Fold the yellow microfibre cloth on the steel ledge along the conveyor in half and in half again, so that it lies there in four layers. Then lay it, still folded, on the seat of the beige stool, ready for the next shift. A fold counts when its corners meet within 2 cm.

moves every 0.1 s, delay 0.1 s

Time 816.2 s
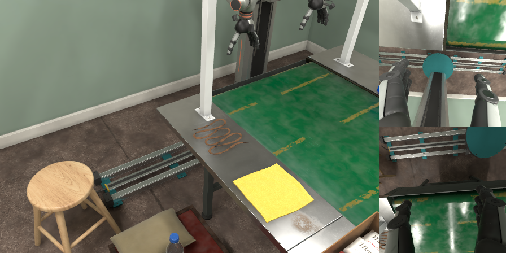C539 R560685629500600500586500551126t500425645i523574647m500574647r477574647e501578661 L655676679500600500414500449126t500576645i523426647m500426647r477426647e735634696

hold
R491497499500504500500t500506500i500494500m500494500r500494500
R476492499500510500500t500511500i500489500m500489500r500489500
R465488499500514500500t500511500i500489500m500489500r500489500
R460487499500516500500t500509499i500490499m500490499r500490499
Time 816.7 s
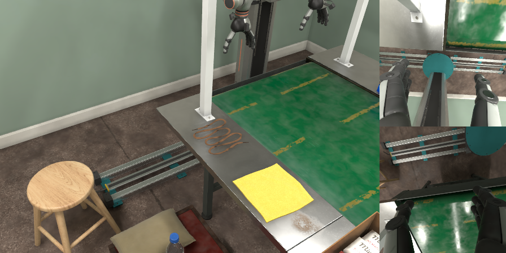C539 R553682628500600500591500542115t500432646i523565647m500565647r477565647e501574665 L655676679500600500414500449126t500576645i523426647m500426647r477426647e735634696

R458487499500517500500t500507499i500489499m500489499r500489499
R457486498500517500500t500506500i500489500m500489500r500489500
R457486498500518500500t500506500i500488500m500488500r500488500
R457486498500518501500t500507500i500487500m500487500r500487500
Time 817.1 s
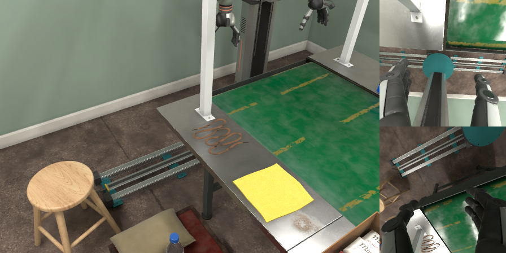C539 R535676628501600500598500518095t500440645i523553647m500553647r477553647e499565680 L655676679500600500414500449126t500576645i523426647m500426647r477426647e735634696

R457486499500517501500t500508500i500488500m500488500r500488500
R457487499500517500500t500509499i500488500m500488500r500488500
R457487498500517500500t500510499i500488500m500488500r500488500
R457486498500517501500t500510500i500488500m500488500r500488500
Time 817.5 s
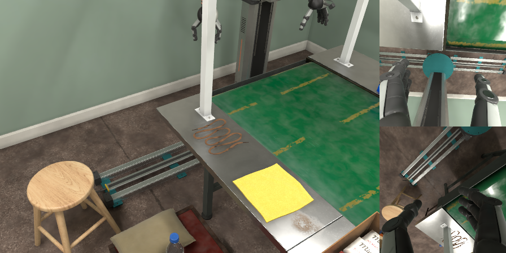C539 R516670627501600500600499491072t500448645i523538647m500538647r477538647e499562691 L655676679500600500414500449126t500576645i523426647m500426647r477426647e735634696

R457486498500518501500t500511500i500488500m500488500r500488500e498499514
R458487498500518500500t500511500i500488500m500488500r500488500
R458487499500517500500t500512500i500495500m500495500r500495500
R457486499500517501500t500512500i500495500m500495500r500495500
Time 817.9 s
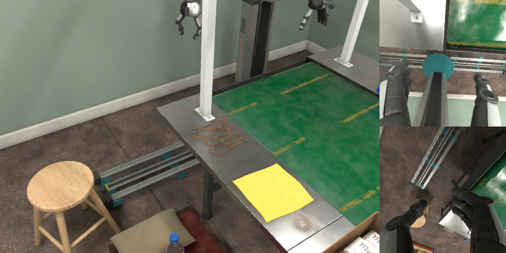C539 R497664627501600500593499465047t500460645i523525647m500525647r477525647e498562697 L655676679500600500414500449126t500576645i523426647m500426647r477426647e735634696

R458486498500517501500t500512500
R459487498500517501500t500512500
R463488498500515501500t500504499i500497499m500497499r500497499
R467490498500513501500t500514496i500491498m500491498r500491498
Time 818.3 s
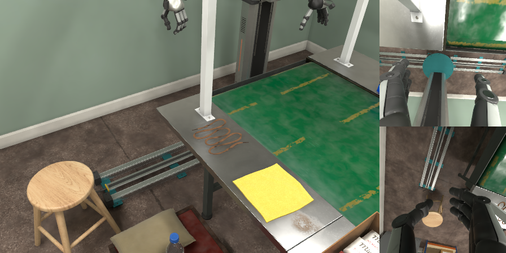C539 R479658626500600500581500442031t500473645i523522647m500522647r477522647e497562698 L655676679500600500414500449126t500576645i523426647m500426647r477426647e735634696

R477493499500509500500t500504500i500499500m500499500r500499500
R491497500500504500500t500509498i500497499m500497499r500497499
Rt500499502i500504501m500504501r500504501
R500500500500500501500
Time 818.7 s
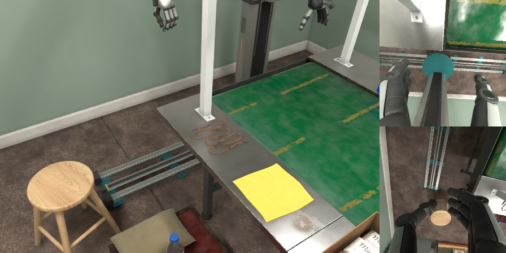C539 R471656626501600500574499433020t500480643i523517646m500517646r477517646e497563697 L655676679500600500414500449126t500576645i523426647m500426647r477426647e735634696

R500500500
B500499501
B500496503
B500492506
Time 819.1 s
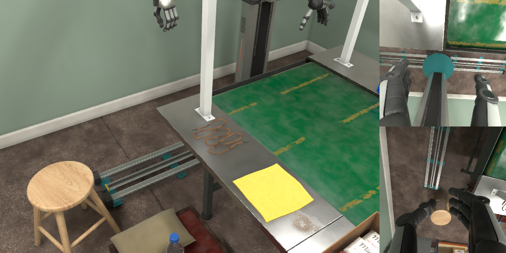C539 R471655625500600500575500433025t500478645i523520646m500520646r477520646e497562697 L655676679500600500414500449126t500576645i523426647m500426647r477426647e735634697

B500488509
B500484512
B500480515
B499476519
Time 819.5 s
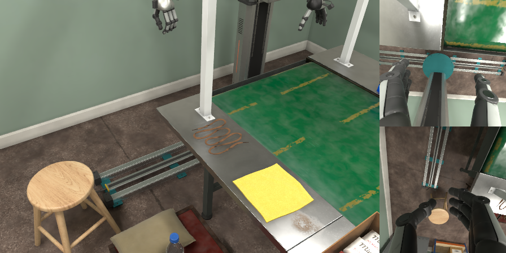C539 R470655618500600500577500436025t500478645i523520646m500520646r477520646e494562691 L652676677500600500416500446126t500576645i523426647m500426647r477426647e732634697

B499472521
B499469524
B498465526
B497461529
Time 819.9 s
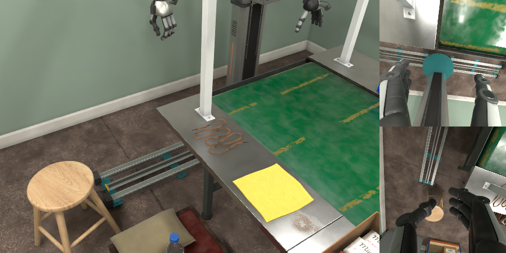C539 R469656601500600500581500441025t500478645i523520646m500520646r477520646e488562677 L646676673500600500420500441126t500576645i523426647m500426647r477426647e725634698

B495457531
B493453534
B492450536
B491447538
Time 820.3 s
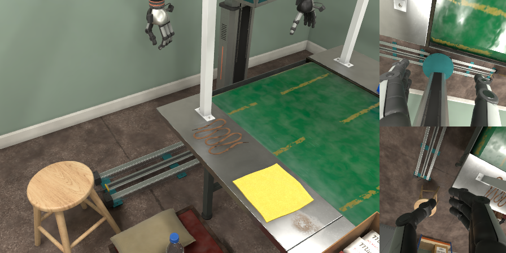C539 R467655579500600500586500449025t500478645i523520646m500520646r477520646e479562657 L636676668500600500426500433126t500576645i523426647m500426647r477426647e713634700

B489444540
B486442541
B483440543
B480437544
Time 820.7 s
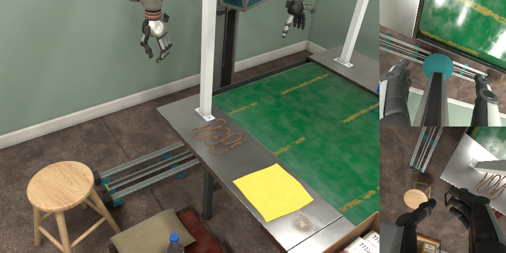C539 R465656551500600500592500460025t500478645i523520646m500520646r477520646e469562631 L623676661500600500435500424126t500576645i523426647m500426647r477426647e695634702

B477435546
B475435547
B472435547
B469434547
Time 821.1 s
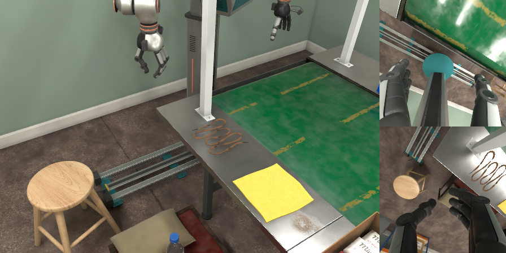C539 R464656523500600500597500474025t500478645i523520646m500520646r477520646e457562602 L605676654500600500446500416126t500576645i523426647m500426647r477426647e671634705

B466434548
B463436549
B461437549
B459439548
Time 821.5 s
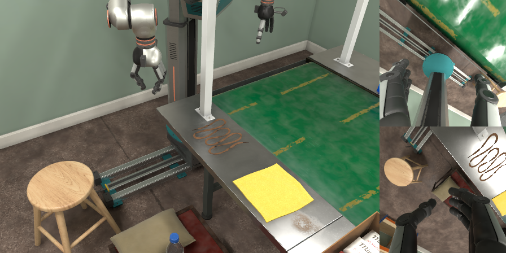C539 R464656497500600500599500488025t500478645i523520646m500520646r477520646e446562574 L584676647500600500459500409126t500576645i523426647m500426647r477426647e643634707

B457441548
B456443548
B455446547
B454450546
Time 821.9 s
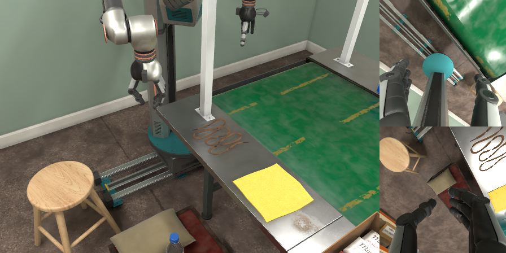C539 R466656476500600500600500503025t500478645i523520646m500520646r477520646e436562548 L562676642500600500473500404126t500576645i523426647m500426647r477426647e611634709

B453453544
B454456543
B455459542
B455463540
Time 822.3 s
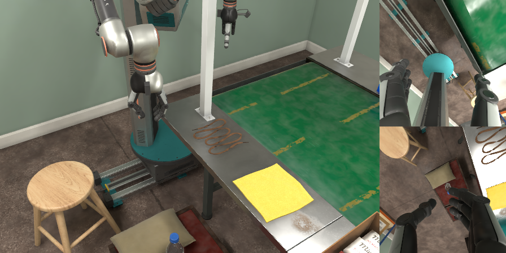C539 R468655460500600500599500517025t500478645i523520646m500520646r477520646e429562527 L540676638500600500486500401126t500576645i523426647m500426647r477426647e580634711

B456467538
B459470537
B461473535
B463476532
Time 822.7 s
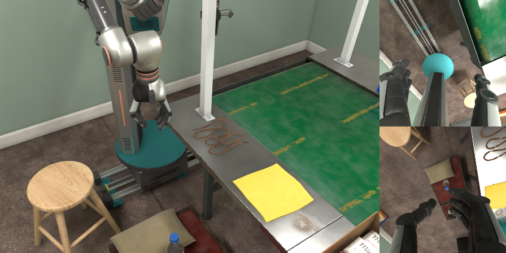C539 R470655450500600500596500528025t500478645i523520646m500520646r477520646e424562512 L522676635500600500498500400126t500576645i523426647m500426647r477426647e552634712

B466479529
B468482527
B471484525
B475486522
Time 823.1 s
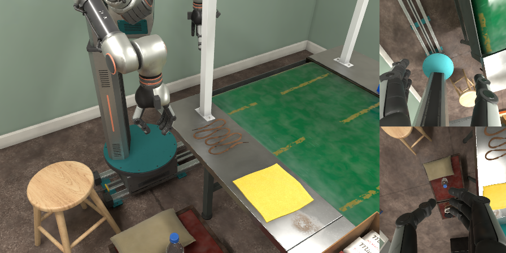C539 R473656445500600500593500536025t500478645i523520646m500520646r477520646e421562502 L508676633500600500507500400126t500576645i523426647m500426647r477426647e530634712

B478489519
B481491516
B484493513
B488495510
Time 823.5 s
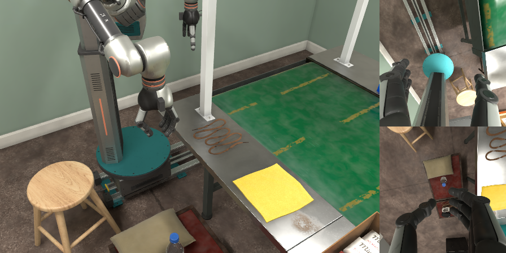C539 R475656442500600500591500542025t500478645i523520646m500520646r477520646e420562495 L499676633500600500513500401126t500576645i523426647m500426647r477426647e516634713

B492496507
B496498504
hold
hold
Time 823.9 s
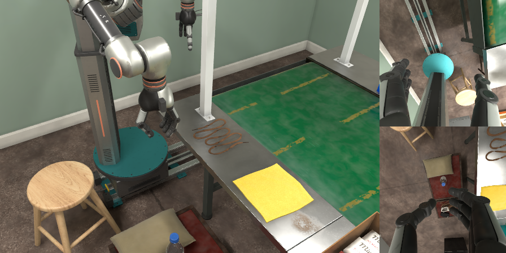C539 R475656442500600500590500543025t500478645i523520646m500520646r477520646e419562493 L496676632500600500514500401126t500576645i523426647m500426647r477426647e510634713

hold
hold
hold
R500501500 L500501500
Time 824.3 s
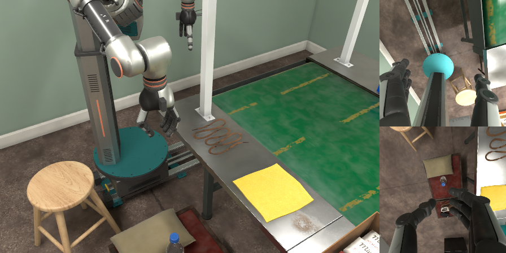C539 R475656442500600500590500543025t500478645i523520646m500520646r477520646e419562494 L496676633500600500514500401126t500576645i523426647m500426647r477426647e511634713

R500505500e500505500 L500506500e500505500
R500512500e500513500 L500512500e500513500
R500519500e500519500 L500518500e500519500
R500525500e501522499 L500524500e500522500
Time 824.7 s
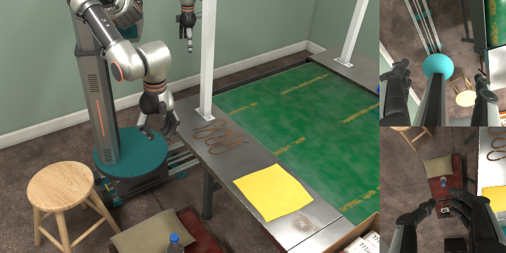C539 R475659442500600500590500543025t500478645i523520646m500520646r477520646e419565493 L496680633500600500514500401126t500576645i523426647m500426647r477426647e511637713

R500526500e501523499 L500526500e499523501
R500524500e500522499 L500524500e500523500
R500521500e500521500 L500521500e500521500
R500521500e500521500 L500521500e500521500
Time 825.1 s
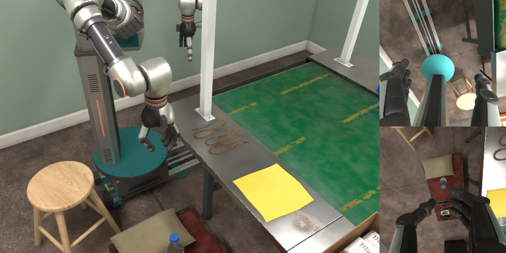C539 R475670442500600500590500543025t500478645i523520646m500520646r477520646e420575493 L496691633500600500514500401126t500576645i523426647m500426647r477426647e510647713

R500520500e500521500 L500520500e500521500
R500520500e500521500 L500520500e500520500
R500521500e500521500 L501521500e500520500
R500520500e500521500 L500520500e500521500
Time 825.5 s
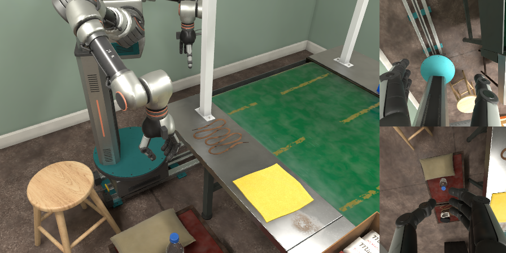C539 R475680442500600500590500543025t500478645i523520646m500520646r477520646e420584493 L496700633500600500514500401126t500576645i523426647m500426647r477426647e510656713

R500519500e500520500 L500519500e500520500
R500515500e500518501 L500515500e501517499
R500508500e500512502 L500508500e501511499
R500502500
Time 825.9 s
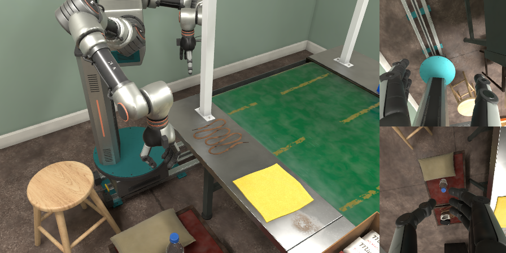C539 R475687442500600500590500543025t500478645i523520646m500520646r477520646e419593493 L496708633500600500514500401126t500576645i523426647m500426647r477426647e510665713

hold
L500501500
hold
hold
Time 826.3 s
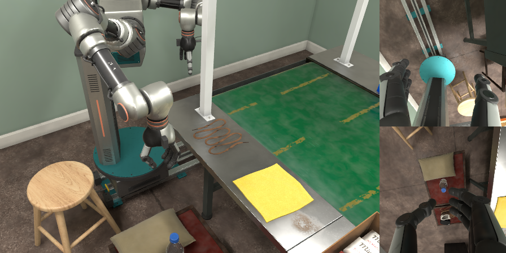C539 R475687442500600500590500543025t500478645i523520646m500520646r477520646e419594494 L496708633500600500514500401126t500576645i523426647m500426647r477426647e511666713

R512502502
R526503504
R538504506
R545504507
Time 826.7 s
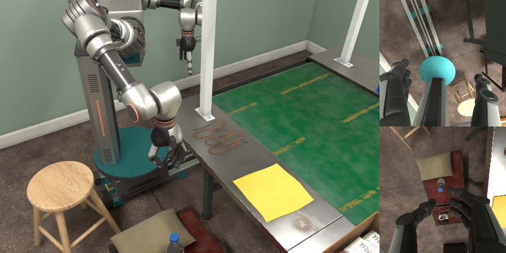C539 R483688443500600500590500543025t500478645i523520646m500520646r477520646e423594492 L496708633500600500514500401126t500576645i523426647m500426647r477426647e511666713

R547505508
R547505508500499500500
R547505508e531513491
R548504508
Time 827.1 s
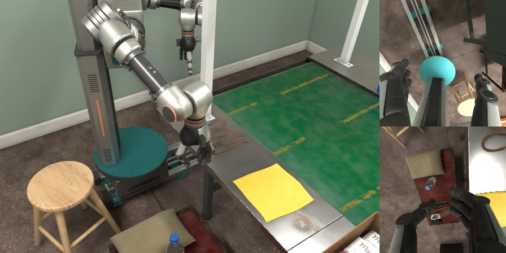C539 R504690447499600500590501544025t500478645i523520646m500520646r477520646e438597489 L496708633500600500514500401126t500576645i523426647m500426647r477426647e511666713

R548504508
R547505508
R547505508
R547504507
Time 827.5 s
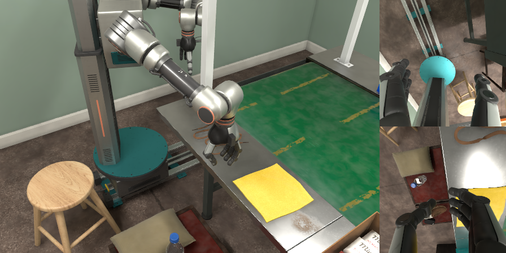C539 R525692450499600500590501544025t500478645i523520646m500520646r477520646e453604486 L496708633500600500514500401126t500576645i523426647m500426647r477426647e511666713

R547504507500499499500
R547504508
R545504507
R540503507
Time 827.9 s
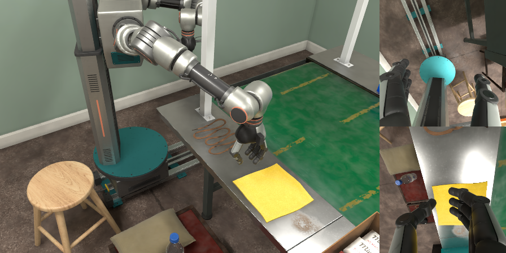C539 R545694453499600501590500545025t500478645i523520646m500520646r477520646e471611487 L496708633500600500514500401126t500576645i523426647m500426647r477426647e511666713

R532502505
R524502504
R513501502
R504500501
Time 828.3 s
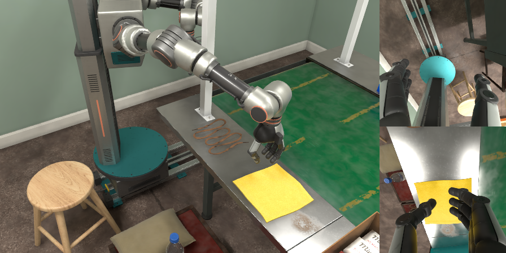C539 R558695455499600501590500545025t500478645i523520646m500520646r477520646e485617492 L496708633500600500514500401126t500576645i523426647m500426647r477426647e511666713

hold
hold
R500510497
R501521495
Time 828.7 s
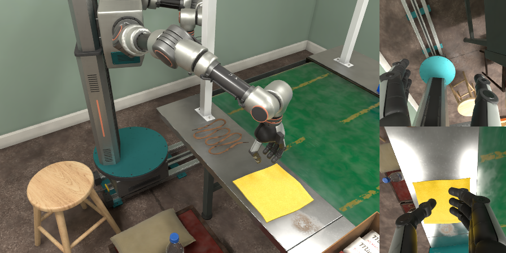C539 R558695455500600500589500545025t500478645i523520646m500520646r477520646e486617493 L496708633500600500514500401126t500576645i523426647m500426647r477426647e511666713

R501531495499499500500
R502536496
R501530497
R500521499
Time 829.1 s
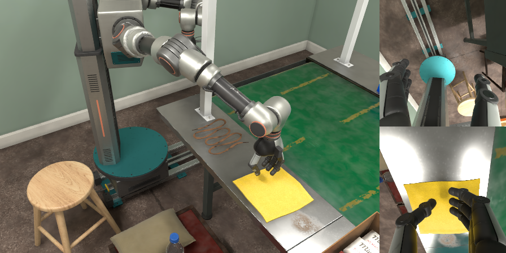C539 R558709453499600500589501546025t500478645i523520646m500520646r477520646e489623492 L496708633500600500514500401126t500576645i523426647m500426647r477426647e511666713

R500510500
R500503500
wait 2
R500501500
R500503500
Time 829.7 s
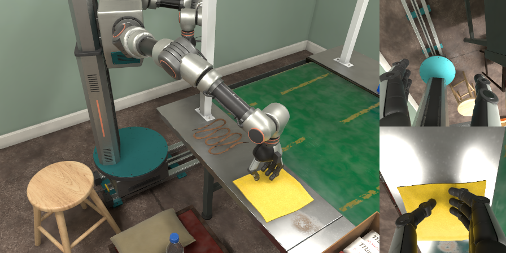C539 R559713453500600500589500546025t500478645i523520646m500520646r477520646e490626492 L496708633500600500514500401126t500576645i523426647m500426647r477426647e511666713

R500504500
R500504500
R500505500
R500505500
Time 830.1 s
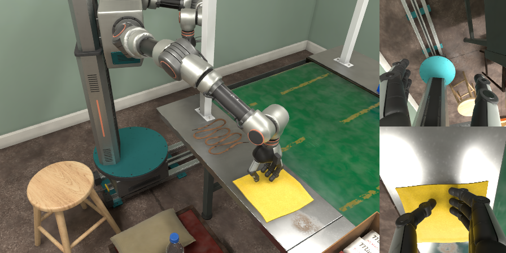C539 R558714453500600499589500545025t500478645i523520646m500520646r477520646e490627492 L496708633500600500514500401126t500576645i523426647m500426647r477426647e511666713

R500500500
hold
Ri500501500r500501500
hold
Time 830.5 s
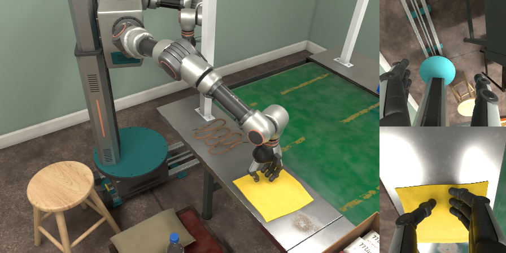C539 R559714453500600500589500545025t500478645i523520646m500520646r477520646e490627492 L496708633500600500514500401126t500576645i523426647m500426647r477426647e511666713

hold
Ri500501501
Rr500501501
R497501505m500501501
R493502512
R488502518501498500500t500499499
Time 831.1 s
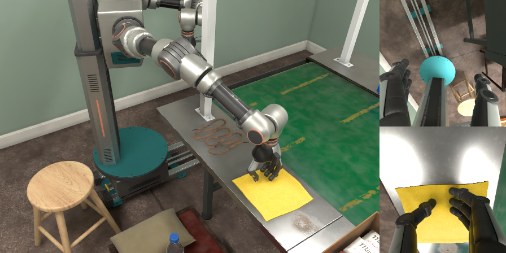C539 R558714455500600499589500545025t500478645i523521647m500521647r477521647e489626492 L496708633500600500514500401126t500576645i523426647m500426647r477426647e511666713

R485502523i500501500m500501500
R484502525500498500500
R484502525500497501500
R485503524501497501500
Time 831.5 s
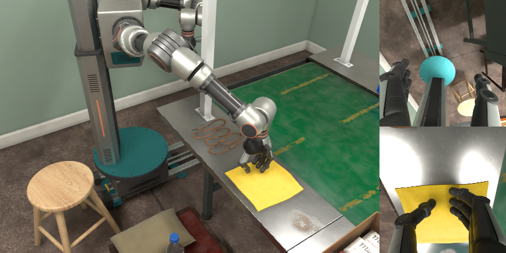C539 R552714465501600500588499548025t500477644i523521647m500521647r477521647e482619490 L496708633500600500514500401126t500576645i523426647m500426647r477426647e511666713

R486503522501498501500
R488502518t500499501
R490503514500499501500r500501500
R494503508
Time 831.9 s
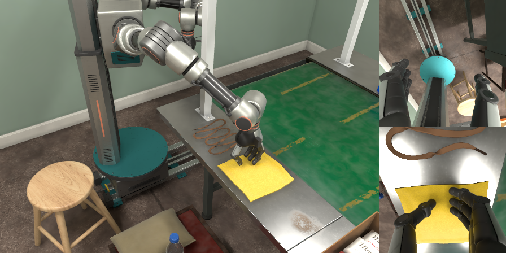C539 R546715473501600500586499550026t500477644i523521646m500521647r477521647e477613490 L496708633500600500514500401126t500576645i523426647m500426647r477426647e511666713

R497503503501499501500
Rm500502500
hold
R500500500500500500500
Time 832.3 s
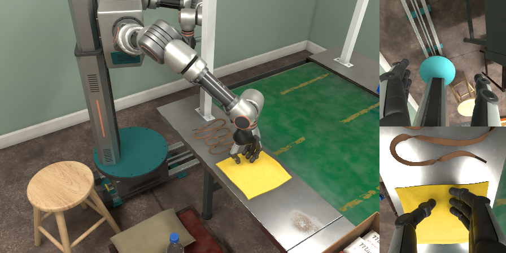C539 R545715475500600501586499551026t500477645i523521646m500521646r477521646e476612490 L496708633500600500514500401126t500576645i523426647m500426647r477426647e511666713

R503497500
R506493499499500501500t500500501
R516489499499500502500m500499500
R528487499499500502500t500501500i500499500r500499500
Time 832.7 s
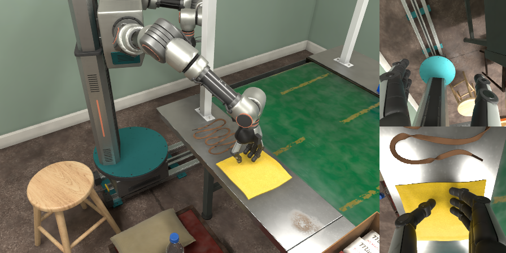C539 R547712475500600500586501551028t500477645i523521647m500522646r477521647e477611490 L496708633500600500514500401126t500576645i523426647m500426647r477426647e511666713

R535490499498500503500
R538495499
R536501499499500502500
R531505499499500502500
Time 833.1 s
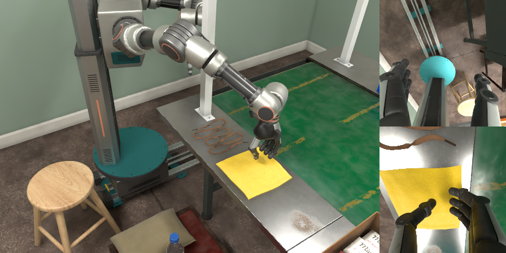C539 R563709474496600498586505551026t500477645i523521647m500521646r477521647e491614497 L496708633500600500514500401126t500576645i523426647m500426647r477426647e511666713

R523509500
R515512500498500500500
R507508499
hold
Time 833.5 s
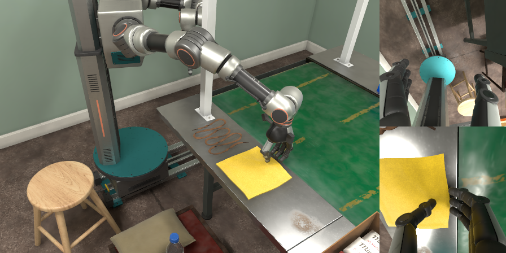C539 R571713474493600496586508551026t500477645i523521647m500521646r477521647e502623503 L496708633500600500514500401126t500576645i523426647m500426647r477426647e511666713

R500500500
hold
hold
R500502500
R500503500
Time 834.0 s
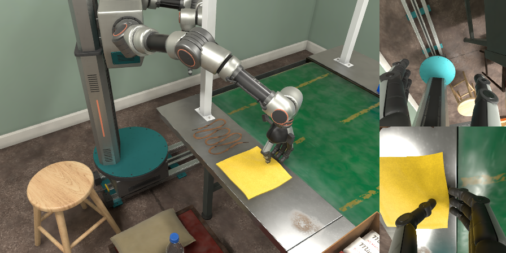C539 R572713474494600496586507551026t500477645i523521647m500521646r477521647e502623503 L496708633500600500514500401126t500576645i523426647m500426647r477426647e511666713

R500504500
R501504500
R500505500
R500505500501499500500
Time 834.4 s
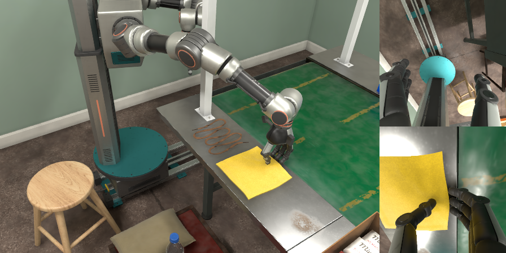C539 R572715474494600496586507551026t500477645i523521647m500521646r477521647e503624503 L496708633500600500514500401126t500576645i523426647m500426647r477426647e511666713

R500506500i500501500r500501500
R500500500500500500500
Rm500501501
hold
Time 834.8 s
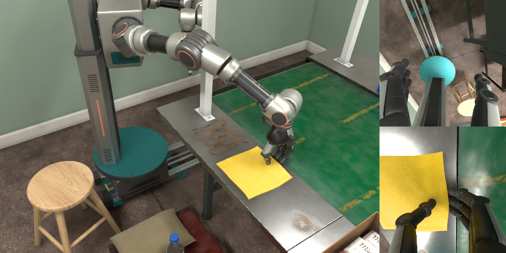C539 R572715474494600497585507552025t500477645i523520646m500521646r477520646e503624503 L496708633500600500514500401126t500576645i523426647m500426647r477426647e511666713

hold
hold
hold
R499501500t500505500i500496500m500495500r500496500
R499502500500500501500
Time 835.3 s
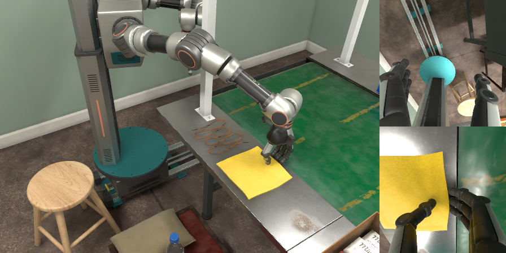C539 R572715474494600496585507552026t500478645i523521646m500521647r477521646e503624503 L496708633500600500514500401126t500576645i523426647m500426647r477426647e511666713

R500503500t500505500i500496500m500495500r500495500
R500503500t500505500i500496500m500495500r500495500
Rt500505500i500496500m500495500r500496500
R500503499t500505500i500496500m500495500r500496500
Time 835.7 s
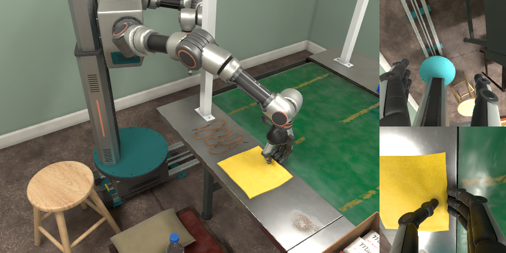C539 R572715474494600496585507552014t500483645i523516646m500515647r477515646e503624503 L496708633500600500514500401126t500576645i523426647m500426647r477426647e511666713

R500503499t500505500i500496500m500495500r500496500
Ri500496500r500496500
Rt500507497i500497499m500497499r500497499
Rt500518492i500491497m500491497r500492497
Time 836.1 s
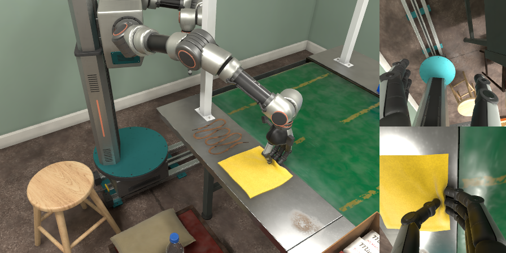C539 R571715474493600496585508552006t500487645i523512646m500510647r477511646e503625503 L496708633500600500514500401126t500576645i523426647m500426647r477426647e511666713

Rt500525486i500488495m500487494r500488495
Rt500520489i500491496m500489495r500491496
Rt500516491i500496498m500489496r500495498
R500499500t500512494i500501501m500490497r500500501
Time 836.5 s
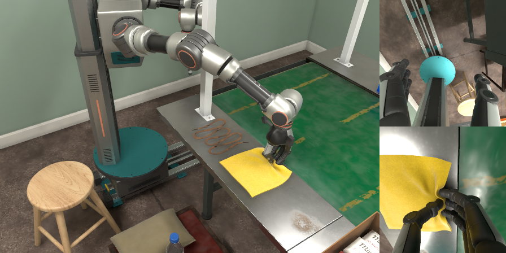C539 R571715474493600496585508552001t500493643i523502642m500511646r477502642e503625503 L496708633500600500514500401126t500576645i523426647m500426647r477426647e511666713

R499493499t500510496i500503502m500491498r500502502
R497487498499500501500t500508497m500492498r500503502
R491481495499501502500t500507497i500503501
R486479491499501502500t500505498i500502501m500492498r500503501
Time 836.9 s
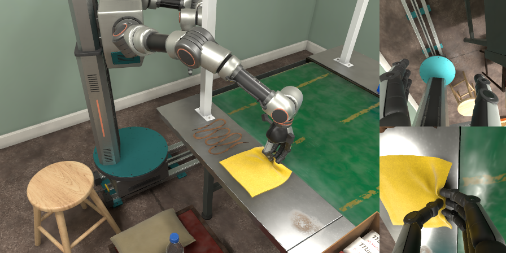C539 R570711473493600496585509552001t500493644i523504644m500512647r477504644e502623503 L496708633500600500514500401126t500576645i523426647m500426647r477426647e511666713

R482483489499500502500t500503499i500503502m500493499r500503501
R479488488498500503500t500502499m500494499r500503501
R480491488t500501499i500503501m500495499
R484494490499500502500r500502501
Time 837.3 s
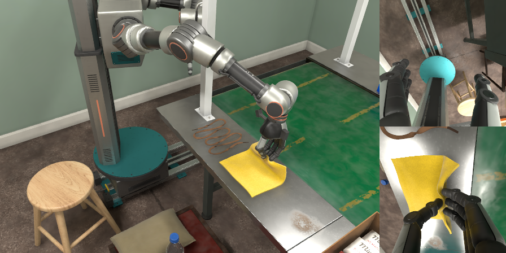C539 R562704468490599494585512551002t500491644i523507646m500511647r477506645e496616501 L496708633500600500514500401126t500576645i523426647m500426647r477426647e511666713

R491498494t500501500m500496499
hold
Rt500501500m500497499
hold
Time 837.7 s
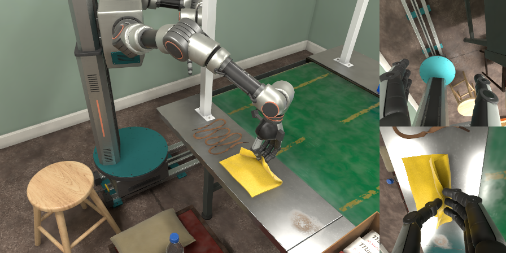C539 R559703466488599493585514551003t500490645i523509646m500510647r477508646e493614499 L496708633500600500514500401126t500576645i523426647m500426647r477426647e511666713

Ri500501501r500501501
hold
Rt500501500
hold
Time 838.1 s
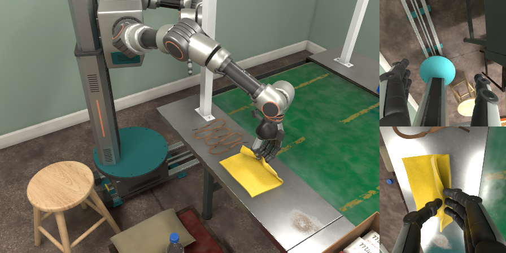C539 R559703466488599493585514551003t500490645i523510647m500510647r477509647e494614499 L496708633500600500514500401126t500576645i523426647m500426647r477426647e511666713

hold
hold
hold
hold
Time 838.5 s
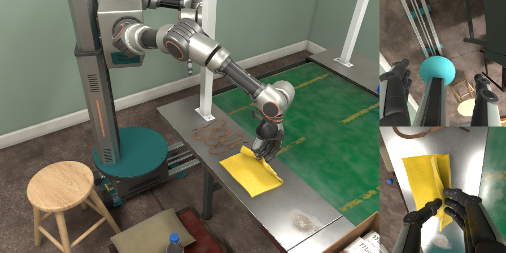C539 R559703466488599493585514551003t500490645i523510647m500510647r477509647e494614499 L496708633500600500514500401126t500576645i523426647m500426647r477426647e511666713

hold
R493499494499500501500
R485500488498500503500
R479503484498500504500
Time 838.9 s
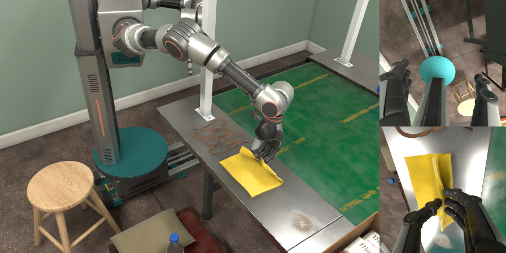C539 R557703464487599492585515551003t500490645i523510647m500510647r477509647e493614499 L496708633500600500514500401126t500576645i523426647m500426647r477426647e511666713

R477506482498500505500
R478510483497500505500
R481511486497500504500
R485510490498500503500
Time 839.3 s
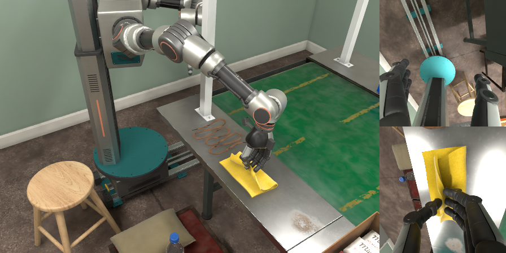C539 R547706457480597488584523550003t500490645i523510647m500510647r477509647e490614497 L496708633500600500514500401126t500576645i523426647m500426647r477426647e511666713

R489508493499500502500
R494505496499500502500
hold
hold
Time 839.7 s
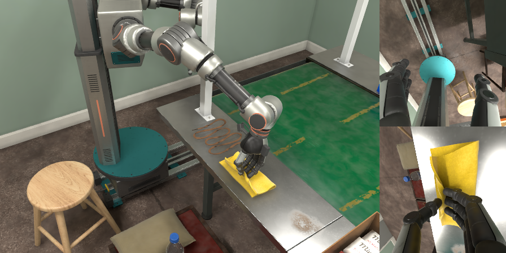C539 R543709454477596487583526550003t500490645i523510647m500510647r477509647e489615495 L496708633500600500514500401126t500576645i523426647m500426647r477426647e511666713

hold
hold
hold
R499496500t500498500i500503500m500501500r500503500
R497485498t500491500i500509500m500508500r500509500
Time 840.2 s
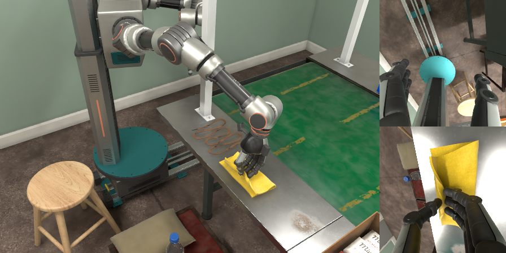C539 R543709454477596487583526550003t500490645i523510647m500510647r477509647e490615496 L496708633500600500514500401126t500576645i523426647m500426647r477426647e511666713

R495475497500498499500t500486500i500512500m500512499r500513500
R495477501502493497500i500511500m500511499r500512500
R496484506503487496500
R497491509503484496500
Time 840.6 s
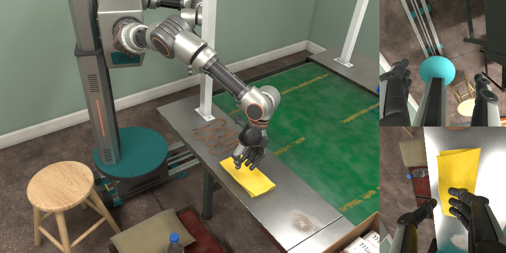C539 R541700455482597487580523556025t500478645i523521647m500521647r477521647e484610495 L496708633500600500514500401126t500576645i523426647m500426647r477426647e511666713

R497495512504483496500r500501500
R496497513505483496500
R496498513505483496500
R495499513505483497500
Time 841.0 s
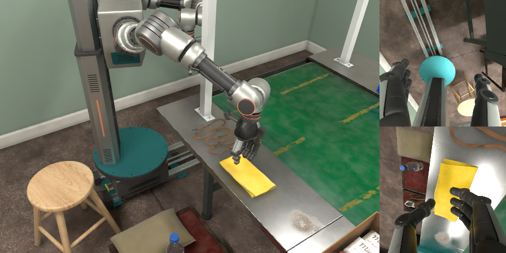C539 R540698460491599489563514576029t500476645i523523647m500523646r477523647e475606492 L496708633500600500514500401126t500576645i523426647m500426647r477426647e511666713

R496501514505483497500
R496501514505483497500
R496501513505484498500
R496501512505485498500
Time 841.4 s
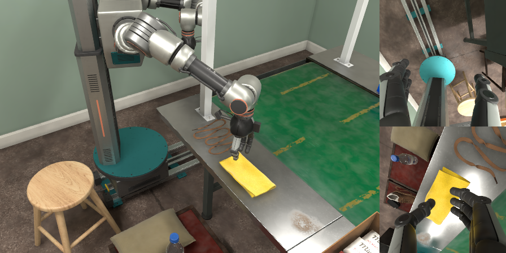C539 R538698466498600495542506591029t500476645i523523647m500523646r477523647e466606488 L496708633500600500514500401126t500576645i523426647m500426647r477426647e511666713

R496502510505483499500
R498501506504469500500
R499501502502455500500
R500500500500448500500
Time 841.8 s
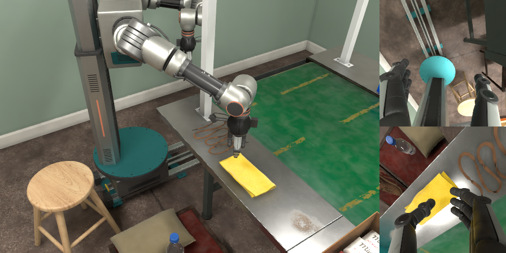C539 R537698470500600501503499600029t500476645i523523647m500523646r477523647e461609485 L496708633500600500514500401126t500576645i523426647m500426647r477426647e511666713

R500500500500450500500
R500500500500469500500
hold
hold
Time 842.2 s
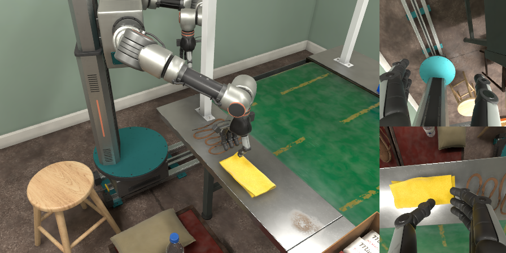C539 R537699470500600501448499586029t500476645i523523647m500523646r477523647e459614483 L496708633500600500514500401126t500576645i523426647m500426647r477426647e511666713

R500500500500500500500
hold
hold
R498506504498500499500
R496514509496500498500
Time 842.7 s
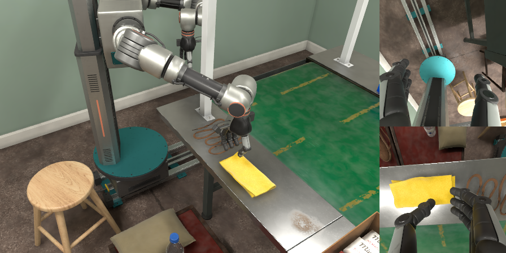C539 R537699470500600500448500585029t500476645i523523647m500523646r477523647e459614482 L496708633500600500514500401126t500576645i523426647m500426647r477426647e511666713

R495521512494500497500
R495525511494500496500
R496522507495500497500
R498516503496500498500
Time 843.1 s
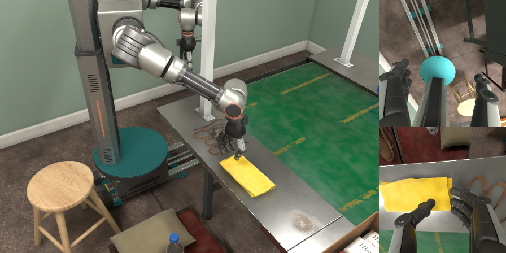C539 R535708474505600492448509585030t500476645i523523647m500523646r477523647e458613483 L496708633500600500514500401126t500576645i523426647m500426647r477426647e511666713

R499509501
hold
hold
hold
R500501500
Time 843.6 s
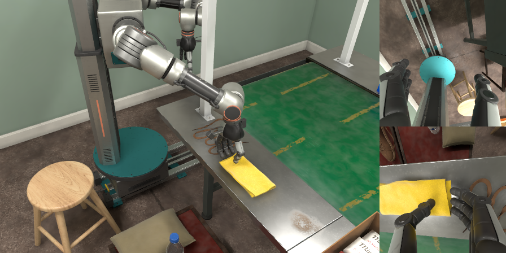C539 R535712475506599489448512585030t500476645i523523647m500523646r477523647e459613483 L496708633500600500514500401126t500576645i523426647m500426647r477426647e511666713

R500503500
R500504500
R500505500
R500505500
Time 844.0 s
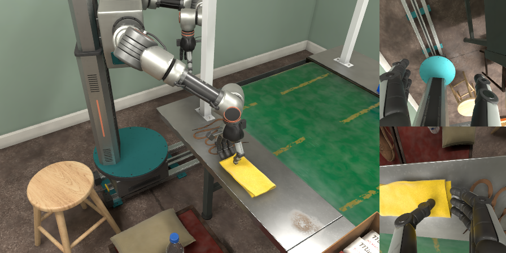C539 R535713475506599489448512585030t500476645i523523647m500523646r477523647e459614483 L496708633500600500514500401126t500576645i523426647m500426647r477426647e511666713

R500505500500500499500
R500505500
R500505500
R500507500
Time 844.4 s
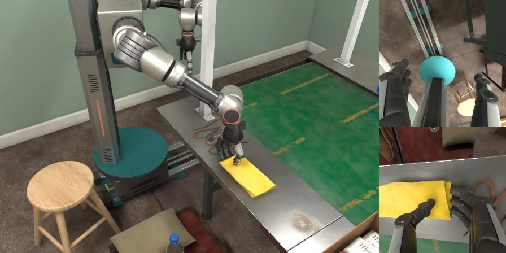C539 R535714475507599489448513585029t500476645i523523646m500523646r477522647e459615482 L496708633500600500514500401126t500576645i523426647m500426647r477426647e511666713

R500500499
Rm500501501
Rt500500499r500501500
hold
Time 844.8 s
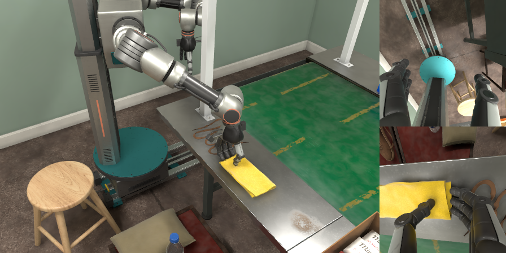C539 R535714474507599489448513585029t500475645i523523646m500523646r477522647e459615482 L496708633500600500514500401126t500576645i523426647m500426647r477426647e511666713

hold
hold
R501501500t500504500i500495500m500494500r500495500
R500502500501501501500
R500502500i500495500
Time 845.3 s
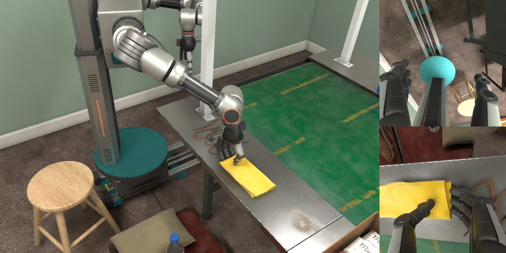C539 R535714474507599489448513585029t500476644i523522647m500522647r477522646e459615482 L496708633500600500514500401126t500576645i523426647m500426647r477426647e511666713

Rt500504500i500495500m500494500r500495500
R500502499t500504500i500495500m500495500r500496500
Rt500504500i500495500m500495500r500495500
Rt500504500i500495500m500495500r500495500
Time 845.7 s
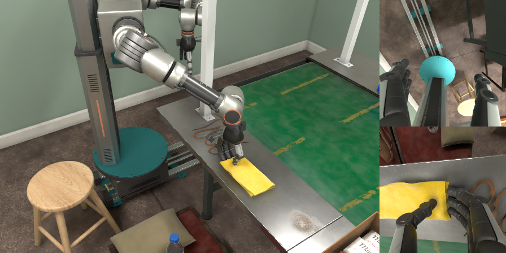C539 R535715475506599490449511585017t500480645i523516646m500515647r477516646e459615482 L496708633500600500514500401126t500576645i523426647m500426647r477426647e511666713

R501502500t500504500i500495500m500496500
Rt500504500r500496500
Rt500504500
R500502499t500505500
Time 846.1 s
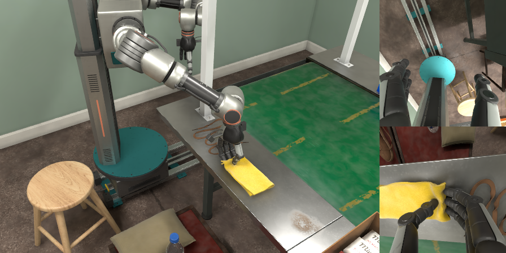C539 R535715475506599490449512585010t500483645i523510646m500511647r477511646e459615482 L496708633500600500514500401126t500576645i523426647m500426647r477426647e511666713

hold
Rt500508497i500496499m500494498r500496499
R500498499500500500500t500518491i500490496m500488495r500490496
R501491498499500499500t500525486i500486494m500484493r500486494
R503483494497499498500t500520490i500490496m500486495r500490496
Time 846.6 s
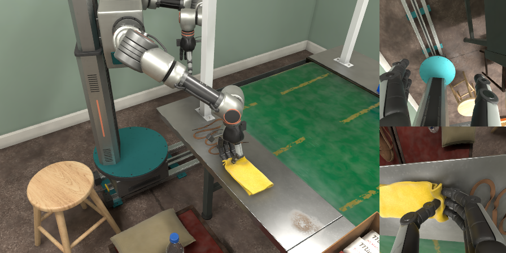C539 R535714474506599490449512585004t500488644i523505645m500510647r477505645e459615482 L496708633500600500514500401126t500576645i523426647m500426647r477426647e511666713

R508477487496499498500t500516492i500495498m500487495r500495498
R512476481496500498500t500513494i500498500r500499500
R513483478496500498500t500511495i500499500m500488495
R512491481497500498500t500509496i500500501m500489496r500501500
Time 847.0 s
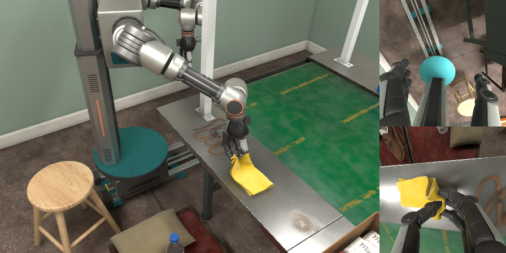C539 R539704468510598484449518584004t500490643i523500644m500511647r477501643e458611484 L496708633500600500514500401126t500576645i523426647m500426647r477426647e511666713

R507496489t500508497i500501501m500490497r500501501
Rt500507497r500502501
Rt500505498i500502500m500491497r500502501
Rt500504498r500502501
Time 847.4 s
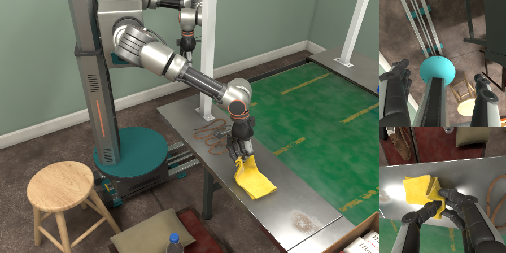C539 R541703464511598483449520584004t500489644i523501645m500511648r477502644e459612483 L496708633500600500514500401126t500576645i523426647m500426647r477426647e511666713

R501500498499500500500t500502499i500503501m500493498r500503501
R506500490497500499500
R512501482496500498500i500501501r500501501
R516503476496500497500t500504499
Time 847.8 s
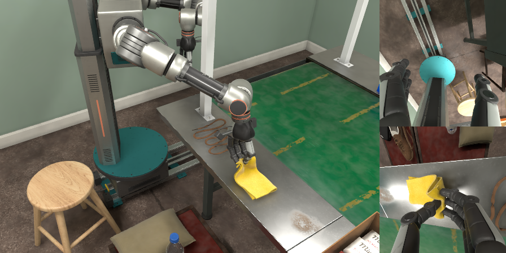C539 R543703461512597480449523583005t500488644i523504645m500511648r477505645e460612484 L496708633500600500514500401126t500576645i523426647m500426647r477426647e511666713

R517505474495500497500
R516507475495500497500t500504499
R514508479495500497500t500503499
R510509484496500497500t500502499i500501500m500494498r500501500
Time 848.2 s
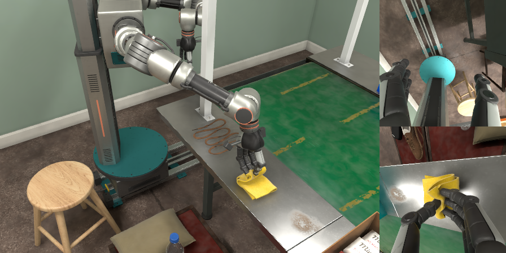C539 R550705450515595474450530581005t500487644i523504645m500510648r477505646e465618483 L496708633500600500514500401126t500576645i523426647m500426647r477426647e511666713

R507507489497500498500
R503504494498500499500t500501500i500501501
Ri500501501m500495499
Rm500495498
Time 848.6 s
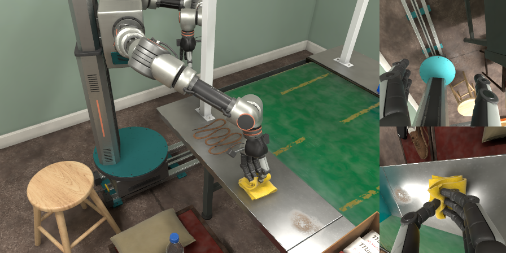C539 R553708446517594470451534580006t500486645i523505646m500510648r477506646e468621483 L496708633500600500514500401126t500576645i523426647m500426647r477426647e511666713

hold
Rm500496498
hold
R500499501t500502499r500501501
R498497502
R496496504
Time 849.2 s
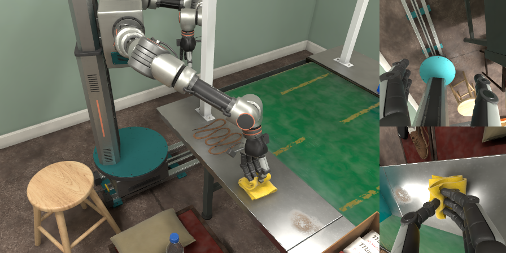C539 R552707446518594470451535580006t500486645i523505646m500509648r477506646e468621483 L496708633500600500514500401126t500576645i523426647m500426647r477426647e511666713

R496498504
R497501503
R499503501
R500503500
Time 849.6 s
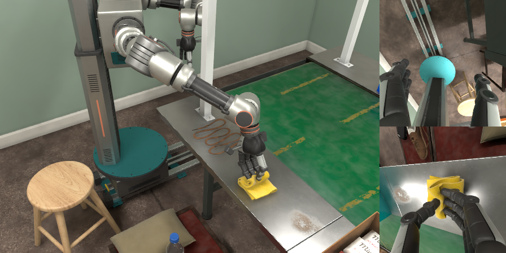C539 R551707447518594470451535580006t500486645i523505646m500509648r477507647e466620483 L496708633500600500514500401126t500576645i523426647m500426647r477426647e511666713

R500502500
Ri500501500
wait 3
Rt500501500m500497499
R501498499t500498500i500505500m500502499r500505500
R503494495t500493500i500512500m500509499r500511500
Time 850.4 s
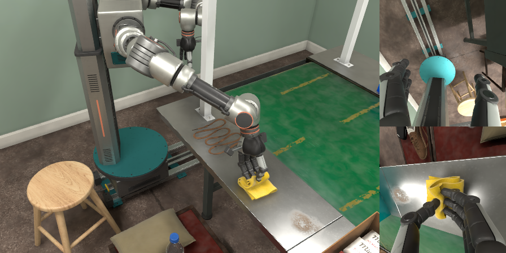C539 R551708447518594470451535580006t500486645i523506646m500509648r477507647e467620483 L496708633500600500514500401126t500576645i523426647m500426647r477426647e511666713

R505490492t500491500i500515500m500512499r500514500
R505487492502500501500
R505486493503500502500r500507500
R505485495506500503500
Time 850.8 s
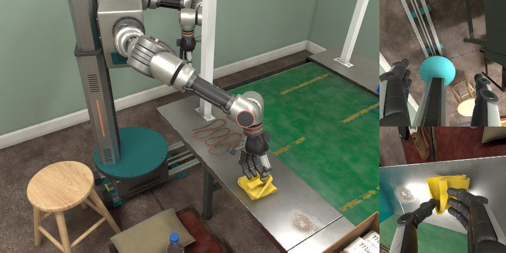C539 R553704445517594471451533580023t500478645i523519646m500519647r477519647e468620483 L496708633500600500514500401126t500576645i523426647m500426647r477426647e511666713

R506485498509500505500
R507487501509500505500
R507489502508500504500
R505493502505500503500
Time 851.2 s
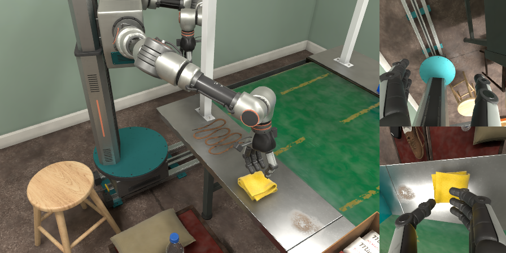C539 R555697444511598483449521584027t500476645i523522646m500522647r477522647e473622484 L496708633500600500514500401126t500576645i523426647m500426647r477426647e511666713

hold
hold
hold
R496502498501500500500t500495500i500505500m500505500r500505500
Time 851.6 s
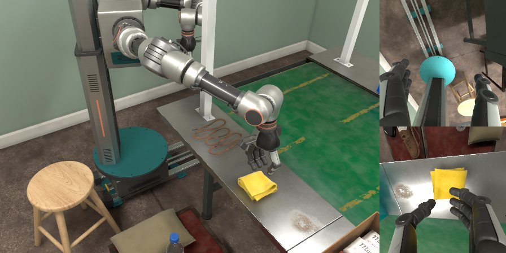C539 R556696444508599487449515584027t500476645i523522646m500522647r477522647e477623486 L496708633500600500514500401126t500576645i523426647m500426647r477426647e511666713

R493504497502500501500t500489500i500511500m500511500r500511500
R492505496503500502500t500484500i500516500m500516500r500516500
R493505495503500502500t500482500i500518500m500518500r500518500
R493505495503500502500t500480500i500519500m500519500r500519500
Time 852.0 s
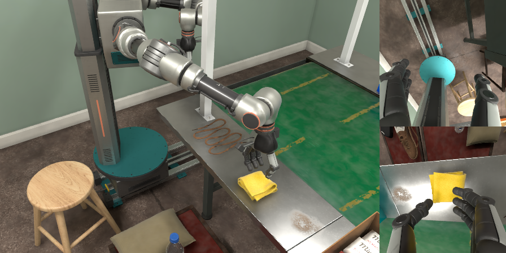C539 R554697443507599490448512585044t500468645i523531647m500531647r477531647e476624485 L496708633500600500514500401126t500576645i523426647m500426647r477426647e511666713

R492505496502500502500t500480500i500519500m500519500r500519500
R492505496502500502500t500479500i500519500m500519500r500519500
R492505496503500502500t500480499i500518499m500519499r500519499
R493505496503500502500i500513499
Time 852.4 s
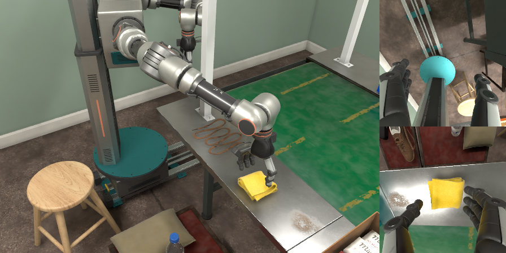C539 R550699441504600494448508585089t500447646i523553647m500553647r477553647e476626484 L496708633500600500514500401126t500576645i523426647m500426647r477426647e511666713

R493505496503500502500t500491499i500508500
R493504496503500501500i500503500m500503500
R493505496502500501500r500501500
R495509498501500501500
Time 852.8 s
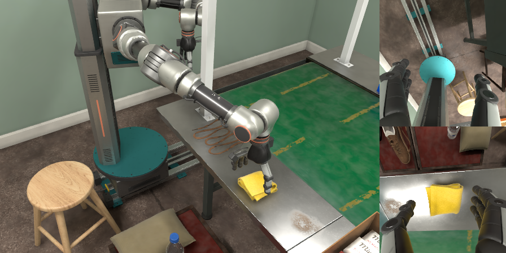C539 R547701440502600498448502585115t500433645i523567646m500566646r477566646e476629484 L496708633500600500514500401126t500576645i523426647m500426647r477426647e511666713

R498514499
R500517500
R500518500
R500516500
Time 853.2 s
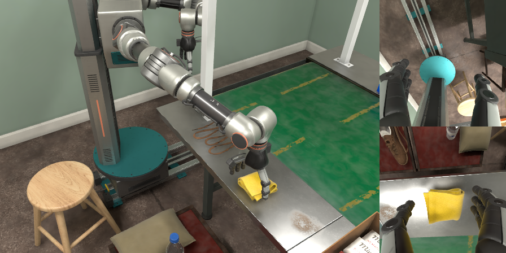C539 R546707439500600499448501585117t500432645i523566646m500567647r477567646e477631484 L496708633500600500514500401126t500576645i523426647m500426647r477426647e511666713

R500513500
R500509500500500500500
R500507500
hold
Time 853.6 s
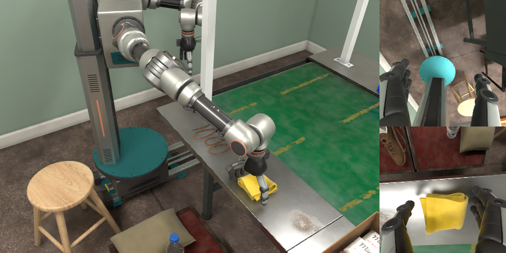C539 R546713439500600499448501585117t500432645i523566646m500567647r477567646e478634484 L496708633500600500514500401126t500576645i523426647m500426647r477426647e511666713

hold
hold
R500501500t500504500i500497500m500497500r500497500
R500501501501501500500t500510500i500491500m500491500r500491500
R500501501t500508500i500499500m500499500r500499500
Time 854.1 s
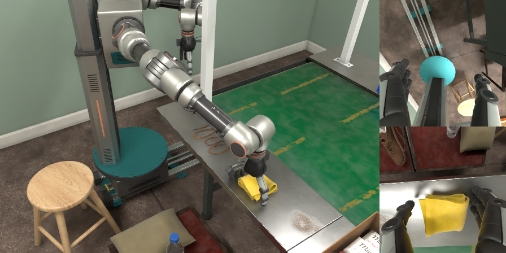C539 R546714439500600499448501585116t500432645i523566647m500566647r477566646e478634484 L496708633500600500514500401126t500576645i523426647m500426647r477426647e511666713

Rt500509502i500496501m500496501r500496501
Rt500497500i500498500m500498500r500497500
Rt500499500i500495500m500495500r500495500
Rt500500499r500496500
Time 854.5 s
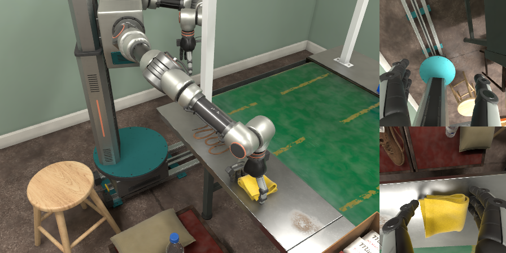C539 R546714440500600500449500586103t500440646i523560647m500561647r477561647e478634484 L496708633500600500514500401126t500576645i523426647m500426647r477426647e511666713

Rt500503499i500496500m500496500r500496500
Rm500496500
Rt500503500m500497500
Rt500506501i500497500m500497500r500497500
Rt500520501i500489501m500490501r500489501
Rt500533498i500482500m500483500r500482500
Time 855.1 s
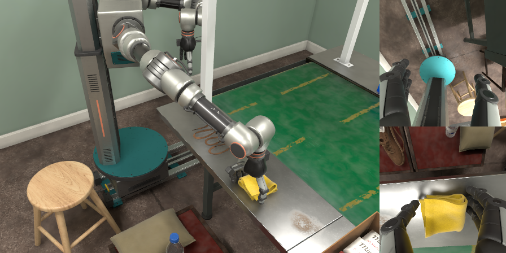C539 R546714440500600500449500586094t500442645i523555647m500555647r477555647e478634484 L496708633500600500514500401126t500576645i523426647m500426647r477426647e511666713

R500500500500499501500t500536495i500480499m500481499r500480499
Rt500525495i500485499m500485499r500485499
R500500501t500510497i500491499m500490499r500491499
Rt500509497i500485498m500484498r500485498
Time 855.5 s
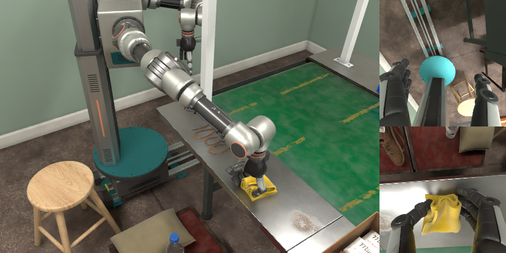C539 R546714439500600500448500585043t500475643i523535646m500536646r477535646e479634484 L496708633500600500514500401126t500576645i523426647m500426647r477426647e511666713

Rt500501500i500489499m500489499r500489499
Rt500499501i500493500
Rt500497502i500497500
Rt500497502i500499501m500498501r500498501
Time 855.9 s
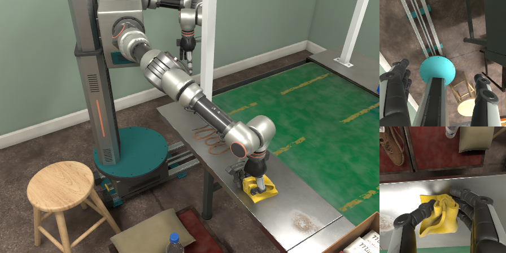C539 R546714440500600500448500585027t500479642i523523645m500524645r477523645e479634484 L496708633500600500514500401126t500576645i523426647m500426647r477426647e511666713

Rt500497502r500499501
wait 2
R501500498499500500500t500490503i500509502m500509502r500509502
R502500495498500499500t500470504i500527503m500526503r500527503
R503500495t500459502i500544501m500538501r500543501
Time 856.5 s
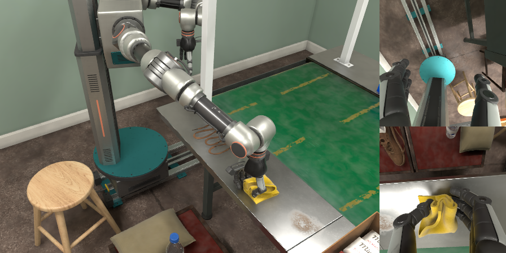C539 R546714439500600499448501585038t500471646i523526647m500527648r477526647e479634484 L496708633500600500514500401126t500576645i523426647m500426647r477426647e511666713

R503500495499500499500t500461498i500536499m500538498r500536499
R504500495498500499500t500469495i500525497r500525497
R504500494498500499500t500478493m500513497
R503500495499500499500t500492497m500505499
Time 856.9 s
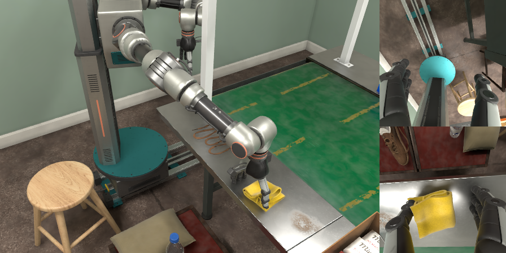C539 R548714437501600497448503585119t500430646i523567648m500567647r477567648e480635485 L496708633500600500514500401126t500576645i523426647m500426647r477426647e511666713

R503500495499500499500t500499499r500502499
Rt500503501
hold
hold
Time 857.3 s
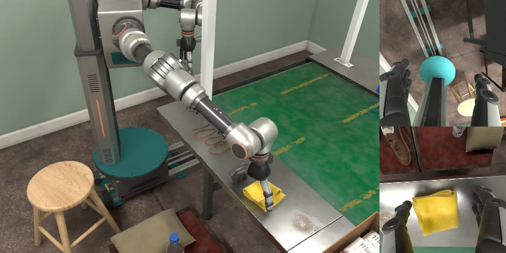C539 R548714435502600496448505585126t500427644i523570647m500571647r477570647e481636485 L496708633500600500514500401126t500576645i523426647m500426647r477426647e511666713

hold
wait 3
R501498497498500498500
R503496495496500497500
R504493494494501496500
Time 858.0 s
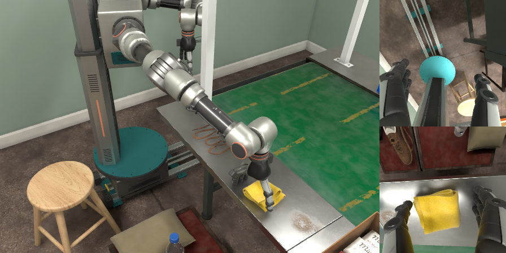C539 R549713434504600494448508585125t500427645i523570647m500571647r477570647e480635485 L496708633500600500514500401126t500576645i523426647m500426647r477426647e511666713

R504489494493500496500
R505482495492500496500
R506478497492500496500
R510477500494500496500
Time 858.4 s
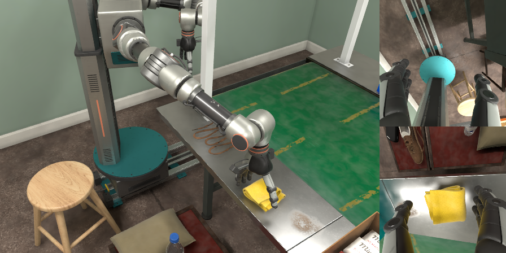C539 R551707432510598483449520584125t500427645i523570647m500571647r477570647e476631484 L496708633500600500514500401126t500576645i523426647m500426647r477426647e511666713

R513480503496500497500
R511486503
R506490503499500500500
R502495501
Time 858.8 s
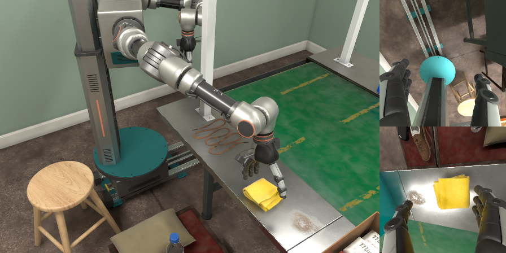C539 R556699432514597478450526583125t500427645i523570647m500571647r477570647e476626485 L496708633500600500514500401126t500576645i523426647m500426647r477426647e511666713

hold
hold
hold
R499501499t500506500i500496499m500495500r500494500
R498502497501500500500t500512500i500490499m500489500r500489500
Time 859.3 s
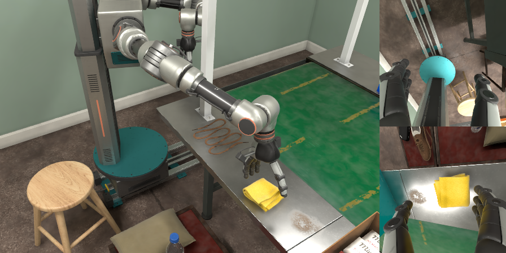C539 R556698433514596477450526583125t500428645i523570647m500570647r477570647e477625485 L496708633500600500514500401126t500576645i523426647m500426647r477426647e511666713

R498503496t500512500i500489500m500489500r500488500
R498504496501500501500t500510500i500488500m500489500r500489500
R499503496501500501500t500506500i500488500m500489500r500488500
R499502496501500501500t500505500i500488500m500489500r500488500
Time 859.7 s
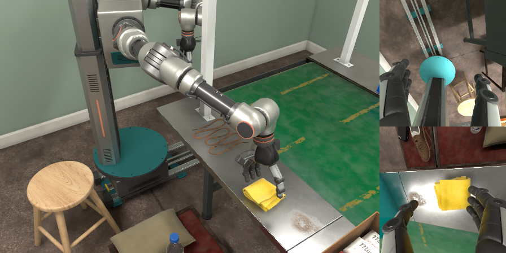C539 R555700431513597479450525583099t500440645i523556647m500557647r477556647e477627485 L496708633500600500514500401126t500576645i523426647m500426647r477426647e511666713

R498502496t500505500i500488500m500489500r500488500
R498503496501500501500t500507500i500488500m500489500r500488500
R498503496t500508500i500488500m500489500r500488500
R498503496501500500500t500510500i500488500m500488500r500488500
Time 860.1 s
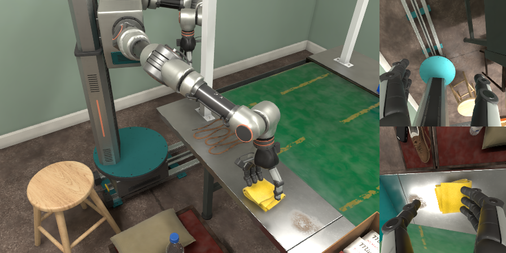C539 R554701429511597480450523583080t500446645i523542647m500544647r477542647e479628485 L496708633500600500514500401126t500576645i523426647m500426647r477426647e511666713

R498502496502500500500t500510500i500488500m500488500r500488500
R498503496t500511500i500488500m500488500r500488500
R499508498t500510500i500489500m500488500r500489500
R500512499t500510500i500495500m500494500r500495500
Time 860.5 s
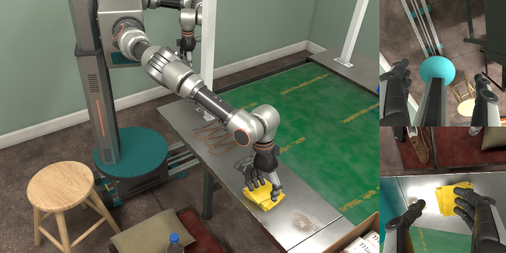C539 R553702428511598482450521584056t500457645i523528647m500530647r477528647e480630485 L496708633500600500514500401126t500576645i523426647m500426647r477426647e511666713

R500512500500500501500t500511500i500495500m500494500r500496500
R500511500t500512500
Rt500513500r500498500
R500502500t500505498i500497499m500496499r500497499
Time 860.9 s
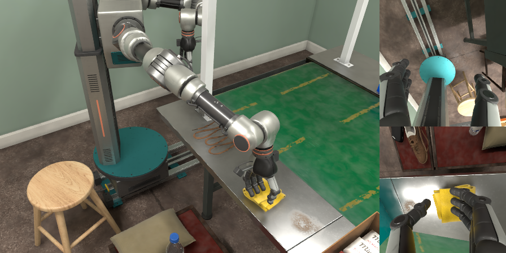C539 R554707428510598482449520584037t500468646i523522647m500523647r477523647e481633485 L496708633500600500514500401126t500576645i523426647m500426647r477426647e511666713

Rt500514496i500493498m500492498r500492498
Rt500502500i500499500m500499500r500499500
Rt500509498i500497499m500497499r500497499
R500502500t500498501i500503501m500503501r500503501
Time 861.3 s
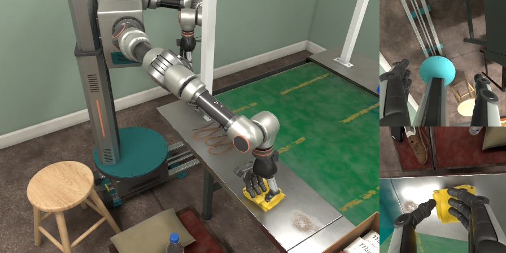C539 R554707428511598482449521584024t500477644i523519646m500519646r477519646e481633485 L496708633500600500514500401126t500576645i523426647m500426647r477426647e511666713

R500505500t500499501i500503501r500503501
R500506500m500503501
R500505500
R499505500
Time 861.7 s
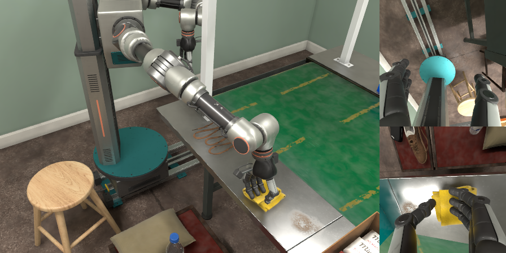C539 R554709428510598482449521584026t500477645i523521647m500521647r477521647e481634485 L496708633500600500514500401126t500576645i523426647m500426647r477426647e511666713

R499506500m500501500
R500506500
R500506500r500501500
R500500500i500501500
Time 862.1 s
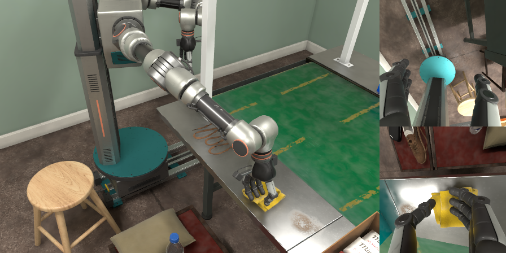C539 R553711428511598482449521584026t500476645i523521647m500521646r477521647e481635485 L496708633500600500514500401126t500576645i523426647m500426647r477426647e511666713

Rm500502500
Rr500502500
hold
Rm500502501
Rr500502501
Rm500503501
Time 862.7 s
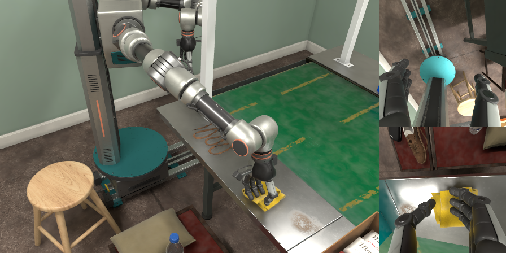C539 R553711428511598482449521584027t500476645i523522647m500521646r477521646e481634485 L496708633500600500514500401126t500576645i523426647m500426647r477426647e511666713

R497501506500501499500r500502501
R492502513500503499500
R487502519500504500500
R484504523500505500500
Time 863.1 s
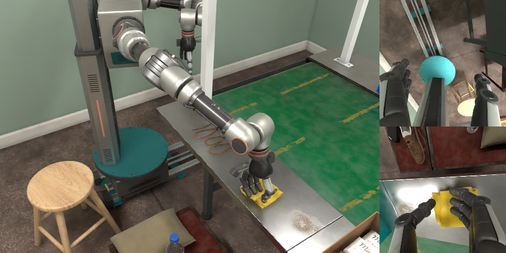C539 R551711432511598482452521585027t500476645i523522647m500522646r477522647e477632484 L496708633500600500514500401126t500576645i523426647m500426647r477426647e511666713

R483505526500505500500
R483506526500505501500
R483506524500505501500
R484507522501505501500
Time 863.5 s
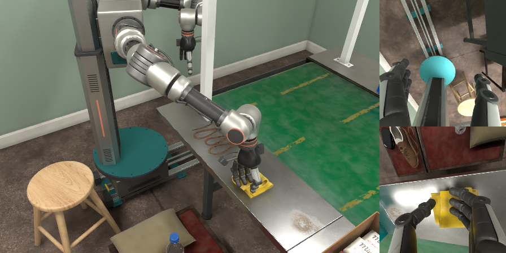C539 R544712443510597480459522588026t500476645i523521646m500520646r477520646e466626481 L496708633500600500514500401126t500576645i523426647m500426647r477426647e511666713

R487507518501504501500m500505502r500504501
R490507513501503501500r500505501
R494506506i500503501m500507503r500506502
R497506501r500507502
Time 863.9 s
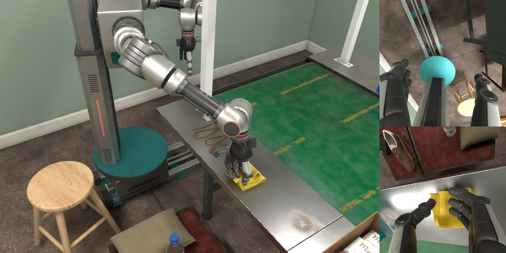C539 R540712450510598481464522591025t500476645i523520646m500519645r477519645e462620481 L496708633500600500514500401126t500576645i523426647m500426647r477426647e511666713

Rm500508503
Rr500508503
R500501499499500500500t500502500i500500501m500503502r500503502
R500503500494500500500t500505500i500496500m500497501r500498501
R499506500488500499500i500495500m500495500r500495500
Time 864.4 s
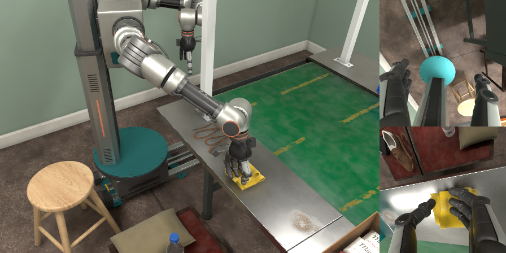C539 R539712450510598481464522591026t500477645i523521647m500520647r477521647e462619481 L496708633500600500514500401126t500576645i523426647m500426647r477426647e511666713

R499505499490500498500t500505500i500495500m500495500r500495500
Rt500505500i500495500m500496500r500496500
Rt500505500i500496500m500496501r500497501
Rt500505500i500496500m500497501r500497501
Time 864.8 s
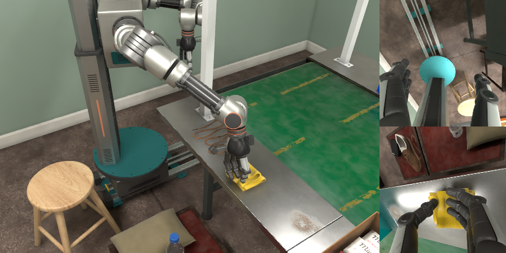C539 R539712450512595470464533587013t500482645i523514646m500513646r477514646e463614484 L496708633500600500514500401126t500576645i523426647m500426647r477426647e511666713

R500504499t500505500i500497500m500498501r500498501
Rt500506498m500499500
R500504498t500518492i500492497m500492497r500494498
Rt500528484i500487494m500486494r500488495
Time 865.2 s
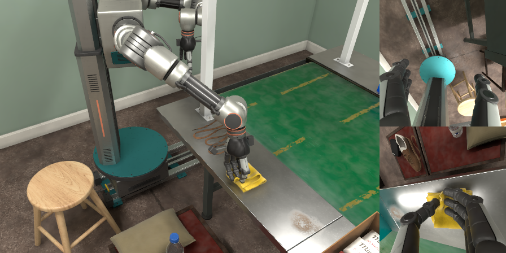C539 R539712450512594470464533587007t500485646i523510646m500510646r477509646e463614484 L496708633500600500514500401126t500576645i523426647m500426647r477426647e511666713

Rt500522488i500489496m500489496r500491496
Rt500517491i500495498m500490496r500495498
Rt500513494i500501501m500491497r500500501
Rt500512494r500502501
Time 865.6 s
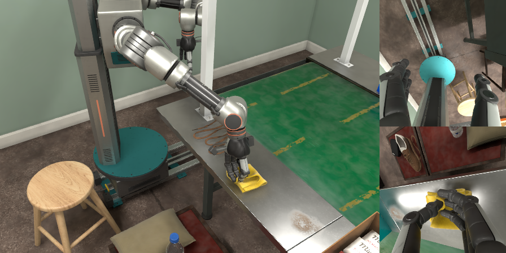C539 R539713450512594469464533587000t500492643i523499642m500509645r477500642e463614484 L496708633500600500514500401126t500576645i523426647m500426647r477426647e511666713

R500500498t500508496i500504502m500493498r500503501
R501496498t500507497i500504502m500494499r500504502
R503493497500499501500t500505498i500504502m500495499r500504502
R505491495500496500500t500504499
R507492494500494500500t500503499i500502501m500495499r500502501
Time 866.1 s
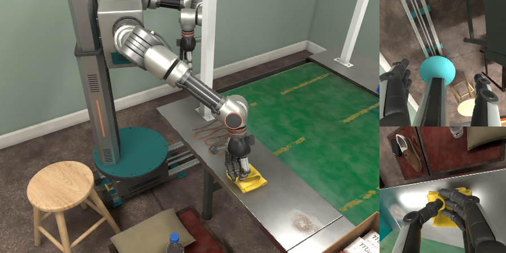C539 R540711450512595470463532587000t500492643i523503644m500510646r477504644e463614484 L496708633500600500514500401126t500576645i523426647m500426647r477426647e511666713

R508495493500494500500t500502499i500502501r500502501
R508499493500494500500t500501499m500496499r500502501
R507501494500494499500t500501500i500502501r500502501
R505502496t500501500i500502501m500497499r500502501
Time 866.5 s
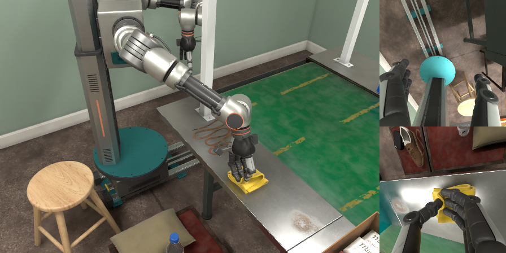C539 R543708447514595471456532584001t500491644i523505645m500510647r477506645e463616483 L496708633500600500514500401126t500576645i523426647m500426647r477426647e511666713

R502501499500499500500t500500501m500498500
hold
hold
Rm500497499
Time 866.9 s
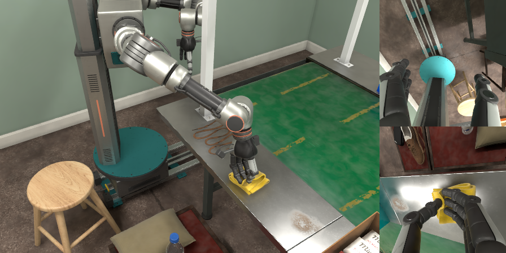C539 R544709446515595472453532582001t500490645i523507646m500510647r477508646e463618482 L496708633500600500514500401126t500576645i523426647m500426647r477426647e511666713

R500497500
R499492501
R500489501
R502489500
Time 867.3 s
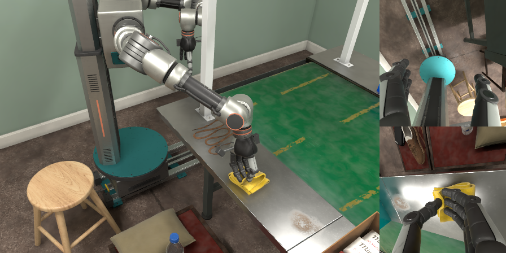C539 R544707446516595472453532582001t500490645i523507646m500510647r477508646e462617482 L496708633500600500514500401126t500576645i523426647m500426647r477426647e511666713

R504491497
R505494495
R506497495
R506500495
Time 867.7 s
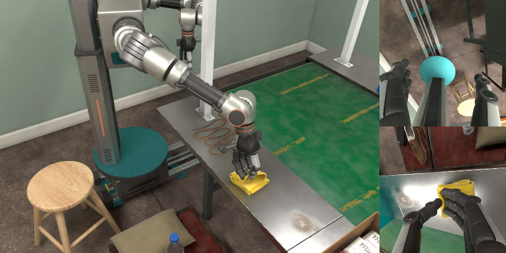C539 R546703445515595472453532582001t500490645i523507646m500510647r477508646e463616483 L496708633500600500514500401126t500576645i523426647m500426647r477426647e511666713

R504501496
hold
hold
R500500500
hold
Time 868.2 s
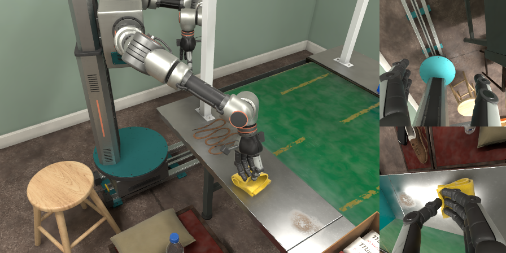C539 R547703444515595472453532582001t500490645i523507646m500509647r477508646e464617483 L496708633500600500514500401126t500576645i523426647m500426647r477426647e511666713

R501503499500499500500
R503507498
R504511497500499499500
R504513497
R502512498
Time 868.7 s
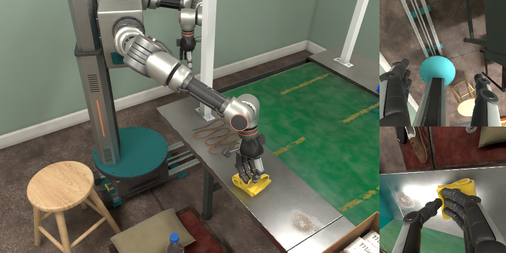C539 R548706443516595472452532582001t500490645i523507646m500509647r477508646e465620482 L496708633500600500514500401126t500576645i523426647m500426647r477426647e511666713

R501510500
R500508500
R500506500
R500504500
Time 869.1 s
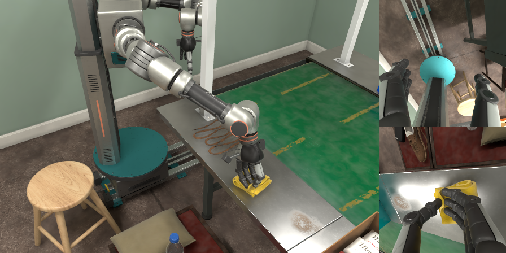C539 R549711442517595472452533581001t500490645i523507646m500509647r477508646e466623482 L496708633500600500514500401126t500576645i523426647m500426647r477426647e511666713

hold
hold
R500501500501500501500t500499500
R500500499t500495500i500505501m500503500r500505501
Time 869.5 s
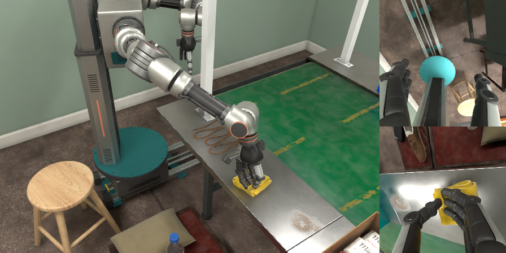C539 R549711443517595472452533582001t500490645i523507646m500509647r477508646e466623482 L496708633500600500514500401126t500576645i523426647m500426647r477426647e511666713

R500500499502500501500t500487500i500514501m500512500r500513501
R500500500502500501500t500483500i500519501m500517500r500518501
R500500500503500502500t500485500i500518500m500517500r500517500
R500500500504500503500i500515500m500514500r500515500
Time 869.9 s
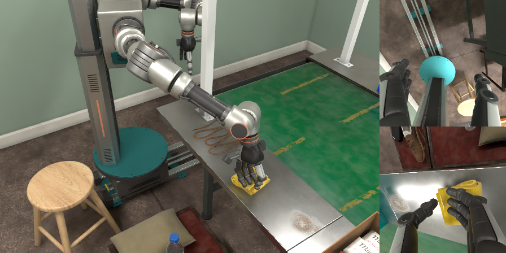C539 R549711442515596475452529582023t500478645i523519646m500519647r477519646e467624482 L496708633500600500514500401126t500576645i523426647m500426647r477426647e511666713

R500503499507500505500i500511500m500510500r500512500
R501504498510500506500i500508500m500507500r500509500
R501505498510500506500
R501504499508500505500
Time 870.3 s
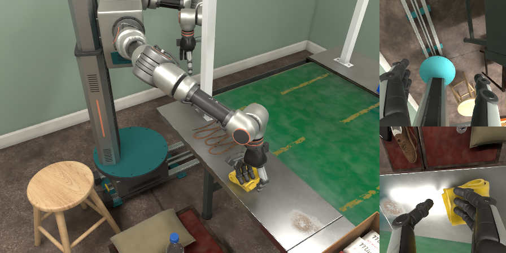C539 R549711442508599486450516585041t500472645i523530646m500530646r477530646e471628482 L496708633500600500514500401126t500576645i523426647m500426647r477426647e511666713

R500503500505500502500i500502501m500501500r500502501
R500502500i500500501m500499500r500501501
R500502500500500500500r500500501
Ri500499501m500498500r500499501
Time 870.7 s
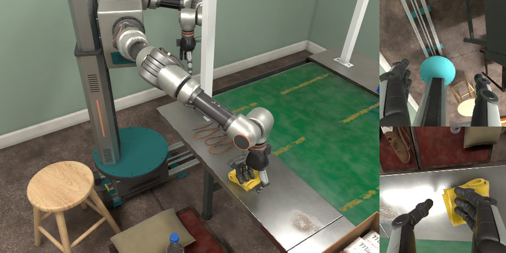C539 R549712442505600493450509586042t500471645i523531646m500531646r477531646e475631483 L496708633500600500514500401126t500576645i523426647m500426647r477426647e511666713

Ri500498500m500497500r500499501
R500501499r500498501
R500498499i500498500m500497501
R501495499i500498501m500497501r500498501
R501491499i500498500r500498500
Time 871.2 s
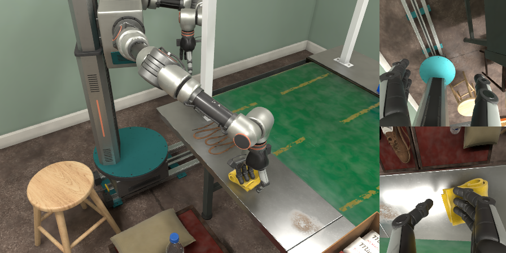C539 R549711442505600493450509586040t500471645i523529647m500529646r477529647e475630483 L496708633500600500514500401126t500576645i523426647m500426647r477426647e511666713

R501487500m500497500
R501482505501500501500m500499500
R501481511503500502500
R504483518504500502500
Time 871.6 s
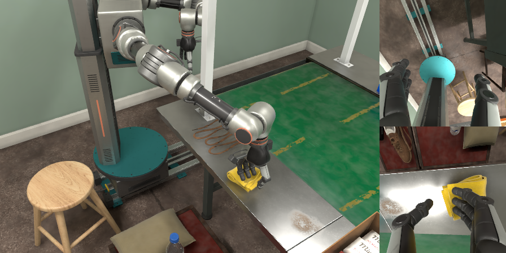C539 R549706443504600493449508586037t500471645i523527647m500526647r477527647e474628483 L496708633500600500514500401126t500576645i523426647m500426647r477426647e511666713

R505487522504500503500
R503492515
hold
R500500500
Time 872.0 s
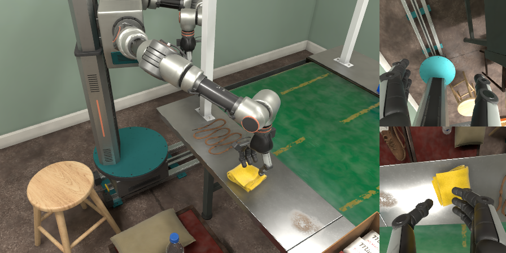C539 R551700450501600498449502586037t500471645i523527647m500526647r477527647e476624485 L496708633500600500514500401126t500576645i523426647m500426647r477426647e511666713

hold
R500501499500499500500t500503500i500497500m500496500r500496500
R498506496501495500500t500504499i500498500m500497499r500497499
R496512492502491500500t500514496i500493499m500492498r500492498
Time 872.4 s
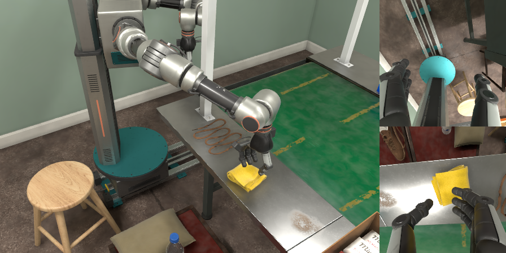C539 R551700450501600498449502586036t500472645i523527647m500526647r477527647e476624485 L496708633500600500514500401126t500576645i523426647m500426647r477426647e511666713

R496516490501489501500t500504500i500497500m500498500r500497500
R496516491501489501500t500509498i500495499m500494499r500494499
R498514495501493500500t500497502i500500501m500501501r500501501
R499513498
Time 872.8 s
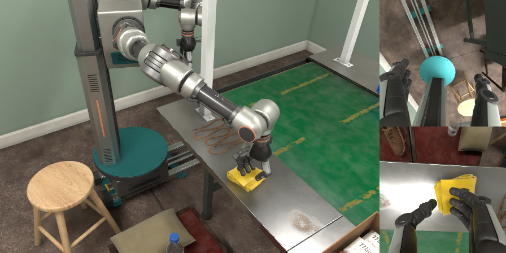C539 R549706447500600500436499577023t500479644i523522646m500521646r477521646e477629484 L496708633500600500514500401126t500576645i523426647m500426647r477426647e511666713

R500511500
R500509500r500501500
R500506500
R500505500
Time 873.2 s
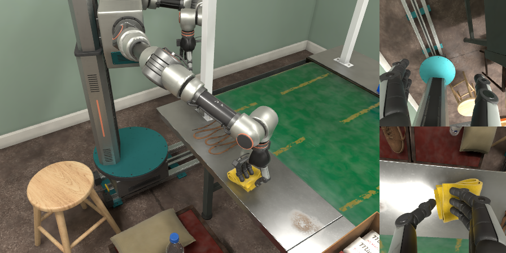C539 R549711446500600501435499576026t500477645i523522647m500521647r477522647e478631484 L496708633500600500514500401126t500576645i523426647m500426647r477426647e511666713

Ri500500499m500501500
hold
hold
R500501499497500498500t500505500i500496500m500495500r500495500
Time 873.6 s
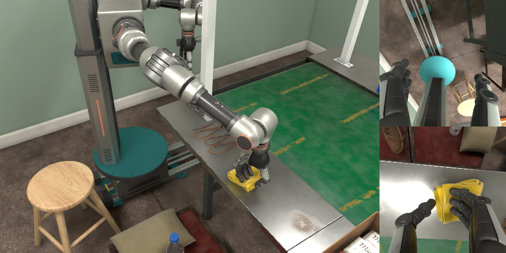C539 R549712446500600501435499576026t500477645i523522646m500521647r477522646e478631484 L496708633500600500514500401126t500576645i523426647m500426647r477426647e511666713

R500500500495500496500
Rt500505500
R500501500499500499500t500505500i500496500m500495500r500495500
Rt500505500i500496500m500495500r500496500
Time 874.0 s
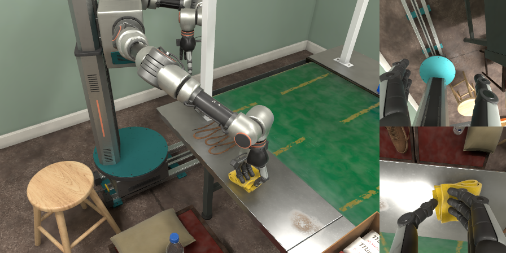C539 R549711446504600496435505576018t500481645i523518646m500517647r477517646e474630483 L496708633500600500514500401126t500576645i523426647m500426647r477426647e511666713

Rt500505500i500496500m500495500r500496500
Rt500505500i500496500m500495500r500496500
Rt500504500i500496501r500496500
Ri500496501
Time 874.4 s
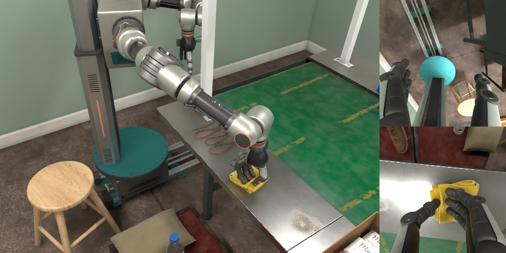C539 R549712446504600496435505576007t500486645i523513646m500512647r477512646e474630483 L496708633500600500514500401126t500576645i523426647m500426647r477426647e511666713

Ri500501500m500499500r500501500
Rt500512495i500495498m500494498r500495498
Rt500516492i500493497m500491497r500492497
Rt500509495i500497498m500496498r500497498
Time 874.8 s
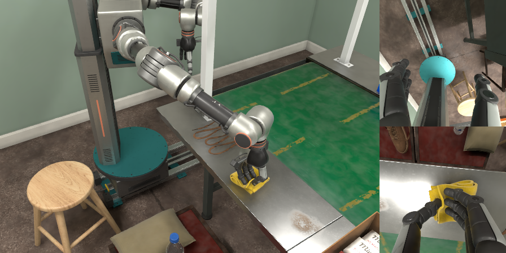C539 R549712446504600496435505576001t500491644i523510646m500510646r477509645e474630483 L496708633500600500514500401126t500576645i523426647m500426647r477426647e511666713

R500500500t500495500i500506501m500504500r500507501
Rt500487501i500513502m500510500r500514502
Rt500485501i500513502m500511500r500513502
Rt500488501i500511501m500510500r500510501
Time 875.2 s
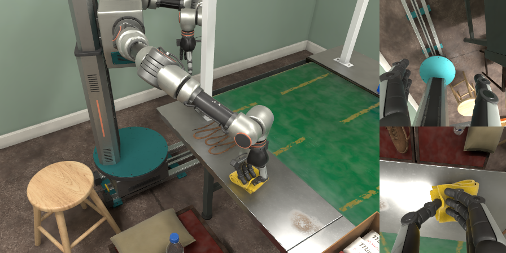C539 R549712446504600496435505576011t500486644i523515646m500515646r477514645e474630483 L496708633500600500514500401126t500576645i523426647m500426647r477426647e511666713

Rt500494501i500508501m500507500r500507501
Ri500506501r500505501
R500501500m500503501r500504501
Rm500501501
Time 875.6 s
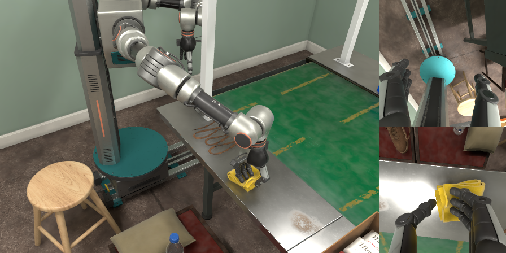C539 R549712446504600496435505576028t500477645i523523647m500523646r477522646e474630483 L496708633500600500514500401126t500576645i523426647m500426647r477426647e511666713

R500502500i500501501m500500501r500502501
R500503499502500502500r500501501
R500504499505500504500i500500501m500498500
R501504500504500504500i500499500m500498500r500500501
R501503500m500498500
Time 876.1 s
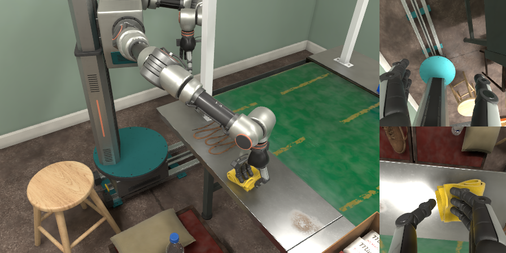C539 R549712446501600500435501576028t500477645i523523647m500523647r477522647e477631484 L496708633500600500514500401126t500576645i523426647m500426647r477426647e511666713

Ri500499500m500498500
Rm500497500r500499500
R500502499i500499500
R500503498503500502500
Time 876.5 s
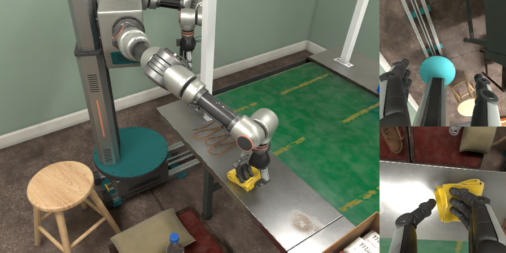C539 R549712446499600501435499576026t500477645i523522647m500522647r477521647e479632485 L496708633500600500514500401126t500576645i523426647m500426647r477426647e511666713

R501503499505500504500
R501503499504500503500
Rr500501500
hold
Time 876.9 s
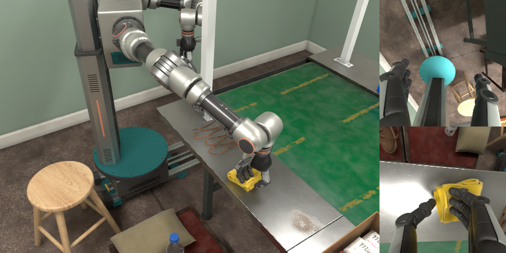C539 R549713446495600507435492576025t500477645i523521647m500521647r477520647e483634486 L496708633500600500514500401126t500576645i523426647m500426647r477426647e511666713

R501502500m500498499
Rr500501500
Ri500499500
Rt500503500i500497500m500496500r500497500
Rt500505500i500495500m500495500r500495500
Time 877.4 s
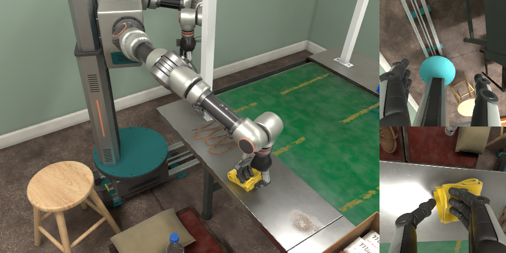C539 R549713446495600507435492576024t500477645i523520647m500520646r477520647e484634487 L496708633500600500514500401126t500576645i523426647m500426647r477426647e511666713

Rt500506500i500495500
Rt500505500i500495500m500495500r500495500
Rt500505500i500495500m500495500r500495500
Rt500506500i500495500m500495500r500495500
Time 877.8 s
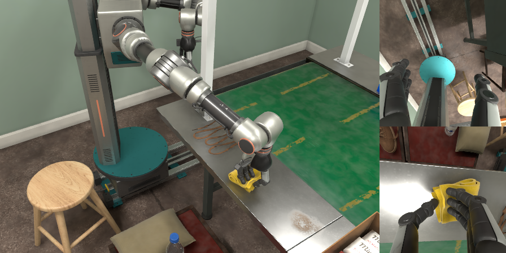C539 R549713446495600507435492576015t500483645i523515647m500515647r477515646e484634487 L496708633500600500514500401126t500576645i523426647m500426647r477426647e511666713

Ri500495500m500495500r500495500
Rt500513495i500494498m500493498r500494498
Rt500524487i500487495m500486494r500488495
Rt500525485i500486494m500485493r500487494
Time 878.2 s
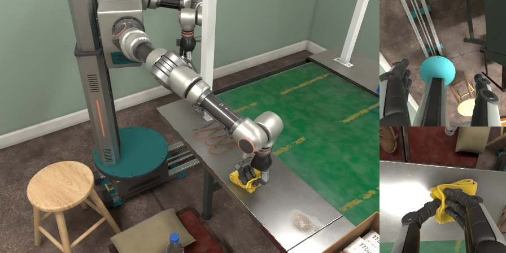C539 R549712446495600507435492576003t500490644i523510646m500511646r477509646e484634487 L496708633500600500514500401126t500576645i523426647m500426647r477426647e511666713

Rt500517491i500491497m500488496r500492497
Rt500512494i500498499m500489496r500498499
Rt500509496i500501501m500490497r500501501
Rt500507497i500502501m500491497
R499498500498500499500t500505498i500503502m500492498r500502502
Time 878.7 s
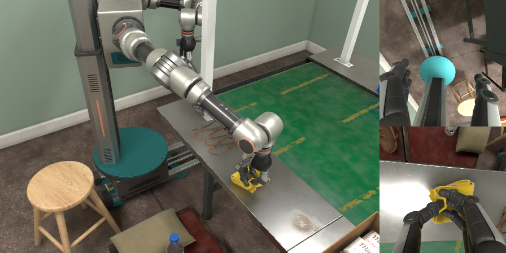C539 R549713446495600507435492576001t500494642i523502643m500512647r477503643e484634487 L496708633500600500514500401126t500576645i523426647m500426647r477426647e511666713

R498493500496500497500t500504499m500493498r500502502
R499488501494500495500t500503499i500503501r500503501
R499485502493500493500t500502500i500503501m500494498r500502501e473490489
R501486501492500493500t500501500r500502501e474494490
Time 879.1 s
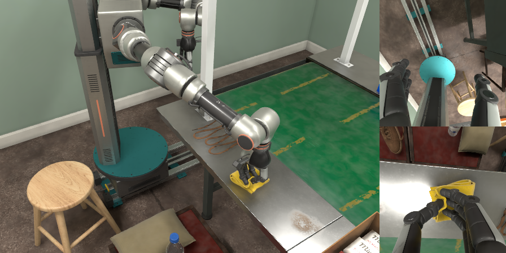C539 R548710446499600501435499576001t500493643i523504645m500513647r477505645e478631484 L496708633500600500514500401126t500576645i523426647m500426647r477426647e511666713

R503490500492500494500t500499500i500502501m500495499r500502501
R505494499494500495500i500502501
R505497499496500496500t500499501
R504499500497500497500m500496499
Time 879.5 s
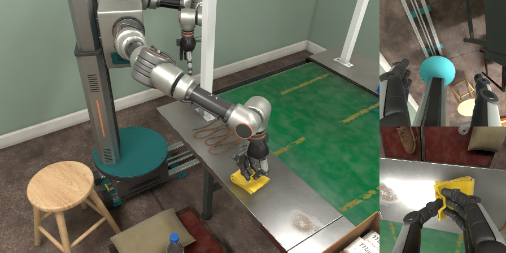C539 R550705446509599490435514575002t500492644i523507646m500512647r477507646e469628481 L496708633500600500514500401126t500576645i523426647m500426647r477426647e511666713

Rt500500501m500497499r500501501
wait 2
Rm500497499
R500501499
R502505498498500498500
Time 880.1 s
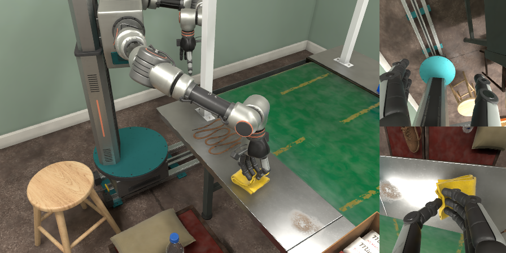C539 R551705446512598487436517575003t500490645i523507646m500511647r477508647e468628481 L496708633500600500514500401126t500576645i523426647m500426647r477426647e511666713

R502508497496500497500
R501508497496500497500
R500506498
R500503499499500499500
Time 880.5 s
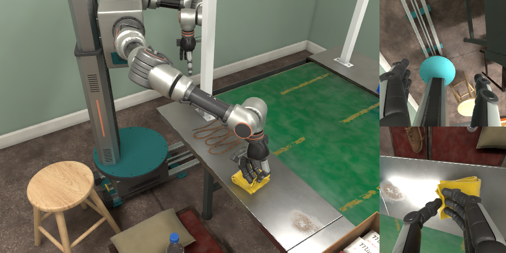C539 R552708445515597483436523574003t500490645i523507646m500511647r477508647e467629480 L496708633500600500514500401126t500576645i523426647m500426647r477426647e511666713

hold
hold
hold
R501500499t500499500i500502501m500498500r500501500
R502499498t500494500i500507501m500504500r500506500
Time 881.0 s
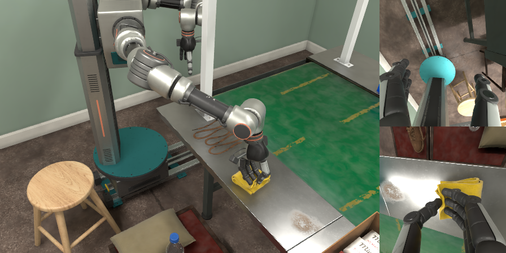C539 R552708445516597482437524574003t500490645i523507646m500511647r477508647e466629480 L496708633500600500514500401126t500576645i523426647m500426647r477426647e511666713

R504496496t500488500i500512501m500509499r500512500
R505492494t500488500i500513500m500511499r500512500
R505489494i500509500r500509500
R504485496
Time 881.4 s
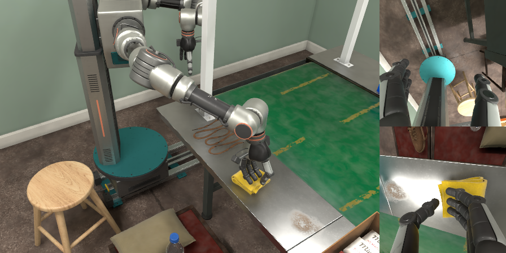C539 R553707443516597482437524574017t500482645i523517647m500517647r477517647e468629481 L496708633500600500514500401126t500576645i523426647m500426647r477426647e511666713

R502483501504500503500
R501483505507500506500
R501488510508500507500
R501492513507500506500
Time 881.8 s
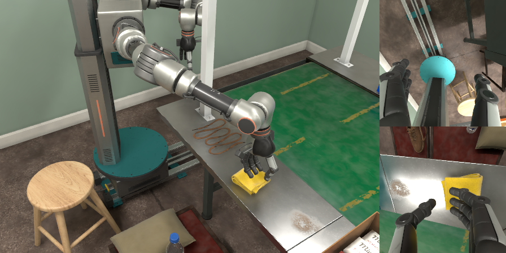C539 R554700443511599487436517575027t500477645i523522647m500522647r477522647e472626483 L496708633500600500514500401126t500576645i523426647m500426647r477426647e511666713

R500496509
R500498503501500501500
hold
hold
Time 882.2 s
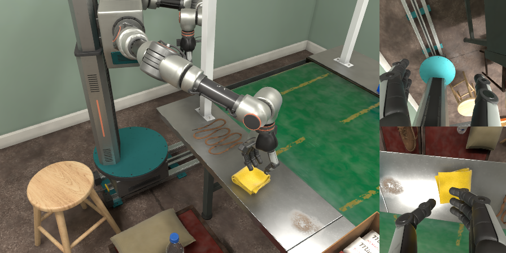C539 R554697447506600494435509576027t500477645i523522647m500522647r477522647e476625485 L496708633500600500514500401126t500576645i523426647m500426647r477426647e511666713

hold
R500500500
R499500501500503500500t500504500i500495500m500495500r500495500
R499500502501509500500t500509497i500496499m500496499r500496499
R499500503501513500500t500503500i500498500m500498500r500498500
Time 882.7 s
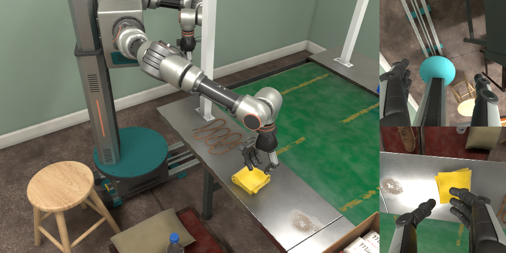C539 R554697447506600494436509577026t500477645i523521647m500521647r477521647e476625485 L496708633500600500514500401126t500576645i523426647m500426647r477426647e511666713

R499500504501516500500t500504498i500497499m500498499r500498499
R499500504501517500500t500511496i500493498m500494498r500493498
R498501504501517500500t500501500i500499500m500499500r500499500
R498501504501517500500t500507498i500497499m500497499r500497499
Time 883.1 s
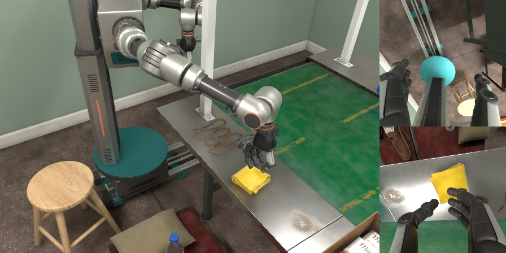C539 R554697449504600494456507589015t500484643i523516646m500517646r477517646e476624485 L496708633500600500514500401126t500576645i523426647m500426647r477426647e511666713

R499500504501517500500t500494502i500502501m500502501r500502501
R499501504501518500500t500495502i500502501m500501501
R499502504501518500500
R498502503502517500500
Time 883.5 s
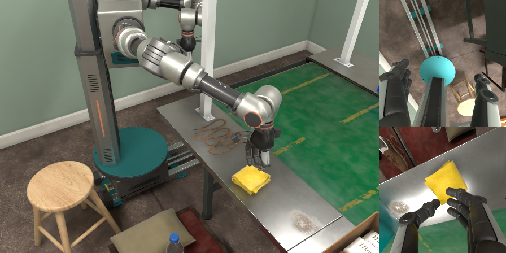C539 R553698450503600494481506598014t500485644i523516646m500516646r477516646e476623485 L496708633500600500514500401126t500576645i523426647m500426647r477426647e511666713

R498502503502517500500
R498503503501517500500
R499503503501517500500
R499503503501517500500
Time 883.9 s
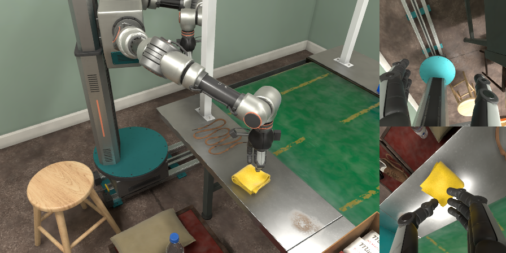C539 R552699452502600496508504600017t500482645i523517647m500517646r477516646e476622486 L496708633500600500514500401126t500576645i523426647m500426647r477426647e511666713

R499504502501517500500
R500504502501517500500
R500504501501517500500
R500504501501517500500e501504499
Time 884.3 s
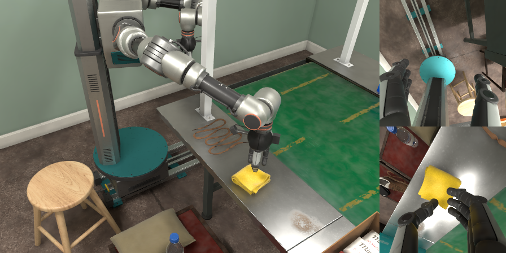C539 R552701453501600497533503594017t500482645i523517647m500517646r477516646e477622486 L496708633500600500514500401126t500576645i523426647m500426647r477426647e511666713

R500504501501517500500
R499505500501517500500
R499505500501517500500
R500504501501517500500
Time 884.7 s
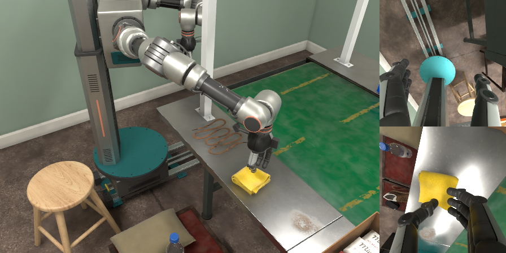C539 R552702453500600498557502582017t500482645i523517647m500517646r477516646e478623486 L496708633500600500514500401126t500576645i523426647m500426647r477426647e511666713

R500503501501516500500
R500507500501511500500
R500514500501505500500
R500515500
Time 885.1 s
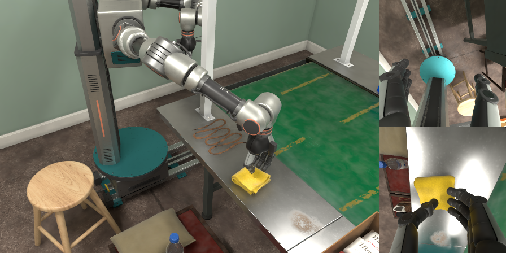C539 R552705453500600500574500567017t500482645i523517647m500517646r477516646e479623486 L496708633500600500514500401126t500576645i523426647m500426647r477426647e511666713

R500508500
hold
hold
hold
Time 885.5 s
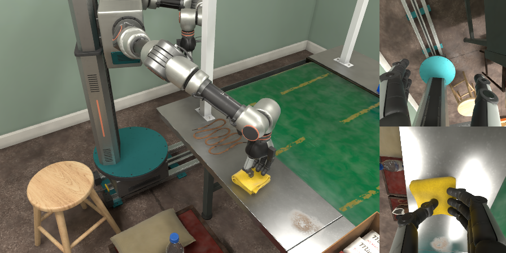C539 R552709453500600500575500566017t500482645i523517647m500517646r477516646e479625486 L496708633500600500514500401126t500576645i523426647m500426647r477426647e511666713

hold
R500501500
R500503500
R500505500500501500500
R500506500
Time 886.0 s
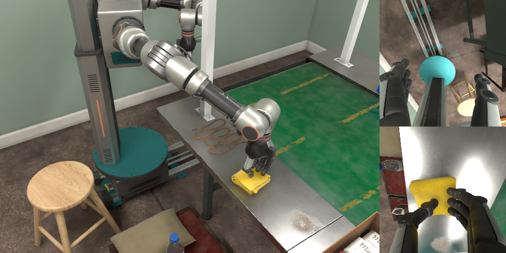C539 R552709454500600500575500567017t500482645i523517647m500517646r477516646e479625486 L496708633500600500514500401126t500576645i523426647m500426647r477426647e511666713

R500505500
R500505500
R500505500
R500506500
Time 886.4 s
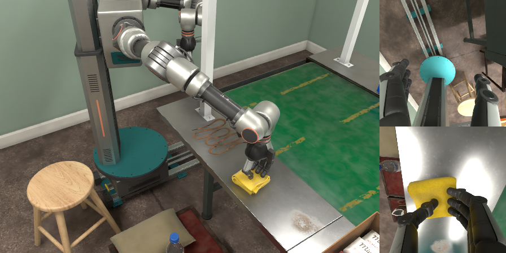C539 R552711454500600500575500566017t500482645i523517647m500517646r477517646e480626486 L496708633500600500514500401126t500576645i523426647m500426647r477426647e511666713

R500500500
Rt500499500
hold
hold
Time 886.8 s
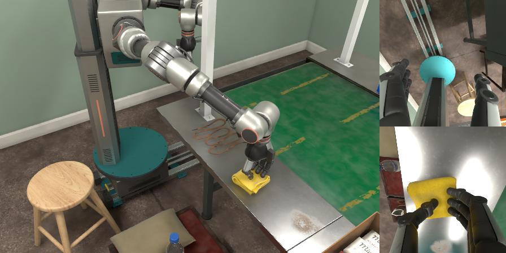C539 R552711454500600500575500566017t500482645i523517646m500517646r477516646e480626486 L496708633500600500514500401126t500576645i523426647m500426647r477426647e511666713

Rr500501501
hold
Rm500501501
R496501498499501500500t500499501
R490501497499503500500
R484501497500505500500r500501500
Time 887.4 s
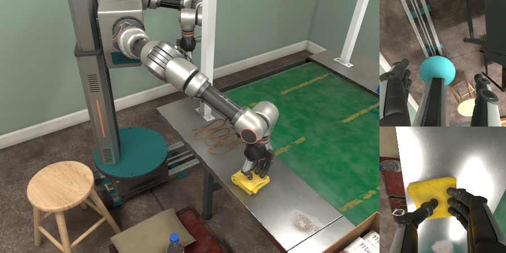C539 R550712453500600499576501565018t500482645i523517647m500517647r477517647e479626486 L496708633500600500514500401126t500576645i523426647m500426647r477426647e511666713

R480501496500505500500
R478501495500506500500
R478501495500506500500
R480501496500505500500
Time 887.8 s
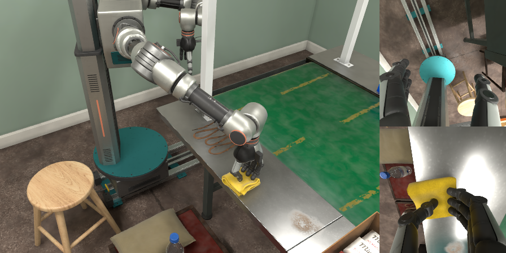C539 R542712451501600499581500558018t500482645i523517646m500517647r477517647e470625482 L496708633500600500514500401126t500576645i523426647m500426647r477426647e511666713

R481501496500505501500
R484501496500505501500
R488501497m500500499
R493501499501502500500
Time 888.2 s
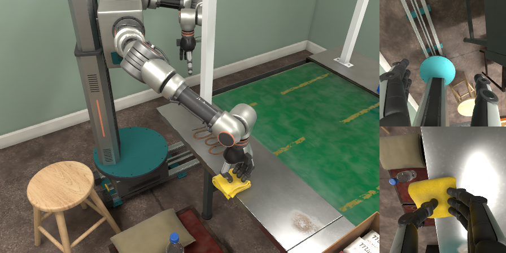C539 R534712450501600499585500552018t500482645i523517646m500517647r477518647e463623481 L496708633500600500514500401126t500576645i523426647m500426647r477426647e511666713

hold
Ri500501501r500499500
Rt500499500
hold
Ri500501500m500500501
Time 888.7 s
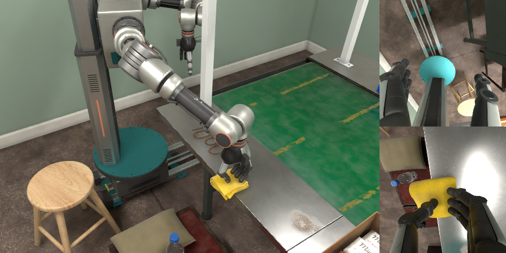C539 R533712450501600500586500551018t500481645i523517647m500517646r477517647e462622480 L496708633500600500514500401126t500576645i523426647m500426647r477426647e511666713

R501501500500500501500
R503500501500499501500
R501492500501499499500
R497482497503500496500t500499499r500501500
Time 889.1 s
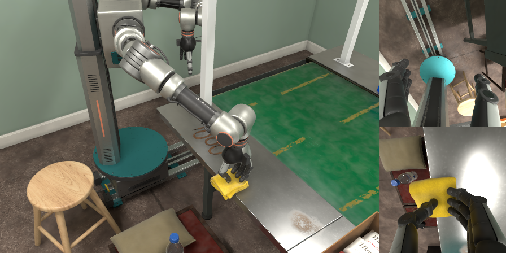C539 R534711450500600500585500552018t500481645i523517647m500517647r477516647e463623481 L496708633500600500514500401126t500576645i523426647m500426647r477426647e511666713

R492478493505500491500
R487481490508500487500t500501500i500499500
R484488488509500486500
R484493488508500487500
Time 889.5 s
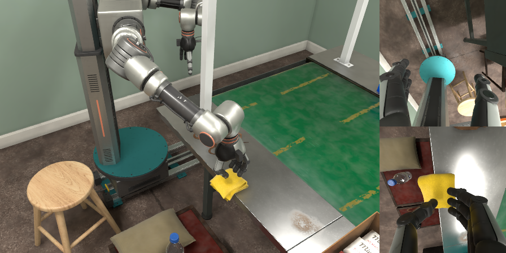C539 R530703447515598509584482551018t500481645i523517647m500517647r477517647e453620479 L496708633500600500514500401126t500576645i523426647m500426647r477426647e511666713

R489497492505500492500
hold
hold
hold
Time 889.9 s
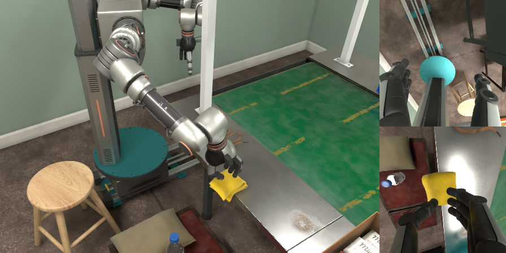C539 R526701444525596515582471550017t500482645i523517647m500517647r477517647e445621478 L496708633500600500514500401126t500576645i523426647m500426647r477426647e510666713

hold
hold
R495501496503500495500t500496500i500504500m500504500r500504500
R490502493506500490500t500490500i500510500m500510500r500509500
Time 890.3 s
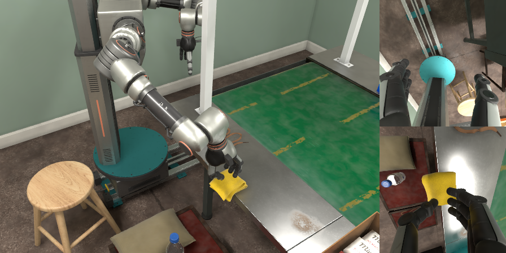C539 R526701444525595516582470550017t500482645i523517647m500517647r477517647e445621478 L496708633500600500514500401126t500576645i523426647m500426647r477426647e511666713

R486504492508500487500t500485500i500515500m500515500r500514500
R485507492509501485500t500482500i500518500m500518500r500517500
R487509492509501485500t500484500i500515500m500515500r500515500
R488510492509500485500
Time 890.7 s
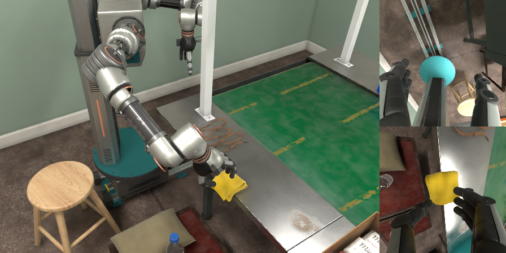C539 R521703441544586527574448544048t500467645i523533647m500533647r477532647e436625477 L496708633500600500514500401126t500576645i523426647m500426647r477426647e511666713

R488511492509500485500
R488513493509500485500
R490515495509500485500
R492516495509500486500i500501500r500501500
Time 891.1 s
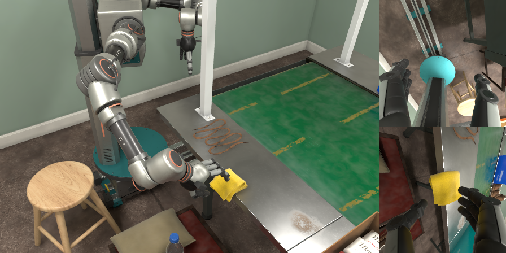C539 R516708438562569538559427535062t500459645i523539647m500539647r477539647e430634476 L496708633500600500514500401126t500576645i523426647m500426647r477426647e510666713

R495517497508500486500
R498517498508501486500
R501516500507501488500
R503514502505500491500
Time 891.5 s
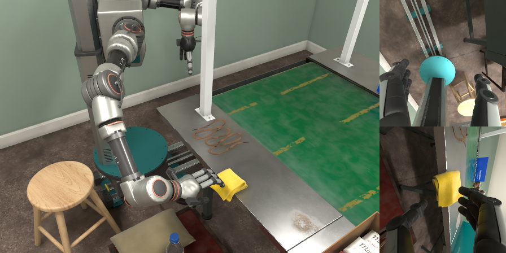C539 R514715437575548545542412525063t500459645i523540647m500540647r477540647e432644475 L496708633500600500514500401126t500576645i523426647m500426647r477426647e511666713

R502508502
R501503500
R500500500500501500500
hold
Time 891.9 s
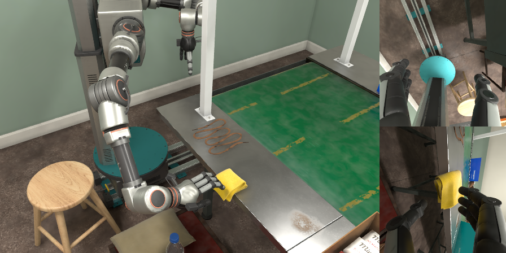C539 R515717437577542547536409522063t500459645i523540647m500540647r477540647e436648474 L496708633500600500514500401126t500576645i523426647m500426647r477426647e511666713

hold
R503503502503499495500t500497500i500503500m500503500r500503500
R506506503506499490500t500493500i500507500m500507500r500507500
R510507505508500488500t500493500
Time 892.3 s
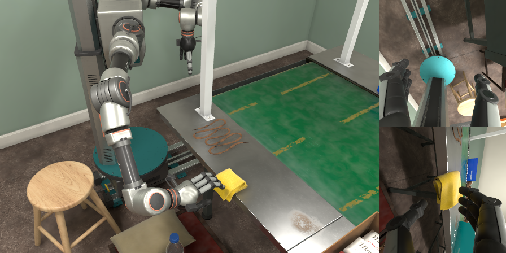C539 R516718438580536548531407519065t500458645i523541647m500541647r477541647e438649474 L496708633500600500514500401126t500576645i523426647m500426647r477426647e511666713

R513506507508500488500
R515505510507500488500
R517503511506501489500
R516502510505501492500
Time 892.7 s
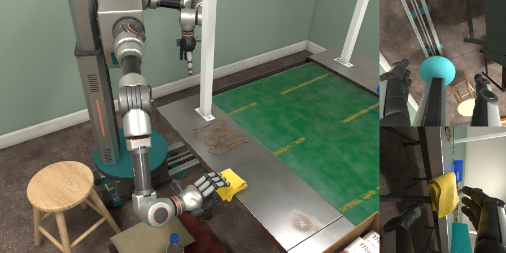C539 R522720441584516551514401509076t500452645i523546647m500546647r477546647e455656476 L496708633500600500514500401126t500576645i523426647m500426647r477426647e511666713

R513500508503500495500
R507500505
hold
hold
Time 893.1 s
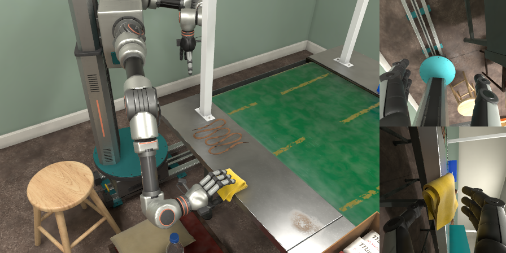C539 R526720444585509552508400505076t500452645i523546647m500546647r477546647e459659477 L496708633500600500514500401126t500576645i523426647m500426647r477426647e511666713

hold
R498499499t500506500i500495500m500495500r500495500
R497497498t500511500i500489500m500490500r500489500
R497497498t500512500i500488500m500489500r500488500
R498497498t500511500i500488500m500488500r500488500e493499500
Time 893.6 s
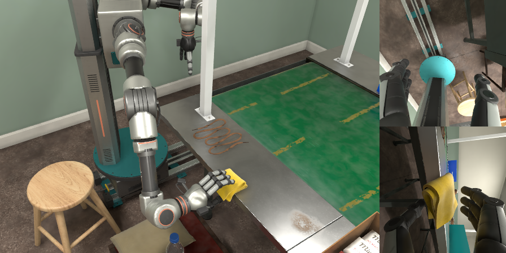C539 R526719444585509552508400505069t500456645i523542647m500542647r477542647e458659477 L496708633500600500514500401126t500576645i523426647m500426647r477426647e511666713

R499497499t500511500i500488500m500488500r500488500
R499497500t500512500i500488500m500487500r500488500
R501497501t500512500i500487500m500487500r500488500
R501498500t500513500i500487500m500487500r500487500
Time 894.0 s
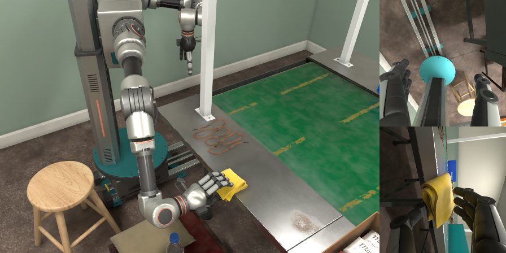C539 R525718443585509552508400505042t500468645i523528647m500528647r477528647e456658477 L496708633500600500514500401126t500576645i523426647m500426647r477426647e511666713

R501499500t500513500i500488500m500488500r500488500
Rt500508500i500494500m500493500r500494500
Rt500506499i500495499m500495499r500495499
Rt500507497i500495498m500495498r500495498
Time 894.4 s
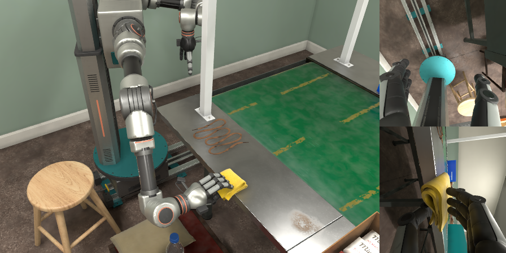C539 R526717443585509552508400505016t500481646i523515647m500515647r477515647e456657476 L496708633500600500514500401126t500576645i523426647m500426647r477426647e511666713

Rt500517492i500489496m500489496r500490496
Rt500523488i500487495m500486494r500487495
Rt500518492i500490497m500488496r500491497
Rt500514494i500494498m500489496r500494498
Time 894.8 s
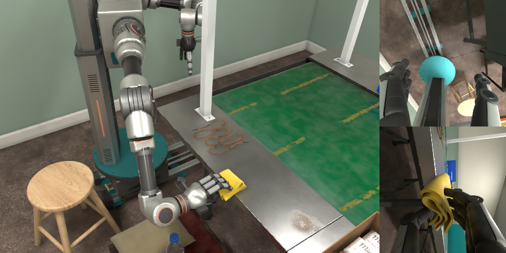C539 R525717443585509552508400505006t500489643i523508645m500512646r477509645e456657476 L496708633500600500514500401126t500576645i523426647m500426647r477426647e511666713

Rt500511495i500497499m500490497r500497499
Rt500509496m500491497
R500497500499500502500t500506498i500499500m500493498r500499500
R500492500498500505500t500505498i500499500
R500485500496500508500t500504499i500500501m500494499r500500501
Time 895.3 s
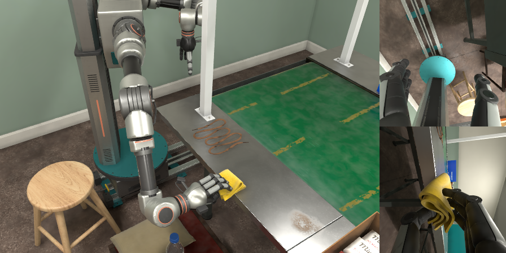C539 R525717443585510552509401505007t500489643i523507645m500513647r477508645e455656476 L496708633500600500514500401126t500576645i523426647m500426647r477426647e511666713

R499477500493500510500t500503499e472464496 Le500500500
R497473499492500512500t500501500i500501501m500495499r500501501e470462498
R496472498492500513500e474465500
R495473497492500513500t500501500
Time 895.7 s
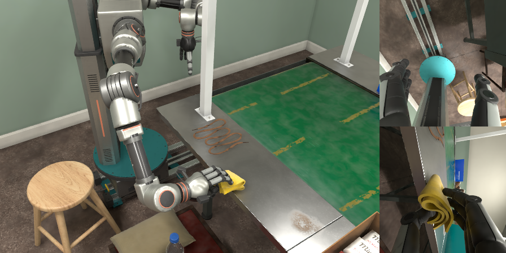C539 R525709443582527550523404514008t500487644i523508646m500513647r477509646e443642475 L496708633500600500514500401126t500576645i523426647m500426647r477426647e511666713

R495475496493500513500
R495477496493500511500t500501500m500496499r500501500
R495480497494499510500
R496486497496499507500
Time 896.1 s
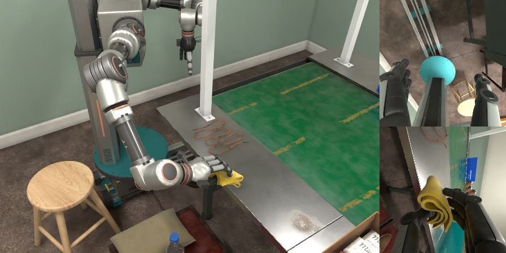C539 R523698442576547545540412524009t500486645i523509646m500513647r477509646e436629476 L496708633500600500514500401126t500576645i523426647m500426647r477426647e511666713

hold
R500500499500500500500
Ri500501500
Rm500497499
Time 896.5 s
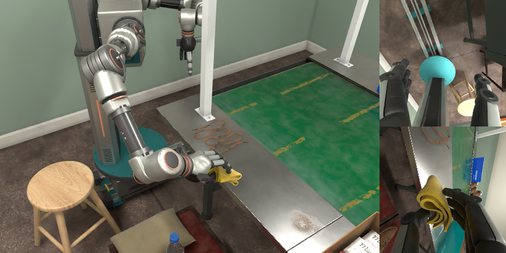C539 R522695441572553544546415528009t500486645i523509646m500512647r477510646e435625477 L496708633500600500514500401126t500576645i523426647m500426647r477426647e511666713

Rt500501499
hold
B500500499
B500500492
B500500480
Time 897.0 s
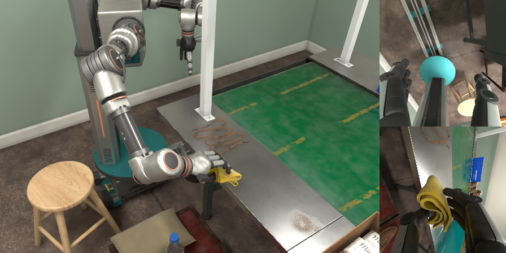C539 R521695441573553544546415527010t500485645i523510646m500512647r477510646e435625477 L496708632500600500514500401126t500576645i523426647m500426647r477426647e511666713

R499500500t500502500 B500500467
B500500455
B500500444
B500500436
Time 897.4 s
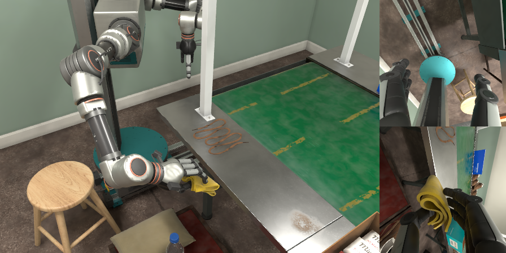C539 R499695430577553535548415522009t500485645i523510646m500512647r477510646e420625476 L496708623500600500503500400126t500576645i523426647m500426647r477426647e518666703

B500500431
B500500427
B500500426
B500500428
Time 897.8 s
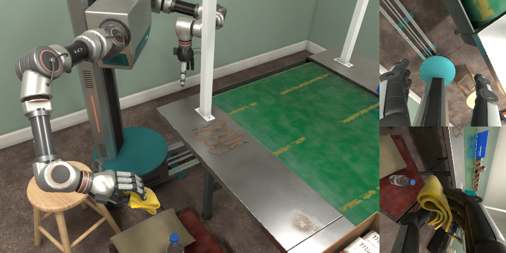C539 R454695416583553518552415511009t500485645i523510646m500512647r477510646e388625477 L493708605500600500481500402126t500576645i523426647m500426647r477426647e531666680

B500500432
B500500438
B500500447
B500500458
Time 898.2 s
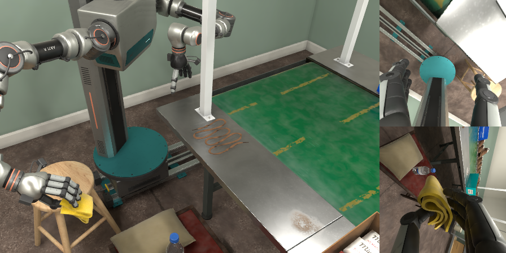C539 R410695412585553501553415500009t500485645i523510646m500512647r477510646e357625486 L486708590500600500462500408126t500576645i523426647m500426647r477426647e539666654

B500500469
B500500482
hold
hold
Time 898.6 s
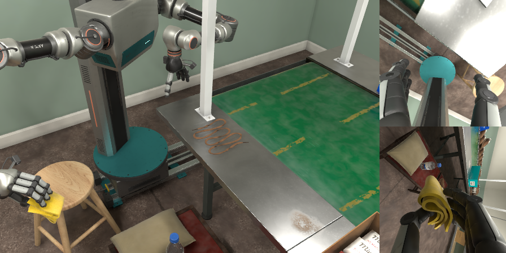C539 R393695413585553494553415496009t500485645i523510646m500512647r477510646e343625492 L482708584500600500455500411126t500576645i523426647m500426647r477426647e540666641

B500500500
hold
hold
hold
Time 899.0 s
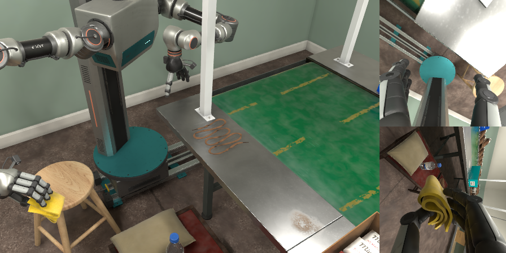C539 R393695413585553494553415496009t500485645i523510646m500512647r477510646e343625492 L482708584500600500455500411126t500576645i523426647m500426647r477426647e540666641

hold
R496504512500499500500
R492509526500498501500
R490513537500497501500
R488517544500496501500
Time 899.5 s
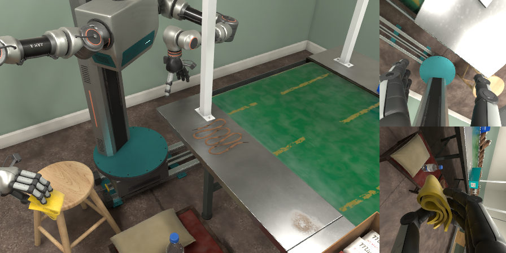C539 R391697418584553495553415497010t500485645i523510646m500512647r477510646e340623495 L482708584500600500455500411126t500576645i523426647m500426647r477426647e540666641

R487520546500496502500
R486521546501496502500
R487522546501496502500
R487523545500495502500
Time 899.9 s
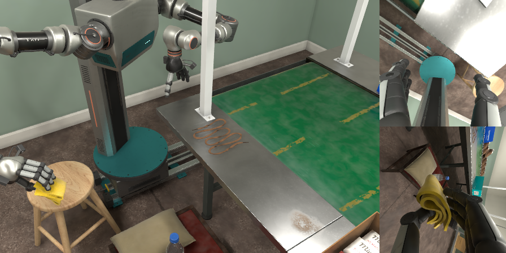C539 R386705438583555499555417500010t500485645i523510646m500512647r477510646e334617503 L482708584500600500455500411126t500576645i523426647m500426647r477426647e540666641

R487524544500495502500
R487526544501496501500
R488527544501496502500
R488527543500495502500
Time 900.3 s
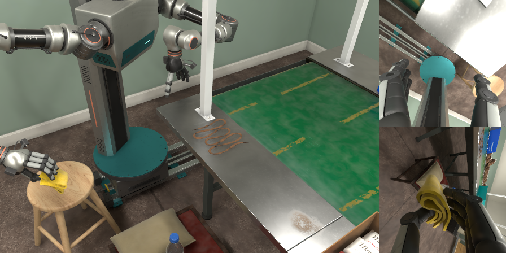C539 R380716458582557504557418503010t500485645i523510646m500512647r477510646e330616508 L482708584500600500455500411126t500576645i523426647m500426647r477426647e540666641

R488528542500495502500e491507508
R488529541500496502500
R488529541500496502500
R489530541501496502500
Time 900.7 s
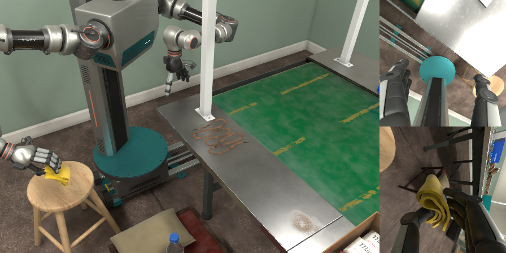C539 R375729477580559509558419507010t500485646i523510646m500512647r477510646e326619512 L482708584500600500455500411126t500576645i523426647m500426647r477426647e540666641

R489531540501496502500
R489532538500495502500e509510483
R490530536500495502500e537509451
R491530534500496503500e550518440
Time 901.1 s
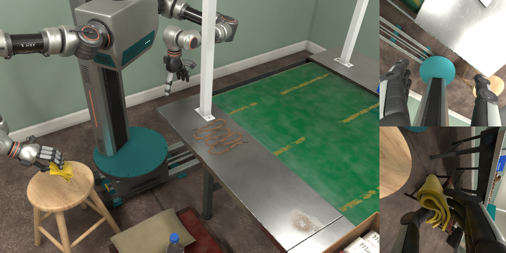C539 R370742495579560513559420511010t500485646i523510646m500512647r477510646e325625510 L482708584500600500455500411126t500576645i523426647m500426647r477426647e540666641

R490533535500497503500e547533449
R489534537500496503500e540544461
R490533536500496502500e534550472
R491531533500497502500e525549483
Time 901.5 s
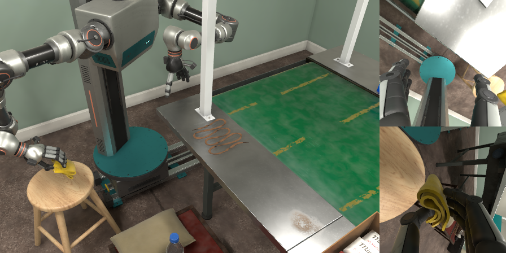C539 R365756510576562518561422514010t500485646i523510646m500512647r477510646e345639487 L482708584500600500455500411126t500576645i523426647m500426647r477426647e540666641

R493526527499497502500e516540492
R495520520e510528497
R497512512500498501500e503515500
hold
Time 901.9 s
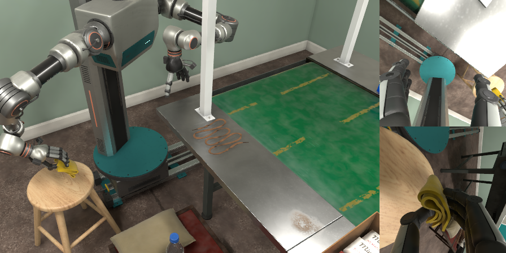C539 R362768522574564520561423517010t500485646i523510646m500512647r477510646e354657482 L482708584500600500455500411126t500576645i523426647m500426647r477426647e540666641

hold
R501500500
hold
R500500500
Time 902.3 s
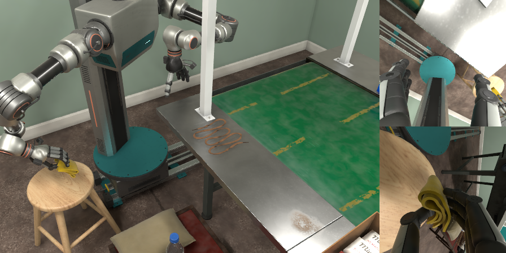C539 R362769524574564521562423518010t500485646i523510646m500512647r477510646e353658483 L482708584500600500455500411126t500576645i523426647m500426647r477426647e540666641

R500502500
R500508499
R499515497
R496521496e502521503
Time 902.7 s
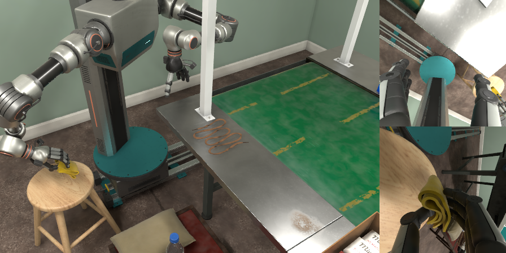C539 R362771523574564521562423518010t500485646i523510646m500512647r477510646e354660483 L482708584500600500455500411126t500576645i523426647m500426647r477426647e540666641

R493524496e499524506
R489524495e499524507
R486522495e498523508
R484517495e495519509
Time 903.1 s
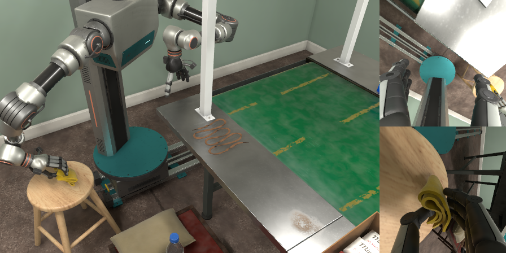C539 R358782521574564521561423518010t500485646i523510646m500512647r477510646e354670485 L482708584500600500455500411126t500576645i523426647m500426647r477426647e540666641

R483513495e493515509
R486509495
R490505497
R495502499
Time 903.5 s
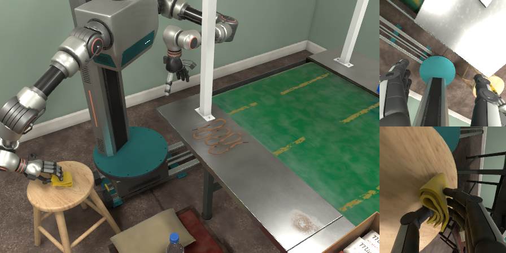C539 R351787519574564521561423518010t500485646i523510646m500512647r477510646e352677488 L482708584500600500455500411126t500576645i523426647m500426647r477426647e540666641

hold
R500500500
R500500500500501500500
hold
hold
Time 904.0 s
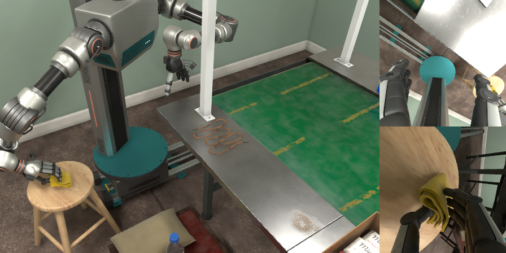C539 R350787519574564521562423517010t500485646i523510646m500512647r477510646e352678489 L482708584500600500455500411126t500576645i523426647m500426647r477426647e540666641

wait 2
Rt500501499m500498499r500501500
Rt500496500i500506501m500504500r500506501
Rt500488500i500515501m500513500r500515501
Rt500485499i500519500m500517499r500518500
Rt500487499m500514499
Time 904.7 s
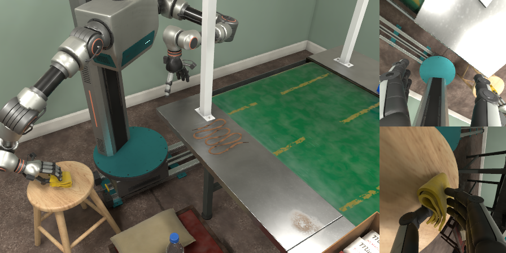C539 R351787519574564521562423517017t500481646i523515647m500516647r477515647e352678489 L482708584500600500455500411126t500576645i523426647m500426647r477426647e540666641

hold
Rm500504500r500504500
hold
hold
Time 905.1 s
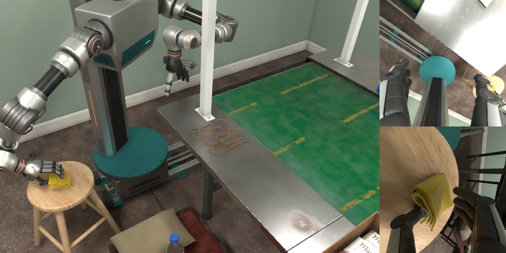C539 R351787519574564521562423517043t500468645i523530647m500530646r477530646e352678489 L482708584500600500455500411126t500576645i523426647m500426647r477426647e540666641

R498500499
R495500498
R491499498
R486499496
R481500495
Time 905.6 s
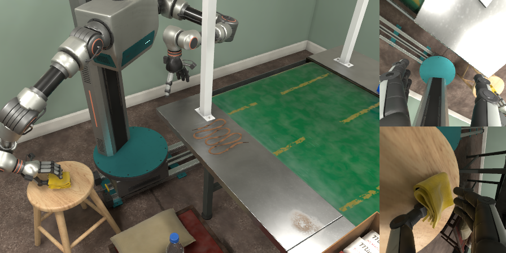C539 R348787518574564521562423517044t500468645i523530647m500530646r477530647e352679490 L482708584500600500455500411126t500576645i523426647m500426647r477426647e540666641

R479500494e492506508
R479498494e491504508
R483497495
R492498497
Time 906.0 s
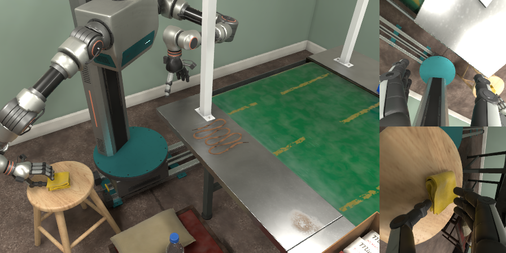C539 R340786516574564521562423517044t500468645i523530647m500530646r477530647e349682493 L482708584500600500455500411126t500576645i523426647m500426647r477426647e540666641

hold
hold
R503500498
R506499495
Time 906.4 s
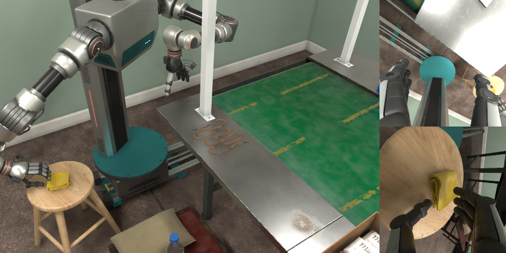C539 R338786515574564521562423517044t500468645i523530647m500530646r477530647e348682493 L482708584500600500455500411126t500576645i523426647m500426647r477426647e540666641

R510499494
R512499494
R510499495
R507500496
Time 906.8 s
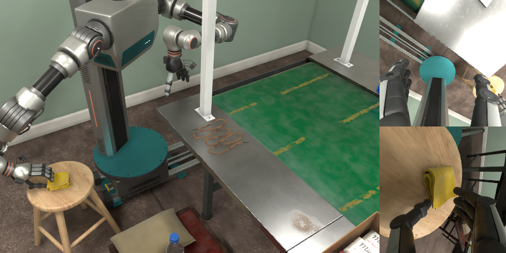C539 R342786513574564520562423517044t500468645i523530647m500530646r477530647e349680491 L482708584500600500455500411126t500576645i523426647m500426647r477426647e540666641

R506500497
R505500498
R505500498
R504500498
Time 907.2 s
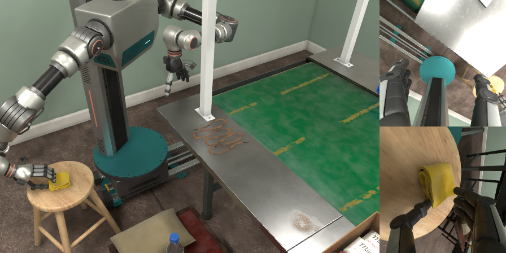C539 R344786512574564521562423517044t500468645i523530647m500530646r477530647e350678490 L482708584500600500455500411126t500576645i523426647m500426647r477426647e540666641

R502500498
hold
R500500500
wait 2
R497500501
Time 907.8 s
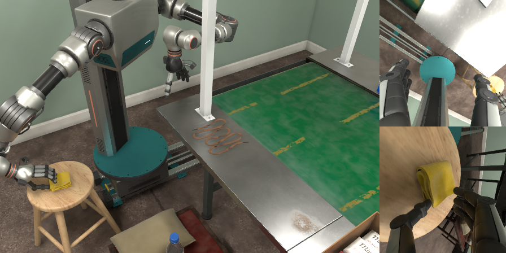C539 R345786511574564521562423517044t500468645i523530647m500530646r477530647e350677490 L482708584500600500455500411126t500576645i523426647m500426647r477426647e540666641

R494500502
R492500501
R492500500
R495500501
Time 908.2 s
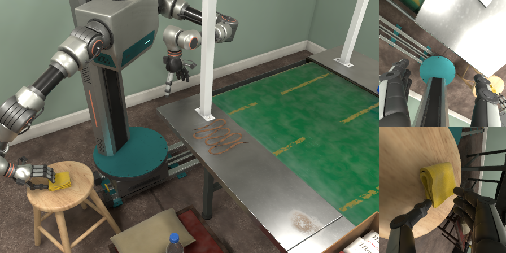C539 R343785511574564521562423517044t500468645i523530647m500530646r477530647e350678490 L482708584500600500455500411126t500576645i523426647m500426647r477426647e540666641

R498500501
hold
hold
R503501492
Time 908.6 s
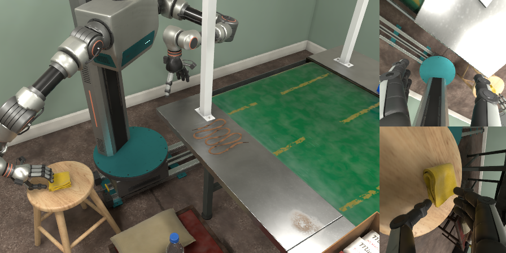C539 R342785512574564521562423517044t500468645i523530647m500530646r477530647e349679491 L482708584500600500455500411126t500576645i523426647m500426647r477426647e540666641

R506501484
R510501480
R514502480
R518502483
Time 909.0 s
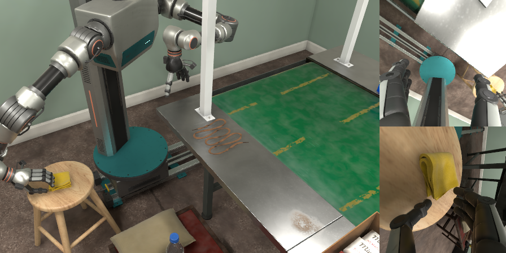C539 R345786505574564521562423517044t500468645i523530647m500530646r477530647e350678490 L482708584500600500455500411126t500576645i523426647m500426647r477426647e540666641

R520502488
R521502495
R518501502
R510500505
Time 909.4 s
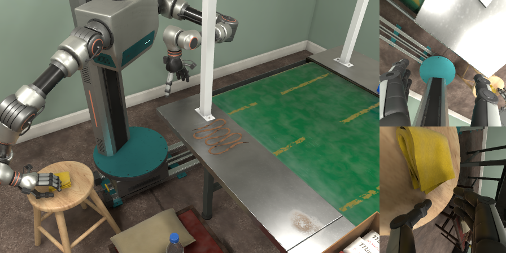C539 R354787501574564521562423517044t500468645i523530647m500530646r477530647e352675488 L482708584500600500455500411126t500576645i523426647m500426647r477426647e540666641

R503500507
R498500507
R495500506
R494500505
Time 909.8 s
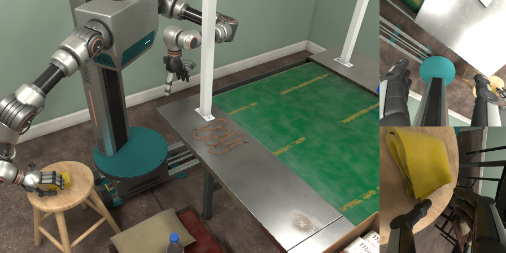C539 R355787504574564520562423517044t500468645i523530647m500530646r477530647e352674487 L482708584500600500455500411126t500576645i523426647m500426647r477426647e540666641

R494501504
R495501503
R496500502
hold
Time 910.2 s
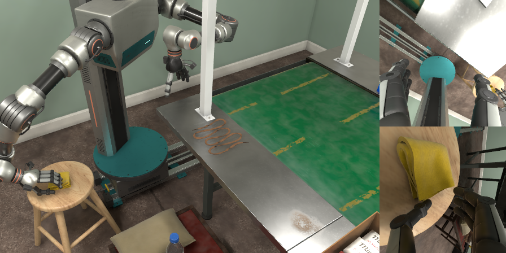C539 R352787505574564521562423517044t500468645i523530647m500530646r477530647e352675488 L482708584500600500455500411126t500576645i523426647m500426647r477426647e540666641

hold
hold
R501500497
R502500494
R499498491
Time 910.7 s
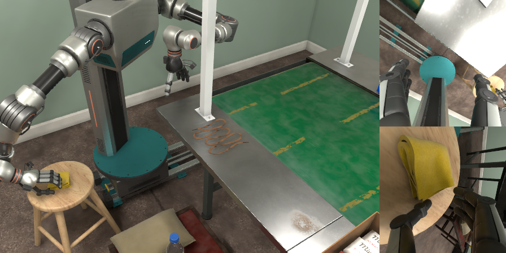C539 R352787505574564521562423517044t500468645i523530647m500530646r477530647e351675488 L482708584500600500455500411126t500576645i523426647m500426647r477426647e540666641

R494497489
R488495490
R486494493
R487495497
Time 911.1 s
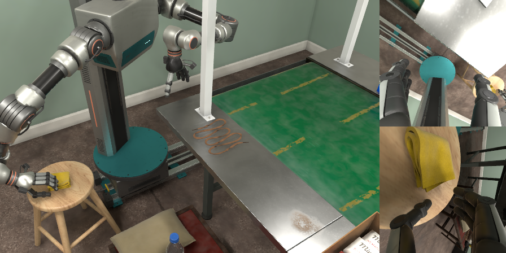C539 R349785500574564521562423517044t500468645i523530647m500530646r477530647e351675488 L482708584500600500455500411126t500576645i523426647m500426647r477426647e540666641

R490497500
R494498501
hold
hold
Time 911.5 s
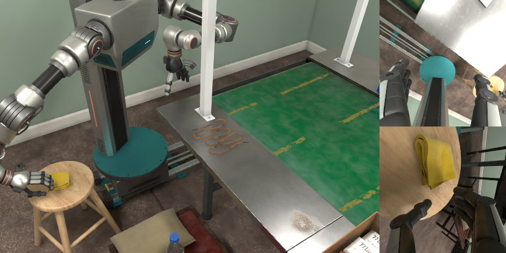C539 R345784500574564521562423517044t500468645i523530647m500530646r477530647e350675489 L482708584500600500455500411126t500576645i523426647m500426647r477426647e540666641

hold
R497485499
R493468499
R491456500
R490452502
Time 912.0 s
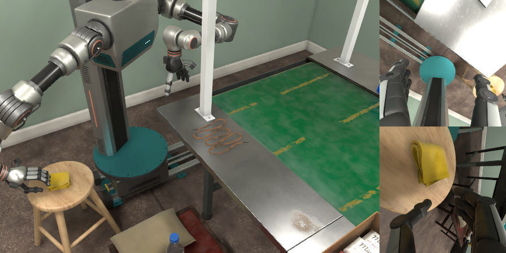C539 R343775500574564520562423517044t500468645i523530647m500530646r477530647e350669487 L482708584500600500455500411126t500576645i523426647m500426647r477426647e540666641

R490453503500499500500
R492457504
R493466504
R495475503
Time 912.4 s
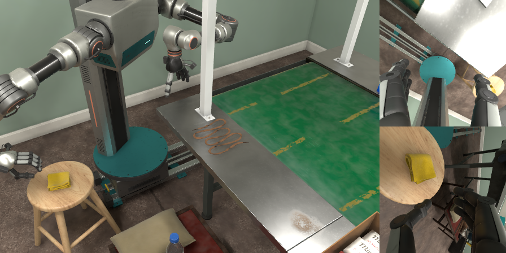C539 R339755501573565520563424518044t500468645i523530647m500530646r477530647e352653483 L482708584500600500455500411126t500576645i523426647m500426647r477426647e540666641

R497487502
R499496501
hold
hold
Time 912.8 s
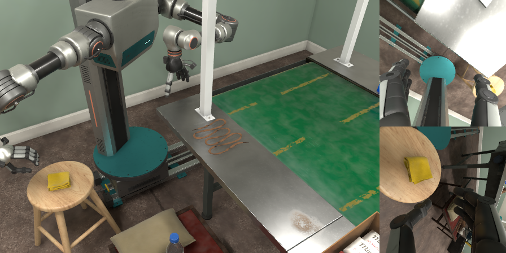C539 R338750502573565521562424518044t500468645i523530647m500530646r477530647e352648482 L482708584500600500455500411126t500576645i523426647m500426647r477426647e540666641

hold
hold
hold
hold
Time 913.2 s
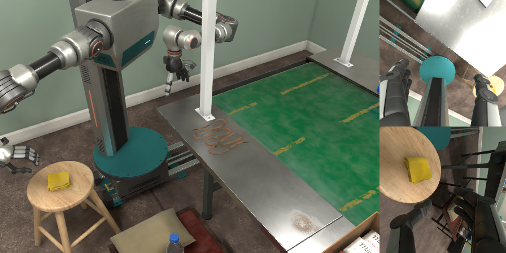C539 R338750502573565521562424518044t500468645i523530647m500530646r477530647e352649483 L482708584500600500455500411126t500576645i523426647m500426647r477426647e540666641

hold
hold
hold
hold
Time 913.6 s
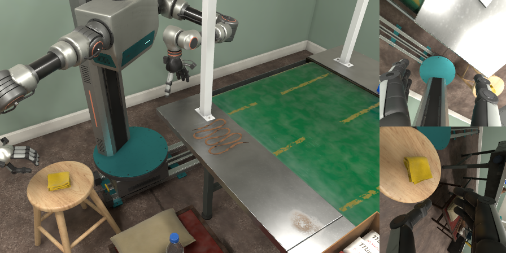C539 R338750502574565521562424518044t500468645i523530647m500530646r477530647e352649483 L482708584500600500455500411126t500576645i523426647m500426647r477426647e540666641

done
